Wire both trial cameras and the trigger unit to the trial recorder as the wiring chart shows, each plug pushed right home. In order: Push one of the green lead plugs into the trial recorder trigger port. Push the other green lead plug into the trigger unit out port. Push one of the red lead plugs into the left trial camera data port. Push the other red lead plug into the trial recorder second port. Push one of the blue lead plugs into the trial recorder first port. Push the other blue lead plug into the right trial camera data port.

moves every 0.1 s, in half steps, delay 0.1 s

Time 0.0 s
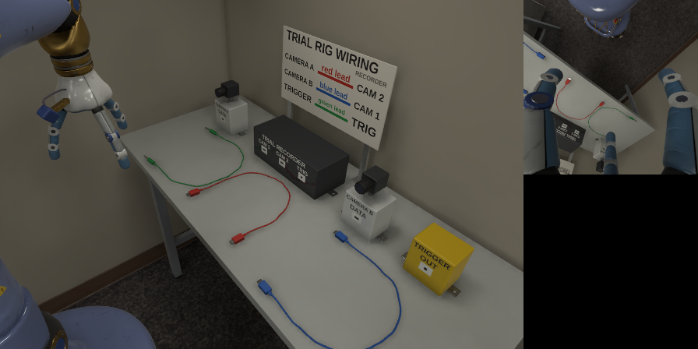C538 R423597395500600501426499567142t500418647i571541647m429541647e419539314

hold
B503503500
B509510500
B517520500
B526529500
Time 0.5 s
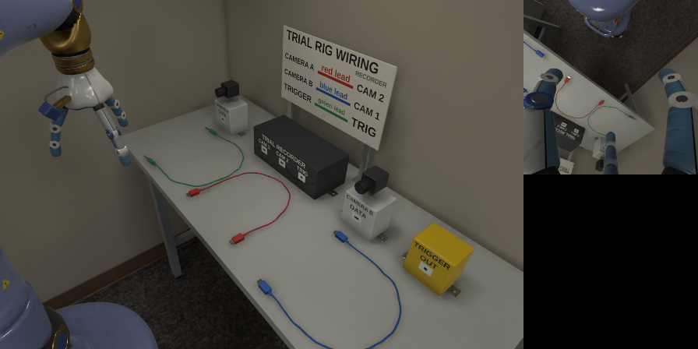C538 R423597401500600501426499567142t500418647i571541647m429541647e418539320

B533536500
B537542500
B540546499
B541546499
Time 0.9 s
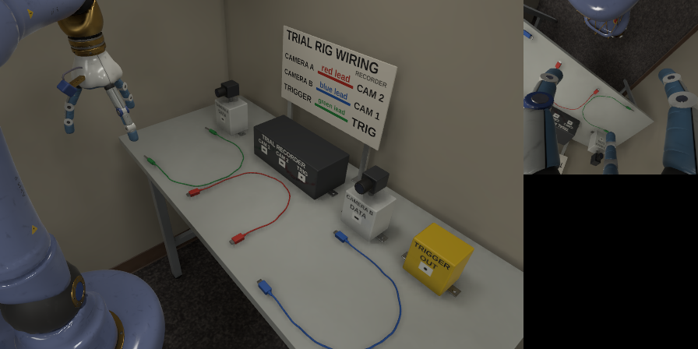C538 R420597425500600501426500568142t500418647i571541647m429541647e416539343

B541545500
B537542500
B532536500
B525528500
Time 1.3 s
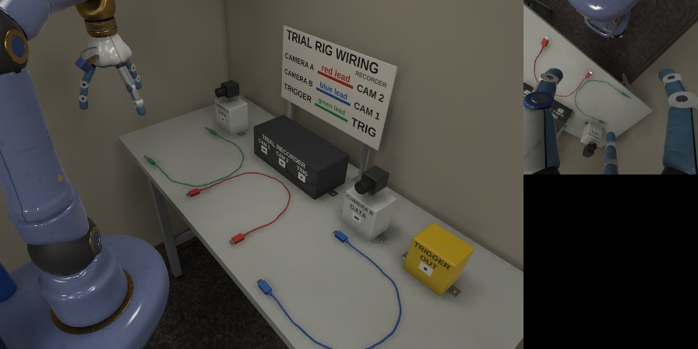C538 R418597449500600500426500568142t500418647i571541647m429541647e413539367

B517519500
B508509500
hold
hold
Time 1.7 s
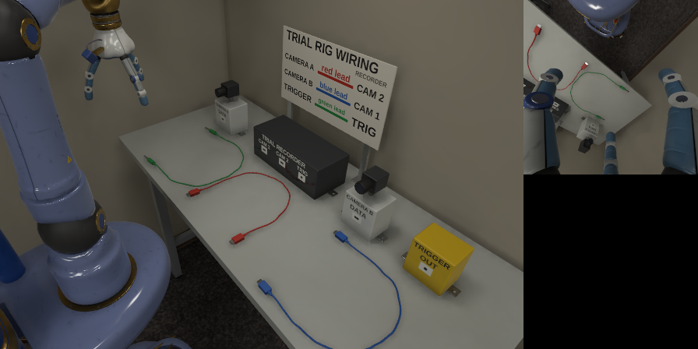C538 R417597455500600501426500568142t500418647i571541647m429541647e413539374

hold
hold
hold
hold
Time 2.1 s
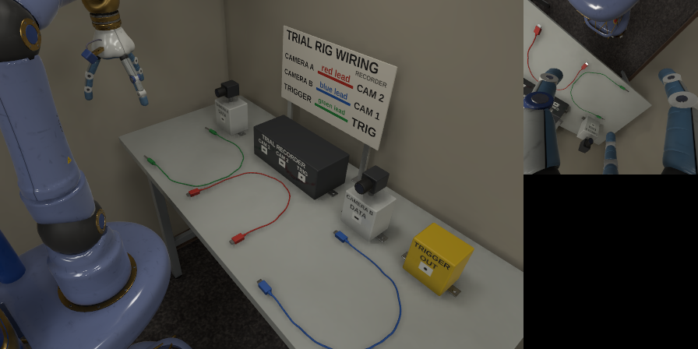C538 R417597455500600501426500568142t500418647i571541647m429541647e413539374

hold
hold
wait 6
R500502503500504500500t500502500i499499500m501499500
R500506503498510499500t500507500i494497500m506497500
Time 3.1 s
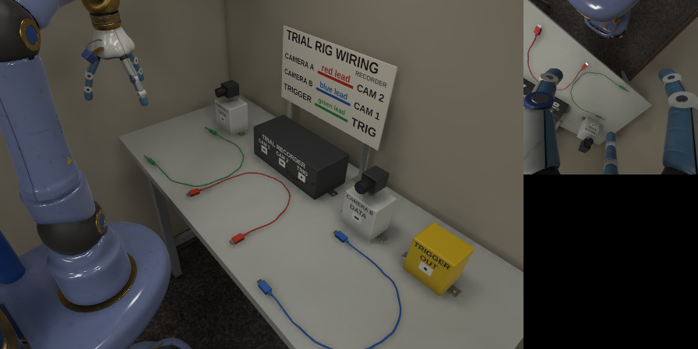C538 R417598455500600501427500568142t500418647i571541647m429541647e413539374

R499514507497518497500t500512500i490494500m510494500
R499520510495524496500t500511500i490495500m510495500
R500524513494530495500t500509500i491495500m509495500
R500526516494536495500t500506500i491495500m509495500
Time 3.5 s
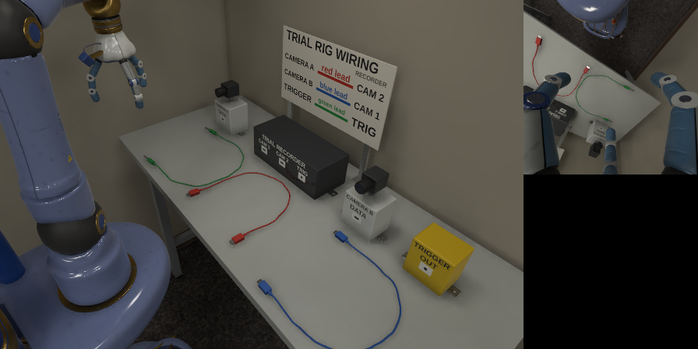C538 R417602457502600497440504580121t500432647i559535647m441535647e412540378

R500528516494536495500t500505500i491494500m509494500
R500528516494536495500t500505500i491494500m509495500
R500528516494538498500t500506500i491495500m509495500
R500528516494538498500t500507500i491495500m509495500
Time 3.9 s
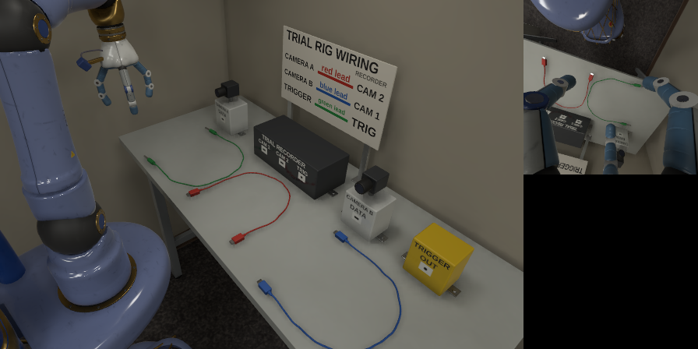C538 R417608461504600491465510593100t500438647i549528647m451528647e412541385

R500528516494536498500t500508500i490495500m510494500
R500528516493536499500t500508500i490494498m510494498
R501528514493538499500t500508499i490494493m510494493
R500528516493538499500t500508500i490494489m510494489
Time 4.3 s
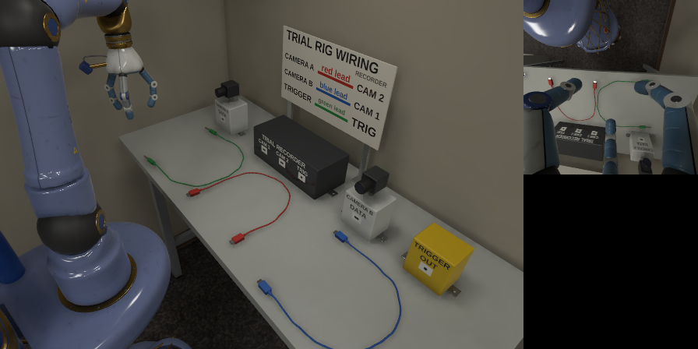C538 R417614464501599484493516599076t500448647i537521645m463521645e411543393

R498528514492536501500t500508500i490494488m510494488
R500528516492536501500t500511494i490494491m510494491
R500528516493536502500t500512490i490494496m510494496
R500528516493536502500t500512487i495497498m505497498
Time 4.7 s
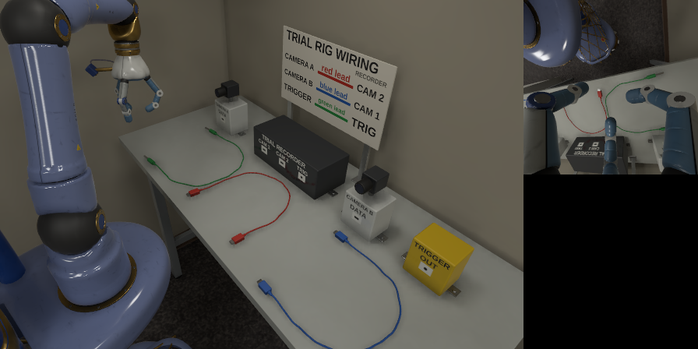C538 R417620467496598478520522595048t500461642i525514633m475514633e411546401

R500528516493538502500t500512491i496498500m504498500
R500528516493538502500t500509495m502499500
R498528514495536503500t500507498i498499500
R500528516495536503500t500505500
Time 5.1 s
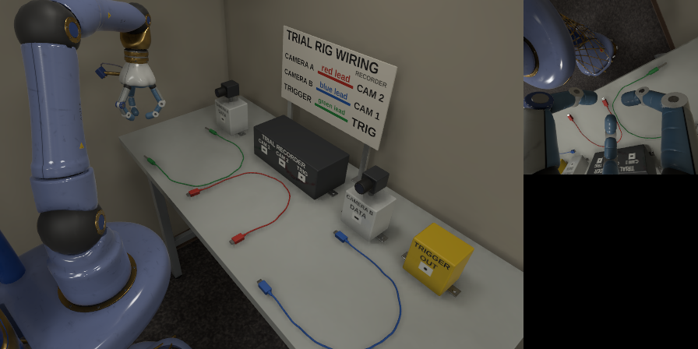C538 R416627471487596475546528584034t500473633i521512633m479512633e412549408

R500526516495538503500t500495502i496498498m504498498
R500528516493538505500t500504497i488493493m512493493
R500528513495536506500t500502499i501500500m499500500
R501528514495536506500i503502502m497502502
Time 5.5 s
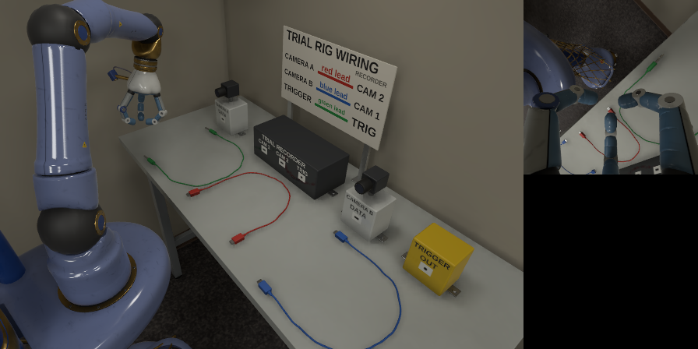C538 R416633474477594476566534567022t500475632i514508629m486508629e413552413

R500528516496538507500
R499528517498538506500
R498528514498536506500e500510513
R501528514496536507500
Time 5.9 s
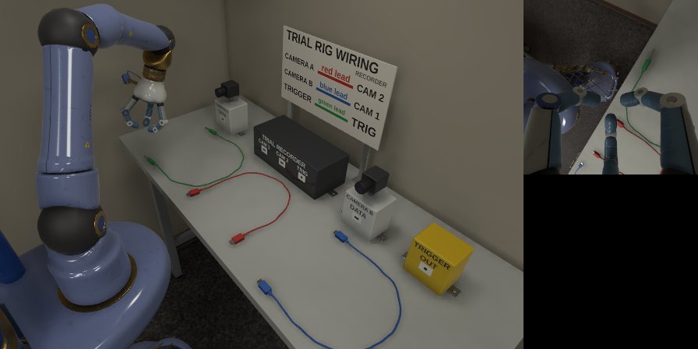C538 R416639478466592481581539545031t500476632i520512633m480512633e414554417

R500526516496538507500
R500528516499538507500
R498528514499538507500
R498528514499538507500
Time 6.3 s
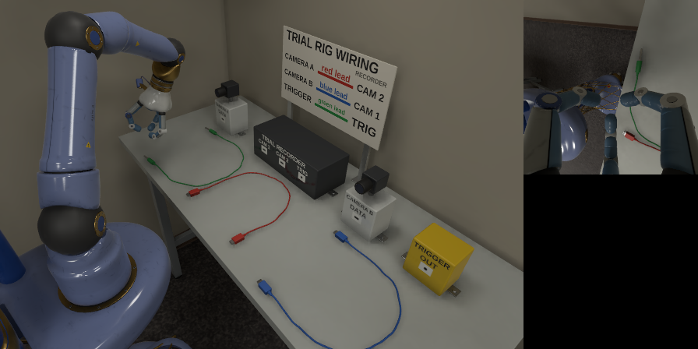C538 R415645481457589490587545519031t500476632i520512633m480512633e416556419

R500526516501536508500
R500528516501536508500
R500528516501538508500
R500528516502538507500
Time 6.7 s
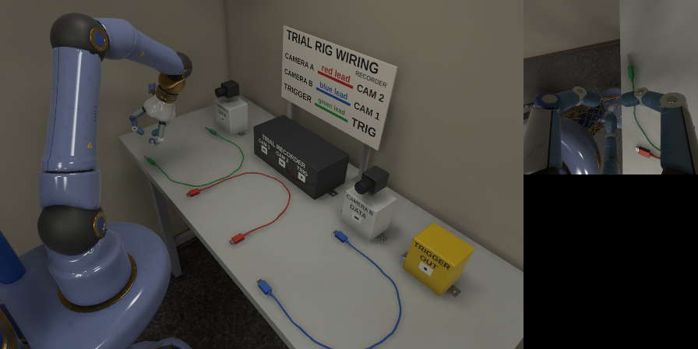C538 R415651486450586502586550495031t500476632i520512633m480512633e417557420

R501528514502538507500
R500528516502538507500
R500528516502538507500
R498528514505538507500
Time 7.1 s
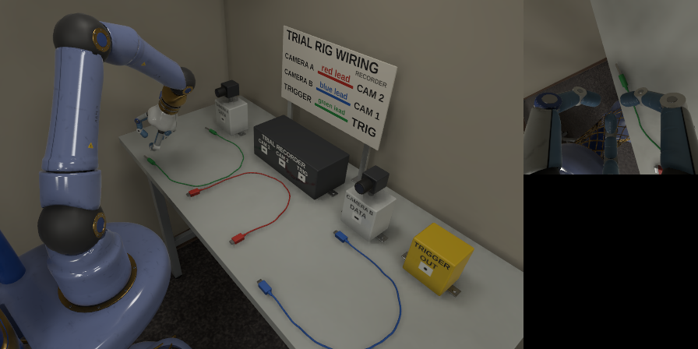C538 R415657490448584518578555471031t500476632i520512633m480512633e418557420

R500528516505536507500
R500528513505536507500
R498532512505536507500
R499532507506534505500
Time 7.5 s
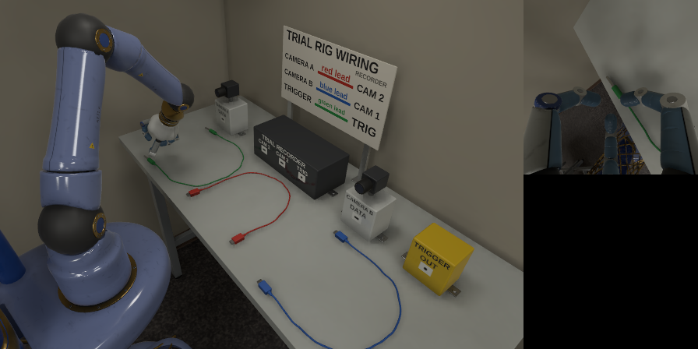C538 R415664493451580535565560453031t500476632i520512633m480512633e419557420

R502532504505528504500e498502506
R502528501503522503500
R499518502503512500500
R500508500503506500500
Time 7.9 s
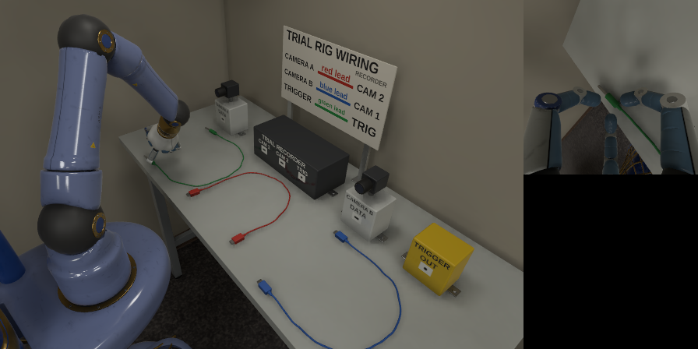C538 R415670494456578544555563445031t500476632i520512633m480512633e419558421

hold
R500500500500500500500
hold
hold
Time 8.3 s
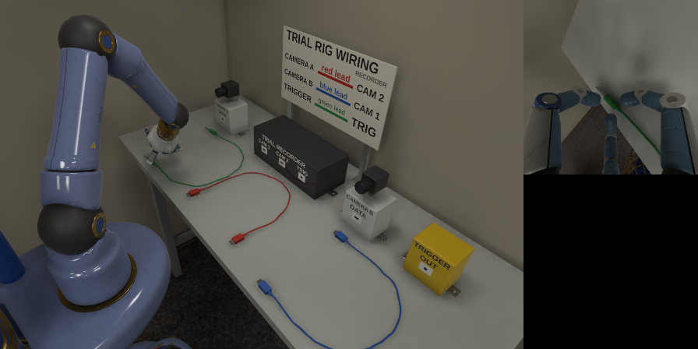C538 R415670494456578545554563445031t500476632i520512633m480512633e419558421

R493504499
R484510497
R477516496
R474520497
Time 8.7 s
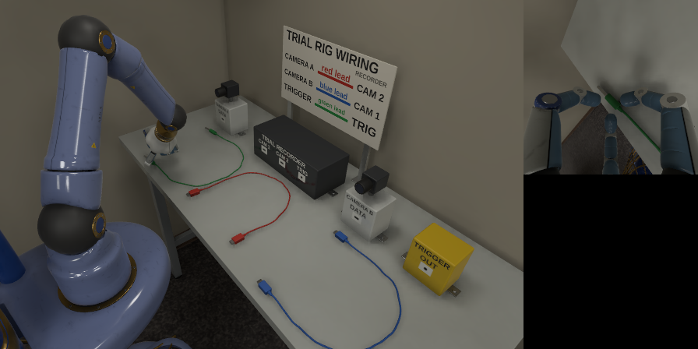C538 R412672494456578545554563445031t500476632i520512633m480512633e419558422

R481522497500502500500
R488522498
R496518499
R498514499t500503500i497498500m503498500
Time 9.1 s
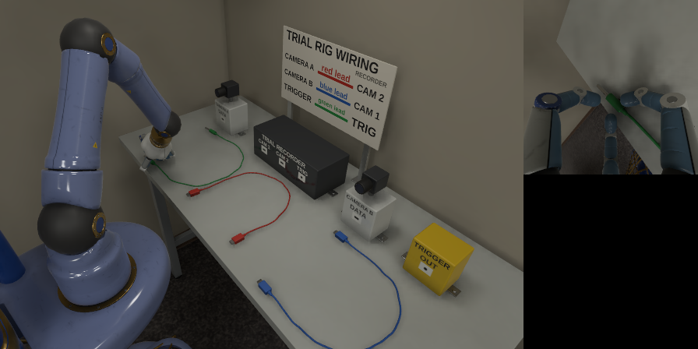C538 R409677494456578545554563444031t500476632i520512633m480512633e418560424

R500508500t500505500i496497500m505497500
R500504500i495497500
R500502500t500504501i495497500m505497500
R500502500t500503501i495498500m505497500
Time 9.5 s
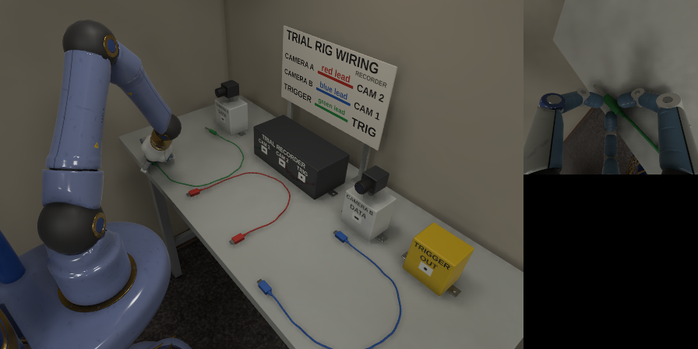C538 R409678494456578545554563444021t500481632i516509633m484509633e419561425

R500504500t500503500i495498500m505497500
Rt500504500i495498500m505497500
R500504500t500505499i500501499m500500499
Rt500505500i500501499m500501499
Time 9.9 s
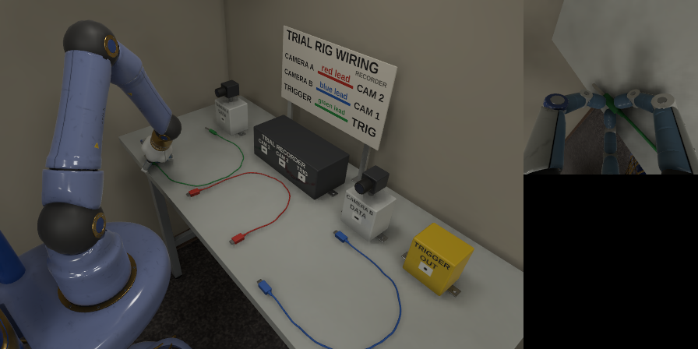C538 R409679494456578545554563444012t500485633i513506633m487506634e419561425

Rt500505500
R500504500t500501499i496499498m505499498
Rt500502498i493497497m508497496
hold
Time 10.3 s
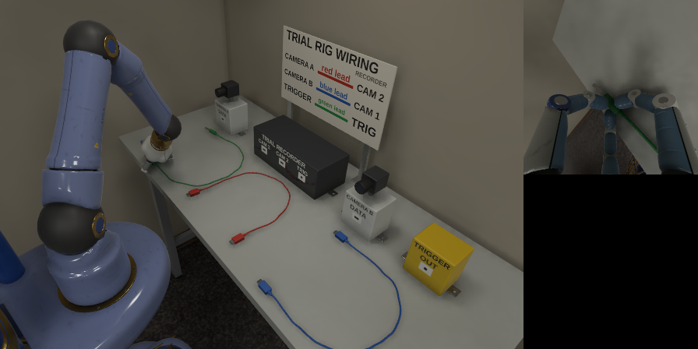C538 R409679494456578545554563444012t500487632i513506632m487506633e419561425

Ri493498497
Ri492498496m508498496
Rt500502499i491498495m509497495
R499496502500504500500
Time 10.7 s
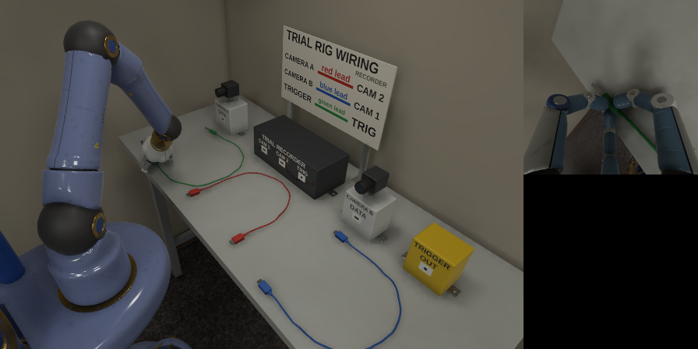C538 R409679493456578545554563444011t500488631i513505633m487505633e419561425

R500484500500508500500t500503499i489497494m511497494
R500466500502514501500i489497493m512497493
R501452498502518501500t500503499i488497492m512497492
R508444494502522501500t500502499
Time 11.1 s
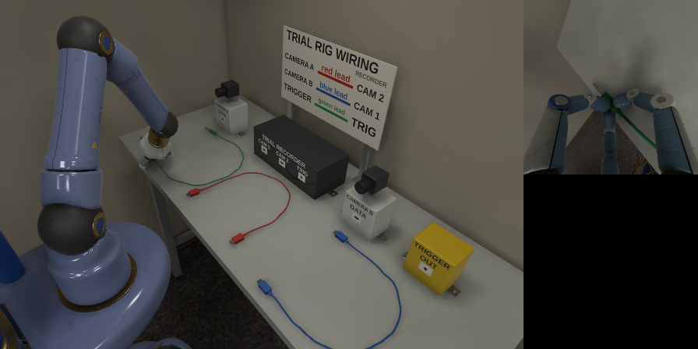C538 R409672494461577550548564440009t500490630i513505633m487505633e417557420

R519442490502524501500
R536454478502522501500t500501500
R553466468502522501500
R569478458502524501500i487497492
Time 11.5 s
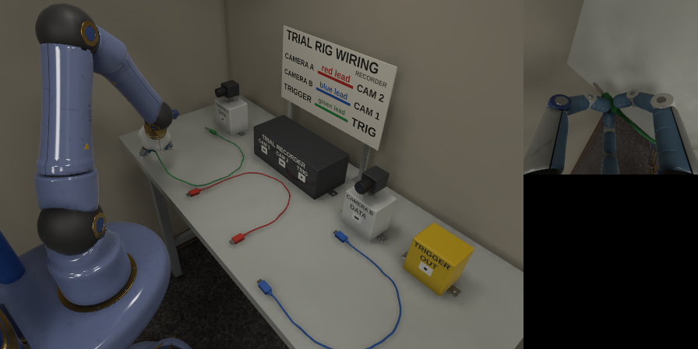C538 R417662489469576557536565433009t500490630i513505633m487505633e417549409

R578486450500524500500m513498492
R585490448500524500500t500500501
R585490448502524501500i487498492
R583490447502524501500m513498491
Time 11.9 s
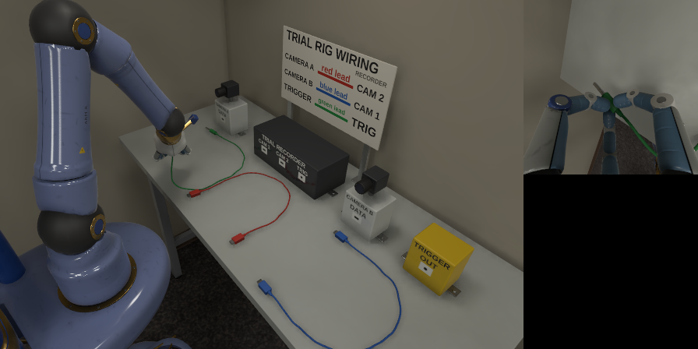C538 R435659478480575563523566428009t500490630i513505633m487505633e421546400

R582492446500524500500
R580494444500524500500i487498491
R577494439500524500500t500499501
R572496432501524498500
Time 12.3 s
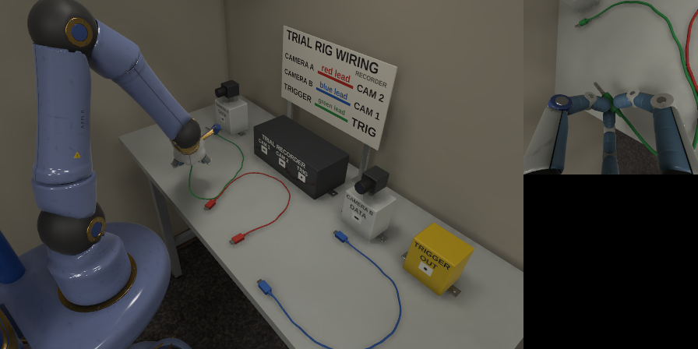C538 R453658466491574566509567426009t500490630i513505633m487505633e424544394

R566500427501524498500
R563502425500524500500t500499501m514499490
R563502425500524500500
R563502425501526498500e509498486
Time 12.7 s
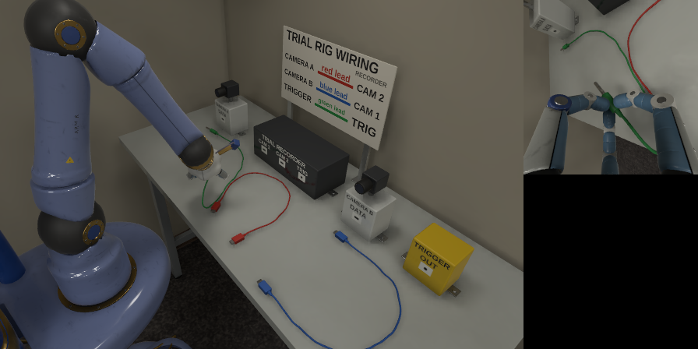C538 R468658449504573568495568427010t500489631i513506633m487505633e427543388

R563502425503524500500t500500501m514499491e511500491
R563502425500524500500e515502492
R564502423500524500500
R563502422501526498500t500499501i486497491
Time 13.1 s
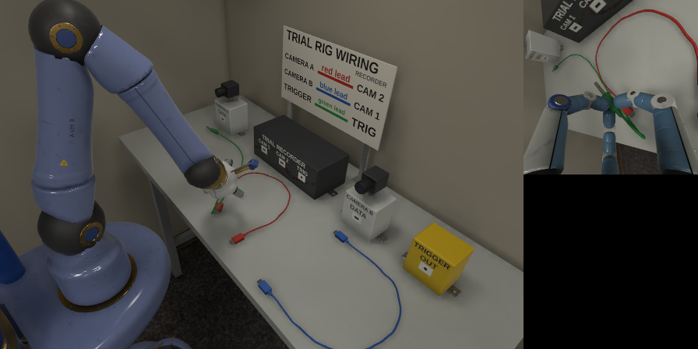C538 R482658433516572567482569430010t500489631i513506633m487505633e430543386

R563502422501526498500
R564500423500524500500
R562502429500524500500
R557504451501526498500
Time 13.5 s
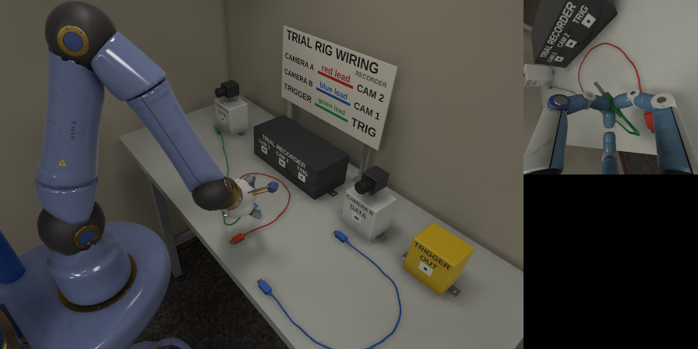C538 R496658416528571564470570435010t500488632i513506633m487504633e437545386

R549504479500526497500i486497490
R540506521500526497500
R529506558501526498500
R522508586501526498500
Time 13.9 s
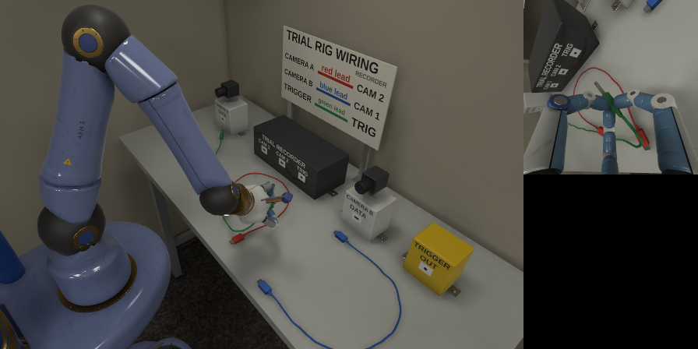C538 R506660418541570558459571443010t500488632i513506633m488505633e438546390

R518510601500528497500
R515514601501528496500
R517518592503528497500e479528579
R522522573503526497500
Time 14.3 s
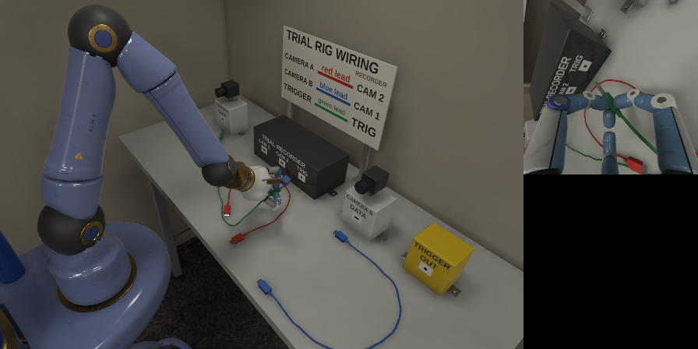C538 R511663438553569549449572453010t500488632i513506633m488505633e435550404

R524524556500524497500
R522522536500520497500e486536564
R518518523501514498500e485534555
R513510513501508498500e488524539
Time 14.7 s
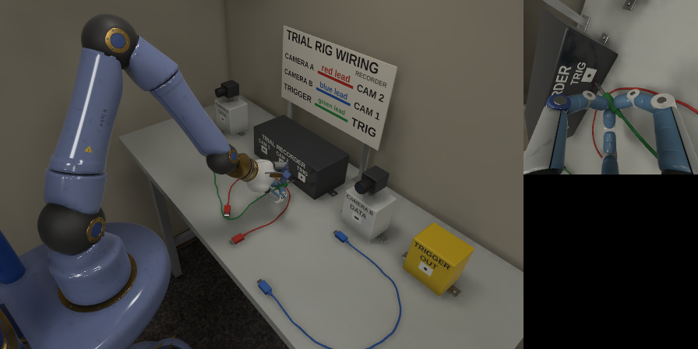C538 R516668447560569541443573461010t500488632i513506633m488505633e432557417

R508504509e491516524
R505500507e493510515
R503500503e494508510
hold
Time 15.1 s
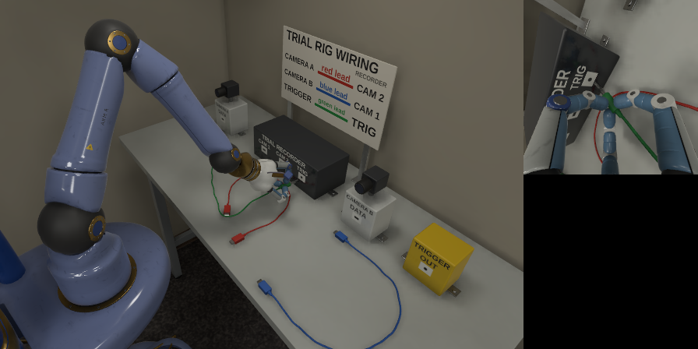C538 R517668448561568541443573462010t500488632i513506633m488505633e431560421

hold
hold
R506500502500494500500
R510500506499488502500
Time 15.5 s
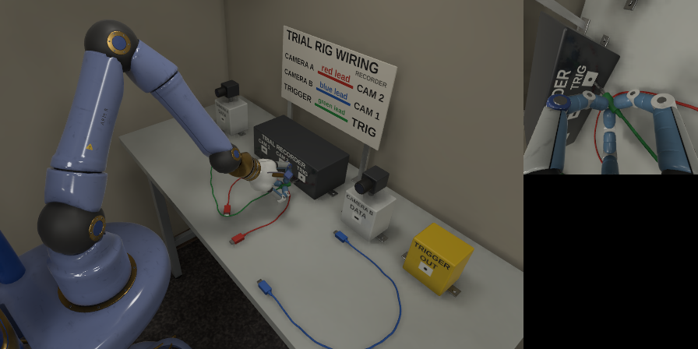C538 R518668448560568542444573461010t500488632i513506633m488505633e432560421

R510500506497486503500
R510498506499486502500
R509498505
R509500505
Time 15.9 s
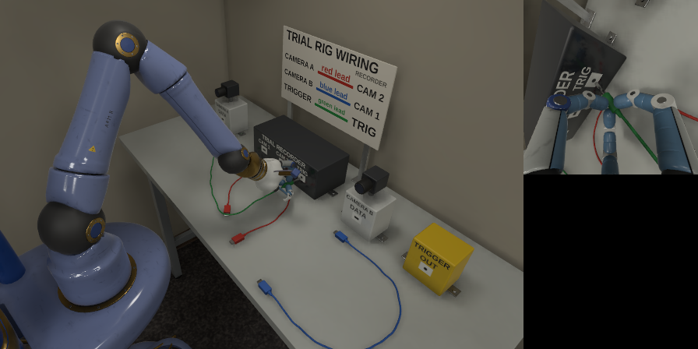C538 R520668450555569546446572456010t500488632i513506633m488505633e436560418

R508500506500498500500
R506498505
hold
R502500501
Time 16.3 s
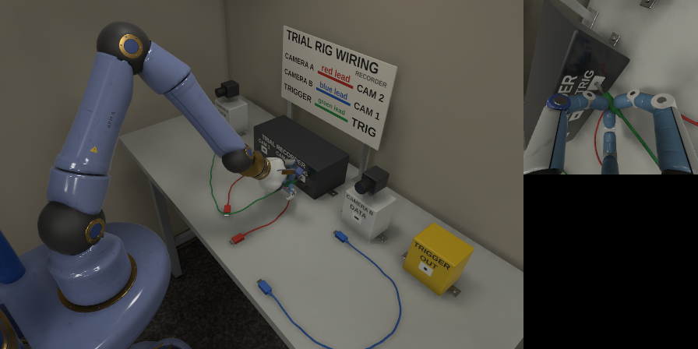C538 R521668451555569546447572455010t500488632i513506633m488505633e437560418

hold
hold
Rm513499492
hold
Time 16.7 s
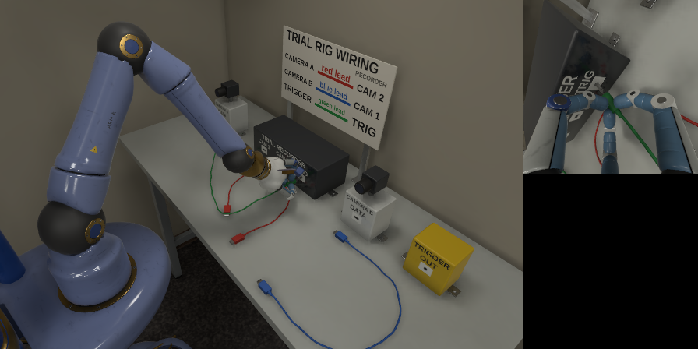C538 R521668451555569546447572455010t500488632i513506633m488505633e437560418

Rt500502499i483495487m516498489
R505498504t500507497i479492482m521495484
R511498509t500507496i478492481m522495483
R514500509t500507496
R514500509t500506497i479492482
R515500510
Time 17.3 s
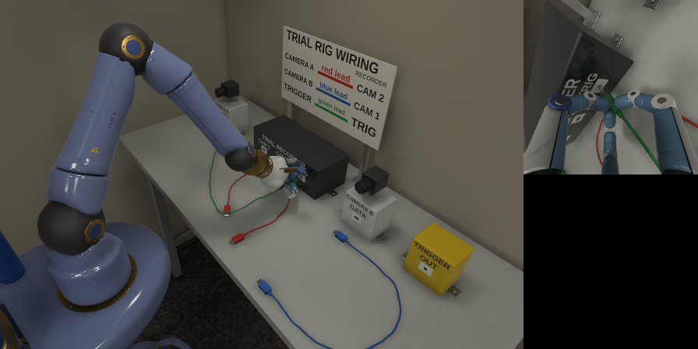C538 R523668452555570546447572455009t500490630i513507633m488506633e438561418

R515500510t500503500
Ri479491481
hold
R503500503
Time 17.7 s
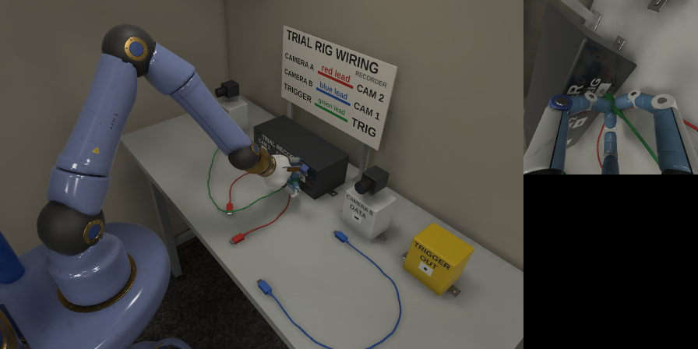C538 R525668453555570546447572455009t500491629i513508633m488506633e439561418

R500500500t500502501i483493487m517495488
Rt500501500i493497496m506498496
Rt500499500i500501500m500501500
Ri501501500m499501500
Rt500497500i502501500m498501500
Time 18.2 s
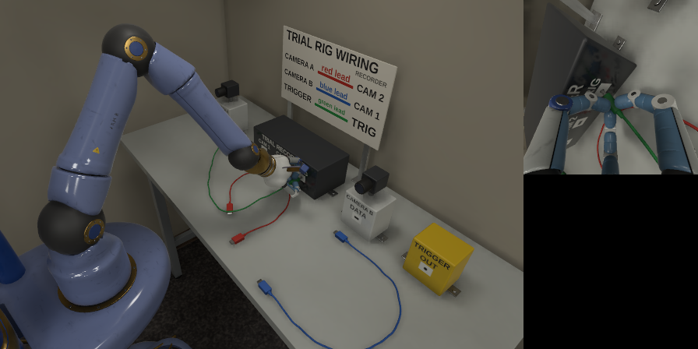C538 R525668453555569546447572455010t500491630i513507633m487506633e439561419

Rt500497500i502502500m498502500
Rt500494501i504503500m495503500
Rt500494502m496504500
Rt500494502i502501499m498502499
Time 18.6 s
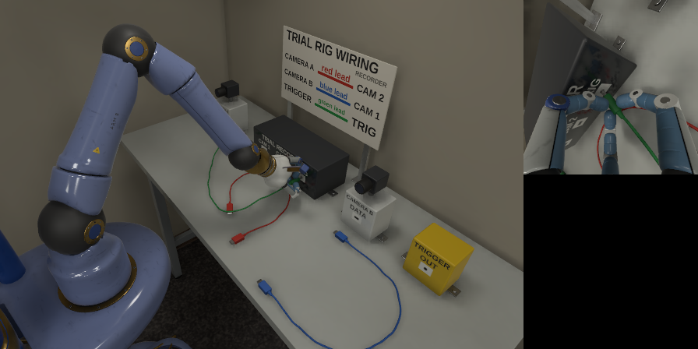C538 R525668453555569546447572455018t500486630i516510633m484508633e439561419

hold
R498500499t500498501
R493504496505504494500t500499501
R488506493512508486500
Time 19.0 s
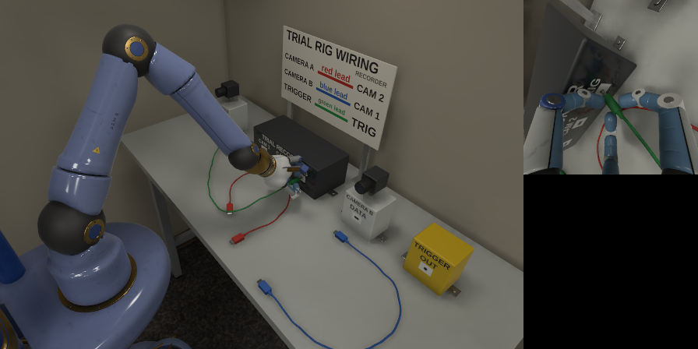C538 R524668453556569547447573456023t500481632i517510632m483510632e438562420

R486506491513508482500
R488504490513508482500
R494502492
R498500496502502494500
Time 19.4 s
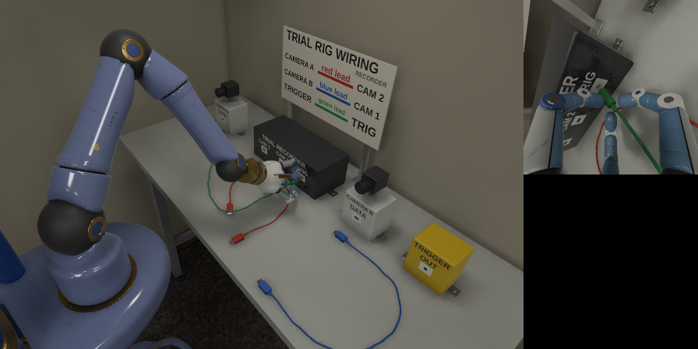C538 R522669451565558549454582465023t500481633i517510632m483510632e433567427

R501500498
R500500500500500500500
hold
R500500500
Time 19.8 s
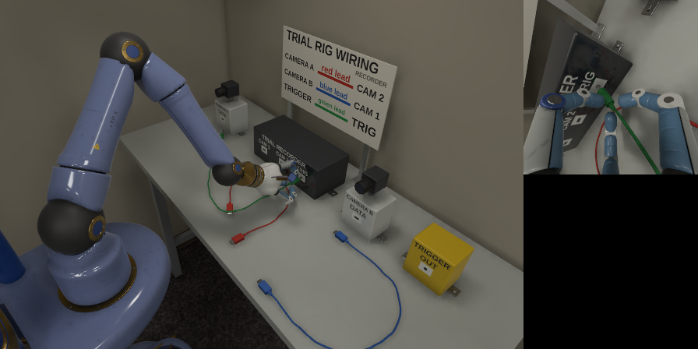C538 R522669451566557549454582466023t500481633i517510632m483510632e433567428

hold
hold
R500504500503502497500e489518519
R500504503505502494500t500503500i498499500m502499500e478532536
R500502503t500505500i496498500m504498500e483524527
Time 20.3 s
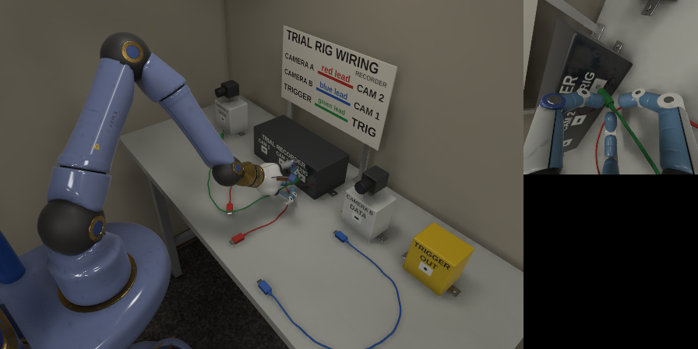C538 R522670451567555549455583467023t500481633i517510632m483510632e431571432

Rt500500499
Rt500499499i496498500m504498500
Ri496497500m504497500
Ri496497500m504497500
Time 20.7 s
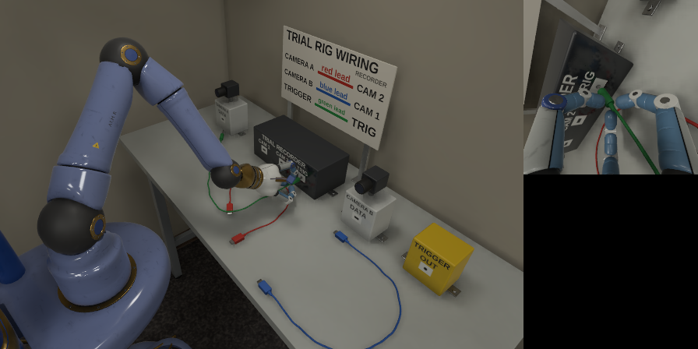C538 R522670451568554549456584468016t500482632i513508632m487508632e430572433

Ri496497500m504497500
Ri496498500m504498500
Ri500500501m504498500
Ri499500500m501500500
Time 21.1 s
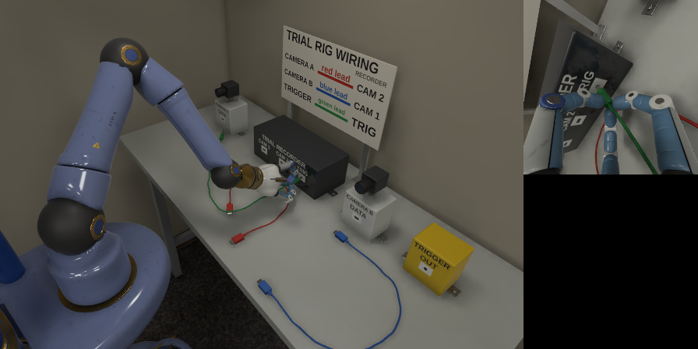C538 R522670451568554549456584468010t500481632i510506633m491505633e430572433

Rt500504499i495497497m504498497
Rt500507497i491495494m507496494
Rt500506498i492495495
R500498500497500503500t500507497i491495494m508495494
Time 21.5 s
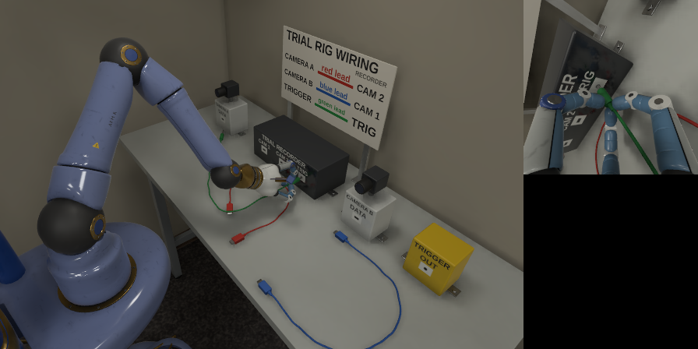C538 R522670451568554549456584468009t500482632i509506633m492505633e430572433

R503496500495498506500
R506498502i491494493
R509500505
R512500507t500508496i490493492m510493492
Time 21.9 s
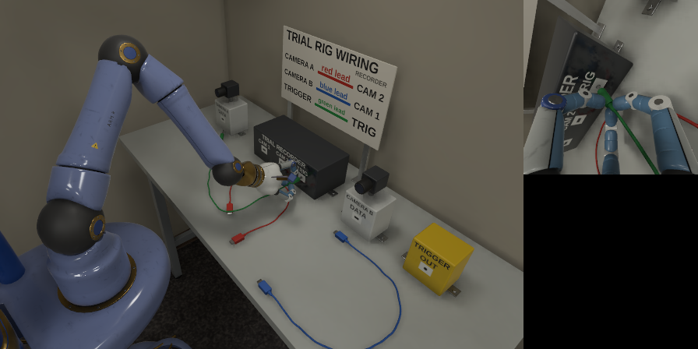C538 R522669451566557549455582466009t500483632i509507633m492506633e431570431

R515500510i489492491m511493492
R518500513i488491490m511492491
R520500514
R518502513t500507496
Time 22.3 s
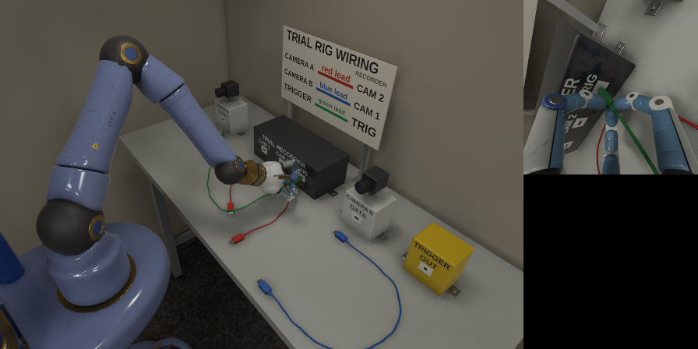C538 R524669453566557549454582466009t500484631i509508633m492506633e432570431

R515500510
R514500509
R515500510
hold
hold
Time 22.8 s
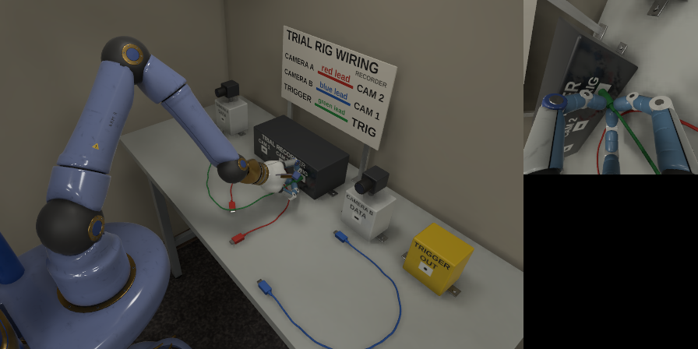C538 R525669453566557549454582466009t500485631i509508633m492507632e432571431

R508500506t500505498i490491492m509492493
R503500503t500499500i499496496m501497497
R502502501t500493502i509502499m490503500
R500500500t500491502i512504499m487506500
R497500497t500491502i513506501m486507501
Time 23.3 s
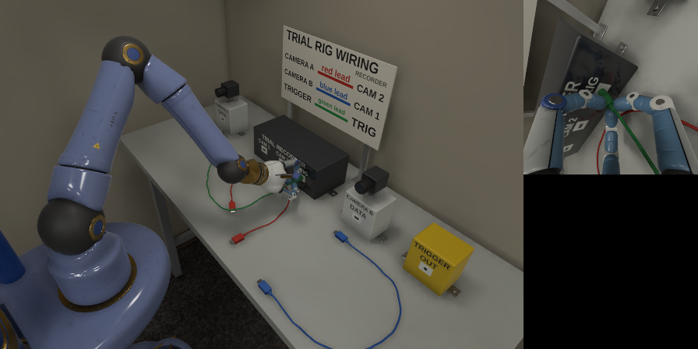C538 R525669453566557549454582466015t500481632i512508631m489507631e432571431

R494498495t500501500i504502501m496502501
R494494495499498502500t500500499i502501501m498501501
R489488491499494502500t500501500
R482478485499492502500
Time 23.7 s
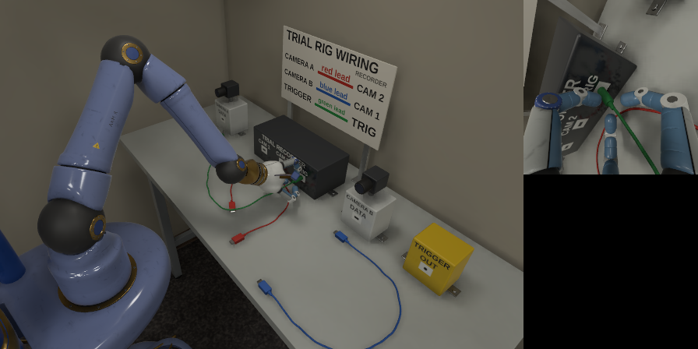C538 R523668453565557549454582465030t500478632i520512633m480511633e432569430

R473470483497490503500
R463466488496486505500
R457468498496482505500
R451476521496480505500
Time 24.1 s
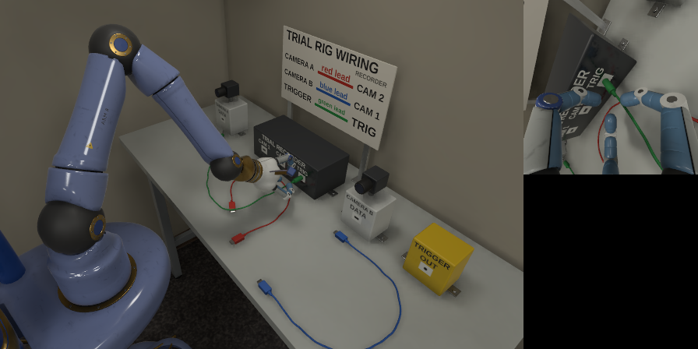C538 R516662450560560554456580459031t500477633i520512633m480512633e429559420

R447488545495480506500
R444498568495478506500
R442504579495478506500
R439506585495478506500
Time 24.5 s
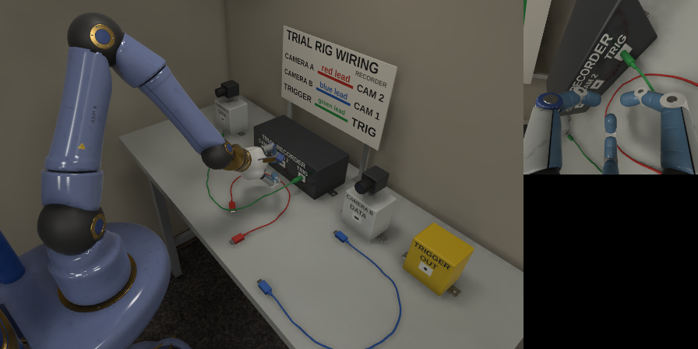C538 R504660461548564560460577450031t500477633i520512633m480512633e424556417

R439506585496478505500
R439506585495478503500
R439506585495478503500
R439506585493478505500e488508514
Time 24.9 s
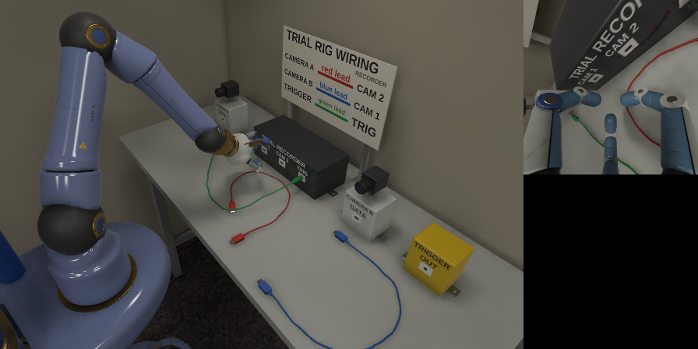C538 R491662480536568564467574441031t500477633i520512633m480512633e421556419

R441506583493478505500e491510514
R439506585495478503500e500510513
R438506584495478503500
R439506585493478502500
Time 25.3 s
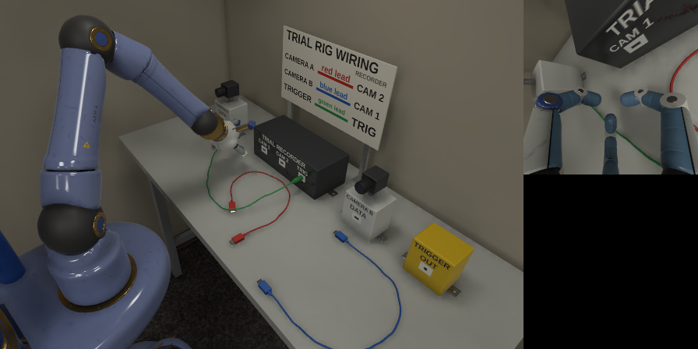C538 R477663499524572565476570433031t500477633i520512633m480512633e420559422

R444506583493480502500
R453508578495480503500
R468510570496480502500
R488518558496480502500
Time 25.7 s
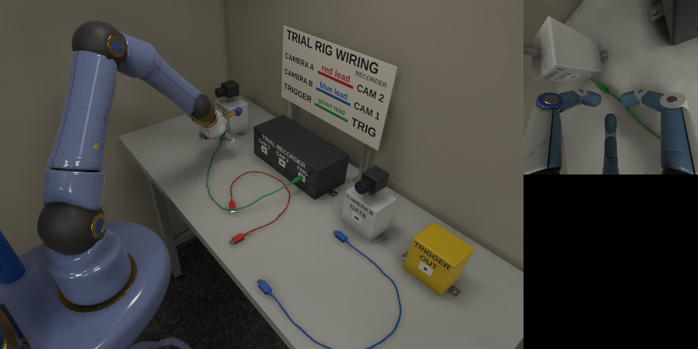C538 R465665516513575564486566426031t500477633i520512633m480512633e424564427

R506524546496484502500
R518522531496488502500
R519518518497492500500
R514512509500494500500
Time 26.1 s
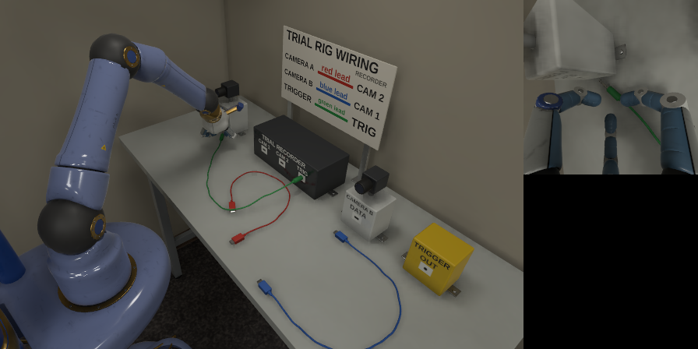C538 R467670525506578562493563422031t500477633i520512633m480512633e427572434

R507506504
hold
hold
hold
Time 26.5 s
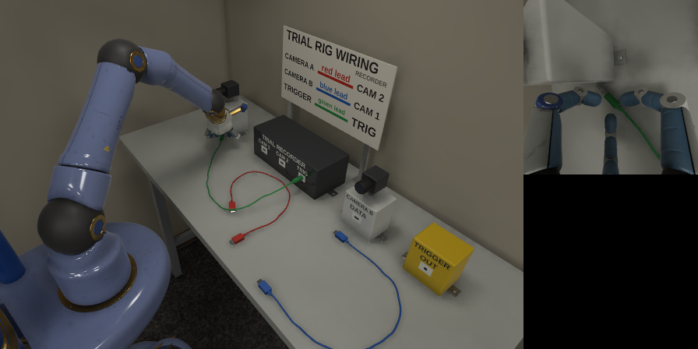C538 R468671526504578563495563422031t500477633i520512633m480512633e428573434

R496504505
R492508509
R488514514500502500500
R487516515
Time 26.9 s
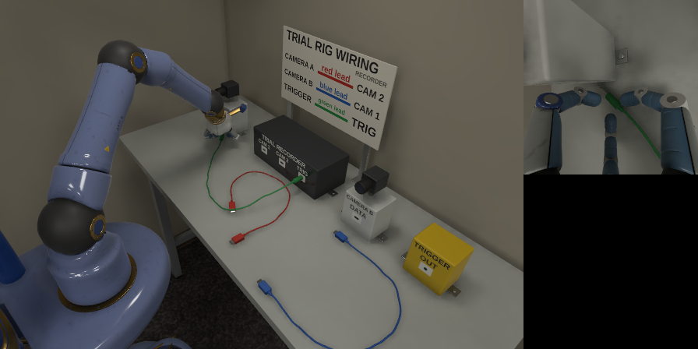C538 R466673528505578563494563422031t500477633i520512633m480512633e427575436

R490518512
R495520506
R499518502
R500512500t500503500i497498500m503498500
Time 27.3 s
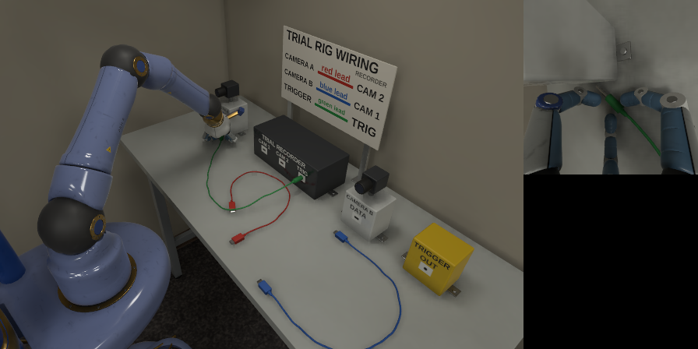C538 R465677530505578563494563422031t500477633i520512633m480512633e428577437

R500506500t500505500i495497500m505497500
R500504500
Rt500504500i495498500m505497500
R500504500t500504500i495498500m505498500
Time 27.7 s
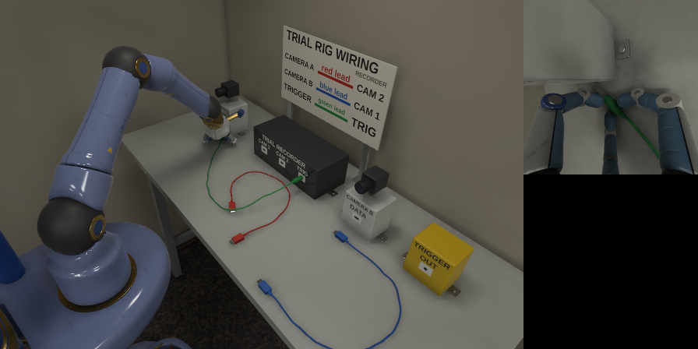C538 R465678530505578563494563422020t500482633i516508633m484508633e428578438

R500504500t500504500i495498500m505498500
R500504500t500504500i495498500m505498500
R500506500t500504500i499501500m501501500
Rt500505499m500501499
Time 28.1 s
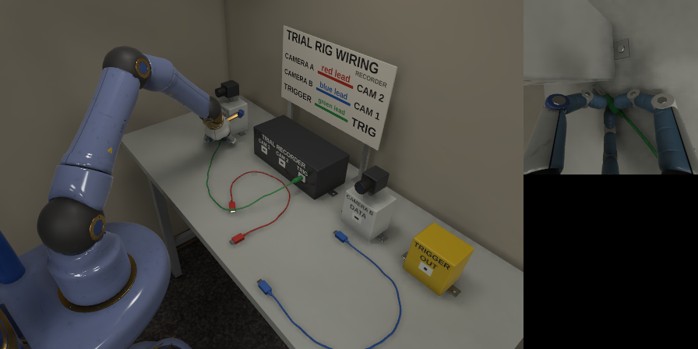C538 R465679530505578563494563422012t500486633i513506633m487506634e428578438

Rt500500499i497500498m503500498
Rt500502498i494498497m507498497
Rt500502498i493497497m507497497
Rt500503498m507498496
Ri492498496m508498496
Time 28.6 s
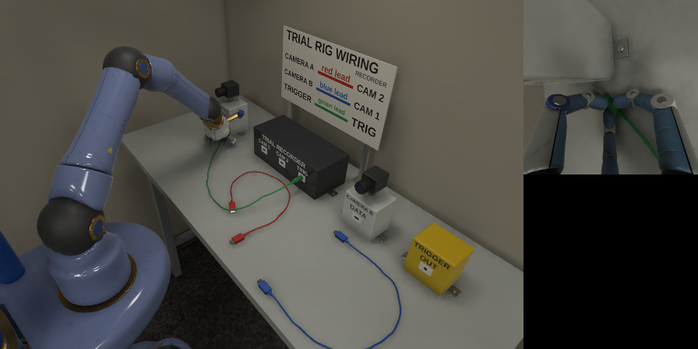C538 R465679529505578563494563422011t500487631i513505633m487505633e428578438

Rt500503499i491498495m509498495
Rt500503499i490498494m510498494
R497498500500502500500i490497493m511497493e490498502
R491490495500504500500t500503499i489497493m512497493e485490496
R483476489503508500500i488496492m512497492e482474485
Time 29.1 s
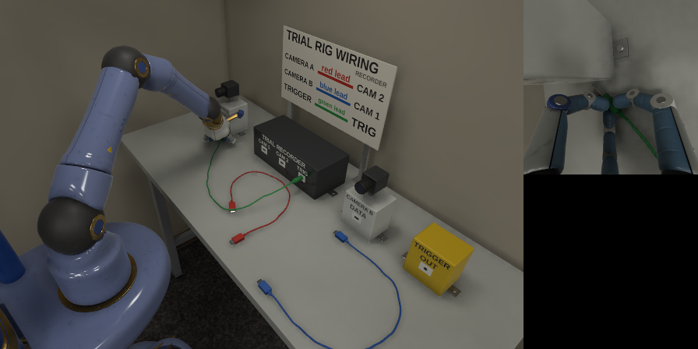C538 R464678529506578563493563423009t500489631i513505633m487505633e427577437

R475462479503510500500e476460475
R469454474500510500500
R465452471500510500500t500501500i488497492
R471450463501512498500m513497492
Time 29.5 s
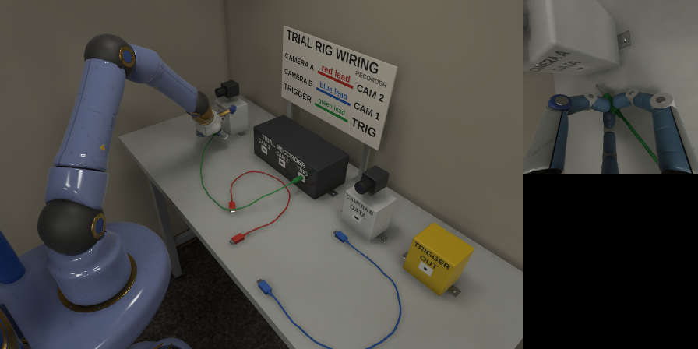C538 R458669524511577563487564424009t500490630i513504633m487505633e421567431

R482452453501510498500i487498492
R500456440500510500500
R516458430500510500500m512498492
R530460421500510500500
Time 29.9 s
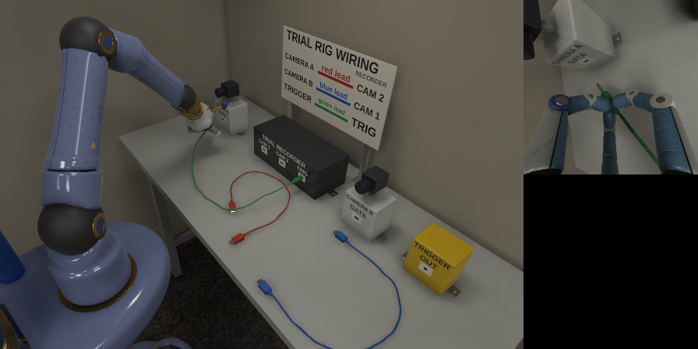C538 R458658512516576563482565427008t500490630i513504633m488505633e419556419

R539462413500510500500t500500501i487499492m513498492
R542462410502510501500
R544462409502510501500
R543464411500510500500i487499491
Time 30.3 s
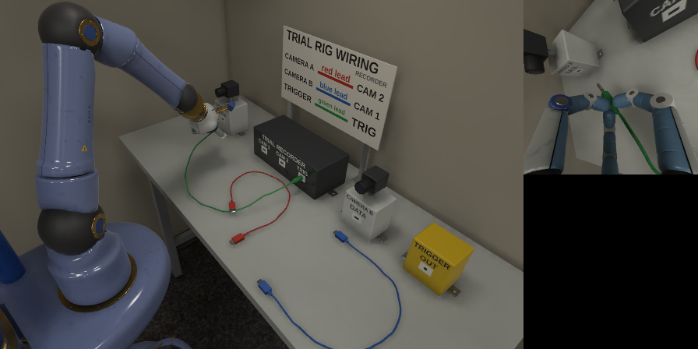C538 R466649493521575563476566429009t500490631i513505633m487505633e420547404

R545468412498510499500
R546474411500510500500i486499491
R550478409500510500500
R554482410500510500500
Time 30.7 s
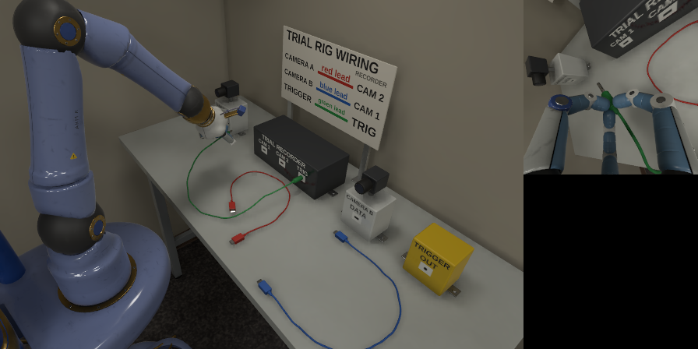C538 R476643474526574562471567432009t500490631i513505633m487505633e421542389

R554486410500510500500
R554490410500510500500m514498491
R554490410500510500500t500499501
R556488411500510500500
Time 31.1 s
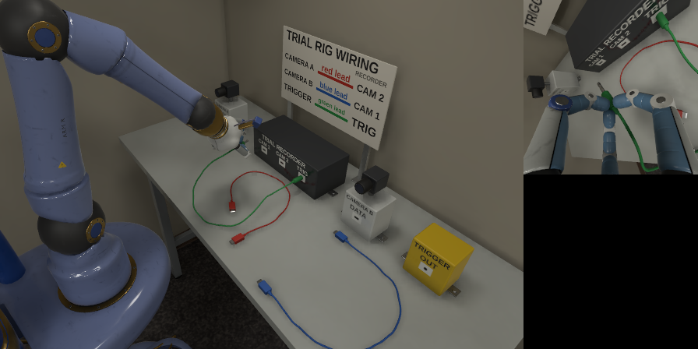C538 R488640454530574561466568435009t500490631i513505633m487505633e421540379

R555488413501510498500
R555494413501510498500
R558496415500510500500
R562502416498510499500m514499491
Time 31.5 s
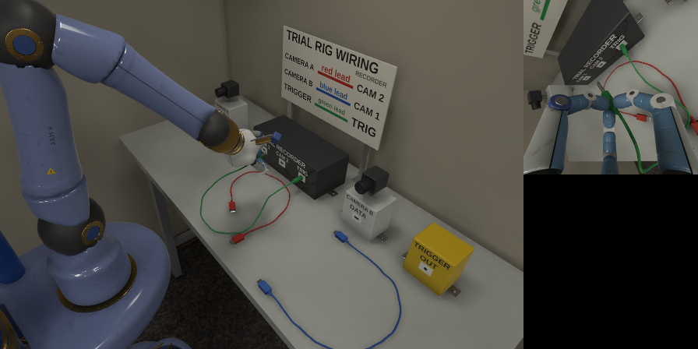C538 R501638435535573559462569438009t500489632i513505633m487505633e422540374

R564508418498512499500
R565514419501512498500
R565514419501510498500t500504496i489496493m511496493e542512540
R565516419501510498500
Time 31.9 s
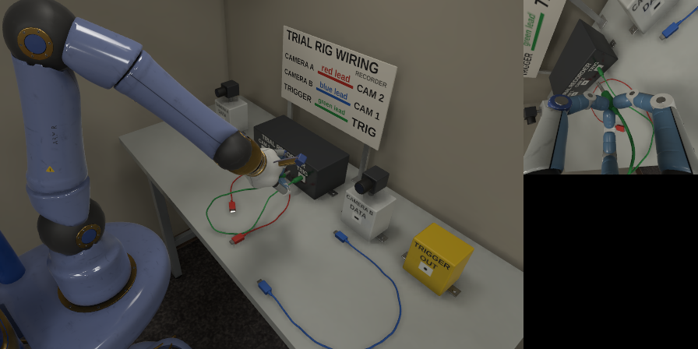C538 R515641416540572557458569442009t500489632i512505633m487505633e429542380

R564514423501510498500
R567516420501512498500t500503498
R567516420501512498500t500502499m512496492
R565518422500510497500
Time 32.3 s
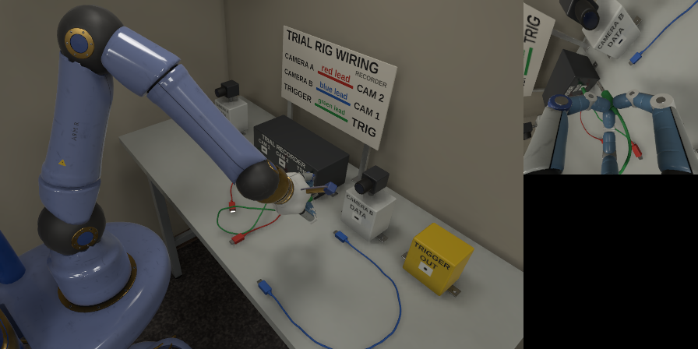C538 R529644399545571554454570446008t500490630i512505633m487504633e443547387

R568520424500510497500t500501500m512497492
R570526428501512498500
R573530431501512498500
R575534432501512498500
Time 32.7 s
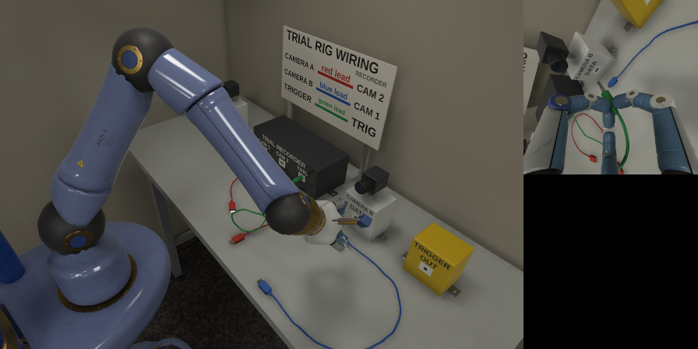C538 R545650383549571551450571450008t500490630i512505633m487504633e460556387

R575536435501510498500i489496492e576558488
R577536436500510497500t500501500e571562484
R577538439500512497500
R572536448501514496500m513497491
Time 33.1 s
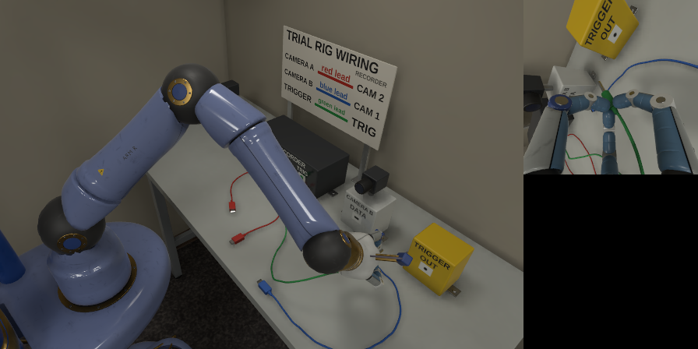C538 R562658369553570548447571454008t500490630i512505633m487504633e476570383

R565534460501514496500
R555534481500514497500
R545532499500514497500
R534526510501512496500t500501501
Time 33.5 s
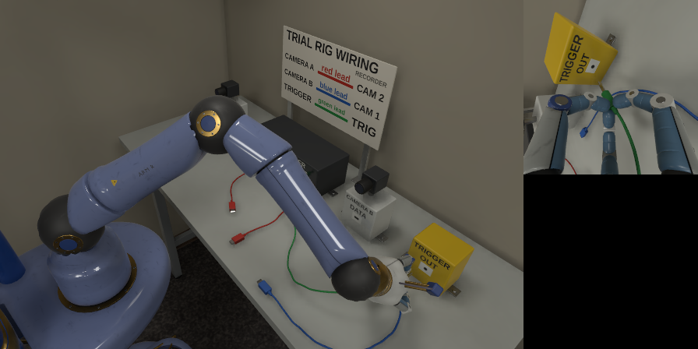C538 R574666363558569543444572459008t500490630i512505633m487504633e483580380

R523518514500510497500i488496492
R514508512
R508502509i488497492
R505500504501502498500t500502498
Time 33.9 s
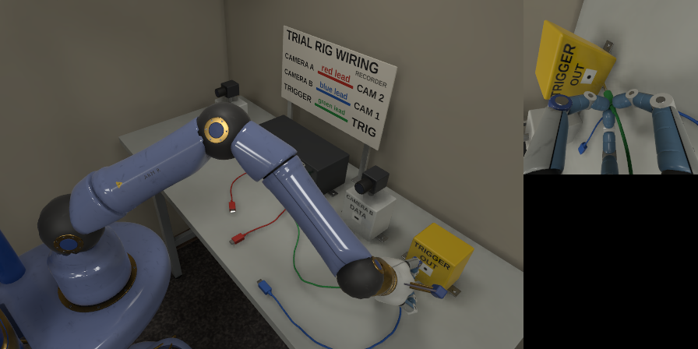C538 R578668365560569541443573462009t500489632i512504633m487504633e484582381

R503498503m513498492
hold
Rt500502499
hold
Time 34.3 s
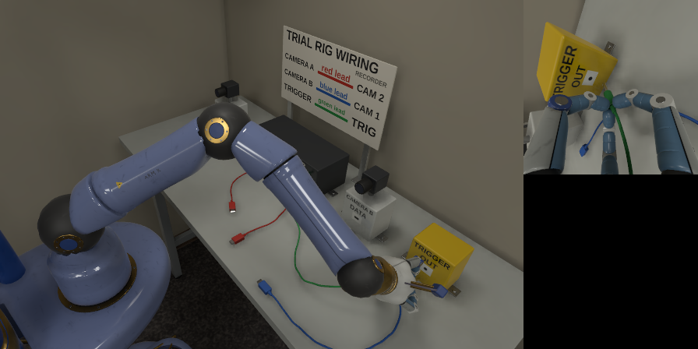C538 R578668366561568541443573463009t500489631i512504633m487504633e484582381

R500500500
hold
hold
R500500500504498493500
R501500498510496485500e507510488
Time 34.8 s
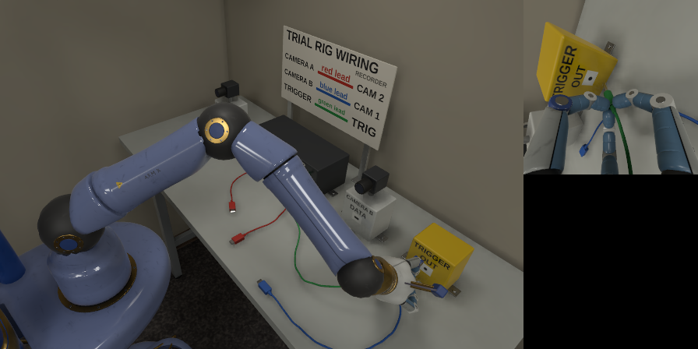C538 R578668366562566542445575463008t500490631i512504633m487504633e485582380

R504502498517494480500
R503504500519492477500
R503504497520492473500
R503500497520492473500
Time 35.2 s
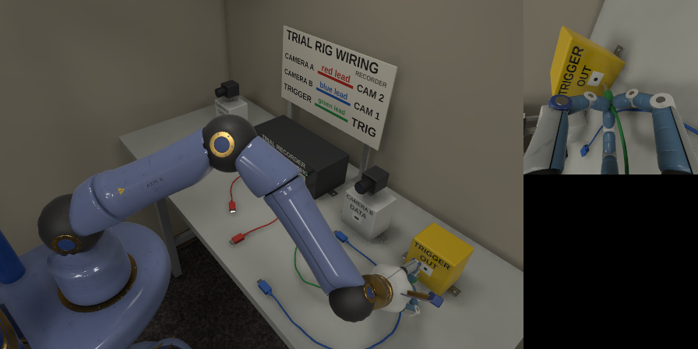C538 R579668366569549553461587471009t500489631i512504633m487504633e488586374

R503502497516494477500
R501500498513496482500
R503500503509498489500t500505497i488496493m512496493
R506500505
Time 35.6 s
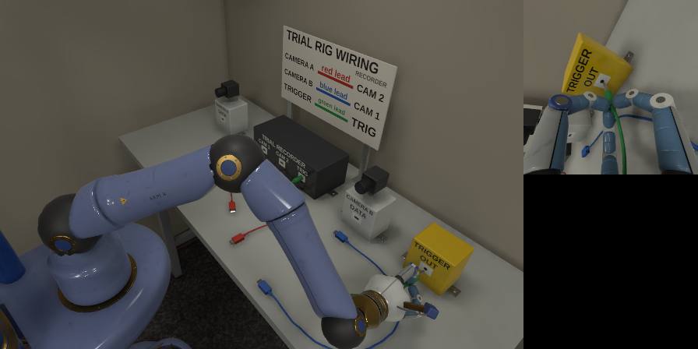C538 R580668366573534559473594479009t500489632i512504633m487504633e490591369

R508502506
R506500505
Rm513496492
R502500501
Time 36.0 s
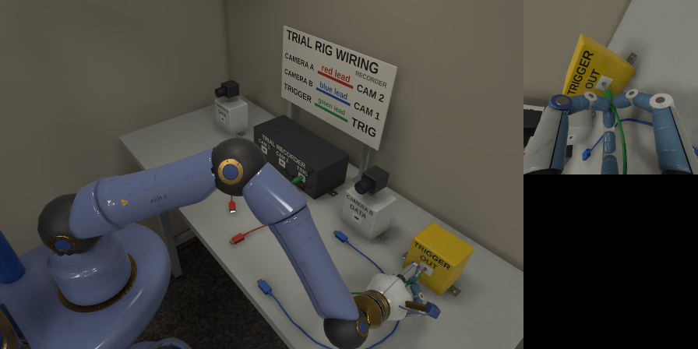C538 R581668367573534559474594479008t500490632i512505633m487504633e490591369

hold
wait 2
R505500504t500508494i483493488m517493488
R512500507t500511492i480491484m520491484
R515498510
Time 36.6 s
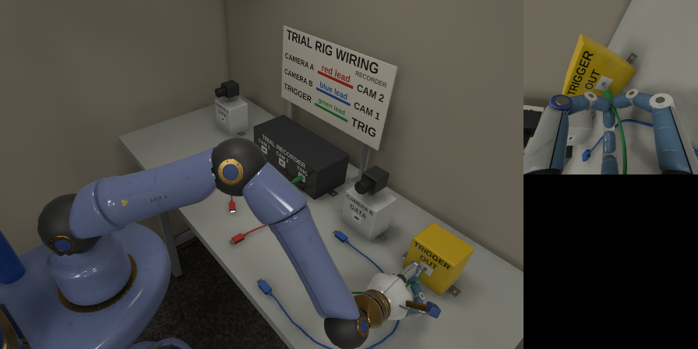C538 R582668368573534559473594479008t500490631i512505633m488504634e490592369

R514498512m521491483
R514498514
R515500513
R511500509
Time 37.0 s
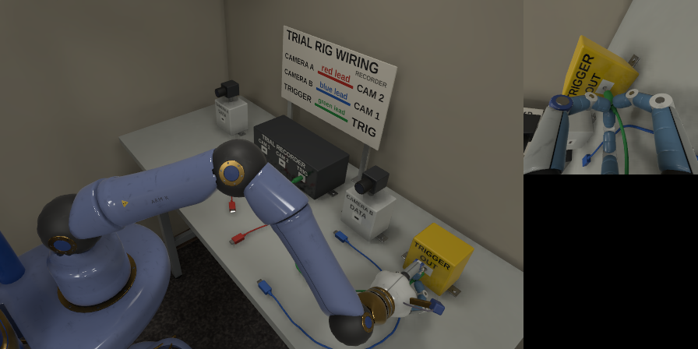C538 R584668369573534559473594479008t500491631i512505633m487505634e491593369

hold
R506500508
R503500505t500508495i484492488m517493488
Rt500503499i494497497m506497497
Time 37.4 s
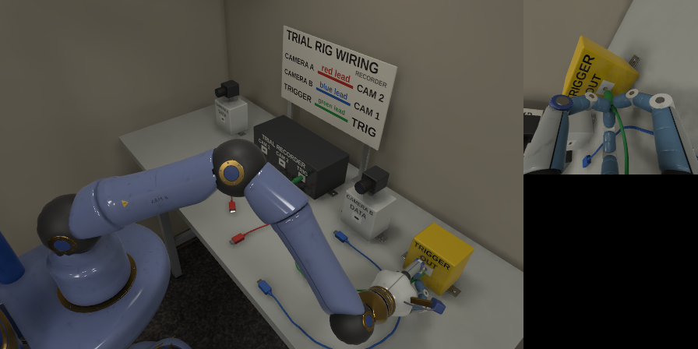C538 R584668369573534559473594479008t500491631i512505633m487505634e491592369

Rt500499500i500501500m499500500
Ri501501500m499501500
Rt500497500i502501500m498501500
Rt500497500i503502500m498502500
R502500501t500494501i505503500m495504500
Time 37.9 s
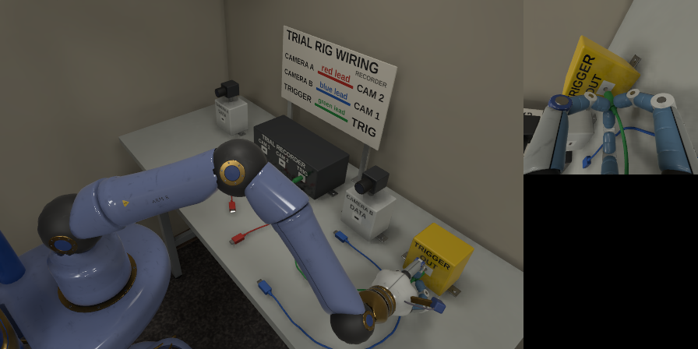C538 R585668370573534559473594479012t500489631i514506634m486505634e491593370

Rt500493501i505504499m496504499
Ri502503499m498503499
Rt500496501
R500500500499500502500
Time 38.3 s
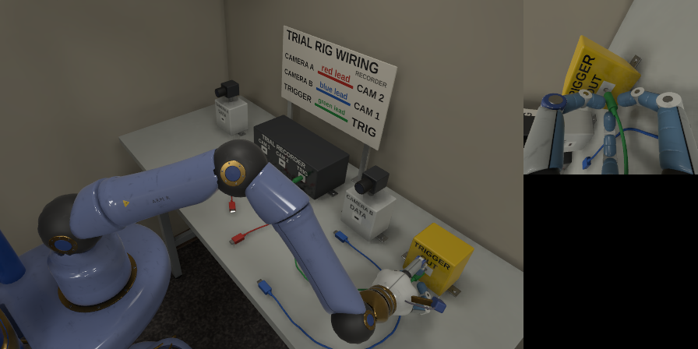C538 R585668370573534559474594479023t500482632i518509633m482509633e491593370

R498500499494500508500i499500500
R497500500488502514500
R496500499485504518500e490480531
R496502499482504519500
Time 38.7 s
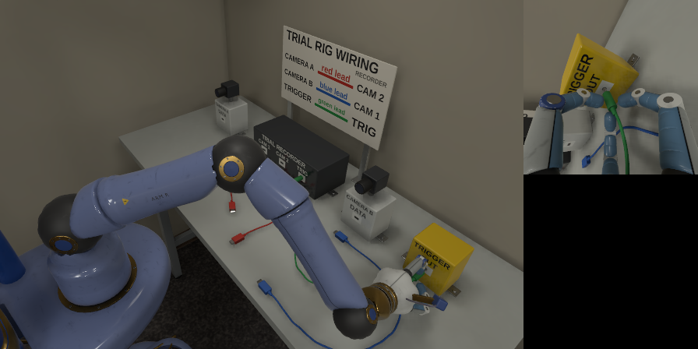C538 R584668369571542557467591474023t500481633i517510633m483509633e489590373

R498500499483504517500
R497498497487504515500
R497500500491504511500
R500500500
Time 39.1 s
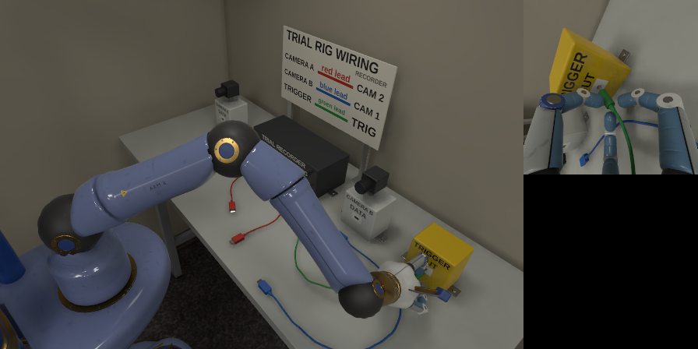C538 R583669369567556549455583466023t500481633i517510633m483509633e488587378

hold
hold
hold
hold
hold
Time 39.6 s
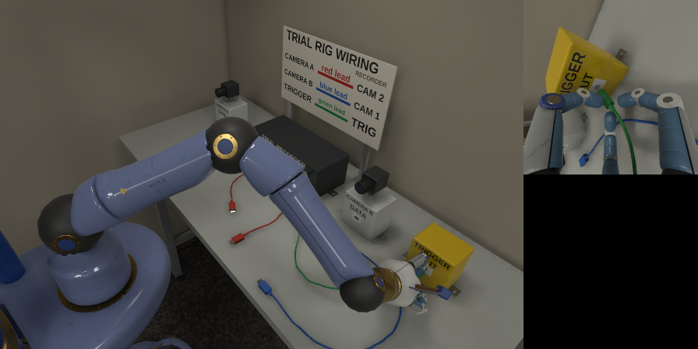C538 R583669369566557548454582466023t500481633i517510633m483509633e488587378

R499498502
hold
R500500503
hold
hold
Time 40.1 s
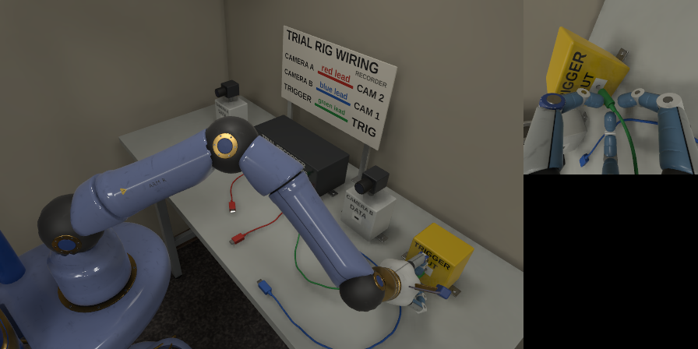C538 R583669369566557548454582466023t500481633i517510633m483509633e487587378

hold
R498500499500498500500
R497502497t500503500i498499500m503499500
Rt500505500i496498500m505498500
Ri496498500
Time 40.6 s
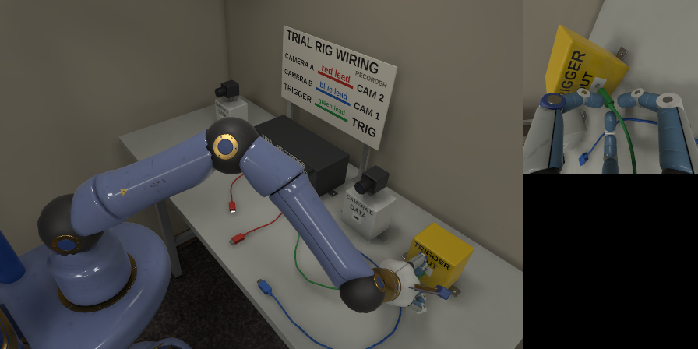C538 R583669369566557549455582465020t500482633i516509633m485509633e488587378

Rt500499500i496498500m505498500
Ri496498500m505497500
Ri496498500m505497500
Ri496497500m505497500
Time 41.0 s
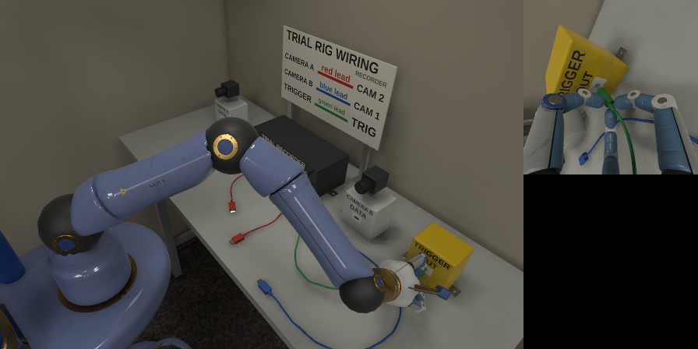C538 R583669369566557549455582465013t500481633i511506633m490506633e488587378

Ri496497500m505497500
Rt500501499i499499499m501499499
Rt500505498i495497496m505497496
Rt500509496i491495493m509495492
Rt500510495i488494491m512493490
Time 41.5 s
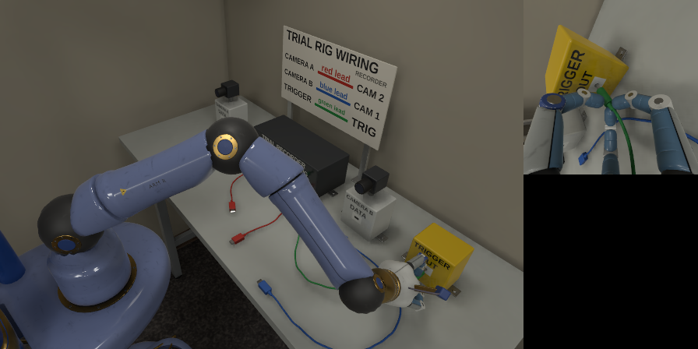C538 R583669369566557549455582465010t500482633i510506633m492505633e488587378

R502500501
R506502505
R511502509
R514502512
R515502513
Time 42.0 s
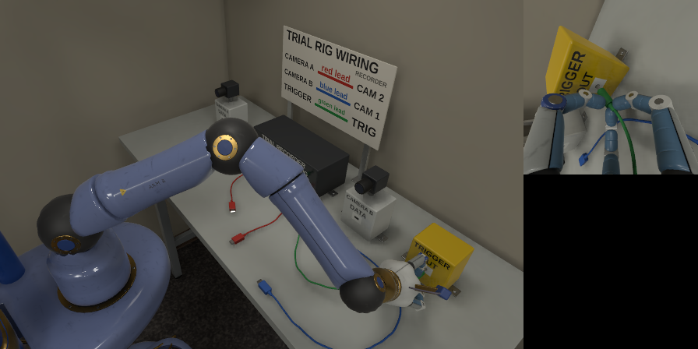C538 R584669369566557549455582465009t500484631i510507633m492506633e488587377

R518502515
R522502518
R523502519
R525504520
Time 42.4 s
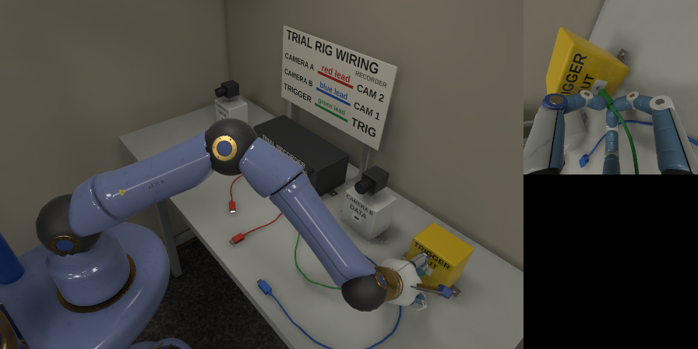C538 R585669369566557548454582465009t500485630i509508633m492507632e488588378

R517504517
R513504513
hold
R513504513
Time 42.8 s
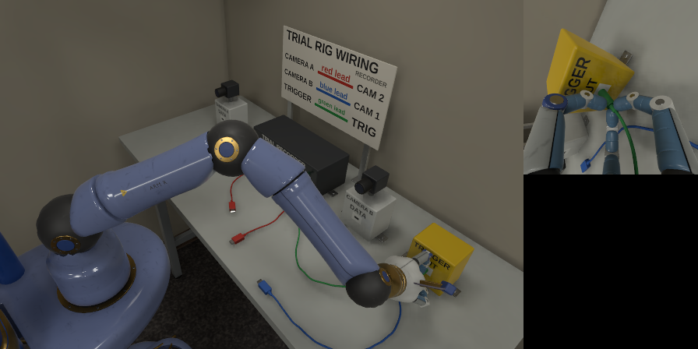C538 R586669371566557548455582465009t500485630i509508633m492508632e488588378

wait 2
R508504509t500505498i491492492m510492492
R503504505t500499500i499497496m501497496
R502504504t500492502i508503499m491503499
R499504502t500491502i512505500m487505500
R497502500t500490504i513506502m486506502
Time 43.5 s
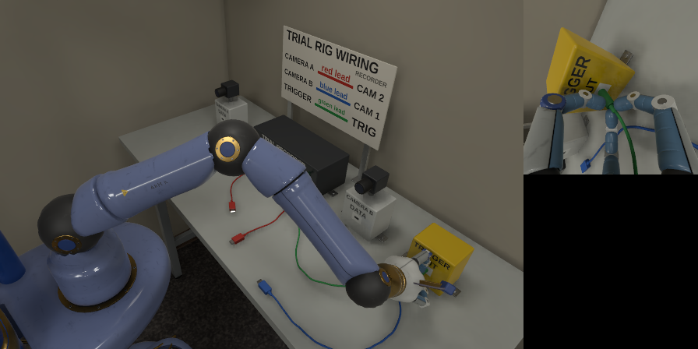C538 R586670371566557549455582465020t500479632i514509631m486509631e488588378

R495498496t500500501i505502501m495502501
R492494494500498500500t500497500i504502500m495502500
R489488491500496500500t500493500i507504500m493504500
R483478486502492501500t500488505i512507507m488507507
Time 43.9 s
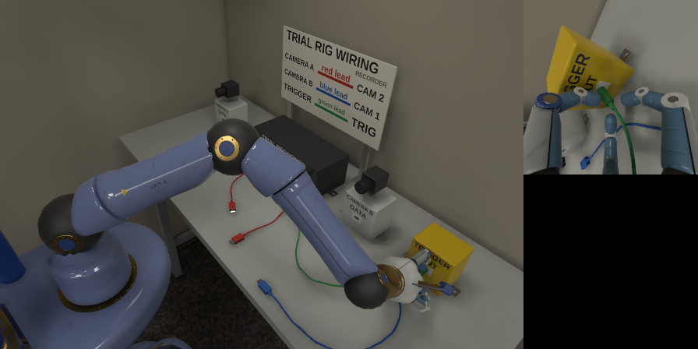C538 R584668370565557550455582465036t500474633i522513632m478513632e488587377

R474470481502488501500t500485511i514508513m486508513
R465464479499484502500t500482513i516509513m484510513e492480488
R460462482499480502500t500482509i514508508m486509508e491480489
R456464490499476502500t500488504
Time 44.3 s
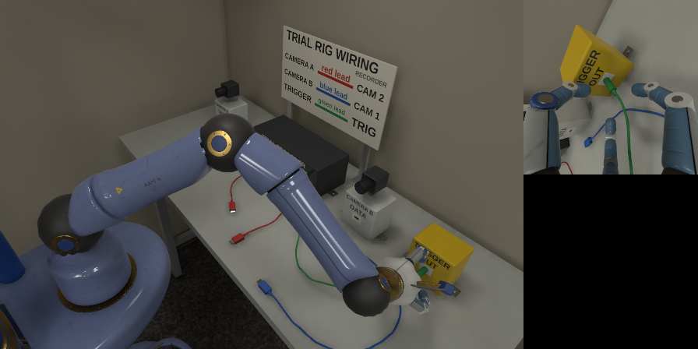C538 R577661366559558556459582459077t500454646i540523646m460523646e486583374

R456470497499472502500m495503501
R452472507499468504500
R450478513499464504500
R449478517497464503500
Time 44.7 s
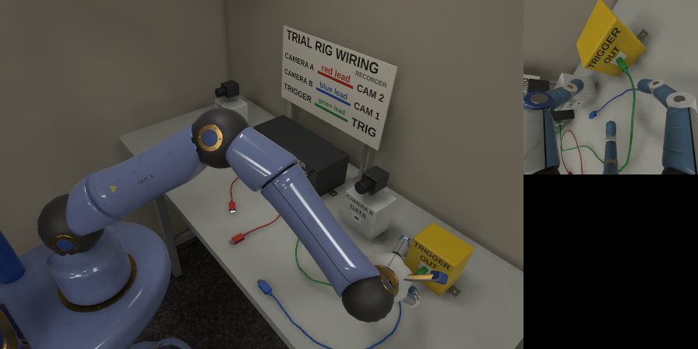C538 R566655367544560567468580450088t500448647i545526647m455526647e484579372

R449478517497464503500
R447478516497462503500
R449478515497462503500
R450478516497464503500
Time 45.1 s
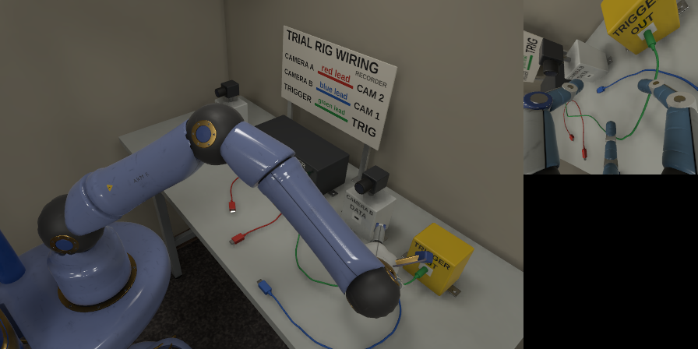C538 R555651371525562574481578441088t500448647i545526647m455526647e482577371

R449478517499464502500e496496507
R454482514499468502500
R461484512497472503500
R471488510499478502500
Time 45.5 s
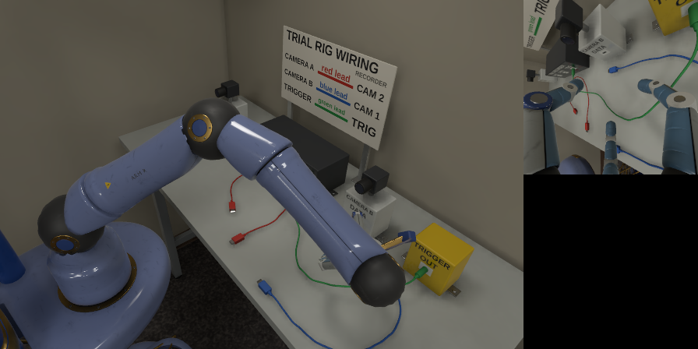C538 R544647374507564577495577437088t500448647i545526647m455526647e481575372

R484492507500486500500
R493496502
hold
R500500500
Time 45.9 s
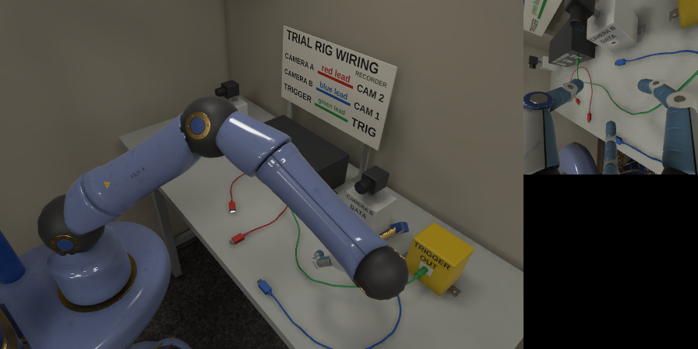C538 R542646375502564577499577436088t500448647i545526647m455526647e481575372

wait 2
Rt500495501i504502501m496502501
Rt500486502i512507502m488507502
Rt500477501i521512501m479512501
Rt500478500i522513499m478512499
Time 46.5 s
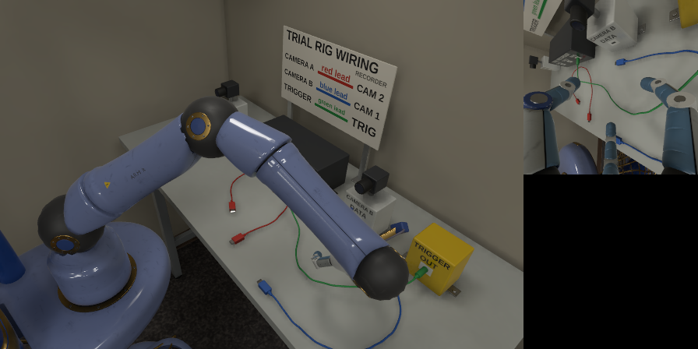C538 R542646375502564577498577436113t500435649i556532649m444532649e481575372

Rt500486499
Rt500490498
hold
Rt500497499
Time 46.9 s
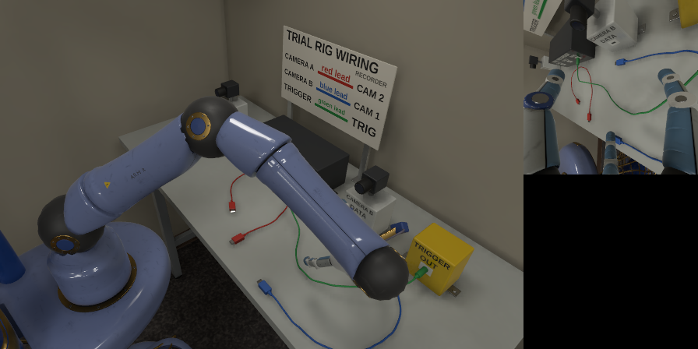C538 R542646375502564577498577436142t500418647i570541647m430540647e481575372

R499500502t500506500i498499500m502499500
R496500505500496500500t500513500i493496500m507496500
R494500508500490500500t500512500i490494500m510495500
R490502512500482500500t500510499i491495499m509495499
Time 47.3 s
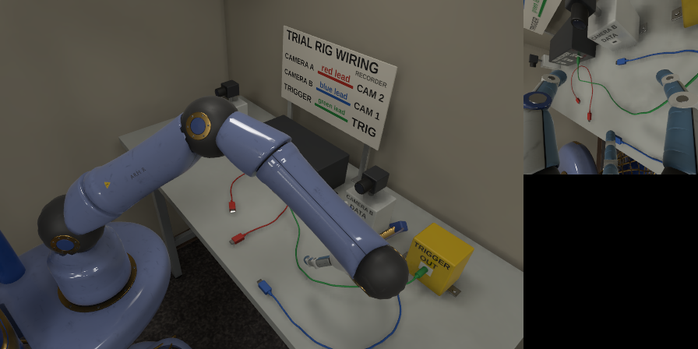C538 R541646376499564577501577436130t500428647i564537647m436537647e481575372

R482504519500474500500t500506499i492495499m508495499
R478506523500468500500t500505500i491495500m509495500e507510498
R475508526499464502500t500505500i490494500m510494500e507510495
R474508528499462502500t500506500i490494500m510494500e507510498
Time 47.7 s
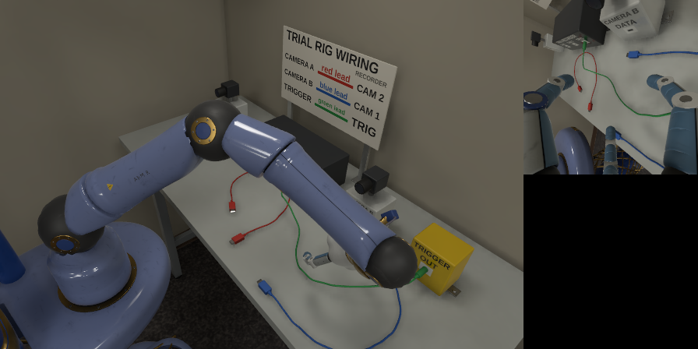C538 R536647380482564575515577438109t500435647i553531647m447531647e482577372

R474506531502460501500t500507500i490494500m510494500e507512498
R474506531502460501500t500507500i490494500m510494500e507512498
R476506529502462501500t500508500i490494500m510494500e506510499
R474506531500462500500t500508500i490494500m510494500e506510508
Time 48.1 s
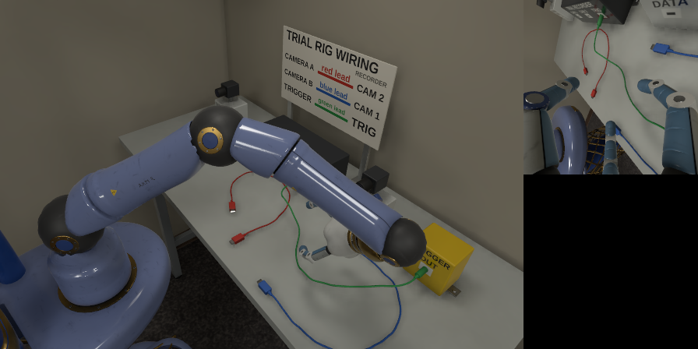C538 R530649387461564566532577445085t500444646i542524647m458524647e484579372

R474506531500460500500t500508500i490494500m510494500
R474506531502462501500t500508500i490494500m511494500
R473506529502462501500t500511500i489494500m511494500
R473506529499462502500t500512500i489494500m511494500
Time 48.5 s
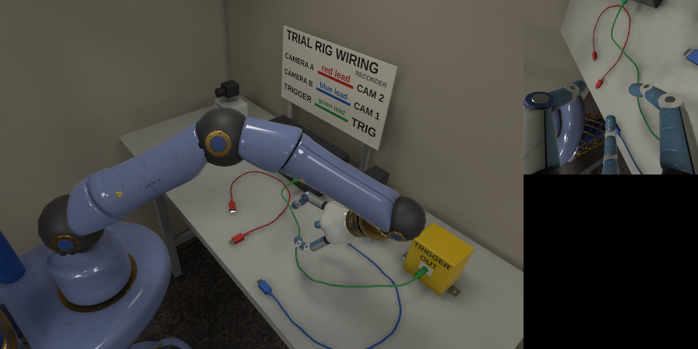C538 R524650393443563552547577457061t500454647i530517647m470517647e485582377

R473506532499462502500t500512500i494497500m505497500
R473508532500460500500t500512500i495497500m505497500
R474506531500462500500t500512500i497498500
R474506531500462503500t500501500i497498499m504498499
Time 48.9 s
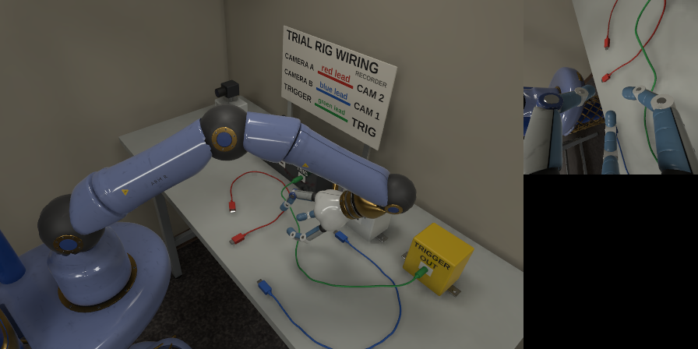C538 R517652399430564533557577472040t500469647i523513647m477513647e485584384

R472506531500462503500t500504499i491495497m509495497
R472508531500462500500t500504500i499499500m501500500
R472506531500460500500t500506499i496497499m504498499
R473506532500460500500t500500501i503502501m496502501
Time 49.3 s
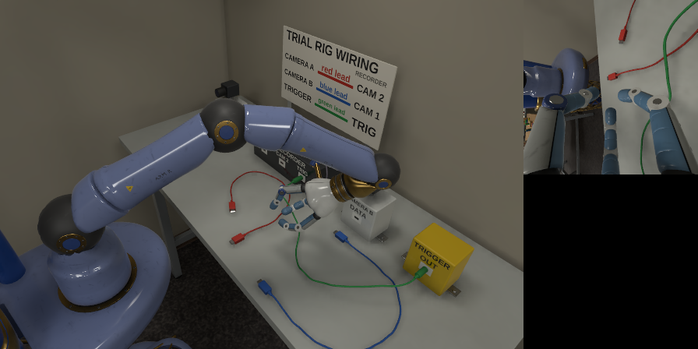C538 R511653405423563512562578490030t500474646i519511646m481511646e483585393

R472506534500462500500t500501500i501501500m499500500
R470506532499462502500i503502501m497502501
R472506531499462502500
R472506531500462500500t500501500
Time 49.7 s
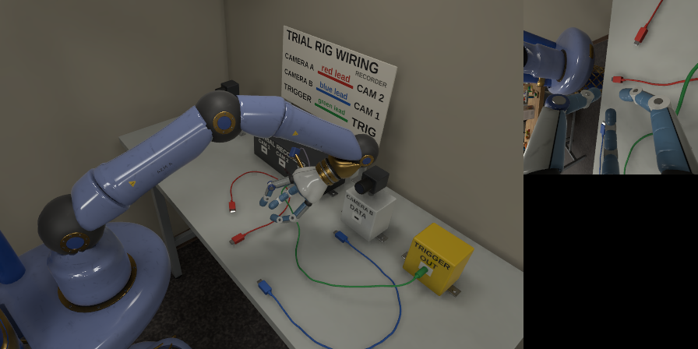C538 R505655412423563489562578508032t500475646i521512646m479512646e480586402

R470506532500460500500m499500500
R470506532500460500500
R470508532499462502500
R470506530499462502500
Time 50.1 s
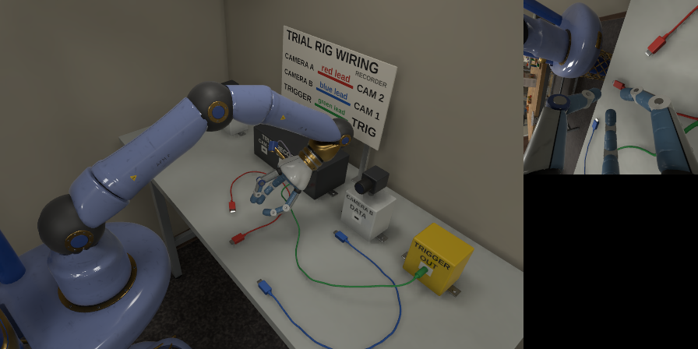C538 R499656418429562467557578525033t500475646i521512647m479512646e474585410

R469506531500462500500
R470506532500462500500
R469506531500462500500
R470506530500462500500
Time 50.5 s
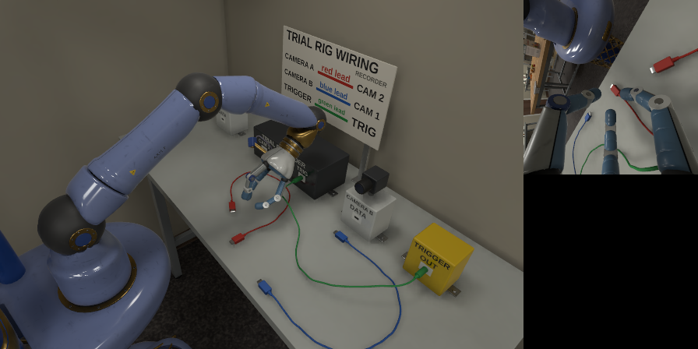C538 R492658424441562448547578540033t500475646i521512647m479512646e467583418

R470506530500460500500e454494542
R469506531499460502500e451496543
R469506531499462502500e456494534
R470506530500462500500
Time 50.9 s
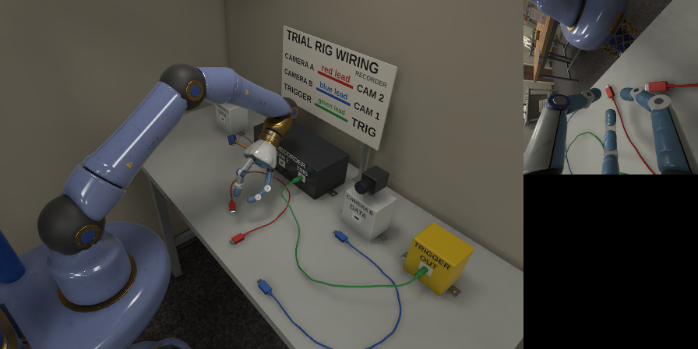C538 R486659430459561433532579552033t500475646i521512647m479512646e458582426

R470506530500462500500
R467506530500462500500
R467508530500462500500
R468508528500462500500
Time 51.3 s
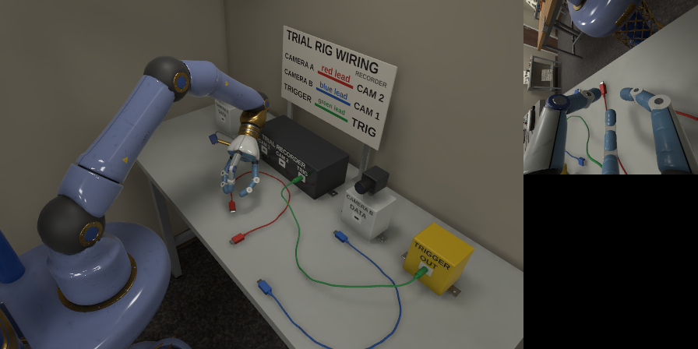C538 R480661437480561424516579559033t500475646i521512647m479512646e449580431

R470510527500462500500
R476516522500462500500
R482522516500464500500
R487524510500472500500
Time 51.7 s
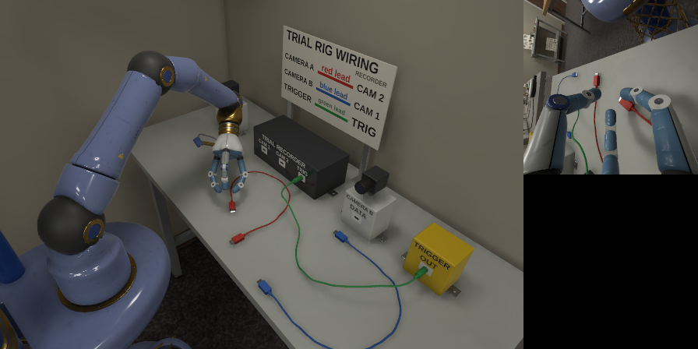C538 R475665441502561421499579561033t500475646i521512647m479512646e440579434

R493524505500480500500
R499516502500488500500
R500508500502494501500
hold
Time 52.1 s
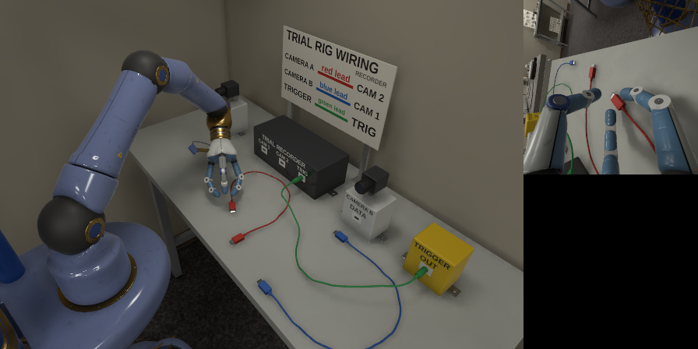C538 R475668442510561421492579561033t500475646i521512647m479512646e438579436

R500500500500500500500
R500500500
hold
hold
hold
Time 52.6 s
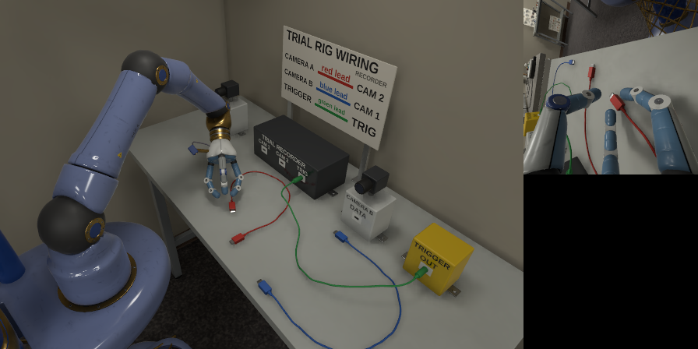C538 R475668442510561421492579561033t500475646i521512647m479512646e438579436

R505504497
R512510492
R517514488500498500500
R519518487
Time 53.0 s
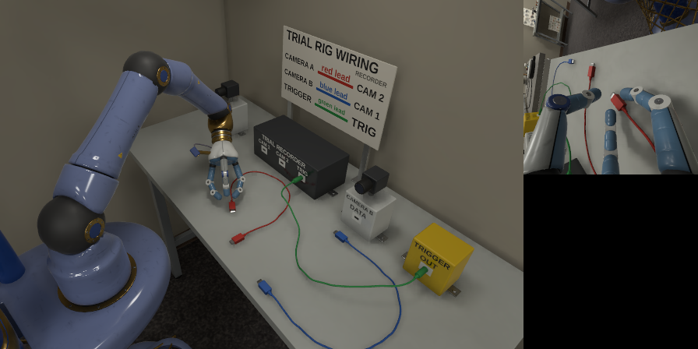C538 R477670441510561421492579560033t500475646i521512647m479512646e439580436

R515522489
R509522495
R504518498
R501514498t500502500i498499500m502499500
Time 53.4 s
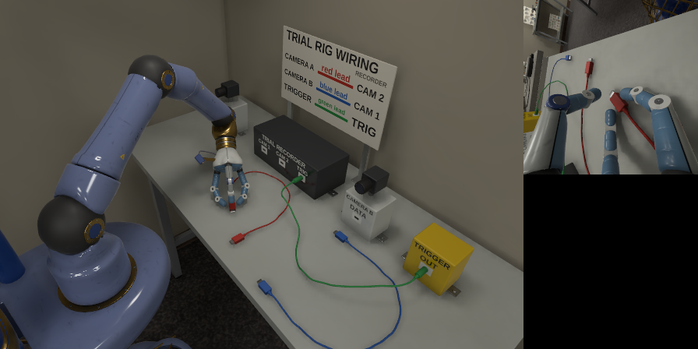C538 R479675439511561421492579560033t500475646i521512647m479512646e441583437

R500508500t500504500i496497500m504498500
R499506502t500505500
Rt500504500i496498500m504498500
R500504500t500504500i495499500m504499500
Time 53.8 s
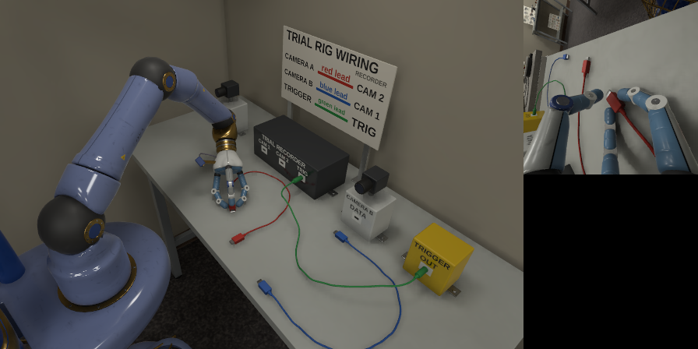C538 R479676439511561421492579560023t500480646i518509646m482509646e441583437

R501506498t500504500i495499500m504499500
R501506498t500504500i495499500m504499500
R501506498t500504500i500502500m500503500
R500506497t500504500
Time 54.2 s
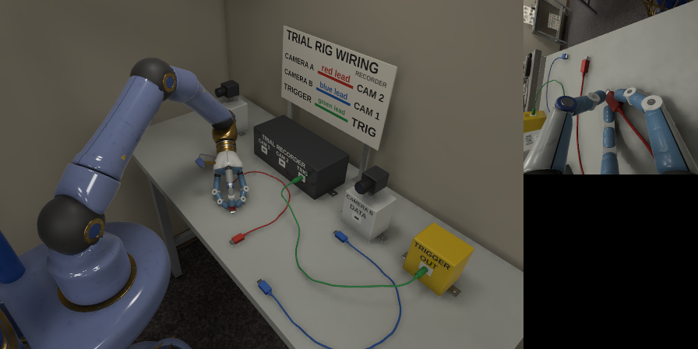C538 R479677439511561422492579560016t500485646i515505646m484505646e441584437

Rt500504500
Rt500504500m499504501
Rt500504500
Rt500505500
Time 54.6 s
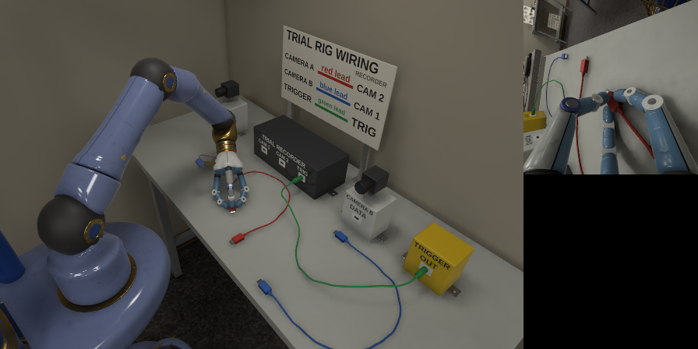C538 R479677439511561422492579561013t500490646i515505645m484505645e441584437

Rt500505500
Rt500500499i500504501m500504501
Rt500505497i492499498m507500498
Rt500510493i486495493m514496494
Rt500514492i481493490m518494491
Rt500512493m518494491
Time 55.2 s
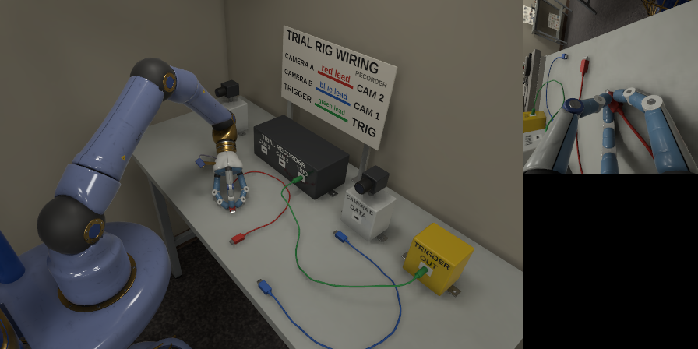C538 R479677439511561421492579560008t500494645i514504645m485504645e441584437

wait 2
R500500500t500505497i491497496m509497496
R500496500t500501500i499500500m500500501
R500496500t500499500i501500500m499500500
R500496500t500498500i501501499m499501499
R500492500t500497500i501501499m499501499
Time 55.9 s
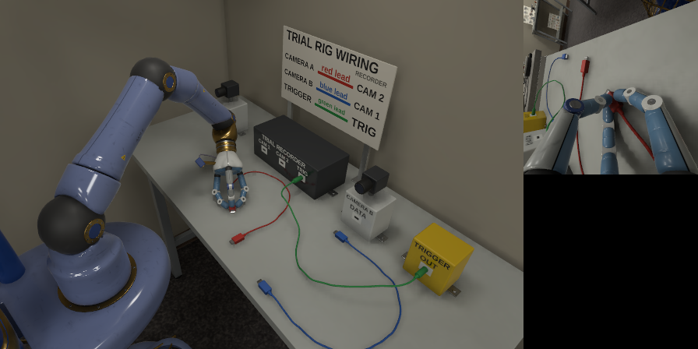C538 R479677439511561421492579560011t500493645i515505646m483505645e441584437

R500486500t500497500i502501500m498502500
R497480500t500486501i508506501m492507501
R493476505t500486501i508507501m492507501
R487476510t500488501i505506501m495506501
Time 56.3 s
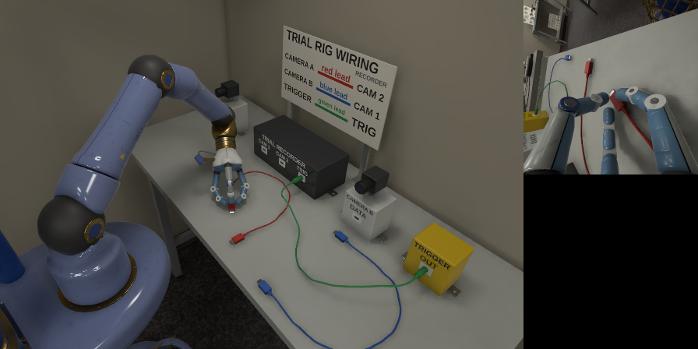C538 R478673440511561422492579561028t500482646i521509646m478510646e440581436

R483478512t500494501i501503501m499503501
R485484508i499501501m502500501
R489488507m503499500
R493494505t500499500i499500500m502499500
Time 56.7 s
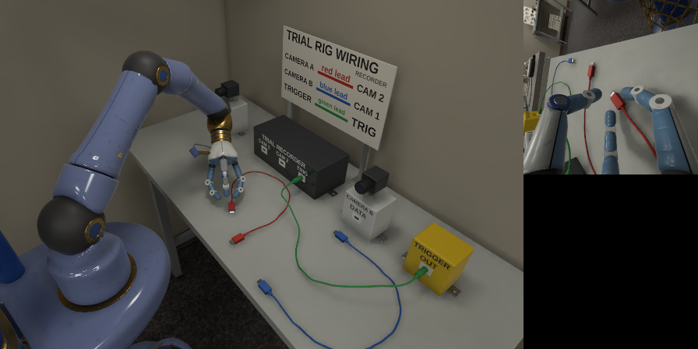C538 R475669442511561422492579561034t500476646i522512647m477513647e438579436

hold
hold
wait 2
R507504495500502500500
R512508492500504500500
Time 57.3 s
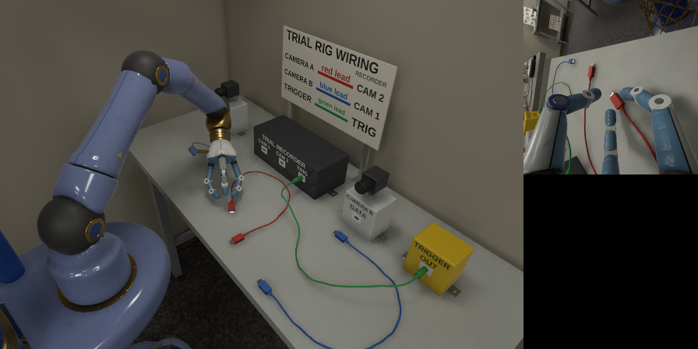C538 R475669442511561421492579560033t500475646i522512647m478512646e439580436

R516514487500506500500
R517518486500508500500
R515520489500506500500
R508520494
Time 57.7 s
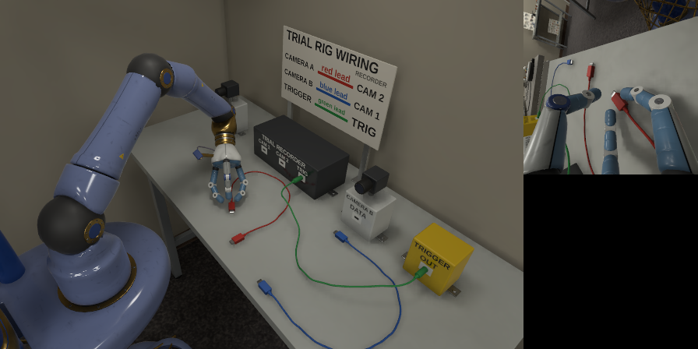C538 R478672439507561421495579561033t500475646i522512647m478512646e442582436

R501518498
R500514500t500502500i497499500m502499500
R500508500t500505500i495497500m504498500
R500506500m504498500
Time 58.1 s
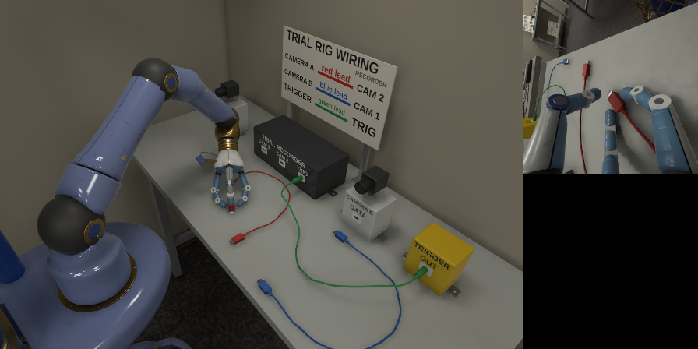C538 R479676439507561421495579561031t500476646i521511647m479511646e442584437

R500506500t500505500i495498500m504499500
R500506500t500505500i495498500m504499500
R500506497i495499500m504500500
R500506497t500505500i495499500m504500501
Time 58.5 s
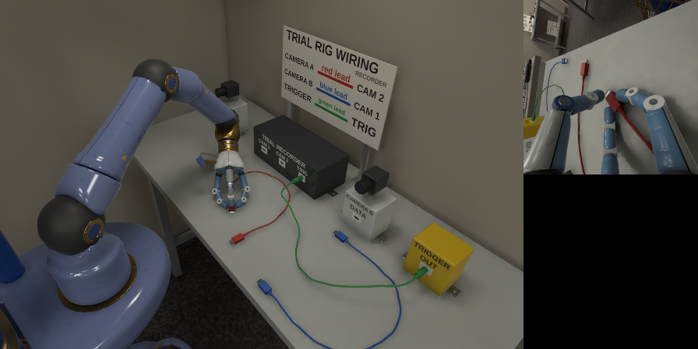C538 R479677439507561421495579561019t500483646i515507646m483507646e443585437

R501508498500502500500t500505500i500503500m500503501
R500508500
R500506497t500505500
Rt500505500m499506501
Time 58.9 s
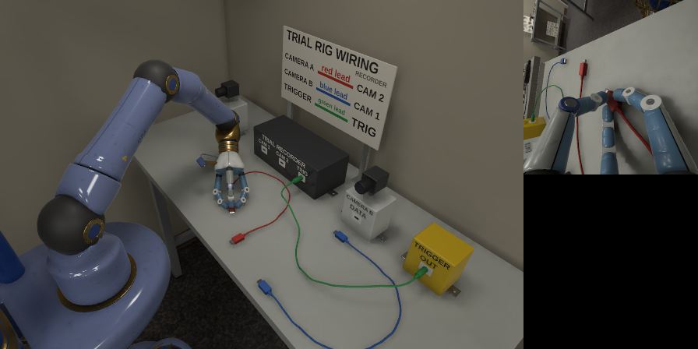C538 R479677439506561421496579561013t500488646i515504646m484504645e443585437

Rt500505500i500505501
Rt500501500i499504501m502504501
Rt500505496i492500497m509500497
Rt500510493i485495493m516496493
Rt500510494i486495493m514496493
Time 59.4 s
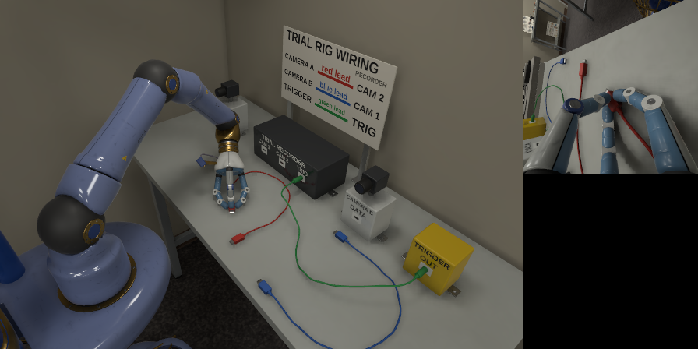C538 R479678439506561421496579561009t500492645i514504645m485504645e443585437

R500500500t500502500i496499499m504499499
R500496500t500498502i502501501m498501501
Rt500497502m497501501
Rt500496501i502502500m497502500
R500492500t500496501i503502500m497502500
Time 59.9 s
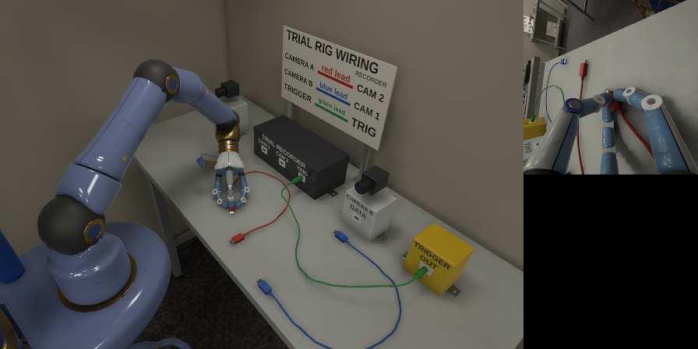C538 R479677439506561421495579561013t500490647i516504646m483505646e443585437

R500484500t500492500i505504500m495504500
R497478500t500487500i508507501m493507501
R493476505i505506500m495507500
R487476510i502504500m498505500
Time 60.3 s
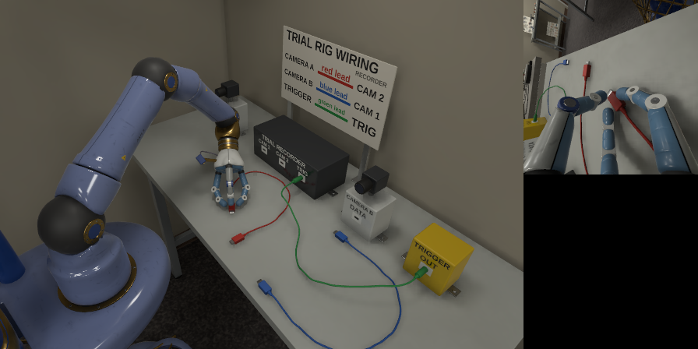C538 R478673439506561421496579561029t500480647i521509646m477510646e442582436

R484478513t500497499i499502500m502502500
R485482511m503500500
R489488507
R495494503
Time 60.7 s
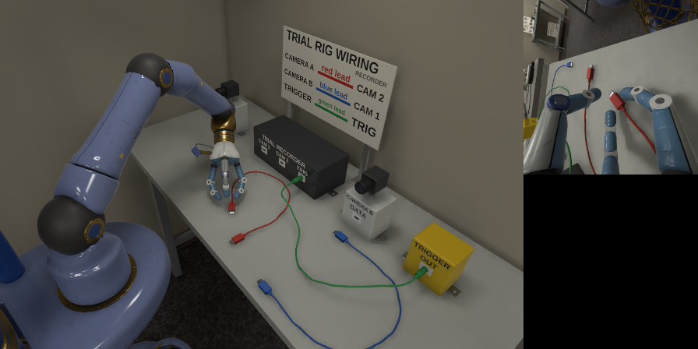C538 R475669441506561421495579561034t500475646i522512646m478513646e440580436

hold
hold
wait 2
R504504495
R511508491
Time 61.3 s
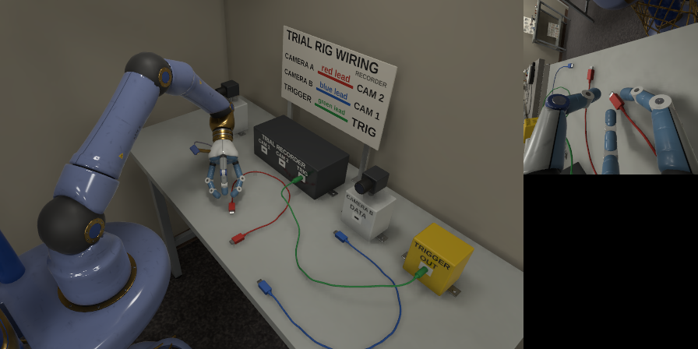C538 R475669442506561421495579561033t500475646i521512646m479512646e440580436

R517512486500502500500
R518516484500504500500
R515520489
R508522494
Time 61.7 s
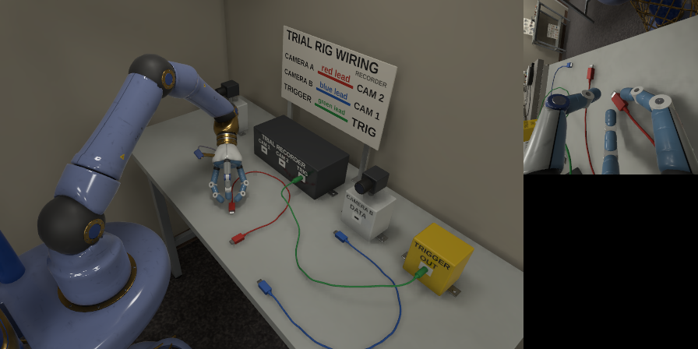C538 R478672439504561421497579561033t500475646i521512646m479512646e443582436

R503518497
R501512498t500502500i498499500m501499500
R500508500t500504500i496498500m503498500
R500506500
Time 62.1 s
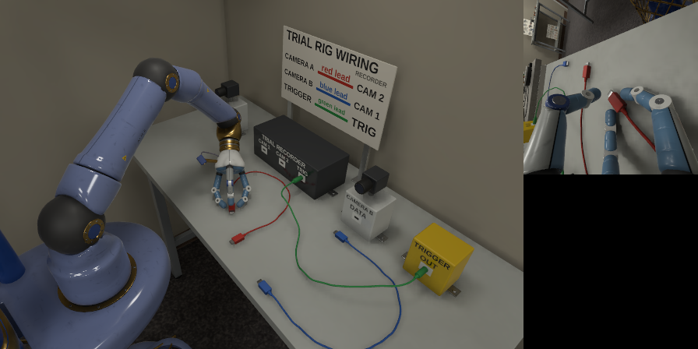C538 R479676438504561421497579561032t500476646i521512646m479512646e443584437

R500506500t500504500i496498500m503499500
R500506500t500504501i496499501m503499501
R500506500t500504501i496499501m503500501
R500506500t500505500i496499501m503500501
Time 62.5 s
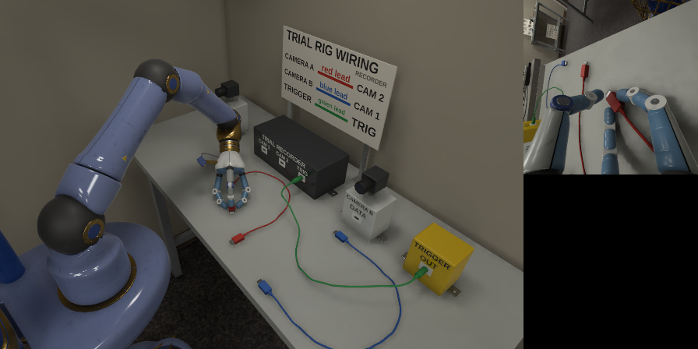C538 R479677438505561421497579561021t500481647i516507646m482508646e443585437

R500506497t500506499i495499500m504500500
R500506497t500506500i499502500m500503501
R500506497t500505500
Rt500505500i500504500
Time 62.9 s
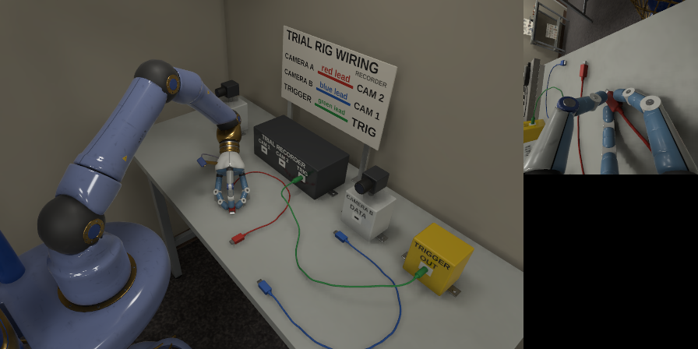C538 R479677438505561421497579561014t500487647i515504647m484505646e443585437

Rt500505500m500505501
Rt500505500
Rt500501499i498503500m502503500
Rt500505496i491499496m509499496
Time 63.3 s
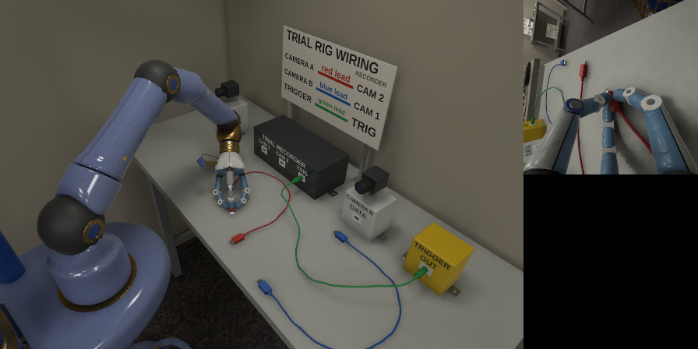C538 R479677438505561421497579561011t500492647i515505646m484505646e443585437

Rt500511493i484494492m516495492
R500496500500504500500t500514492i480492489m520493490
R500484500500508500500
R501466498500514500500t500510494m519493490
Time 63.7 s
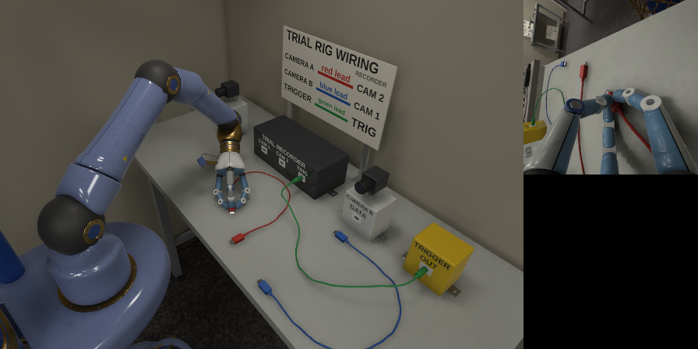C538 R479676438503561421499579561006t500497644i514504646m485505645e444585436

R500452497500518500500t500507496i480492488m520492489
R499444502500522500500
R501442506499526502500i479493488
R500454513499528502500
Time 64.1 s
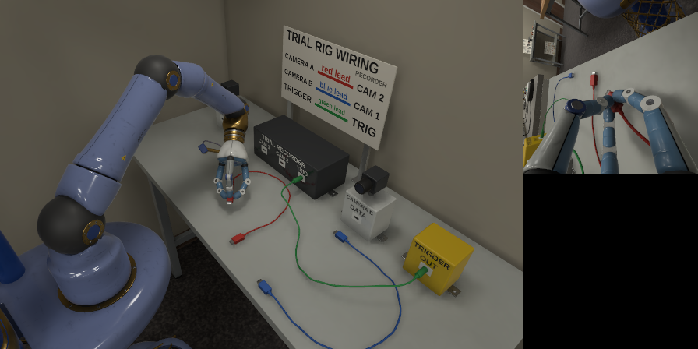C538 R478664439490561422508579561006t500497644i514504646m485505645e446581433

R496468517499530502500
R494484523498534499500
R495494527498538499500
R493500530499540502500
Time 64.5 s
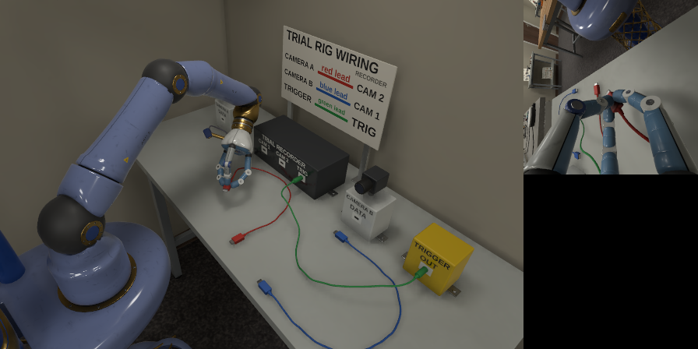C538 R477660444471561426523579556006t500497644i513504646m485505645e450585433

R493502530499540502500t500506497i478494488m521493488
R491502529500538500500
R491502529500538500500
R490502531500540500500e538522482
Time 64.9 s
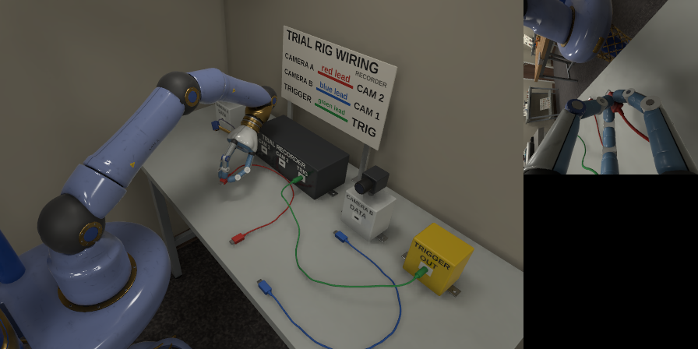C538 R474660451451561437538580547006t500497644i513505646m485505645e456592433

R491502529500540500500e551516470
R493500528500540503500e542512472
R491498529502540501500
R490500531500540500500t500505497i478494487
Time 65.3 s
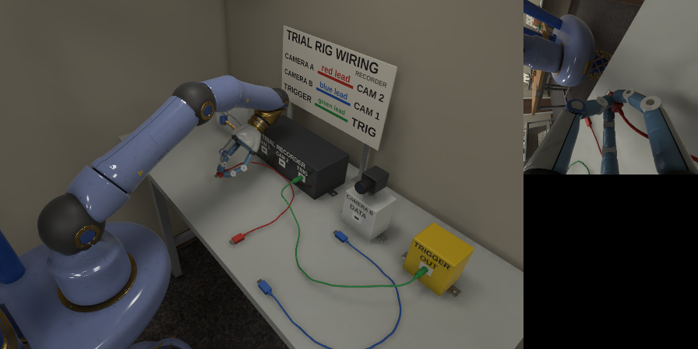C538 R472660458435560454550580534006t500497644i513505646m485505645e464594429

R490502531500540500500
R491502529500540500500
R491500529500540500500t500504498m522494488
R491500529502540501500i477495487
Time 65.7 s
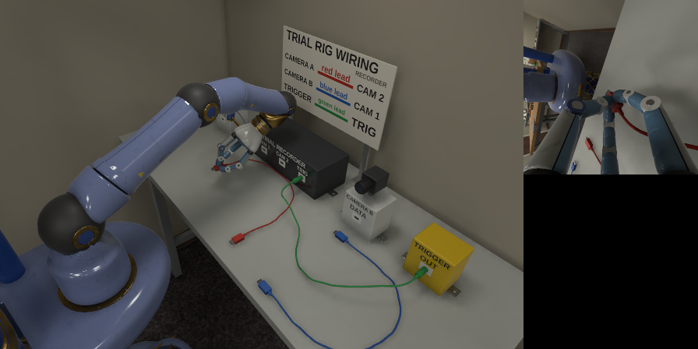C538 R470660465424560475557580517006t500497644i513505646m485505645e466593426

R491500529503540500500
R490500528501540498500
R488500529500540500500i478495487m521495488
R488500529500540500500m522495488
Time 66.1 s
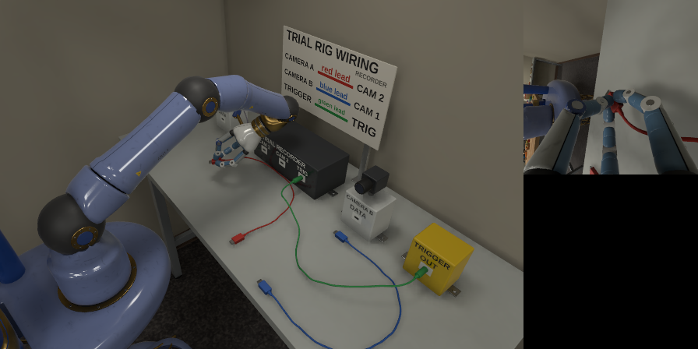C538 R467660473420560498560580500006t500497644i513505646m485505645e466587422

R490500528501540498500
R490500528501540498500
R488500529500540500500t500503498i477496487
R488500529500540500500
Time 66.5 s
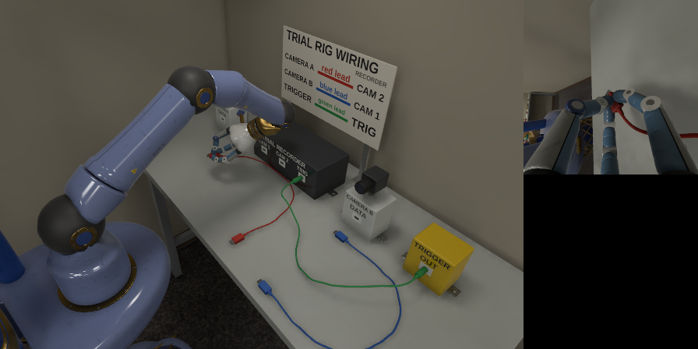C538 R465660480423560521557580483006t500497644i513505646m485505645e464580418

R488500529501538498500
R488500529501540498500t500503499
R487500528500540500500
R487498528500538500500
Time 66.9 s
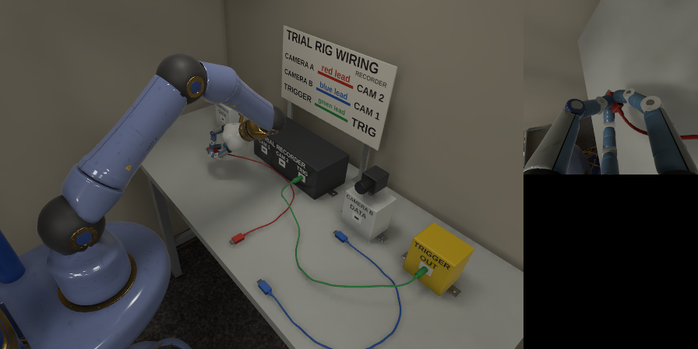C538 R463660487432560543549580467006t500496644i513505646m485505645e461572415

R487498528501538498500
R487500531501540498500m523495487
R487500531501538498500
R486498530501538498500t500502499
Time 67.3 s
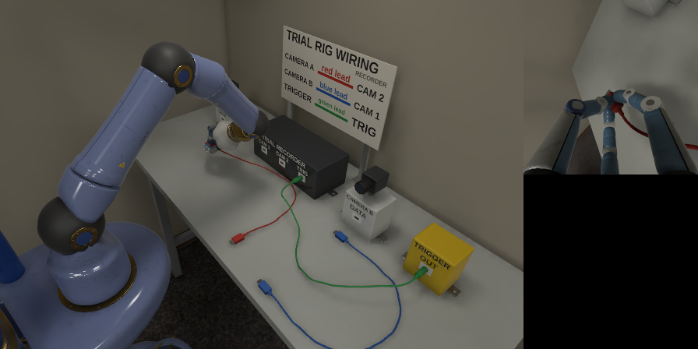C538 R460660494448559561538580455006t500497644i513505646m485505645e456566412

R486498530501540498500i476495486
R486500530500540500500
R486500533500538500500
R486498533501538498500
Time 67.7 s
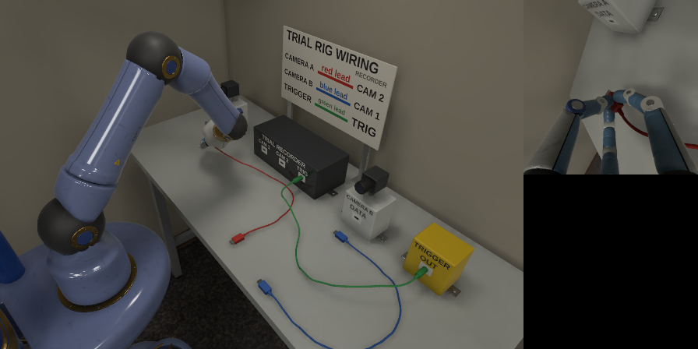C538 R458660501467559574523581446006t500496644i513505646m485505645e451561411

R484498531501540498500i476496486
R486498530501540498500
R486500533501538498500
R485500534501538498500
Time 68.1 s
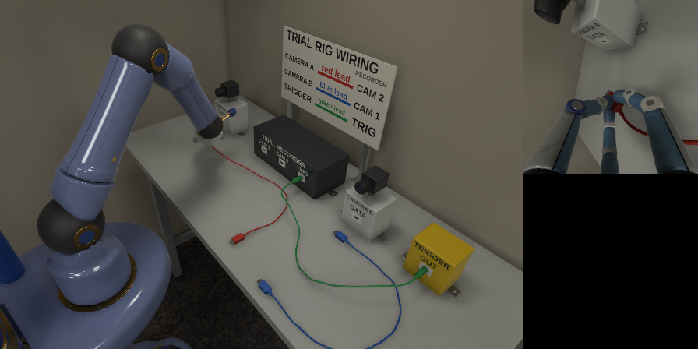C538 R456660508490559580507581442006t500496644i513505646m485505645e444559412

R485498534500540497500
R486498533500540497500e409498541
R486502533501540498500e391506547
R489502532501536498500e363518552
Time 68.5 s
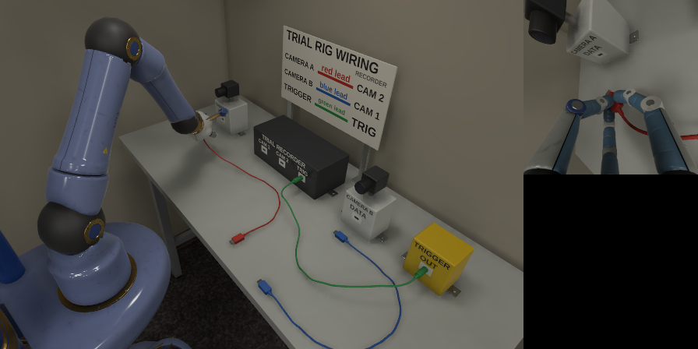C538 R453661515513559580489581442006t500496644i513505646m485505645e427559421

R490498531500532497500m524495486e337532552
R489492532501534496500e326548543
R486490535502538494500i476495486e333566532
R485490540504540495500e353576523
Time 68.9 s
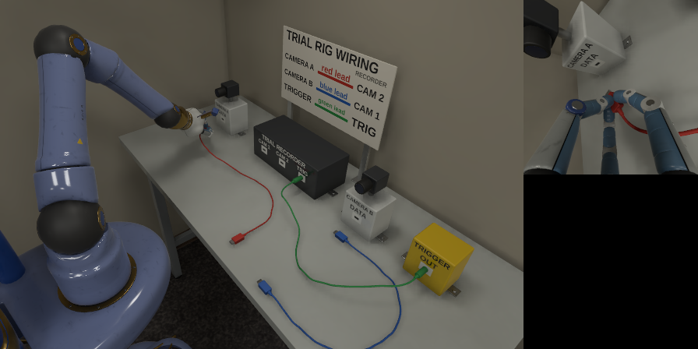C538 R452661521533560573475580446006t500496644i513505646m485505645e395568429

R484492541504540495500m524496486e384576518
R485496540503538497500
R489502538501538496500
R498508537501536496500
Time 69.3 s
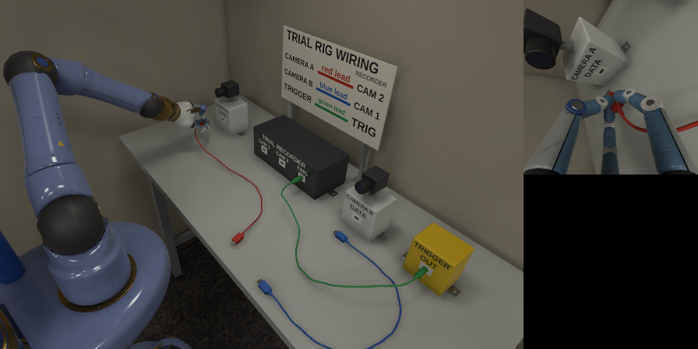C538 R450661528553559561461581455006t500496644i513505646m485506645e378581433

R507516535503530497500
R512516526503522497500
R505510512
R500502503
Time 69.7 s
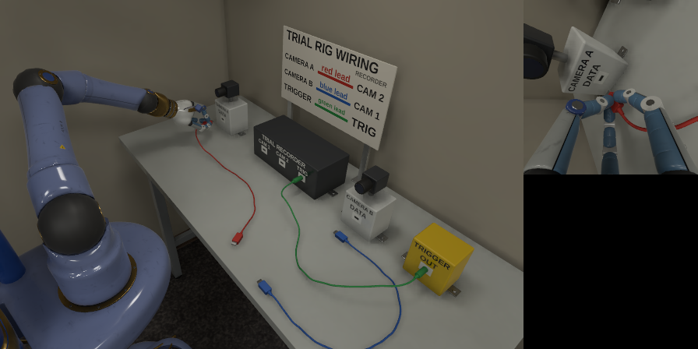C538 R452664533563558552456582463006t500496644i513505646m485506645e377590438

R500498500500500500500
hold
hold
R508506506500504500500e515504510
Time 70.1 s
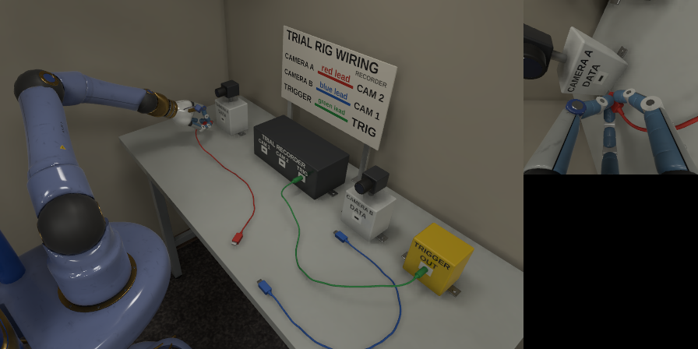C538 R452664533563558552456582463006t500496644i513505646m485506645e377590438

R515514513500510500500e524512518
R517512511e521512515
R509504508e514506509
R505500504e510498503
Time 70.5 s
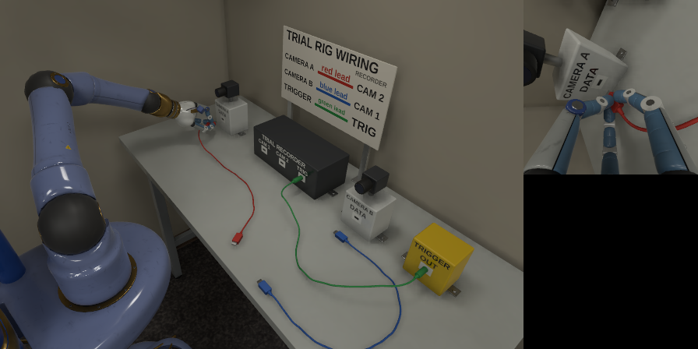C538 R455666535565558549454582465006t500496644i513505646m485506645e381592440

R503500503e509496502
hold
hold
hold
R501500498500502500500
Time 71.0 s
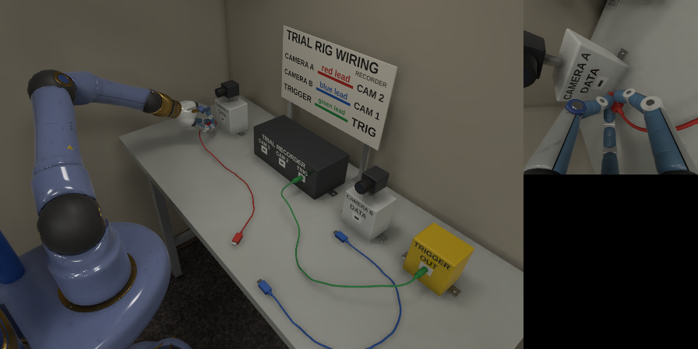C538 R455666536565558549454582465006t500496644i513505646m485506645e382592441

hold
R502498501501500498500
R505498504503500497500
R510498506505502497500
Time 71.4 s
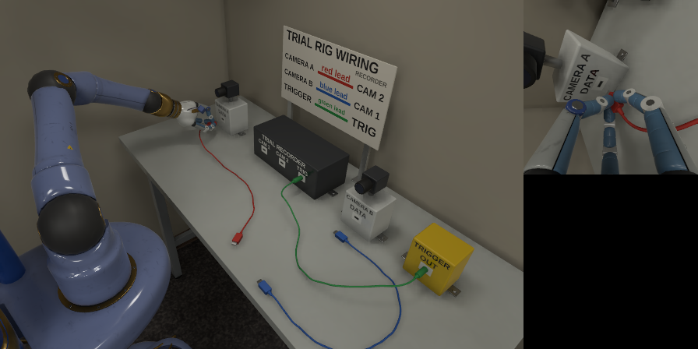C538 R456666536566557549455582466006t500496644i513505646m485506645e381593441

R512498507507502495500e501512506
R512498507507502495500
R510498506505502494500
R509498505
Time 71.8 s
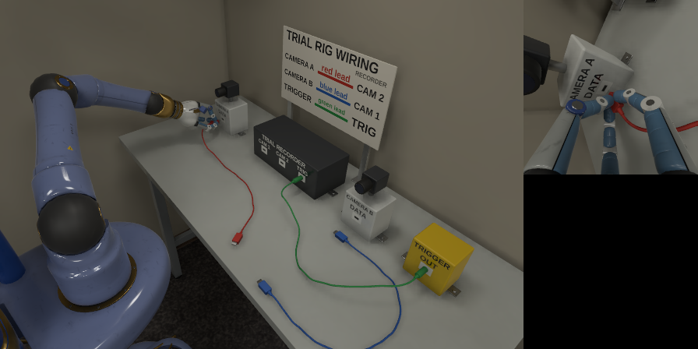C538 R458666537569553550457585470006t500496644i513505646m485506645e381596442

R506498505
R507500504e512498505
R506500502e513494503
R507498504e513494503
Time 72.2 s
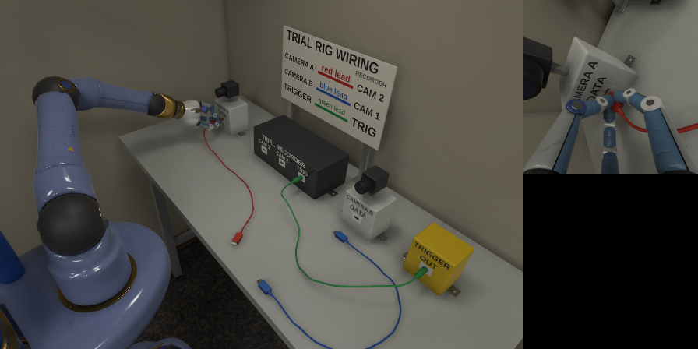C538 R460666538570551550458586471006t500497644i513505646m485506645e383596443

R506498505m524495486e513496503
R506500505e510498503
hold
hold
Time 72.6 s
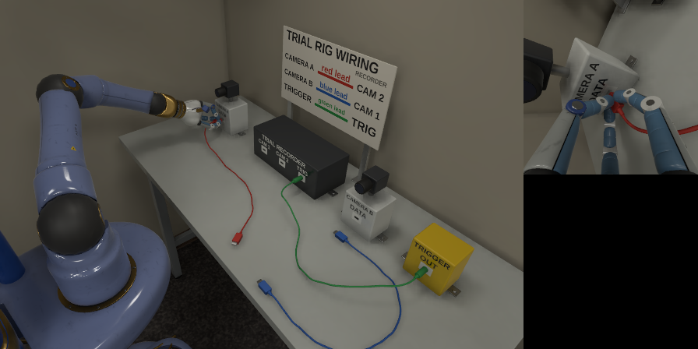C538 R460666539570551550458586471006t500497644i513505646m486506645e384595443

hold
R509500505
R512500507
R514502509e519500505
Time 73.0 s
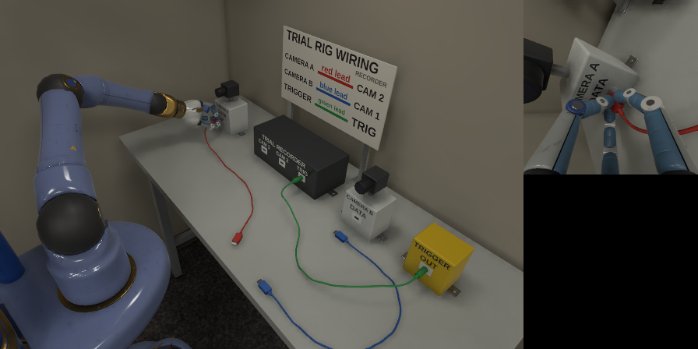C538 R461665539570551550458586471006t500497644i513506646m486507645e385595444

R515502510m523494487e522498505
R518502510
R518502510
R514502509
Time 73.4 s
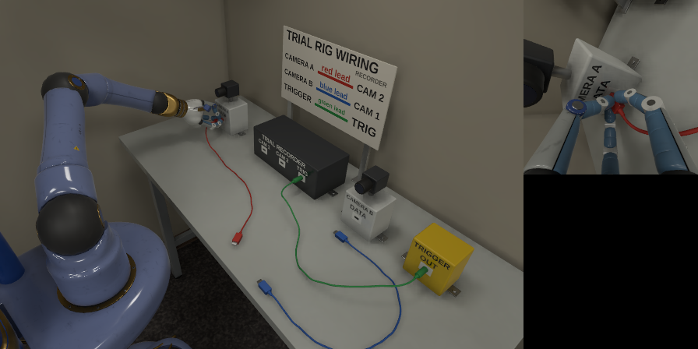C538 R462666540569552550458586471006t500498643i513506645m486507645e388594444

R515502510
hold
R515502507t500507495i481490490m517490491
hold
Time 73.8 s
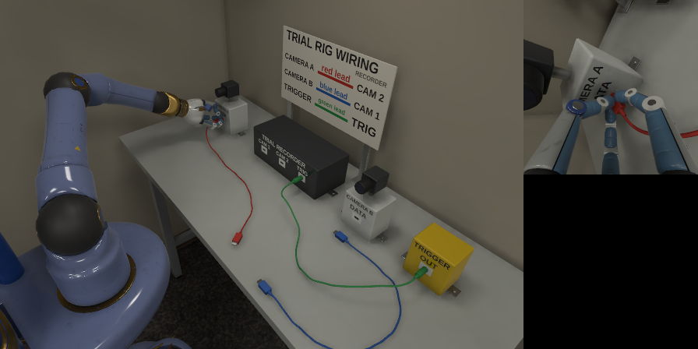C538 R462665541569552550458586470006t500498643i514507645m486508644e389594444

hold
R507502501t500502499i490496495m510497496
R501504498t500498502i500502500m501502500
R500504497t500497502i501502500m500502500
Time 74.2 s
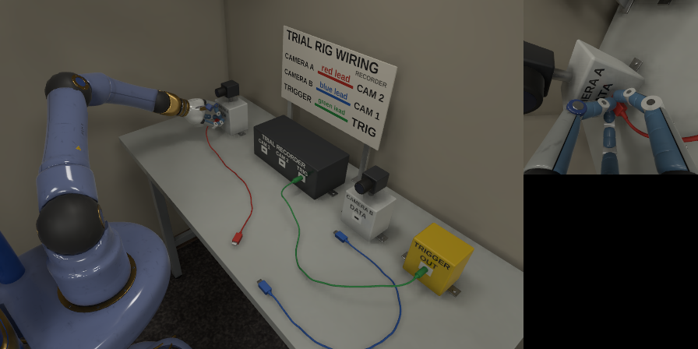C538 R463665541569551550458586471005t500500641i514505645m485506645e388595444

R498502496t500496502i501503500m500503500
R498502496t500496501i501503500m500503500
R497502495500502500500t500496500i502502500m499503499
R492496494500504500500t500483502i507505501m493507500
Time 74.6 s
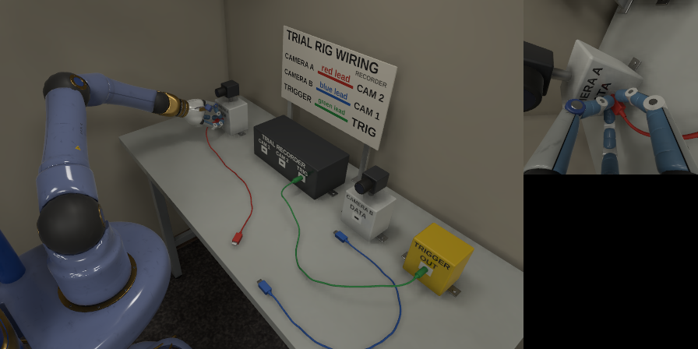C538 R462666540570551550458586471011t500496643i516508646m483508646e387595444

R489488491500506500500t500481502m490508500
R480476486500512500500t500484503m491507501
R473468480500520500500i501501500m496502501
R469466472499526502500t500497501m501499501e500472487
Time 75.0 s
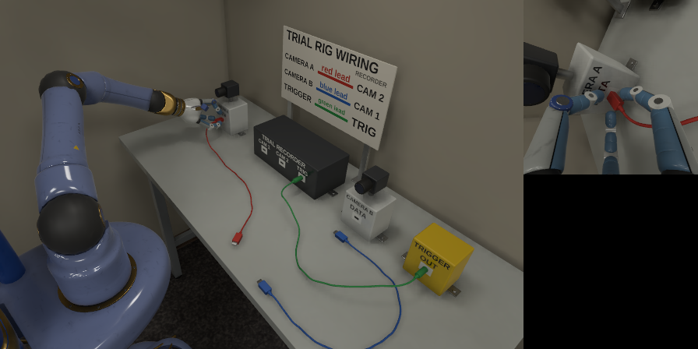C538 R459662538573551545456586474036t500477646i522512647m474516646e386591442

R473466464499530502500i499500500m504497501e505472488
R486474454499532502500m505497500e501484493
R498486446499534502500e504490495
R507496438499538502500e513492500
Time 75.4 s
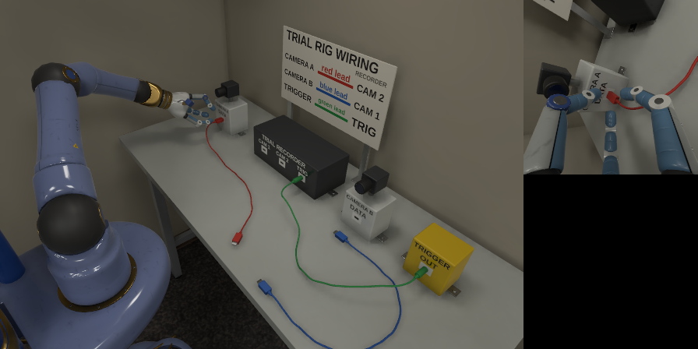C538 R455656528580552528450585484034t500476646i521512647m477513647e386587440

R514498433499540502500
R517502433499538502500
R518504432499540502500e523494504
R519504430499540502500
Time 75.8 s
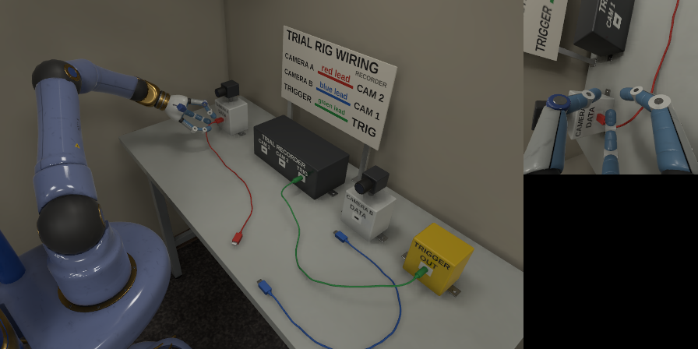C538 R457656514584553505447584499033t500476646i521512647m479512646e389585440

R521504431499540502500e527494505
R518504432499540502500e533494504
R519504430500540503500
R521504431500540503500e536492504
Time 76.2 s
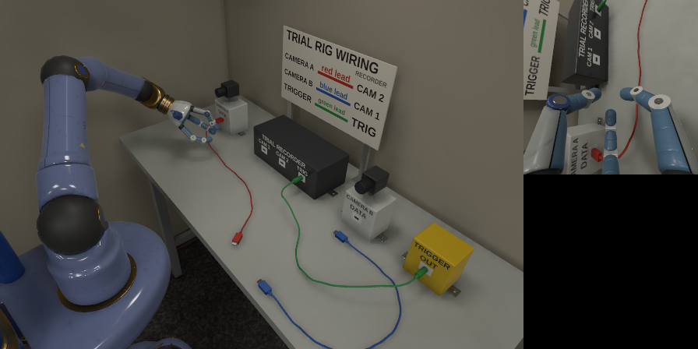C538 R461657498582555481447584514033t500476646i521512647m479512646e395583441

R521502431499540502500e541492503
R521504431499538502500e544492503
R519504430500538503500e541490501
R519504430500540503500e543490499
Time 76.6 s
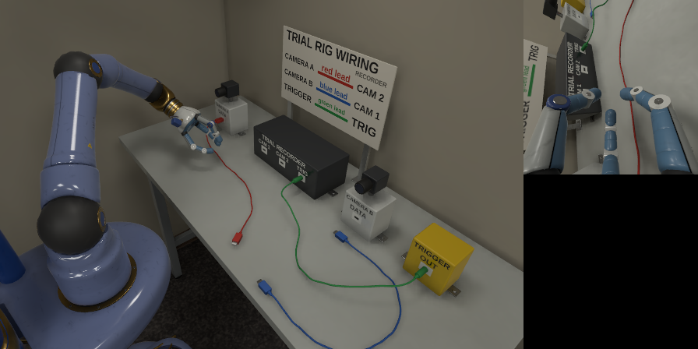C538 R465658483573556460452583528033t500476646i521512647m479512646e403580441

R519504430500540503500e548490499
R521504431500540503500e545490496
R521502431500540503500
R521502431500538503500
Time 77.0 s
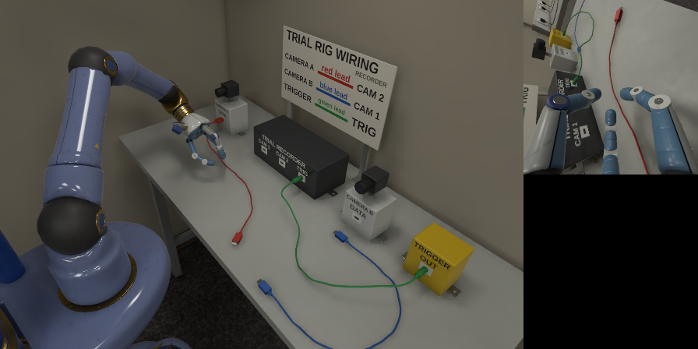C538 R469659467557557441461582542033t500476646i521512647m479512646e412578440

R521504429502538501500
R519504430502538501500e549488489
R519504430502538501500e554488485
R522502430502540501500
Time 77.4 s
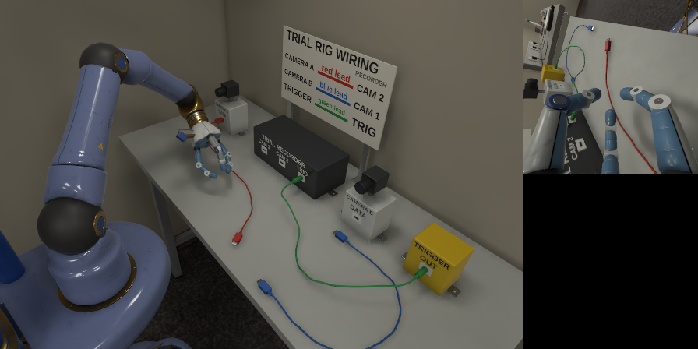C538 R472660452538559428474581552033t500476646i521512647m479512646e421575437

R521502431502540501500
R520502433502538501500
R519504430500536503500
R521504429502536501500
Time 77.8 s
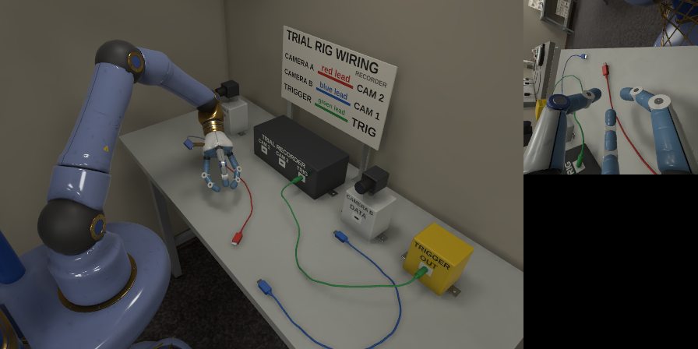C538 R476661436515560421489580559033t500476646i521512647m479512646e430573434

R521504431502538501500e554488472
R520504433502538501500e569488464
R520506436500538500500e571490458
R514514446501536498500e570498460
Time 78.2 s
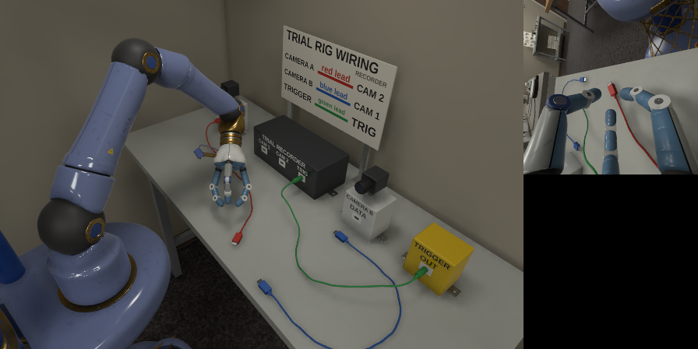C538 R480662421493561421506580560033t500476646i521512647m479512646e443570427

R512520461503534500500e568504463
R509524476502528501500e558512471
R505524488502520501500e545514478
R501516496503512500500e527510486
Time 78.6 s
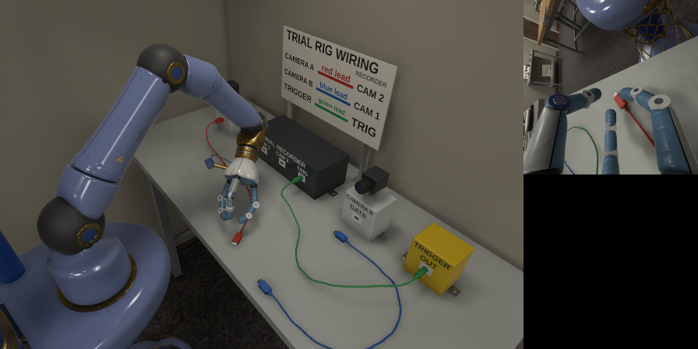C538 R482666414475561425519579558033t500476646i521512647m479512646e455573420

R500508500501506498500e514504493
R500504500500502500500e504502498
hold
hold
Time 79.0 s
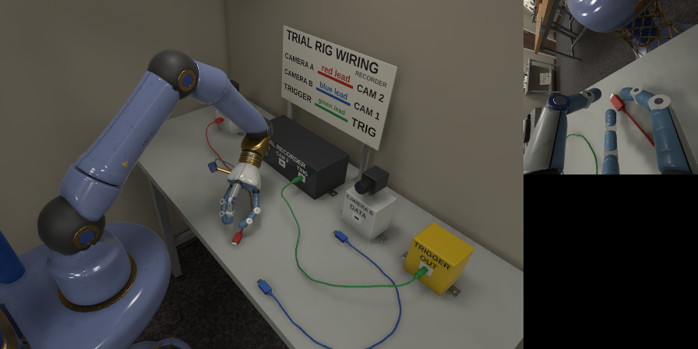C538 R482668414472562426522579557033t500476646i521512647m479512646e457573419

hold
R504504495
R506508490
R510514482
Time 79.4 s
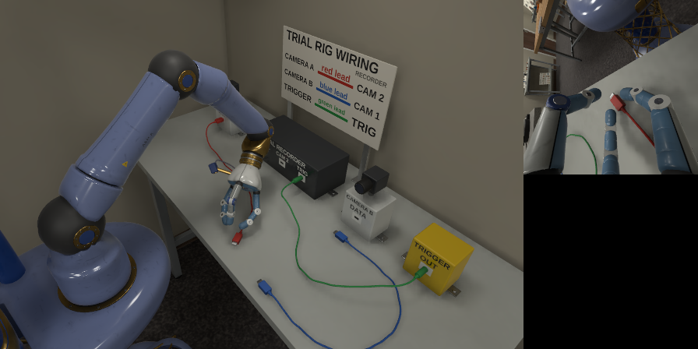C538 R482669413472562426522579558033t500476646i521512647m479512646e458574419

R511518478
R508520484
R505522491
R503518497
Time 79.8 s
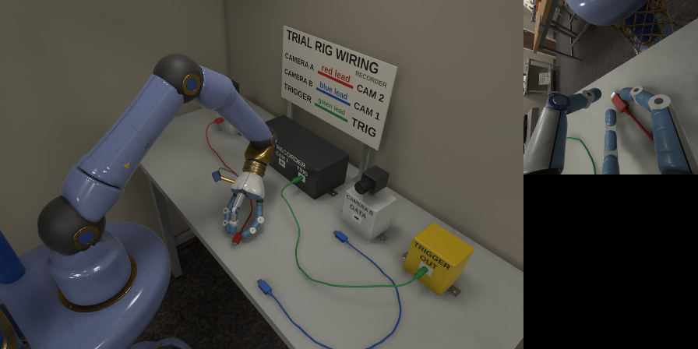C538 R484674409472561426522579557033t500476646i521512647m479512646e460576419

R500514500t500502500i497499500m502499500
R500508500t500505500i496498500m504498500
R500504500i496498500
R500504500t500505500i496497500m504498500
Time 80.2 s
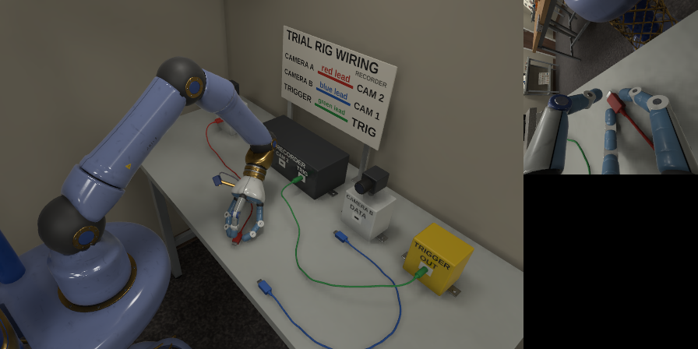C538 R484676409472561426522579557026t500479646i518511647m481511646e460577420

R500504500t500505500i496497500m504498500
R500504500i495498500m504498500
R500504500t500505500i495498500m504498500
R500506500t500505500i499501500m500501500
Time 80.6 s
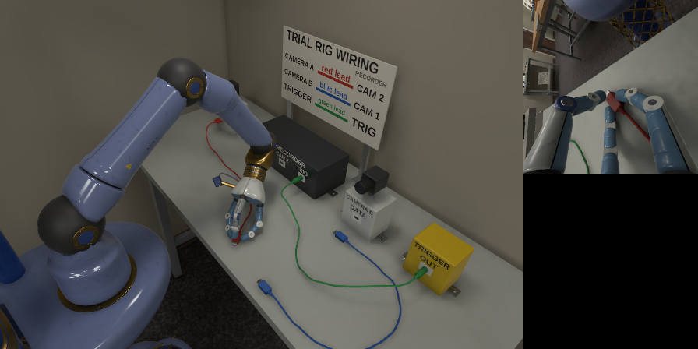C538 R484677409472562426522579558017t500485646i515507647m484507647e461578420

hold
Rt500505500
R500504497t500505500i500503500
hold
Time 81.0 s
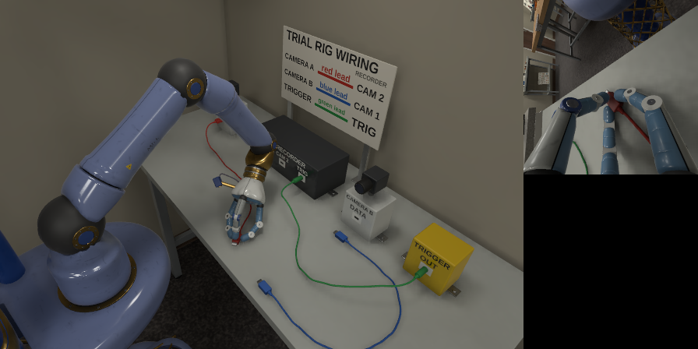C538 R484677409472562426522579558012t500491647i515505646m484506646e461578420

Rt500505500
Rt500502499i495501499m503501500
Rt500507496i488496495m511497496
R498502499500498500500t500512492i481493490m517493491
R498494499500496500500t500513492i480492489m519493490
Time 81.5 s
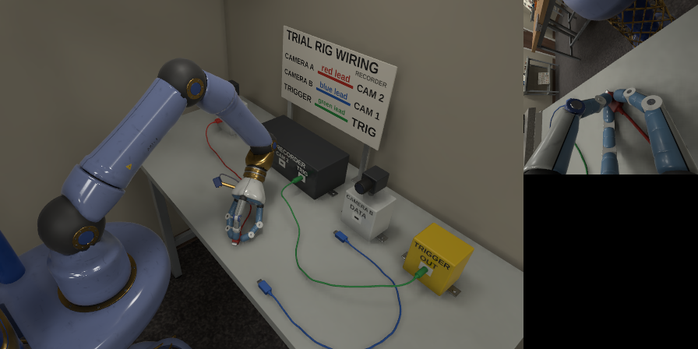C538 R484677409472562426522579558008t500494646i514505646m485505645e461578420

R498484499500492500500
R497468500500488500500t500509495i481492489m519493489
R496452502500482500500t500507496
R497444500499478502500
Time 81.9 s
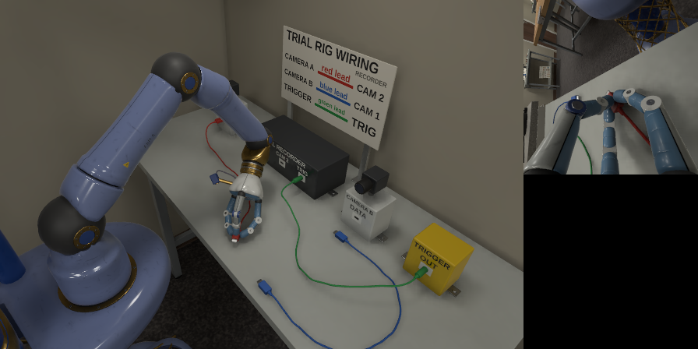C538 R484671409479562424516579560006t500497644i514505646m485506645e456572419

R499442504497476500500
R501454511498474499500
R502468517500472500500
R504482524499468502500
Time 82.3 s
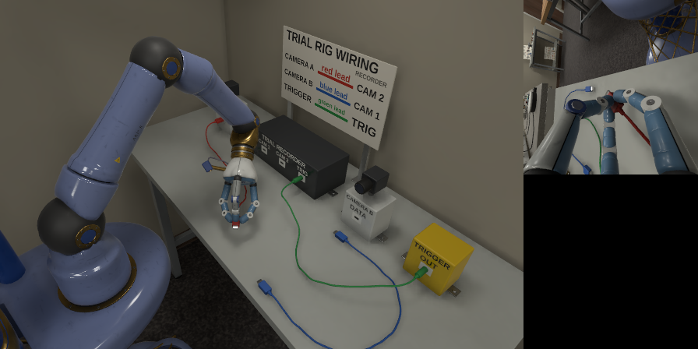C538 R484661411495562422504579562006t500497644i514505646m485506645e449565417

R505494528497464500500i480493488m520493489
R506498531498462499500
R506498531500462500500
R506500531500462500500
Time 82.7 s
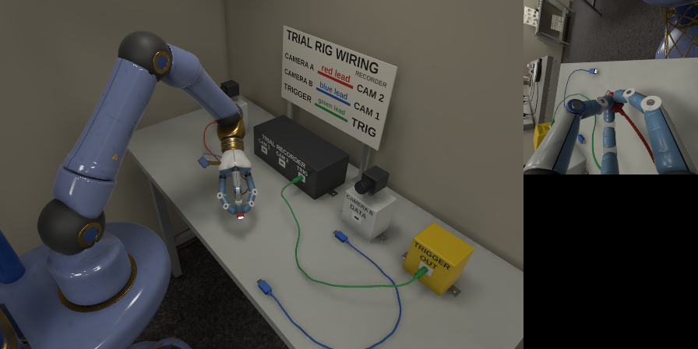C538 R486660418516561422487579560006t500497644i513505646m485506645e444564419

R506500531498464499500
R507500532498462499500
R507500529500462500500t500506497i479493488m521494488
R507500529500462500500
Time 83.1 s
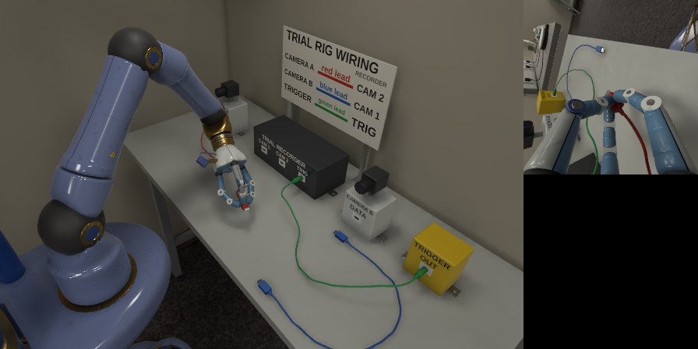C538 R489660425537560430472580553006t500497644i513505646m485506645e440562420

R505500528500462500500
R504500529500462500500
R507498529498462499500
R507498529498464499500
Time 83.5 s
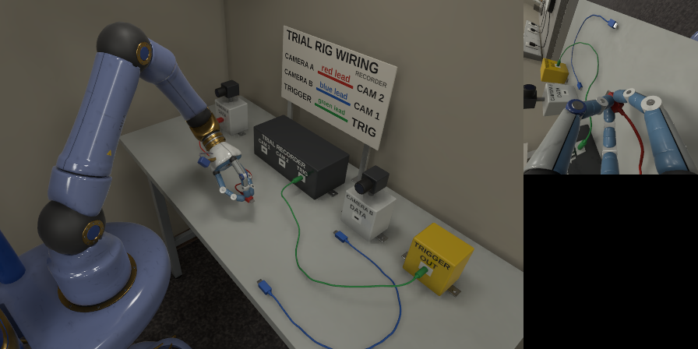C538 R490660431556560443458580542006t500497644i513505646m485506645e435560419

R507500529501464498500
R505500528501462498500
R505500528500462500500
R508500528500462500500t500505497i478494487
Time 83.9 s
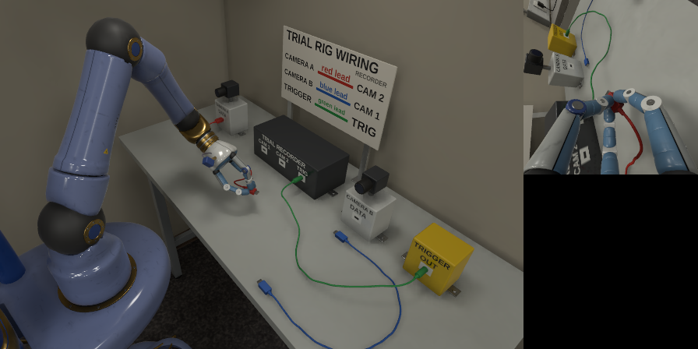C538 R492660438570559460448581529006t500497644i513505646m485506645e432558417

R508500528500462500500
R507498526500462500500
R508498528501462498500i479494488m522495488
R508500528501464498500t500504498
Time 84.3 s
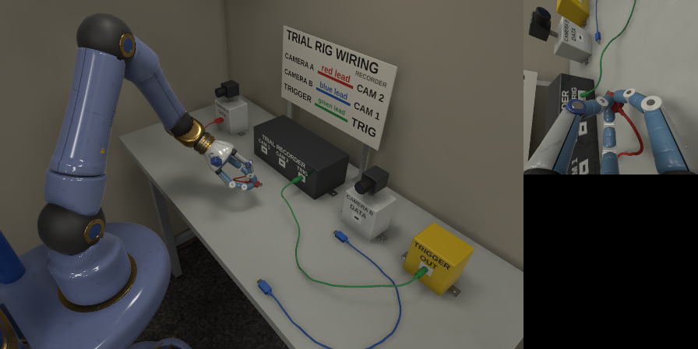C538 R495660445579559481443581513006t500497644i513505646m485506645e430555414

R508500528500464500500
R508500528500462500500i479495488m521495488
R509498526501462498500
R509500526503462500500
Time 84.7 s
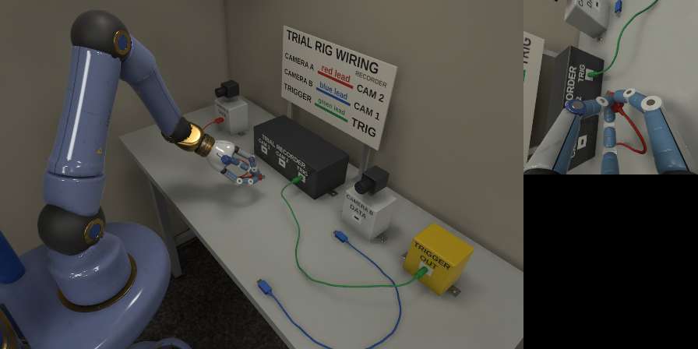C538 R496660452581558504442581497006t500497644i513506646m485506645e430553412

R508500528502462501500
R509498526500462500500i478495488m522495488
R511500527501462498500
R514504527501464498500t500503498
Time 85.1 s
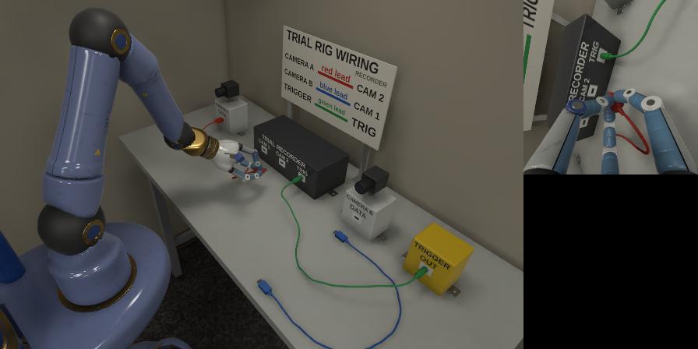C538 R498660459577558526445582481006t500497644i513506646m485506645e432552408

R519508527503466500500m522495487
R522516524502470501500
R525522521500474500500e555516494
R523522519501480498500i478495487e559518489
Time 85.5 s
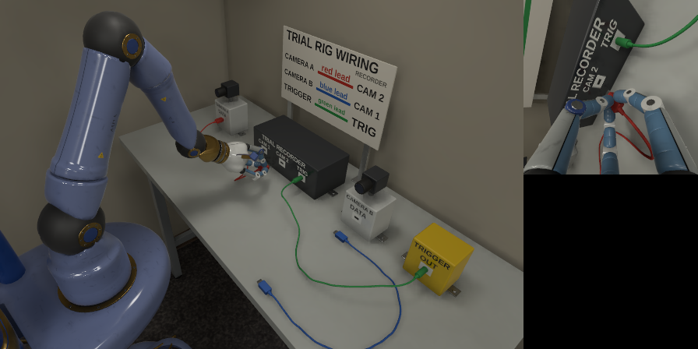C538 R502663465569558543451582469006t500496644i513505646m486506645e440554407

R521516515503486500500e551518488
R517508511503492500500t500503499e536512488
R512502507502496501500e520506491
Re514504493
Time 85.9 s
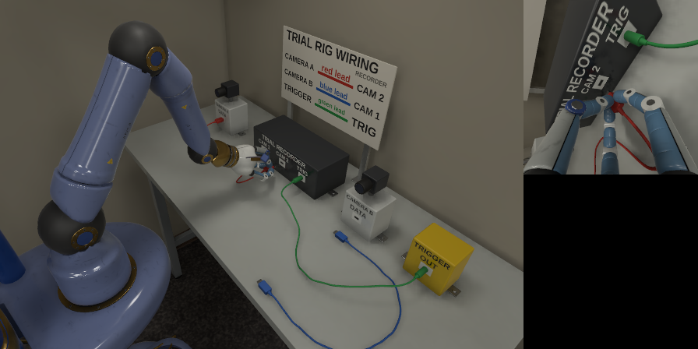C538 R506665467566558548454582466006t500496644i513505646m485506645e448557405

R503500500
hold
hold
Ri477495487
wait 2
R505500504503502497500m523495487e510506498
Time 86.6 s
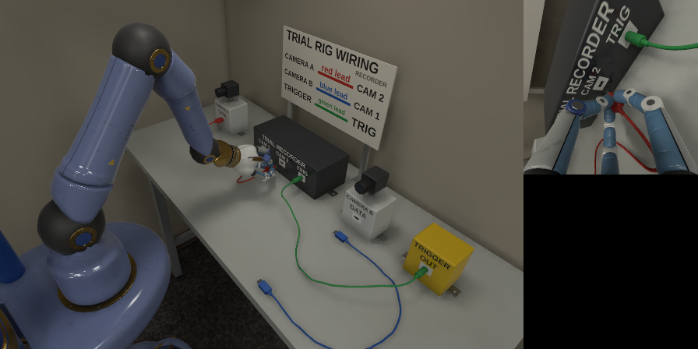C538 R506666467566558548453582466006t500496644i513506646m485506645e449557405

R508500506504504495500e516510500
R511500509504506495500e516512503
R512500510505506494500e515512507
R511500509505506494500e512512510
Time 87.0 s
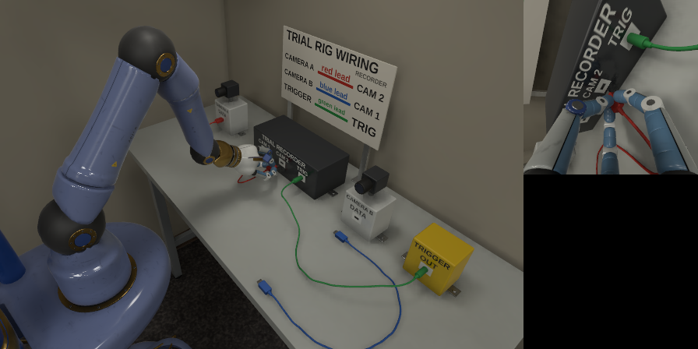C538 R508666469569554547455584470006t500496644i513505646m485506645e453559405

R509500508505504497500
R508500506
R507500504
R506498502i477496487
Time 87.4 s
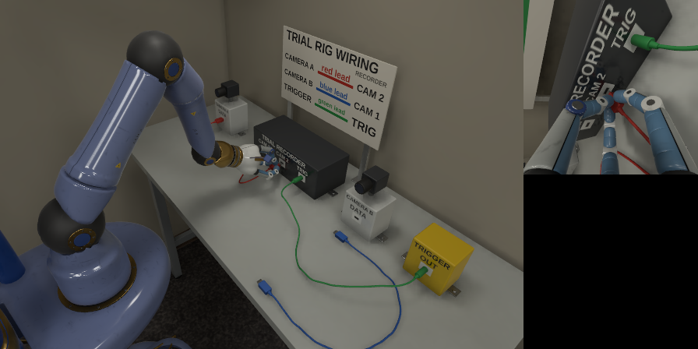C538 R510666470571552547456586473006t500496644i513505646m486506645e454561406

R505498504
R506500505
R506500505t500502499
hold
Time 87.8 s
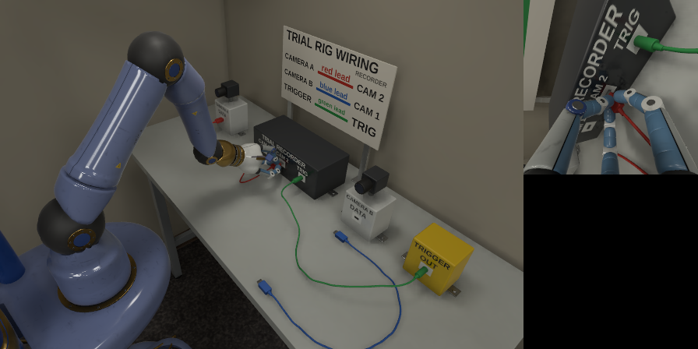C538 R511666471571552547456586473006t500497644i513506646m486507645e454561406

R505500504
Ri476495486
hold
hold
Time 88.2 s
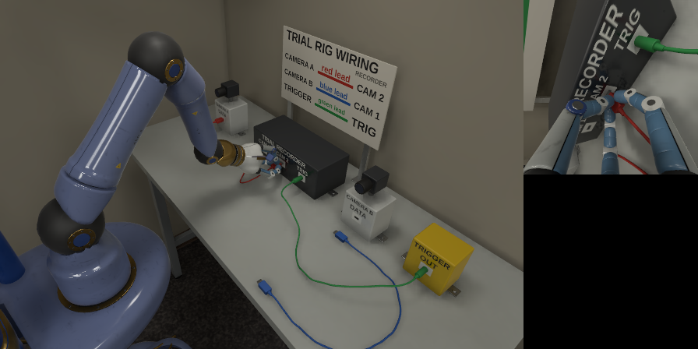C538 R511665471571552547456586473006t500497644i513506645m486507645e454561406

R508500506
R512500507
R514500509
R515500510
R517500511
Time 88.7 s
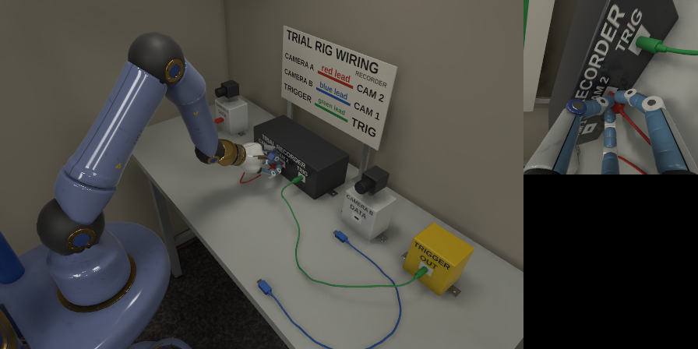C538 R512665472571552547456585473006t500498644i513507645m486507645e455561407

R517502511
R514502512m522493487
R514500512
hold
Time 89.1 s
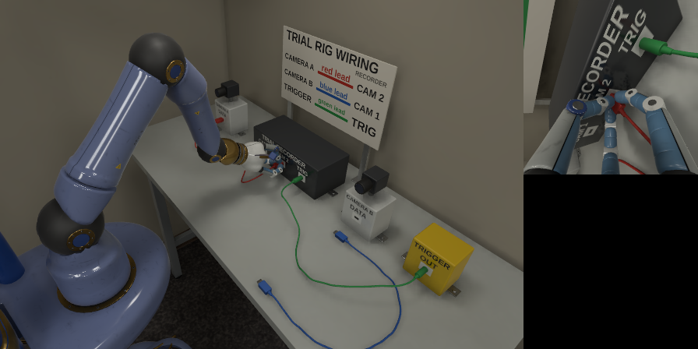C538 R513665472571552547455585473006t500498643i514508645m486508644e455562407

Rt500508495i481490490m516490492
hold
hold
R505504504t500503498i485494493m513494494
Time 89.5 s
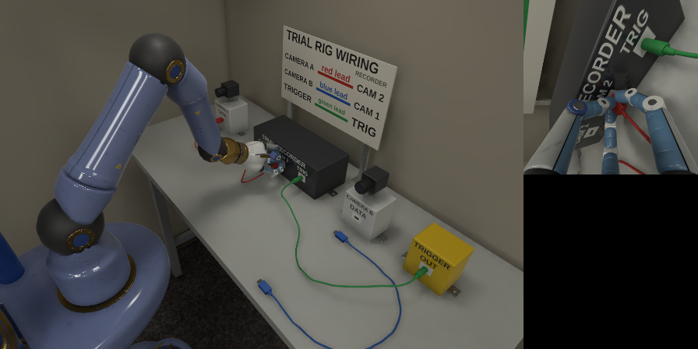C538 R514665473571552547456585473005t500501641i514506645m486506645e455562407

R503504503t500500501i495498498m505499498
R500504500t500498501i500501500m500501500
R498502499t500498501i501502500m499502500
R498504499t500497500i501502500m499502500
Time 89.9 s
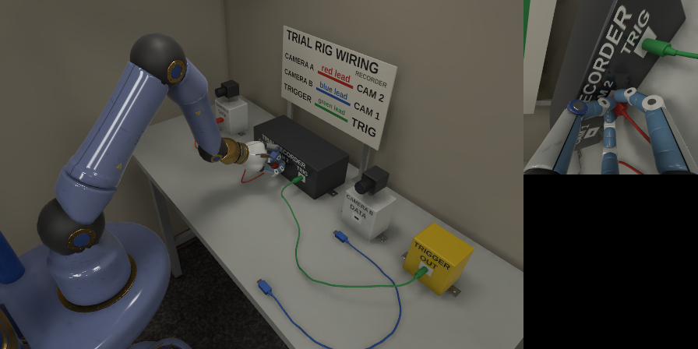C538 R514665473572551547456586473006t500500642i516506646m485507645e455562407

R497502497t500497500i501502499m498502499
R494496495500498500500t500491501i505504500m495504500
R489490491500494500500t500478503i510508500m490507501
R482478485499488502500t500480503i508507501m492506502
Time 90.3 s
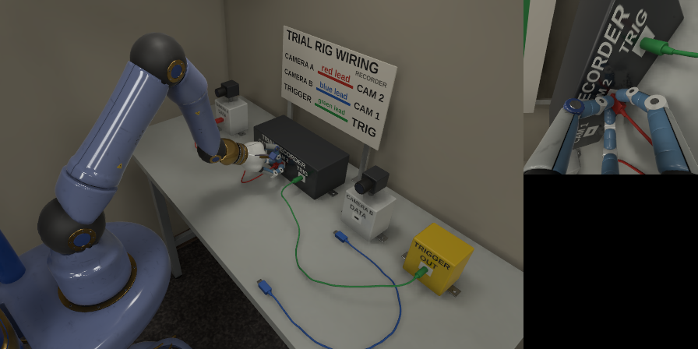C538 R513665472571551548456586473016t500493643i518509645m482509645e455560405

R475468479499482502500t500486503i504504501m496503502e496470445
R473466467499476502500i499500501m500501501e504470423
R475468455499472502500i497498500m502499500e506470409
R482476441499468502500m503498500e513478397
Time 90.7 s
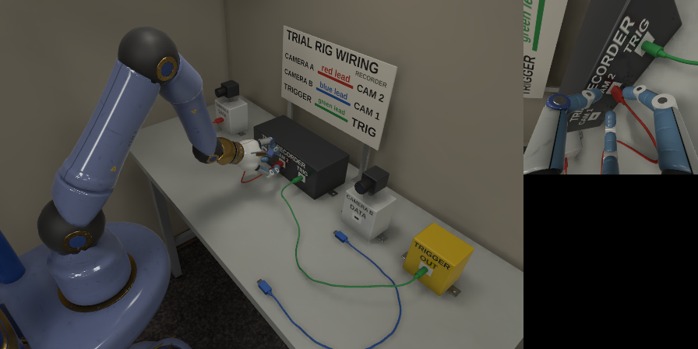C538 R507658466563553557460585465037t500476646i524514647m476514647e454554391

R489486426499466502500i498499500e523488381
R498498415499464502500m502499500e534506362
R502504410499462504500e540528333
R504506407499460504500e540558299
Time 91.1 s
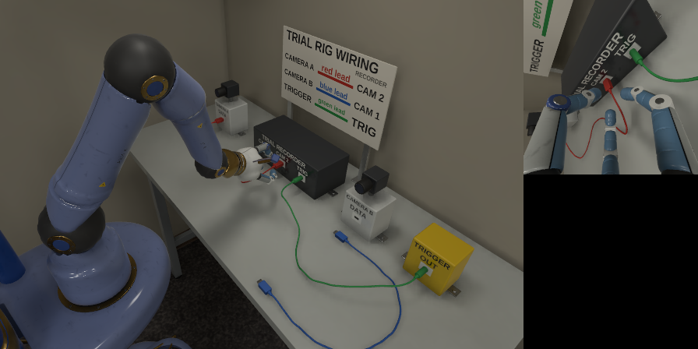C538 R504657451547555569469584455033t500476647i522512646m478512647e460554362

R507506404500460503500e529600269
R510504404500462500500e509648255
R513500404501462498500e484682273
R511498405501460498500e464696316
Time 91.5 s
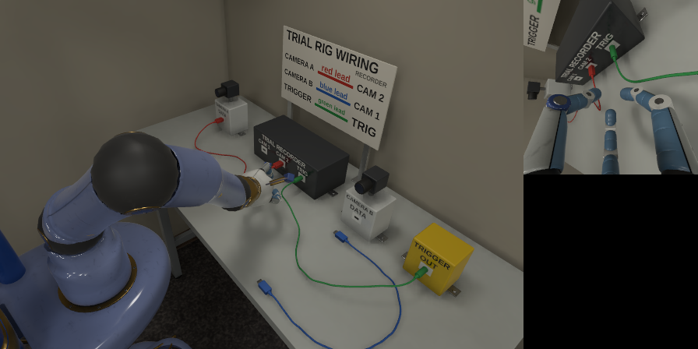C538 R505658430525557578482582446033t500476647i521512647m479512647e462581315

R510504404500462500500e456682372
R510508404499464502500e462648424
R507506407499462502500e469612453
R506506409497462500500e482578477
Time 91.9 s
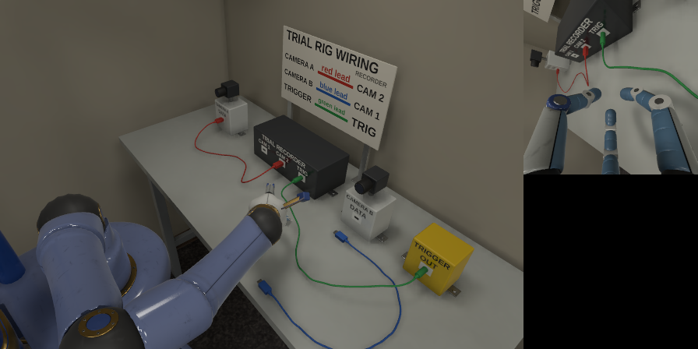C538 R506659410503558582498582442033t500476647i521512647m479512647e453612295

R506506409497462500500
R507508407497462500500
R509508408497462500500
R508508413497460500500e522520511
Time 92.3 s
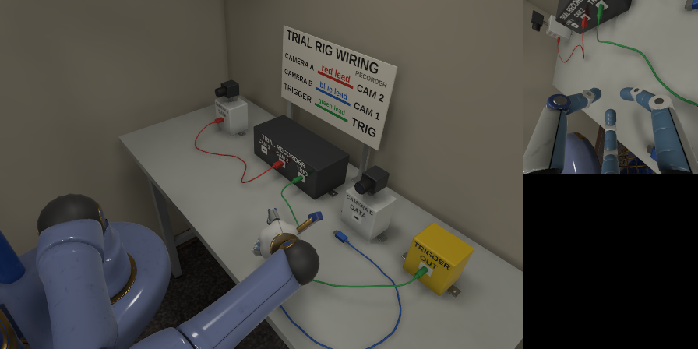C538 R507661389482559579514581443033t500476647i521512647m479512647e452620294

R505510419497460500500e528514516
R505518434497464500500e531508518
R503524453497466500500e537514521
R502526473497470500500
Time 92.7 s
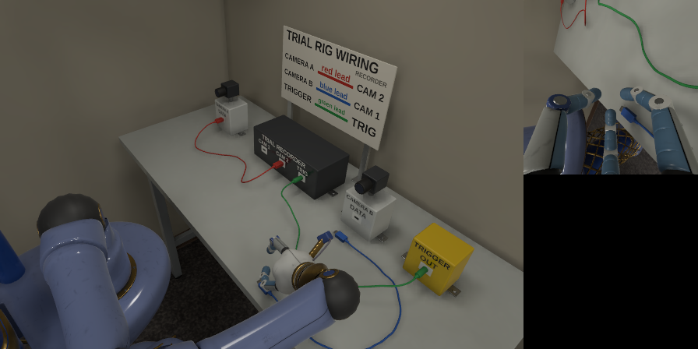C538 R507663373462560570530580447033t500476647i521512647m479512647e458623297

R502526488497478500500
R501516498497488500500
R502508501497494500500
hold
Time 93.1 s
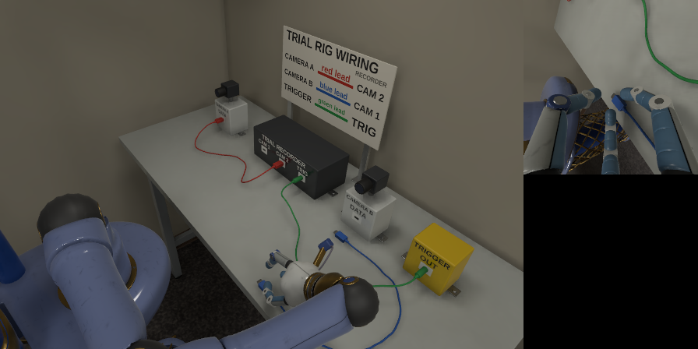C538 R507668370453561564537579451033t500476647i521512647m479512647e462624300

hold
hold
R493504499
R487510500500498500500
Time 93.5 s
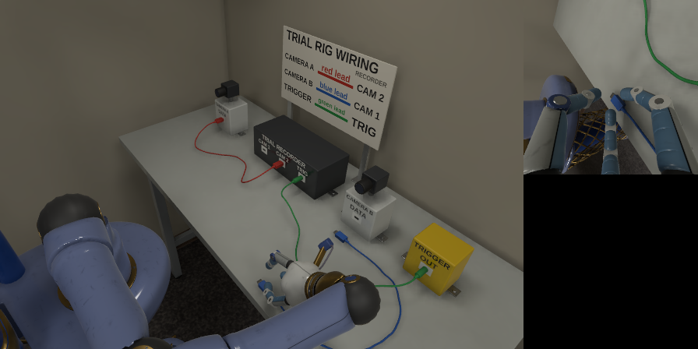C538 R507668370453562563537579451033t500476647i521512647m479512647e462624300

R483516499
R480522499500498500500
R483522499
R493522499e493520496
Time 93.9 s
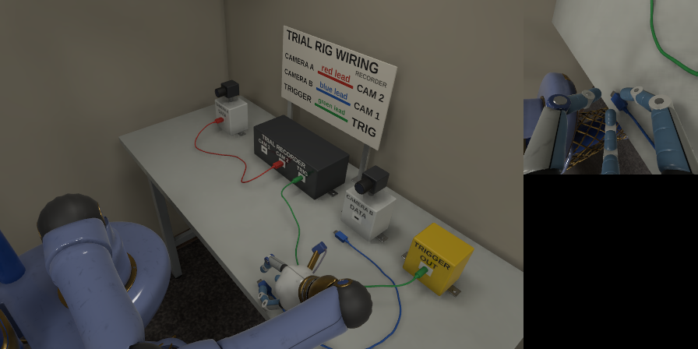C538 R503672370452562562538579451033t500476647i521512647m479512647e460626298

R497518500e500516500
R500514500t500503500i498499500m503499500e502510501
R500508500t500505500i496498500m504498500e502506501
R500504500t500505500i496498500m504498500
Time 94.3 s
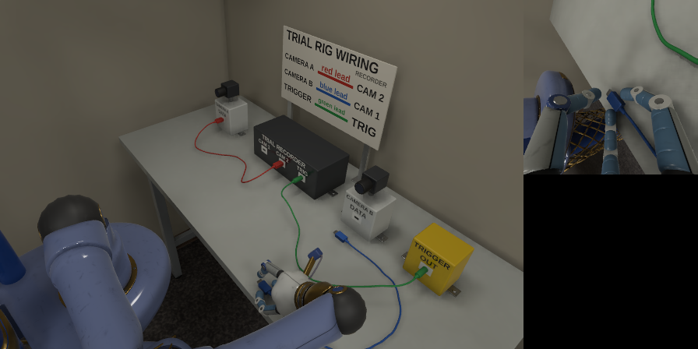C538 R503676370452562562538579451031t500477647i521512646m480512647e459629298

R500506500t500505500i496498500m504498500
R500506500t500505500i496498500m504498500
R499506502t500505500i496499500m504499500
R499506502t500505500i496500500m504499500
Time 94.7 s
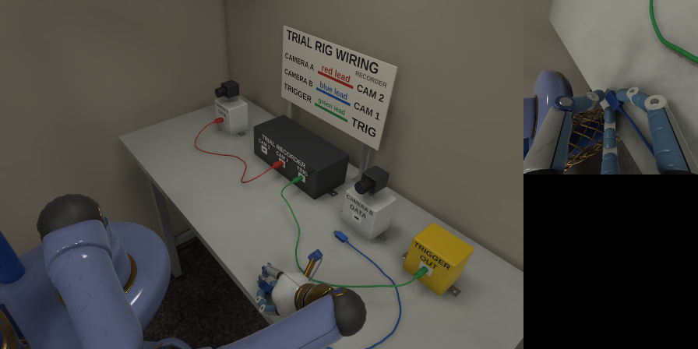C538 R503677370452562562538579451019t500483647i516507646m484507646e459629298

R499506502t500505500i500503500m500503500
R499506502t500505500
Rt500505500
Rt500505500
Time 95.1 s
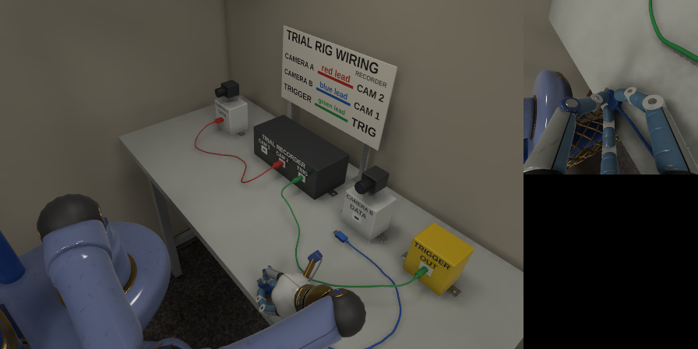C538 R503677370452562562538579451013t500489647i516505645m485505645e459629298

Rt500505500
Rt500503498i497502499m504502499
Rt500508495i489498496m511498496
Rt500513491i483494491m517494491
Rt500514492i482493491m518493491
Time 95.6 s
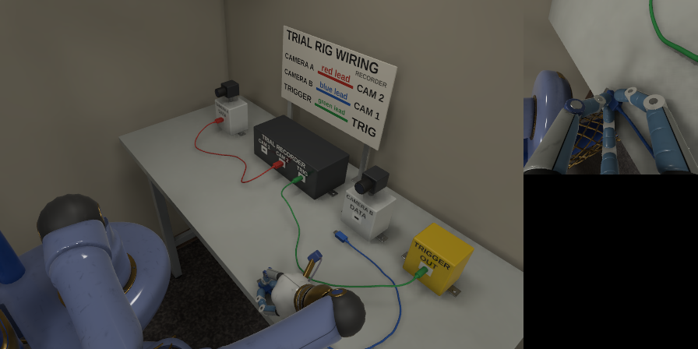C538 R503677370452562562538579451010t500493646i515505645m485505645e459629298

R500496500498502499500t500512493i483494491
R500486500495506496500m517494491
R500470500492512494500i482494491m518493490
R500454500489518491500t500508495i482493490
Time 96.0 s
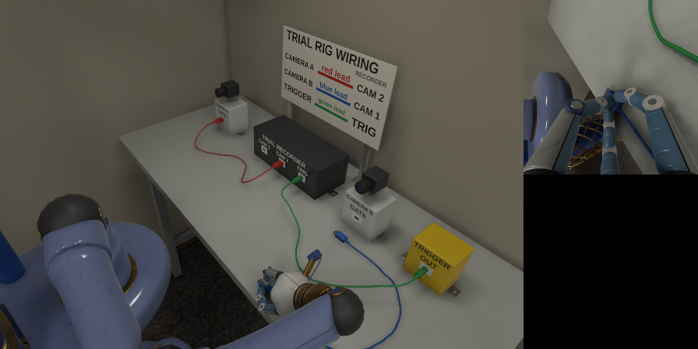C538 R503675370455564562538577448007t500496644i514505645m486505645e457626297

R497444503486520491500e470452483
R492440509486522491500
R485448524485524493500
R475460542487524494500t500506496m519493489
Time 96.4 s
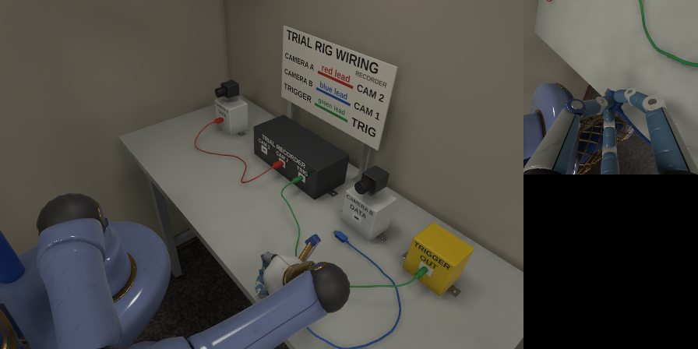C538 R502664372470573561533568435006t500497644i514506645m486505645e450613293

R464474561487524494500e476448498
R456486575485526496500e481442505
R454492584485528496500t500506497i481493490m519494489e490430515
R451496587487530497500e498424524
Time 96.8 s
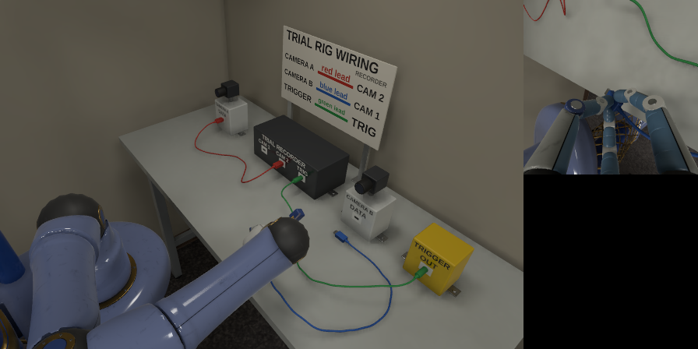C538 R495659385484581556522559422007t500496644i514505645m486505645e446599295

R450496588490530497500i481494489e506416539
R450496588491528498500m520494489e512408554
R453496588493528499500e514398571
R453496588496528499500i480494489e502374601
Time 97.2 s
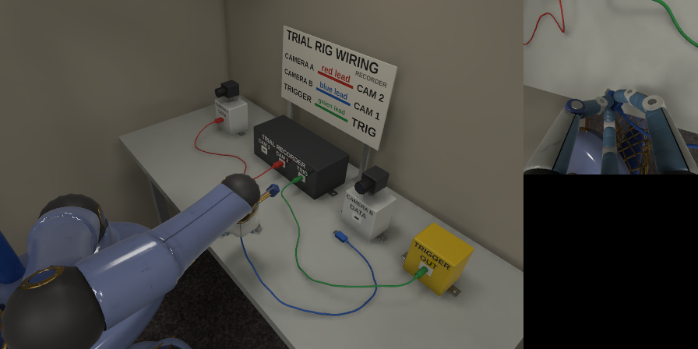C538 R484659405497586551505551414007t500496644i514505645m486505645e449578307

R450496588500528500500t500505497e485358633
R451498587502528501500e468368653
R463498589502530501500e463396660
R473498589503530500500t500505498e461426653
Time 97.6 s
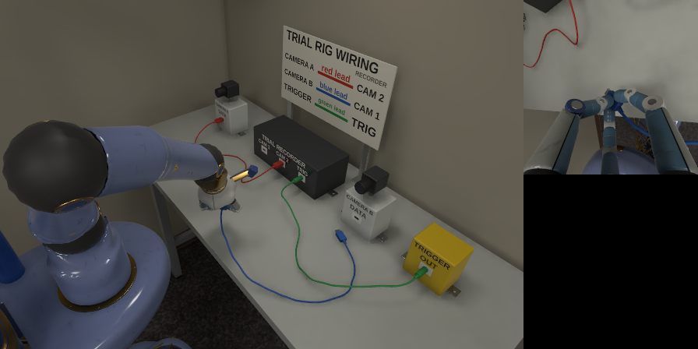C538 R474659423508587548486549414007t500496644i514505645m486505645e443550340

R485500587507528498500m521494488e466450638
R500500584511526496500e474470622
R514500580512524495500i479495488
R523500572509522495500
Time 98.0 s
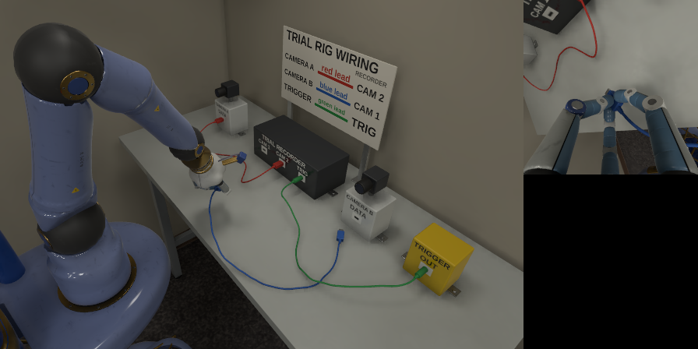C538 R472659442519585550470553421007t500496644i514505645m486506645e437543367

R526500569509520495500
R528500573512522492500t500504498i480495489m520495488e502508572
R529500574512524492500e506512570
R531502578513524490500m521495488e508518575
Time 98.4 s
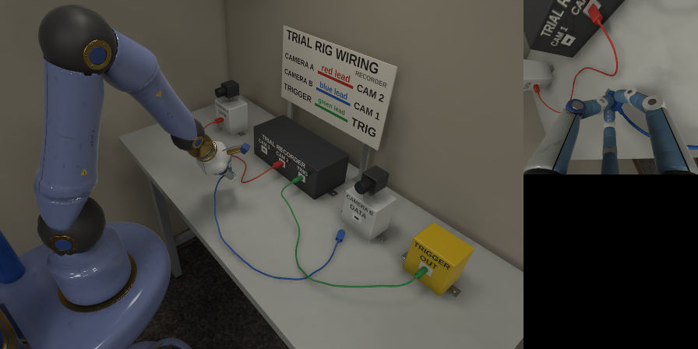C538 R478659457530580552460560431007t500496644i514506645m486506645e438544383

R532504587516526487500e514524580
R533508588517528486500i479495488
R534512581516528484500t500503498
R533518567514528483500
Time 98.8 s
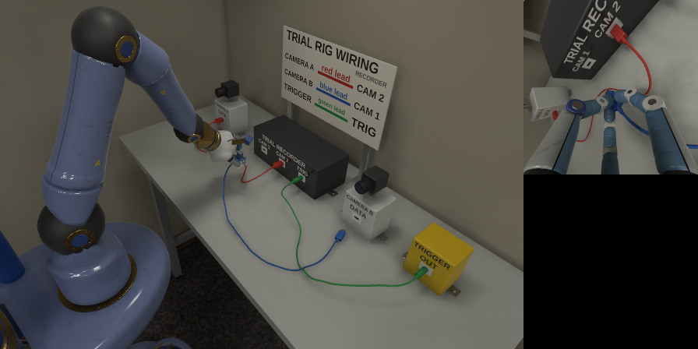C538 R486660475547570553453571448007t500496644i514506645m486506645e442551399

R530524551514526483500i479496488m521495488
R526524537513520485500
R521520525510514488500
R516514516506510492500t500503499
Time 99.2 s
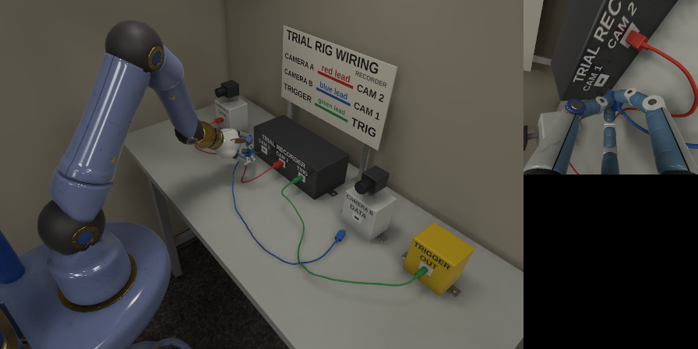C538 R493664485563560550453580463007t500496644i514506645m486506645e447559411

R511508509
R506502505501502498500
hold
R502500501
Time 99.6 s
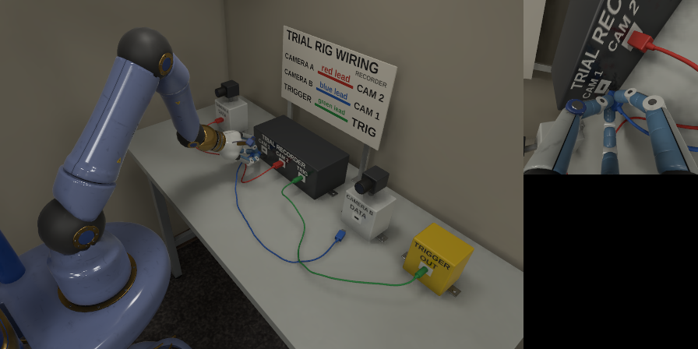C538 R495665487566557549454582466007t500496644i514506645m486506645e448561413

hold
hold
R500500500
R500500503501500496500i478496488
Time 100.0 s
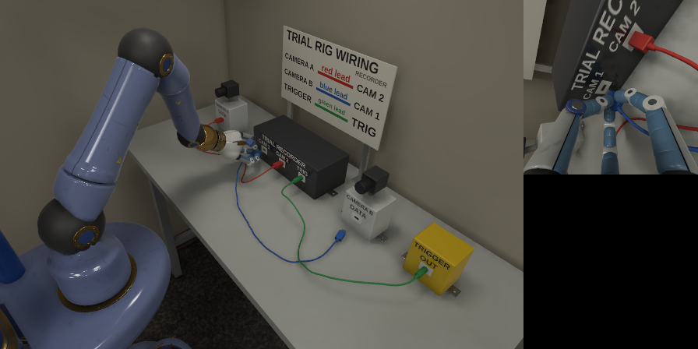C538 R495666487566557549454582466007t500496644i514506645m486506645e448561413

R503500505504500493500m522495488
R505502507505502491500
R505502504505502491500
R505500504
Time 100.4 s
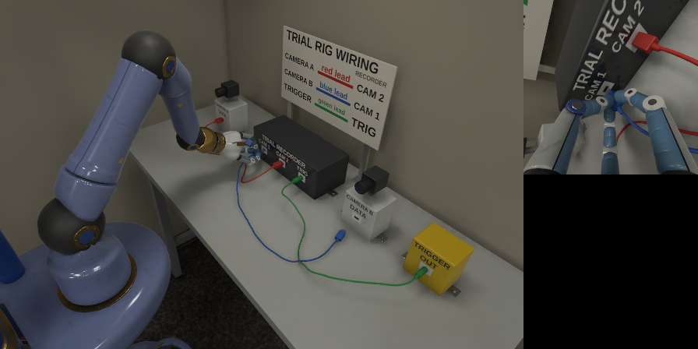C538 R496666488570552550459586469007t500496644i514506645m486506645e449564415

R505500504t500502499
R505500504m522496487
R506500505
R507498504
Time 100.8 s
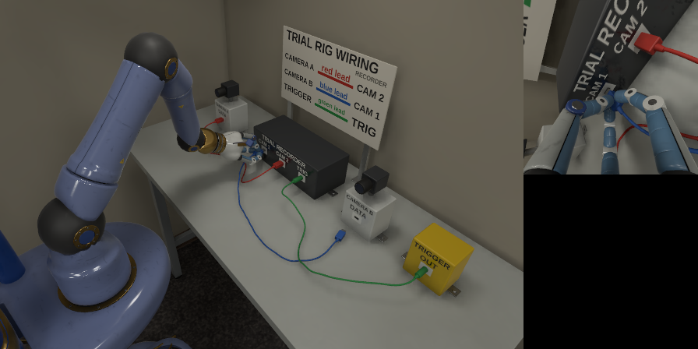C538 R497666489570551550459586469007t500496644i514506645m486506645e449564416

R509498505
Ri478495487
hold
hold
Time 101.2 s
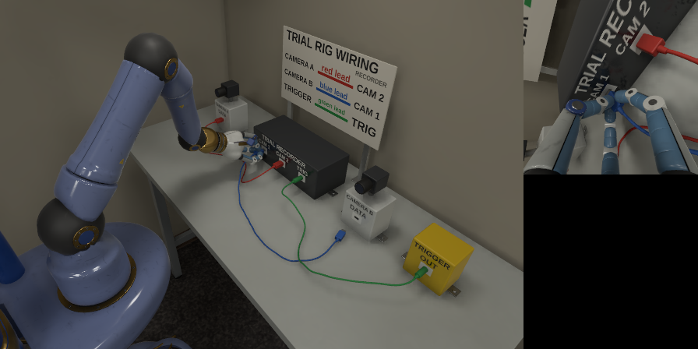C538 R497666489570551550459586469007t500497644i514507645m486507645e449564416

R508500506
R512500507
R514500509i478495488
R515502510
R517502511
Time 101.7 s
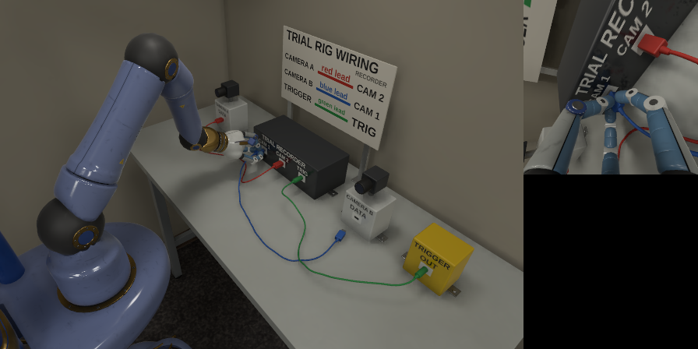C538 R498665490570551550459586469007t500498643i514508644m487508644e450565416

R518500513
R517502511
R515502510t500507495i483491492m516490492
hold
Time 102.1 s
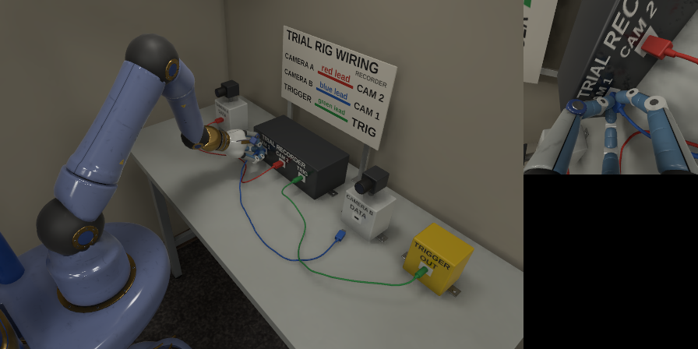C538 R499665490570551550459586469007t500498643i515508644m487508644e450565416

hold
Rt500503498i482492491m517493491
Rt500503499m518494491
Rt500502499i486495493m514495493
R505504504t500501500i495498498m505498498
R503504503t500499500i500501500m499500500
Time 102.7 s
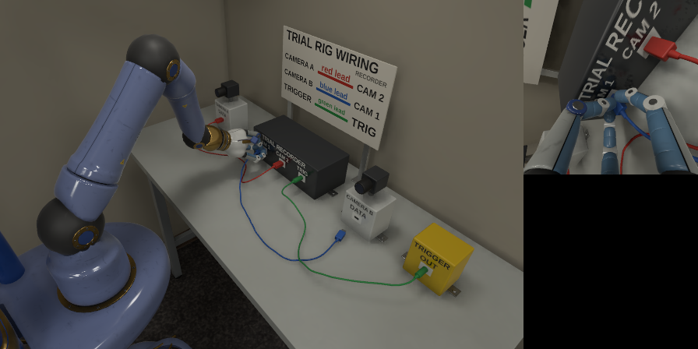C538 R500665491570551550459586469005t500501641i515506645m486506645e450565416

R500504500t500499500i501501500m499501500
R500504497t500498500i501501500m499501500
R497504497t500497500i502501500m498502500
R495502496t500491501i505504500m495504500
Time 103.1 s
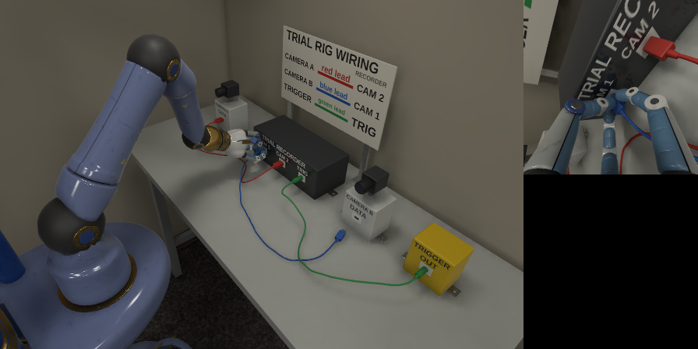C538 R500665491570551550459586469009t500498641i517507645m484506645e450565416

R494496495t500479504i508506501m491507501
R491488492500498500500t500477504i506506501m493506501
R482478485500496500500t500485503i503503501m497504501
R475468477499496502500t500495502i500501501m501501501
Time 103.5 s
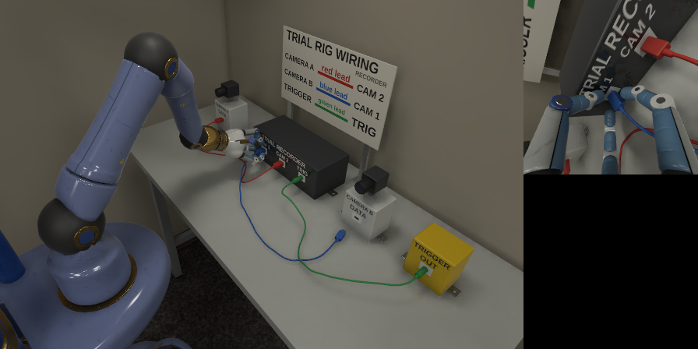C538 R497663489569551551460586469036t500476645i523513646m477513646e449562414

R477464468499496502500i498499501
R486468457497494503500t500500501
R508478444497492503500
R529488431497492503500
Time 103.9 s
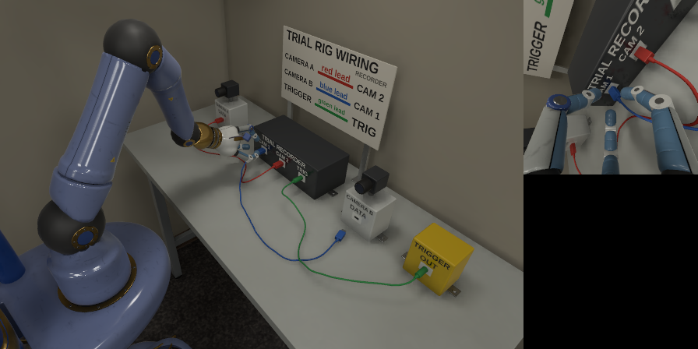C538 R495657479566553554460585466034t500476646i522512647m478513646e445554404

R548498420497494503500
R558504415499494504500
R562506413499492504500e546498423
R563506412499492502500e556506408
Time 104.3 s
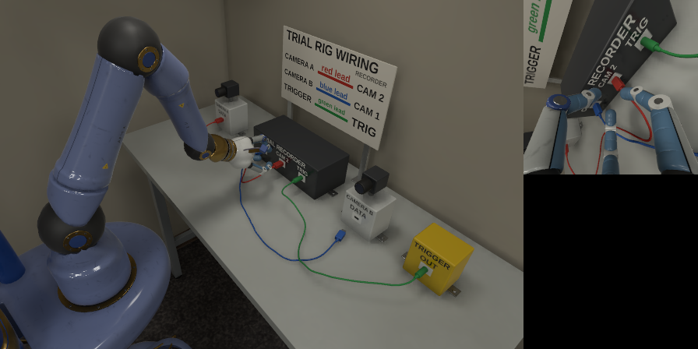C538 R506657462562555556460583462033t500476646i522512647m478513646e451552390

R565506413499492502500e555512397
R563506415497492503500e550518388
R565506413500492503500e546526379
R563506412500492503500e540534371
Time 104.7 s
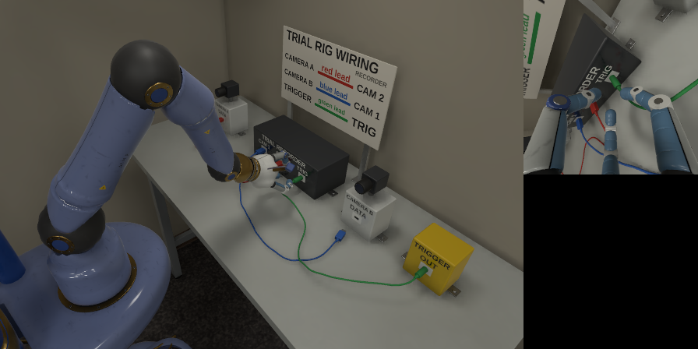C538 R520659443558557559461582458033t500476646i522512647m478513646e462555367

R563506412499492502500e530546364
R565504413499492502500e519552368
R565504413500492503500
R565506413500492503500
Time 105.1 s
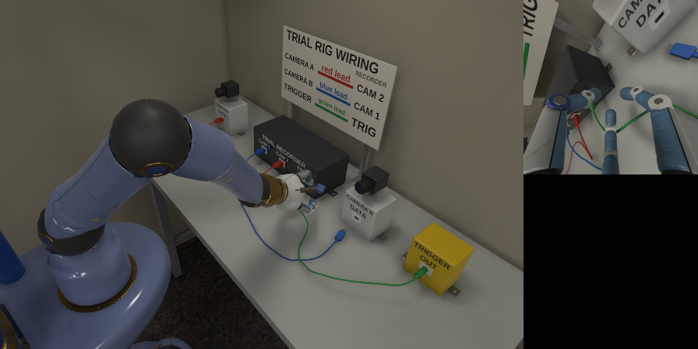C538 R533660424553559561462581455033t500476646i522512647m478513646e466565340

R563508415499494502500
R561510421499494502500
R554516436499492502500
R546522455499492502500
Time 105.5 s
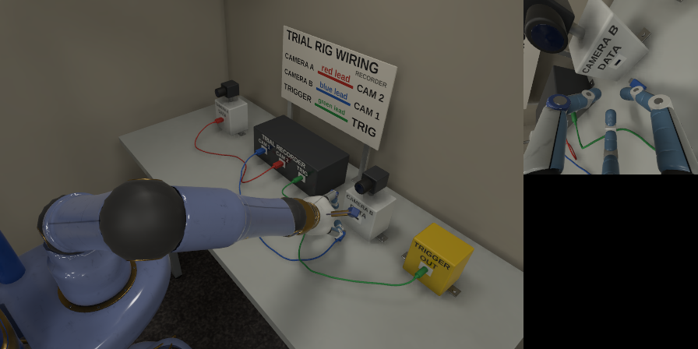C538 R546662407549561563463580452033t500476646i522512647m478513646e467580320

R532526477499494502500
R521526494499496502500
R512518502
R505508504
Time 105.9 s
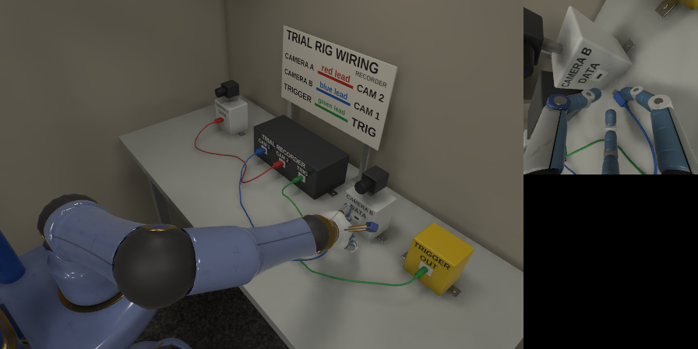C538 R551667404546562564464579450033t500476646i522512647m478513646e470589317

hold
hold
R499506504
R498510512
R500516518
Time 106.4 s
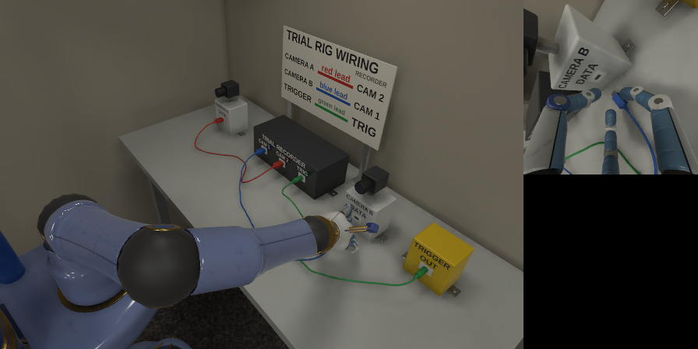C538 R551669405546562564464579450033t500476646i522512647m478513646e471589319

R499520523
R500522516
R498522509
R500518503
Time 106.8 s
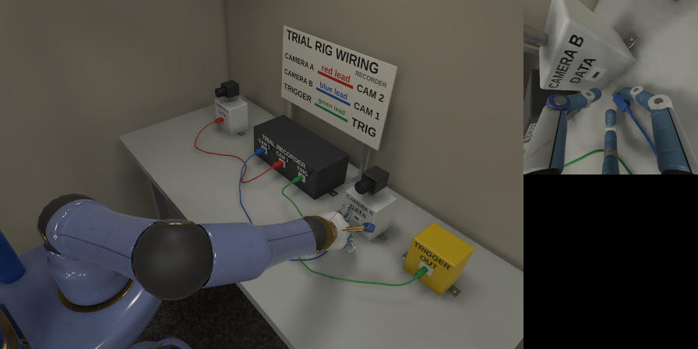C538 R551673409546562564464579450033t500476646i522512647m478513646e474591321

R499514502t500503500i497499500m502499500
R500508500t500505500i495497500m504498500
R500504500i495497500
R500504500t500505500i495497500m504498500
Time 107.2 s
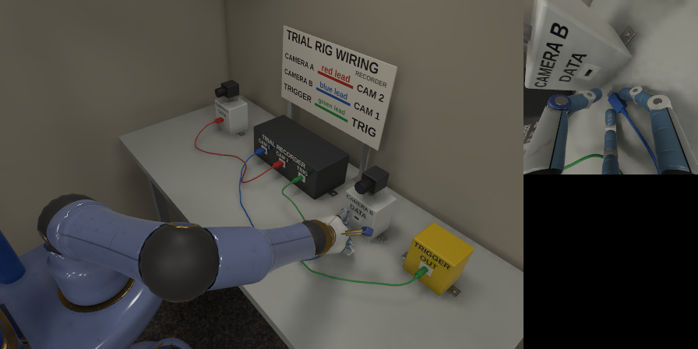C538 R551676409546562564464579450027t500479647i519510647m481511646e475592321

R500504500t500505500i495497499m504498500
R500504500t500505500i495498499m504498500
R500506500t500505500i497499500m502500500
R499506502t500505500i499501500m500502500
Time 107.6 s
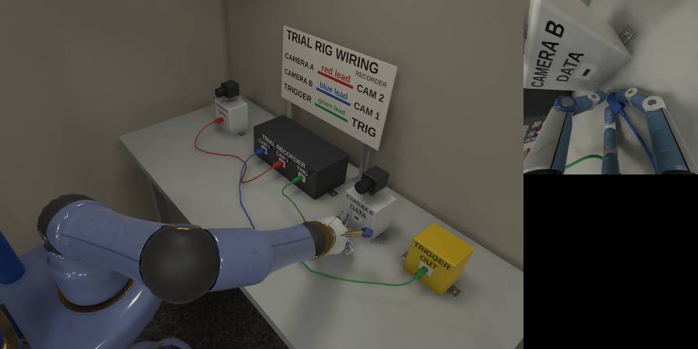C538 R551676409546562564464579450017t500485647i515507647m483507646e475593321

R499506502t500505500
Rt500505500
Rt500505500
Rt500505500
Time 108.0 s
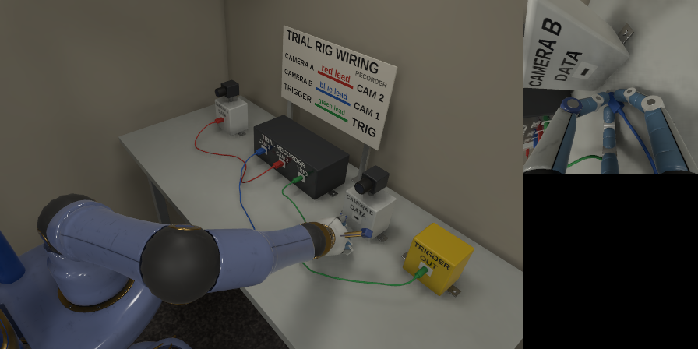C538 R551677409546562564464579450013t500491647i515506646m484506646e475593321

R502504501i498502500m500503501
Rt500505497i491498497m507499498
Rt500509493i484494492m514495493
Rt500513491i480491488m520492489
R498498499
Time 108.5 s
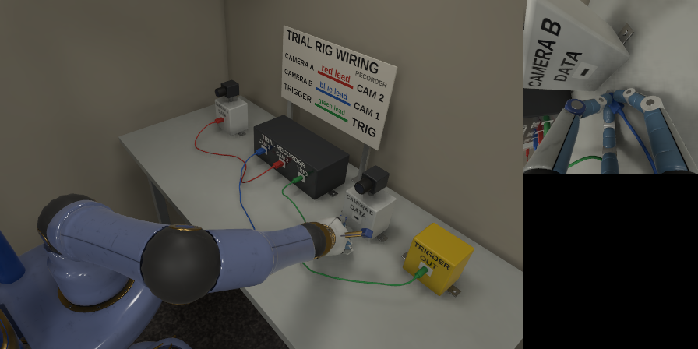C538 R551677409546562564464579450007t500495645i513505646m485505645e475593321

R494490498500502500500t500510494
R493476496501508498500t500509495
R492468494501512498500t500508496i481492489
R492466494501516498500
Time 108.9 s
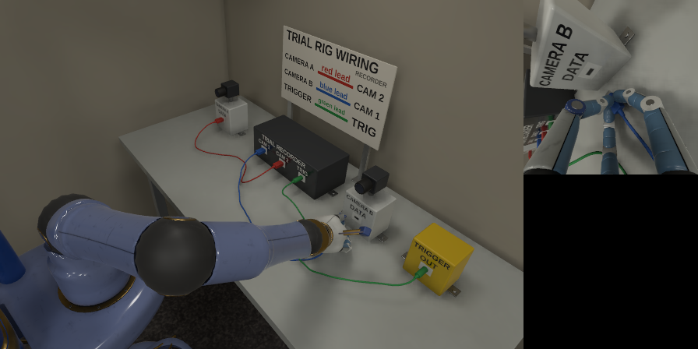C538 R550673408550561562462579452006t500497644i513505646m485506645e473587323

R495466496503522497500
R497472500503526497500e489434554
R500480500503524497500i480493488e493442559
R504486501503520497500
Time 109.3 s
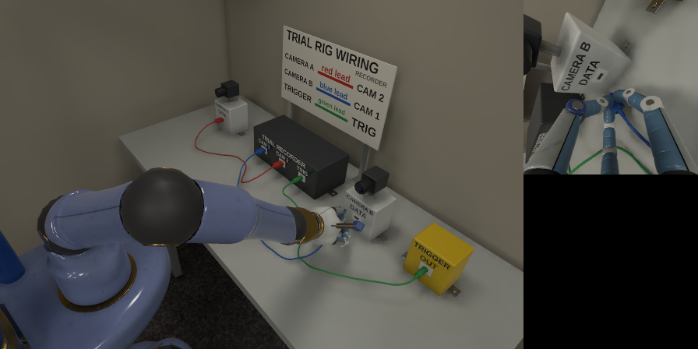C538 R550667407561558554457581461006t500497644i513505646m485506645e470574332

R506490502501514498500
R505494504500510500500t500507496m520493489
R505498504500506500500
hold
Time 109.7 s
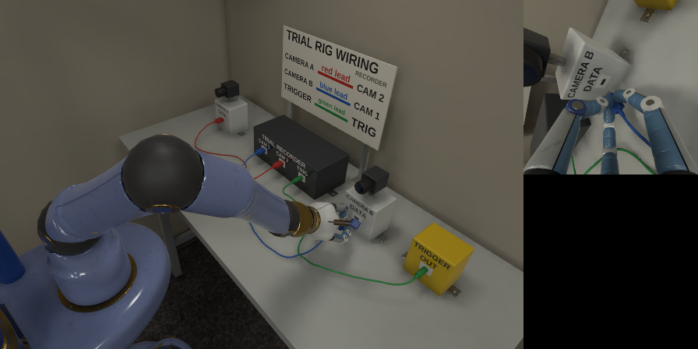C538 R551665408565557549454582465006t500497644i513505646m485506645e470570338

R502500501
R502500501
hold
Rt500506496i479493488m520494489
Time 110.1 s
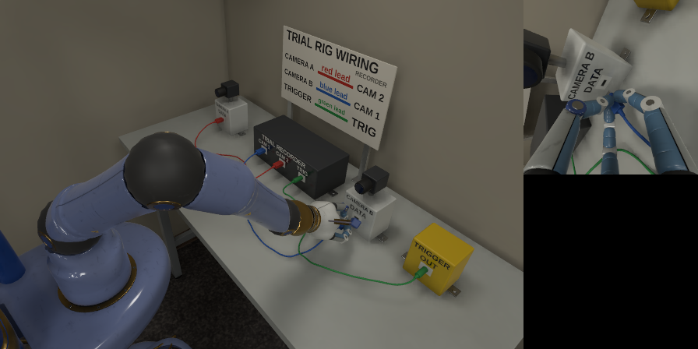C538 R551665408565557549454582465006t500497644i513505646m485506645e470570339

hold
hold
R504500501
R509500502501502498500t500506497i479494488m521494489
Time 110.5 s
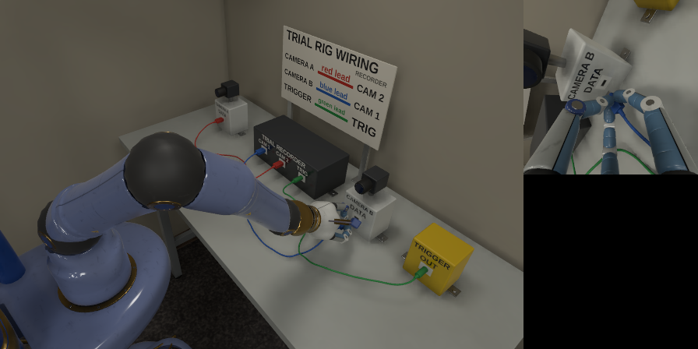C538 R552665408566557549454582465006t500497644i513505646m485506645e471570339

R513502506503502497500
R516502506503500497500i478494487
R515502504504500498500
R510500503t500505497
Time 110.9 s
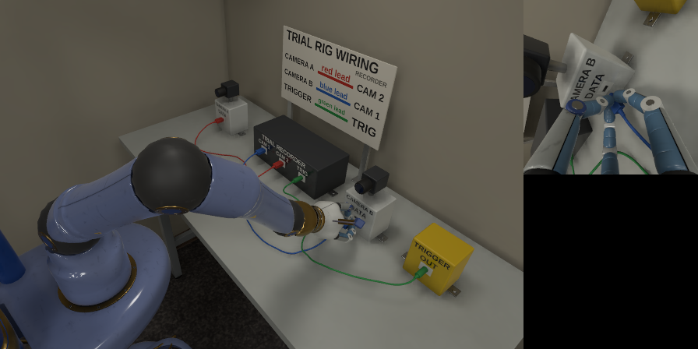C538 R555666409567555550455583468006t500497644i513505646m485506645e473573338

R507500504i479494488
R506500505
R506500505i478495487m521494488
R505498504t500505498
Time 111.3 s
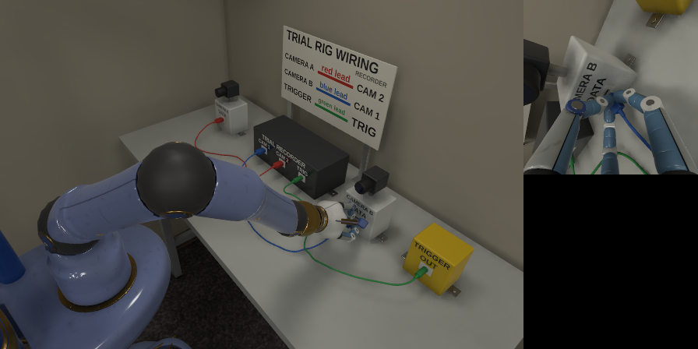C538 R556666410567555550455584468006t500497644i513505646m485506645e474574339

R505498504
R506500505t500504498
hold
hold
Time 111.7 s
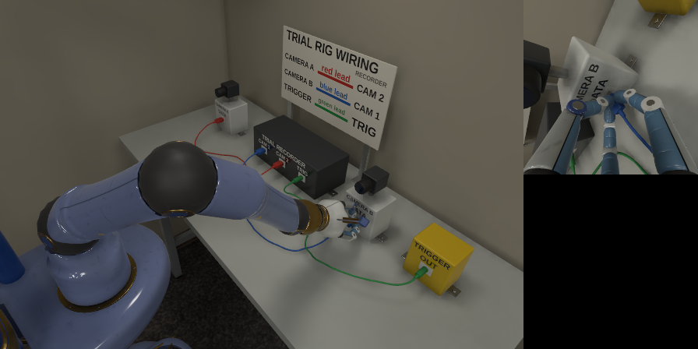C538 R557666411567555550455584468006t500497644i513506646m485507645e474574339

hold
R508500506m521494488
R512500507
R514500509t500502499
R515500510
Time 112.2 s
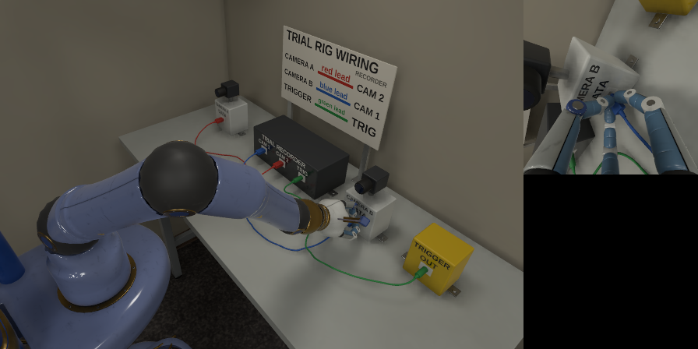C538 R558665411567555550455583468006t500498643i513507645m485508645e474574340

R514502512
R515502513
R515502510
R514500509t500508495i482490490m517491491
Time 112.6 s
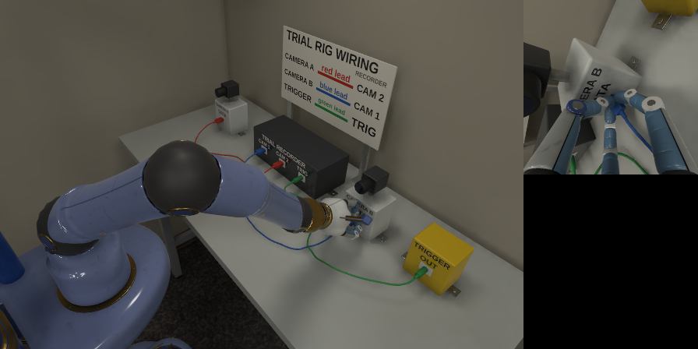C538 R559665412567555550455583468006t500498643i513507645m485508644e475575341

hold
Rt500507496
Rt500504498i481491489m519492491
R508504506t500503499m519493491
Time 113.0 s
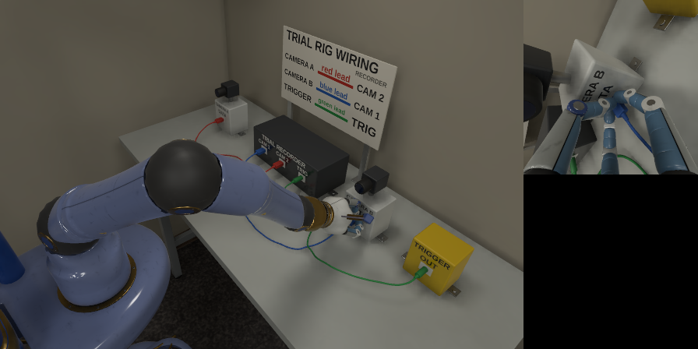C538 R559665412567555550455584468005t500501641i513506645m485506645e475575341

Rt500502499i485494492m515494493
R505504504t500501500i495498498m505498498
R503504503t500499500i500501500m499500500
R502504501i501501500m499501500
R498504499t500498500i501501500m499501500
Rt500497500i502501500m498502500
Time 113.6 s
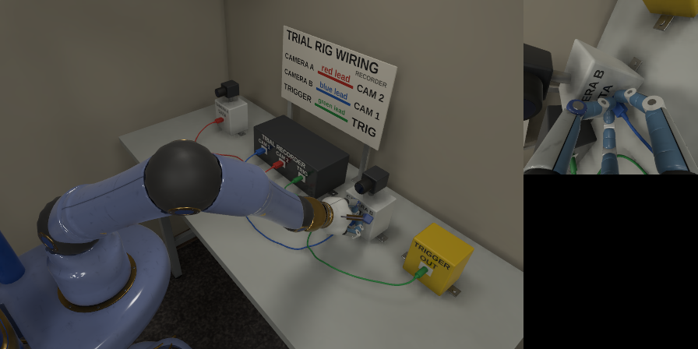C538 R559665412567555550456584468007t500500641i515506646m483507645e475575341

R497502497t500491501i505504500m495504500
R494496495t500478504i509507501m491508501
R488488493t500474504i507506501
R479478485t500484503i503503500m496504501
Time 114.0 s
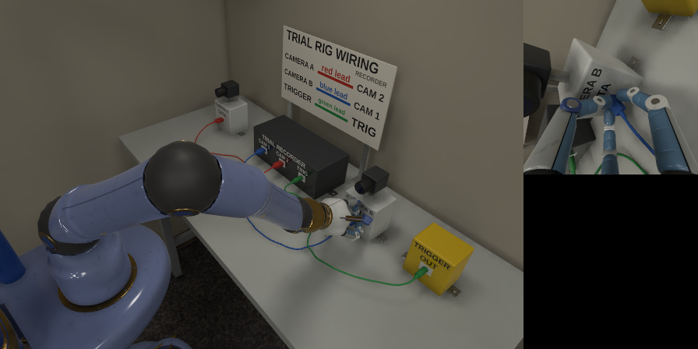C538 R558665411567555550456584468025t500487643i521511646m477512645e474573340

R473466480t500490503i499500500m500501501e466476475
R465456473497500503500t500498502m503499501
R456448468495500506500t500501501
R451444465491498514500m503498500
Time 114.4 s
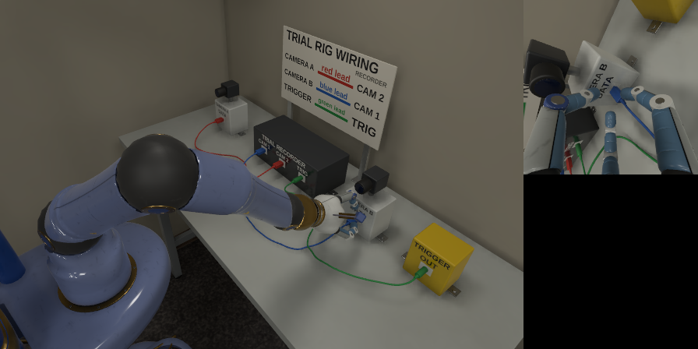C538 R551657406567556549454583467037t500473647i521512646m476514647e463565336

R447440461486498520500
R445438457482500524500
R444436458480500527500
R448442462481498526500
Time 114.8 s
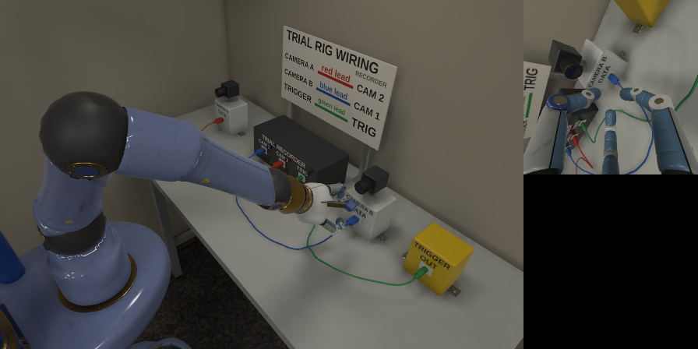C538 R539644397557570542443571459033t500475647i521512646m478512647e444551340

R456450468484498523500
R470464477486500517500e458474535
R483478486491500511500e475484526
R492490494e490494512
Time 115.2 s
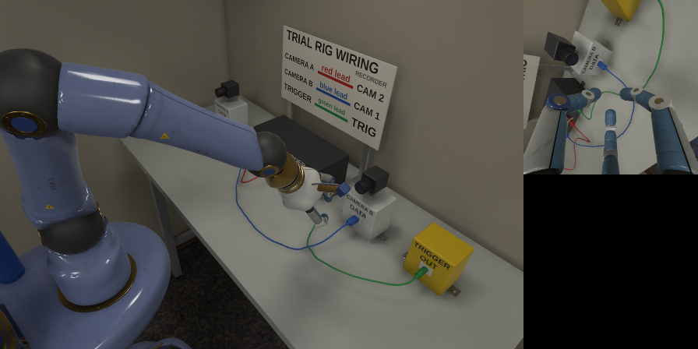C538 R531635391547582533434558451033t500475647i521512646m478512647e434545346

hold
R500498500
hold
hold
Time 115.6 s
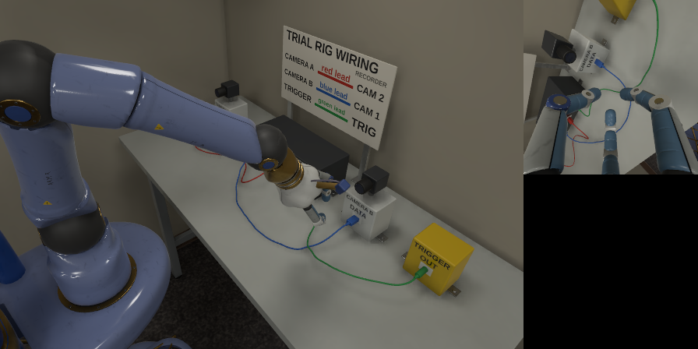C538 R530635391545583533433556451033t500475647i521512646m478512647e433545347

hold
hold
hold
hold
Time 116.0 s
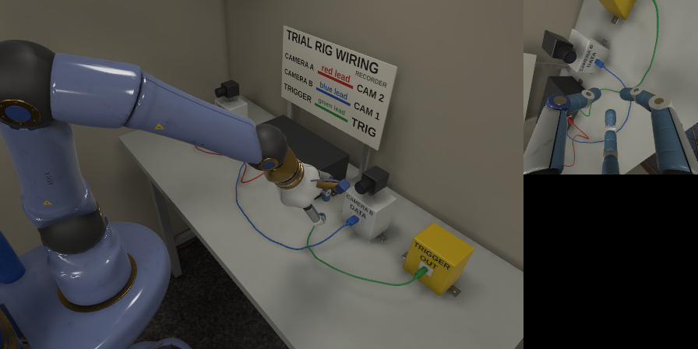C538 R530635391545583533433556451033t500475647i521512646m478512647e434545347

hold
hold
hold
hold
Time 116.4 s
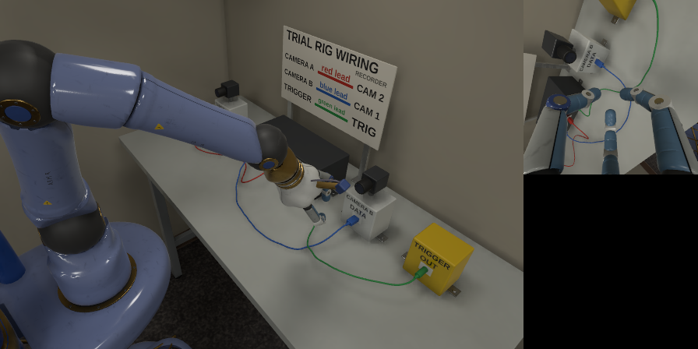C538 R530635391545583533433556451033t500475647i521512646m478512647e434545347

done
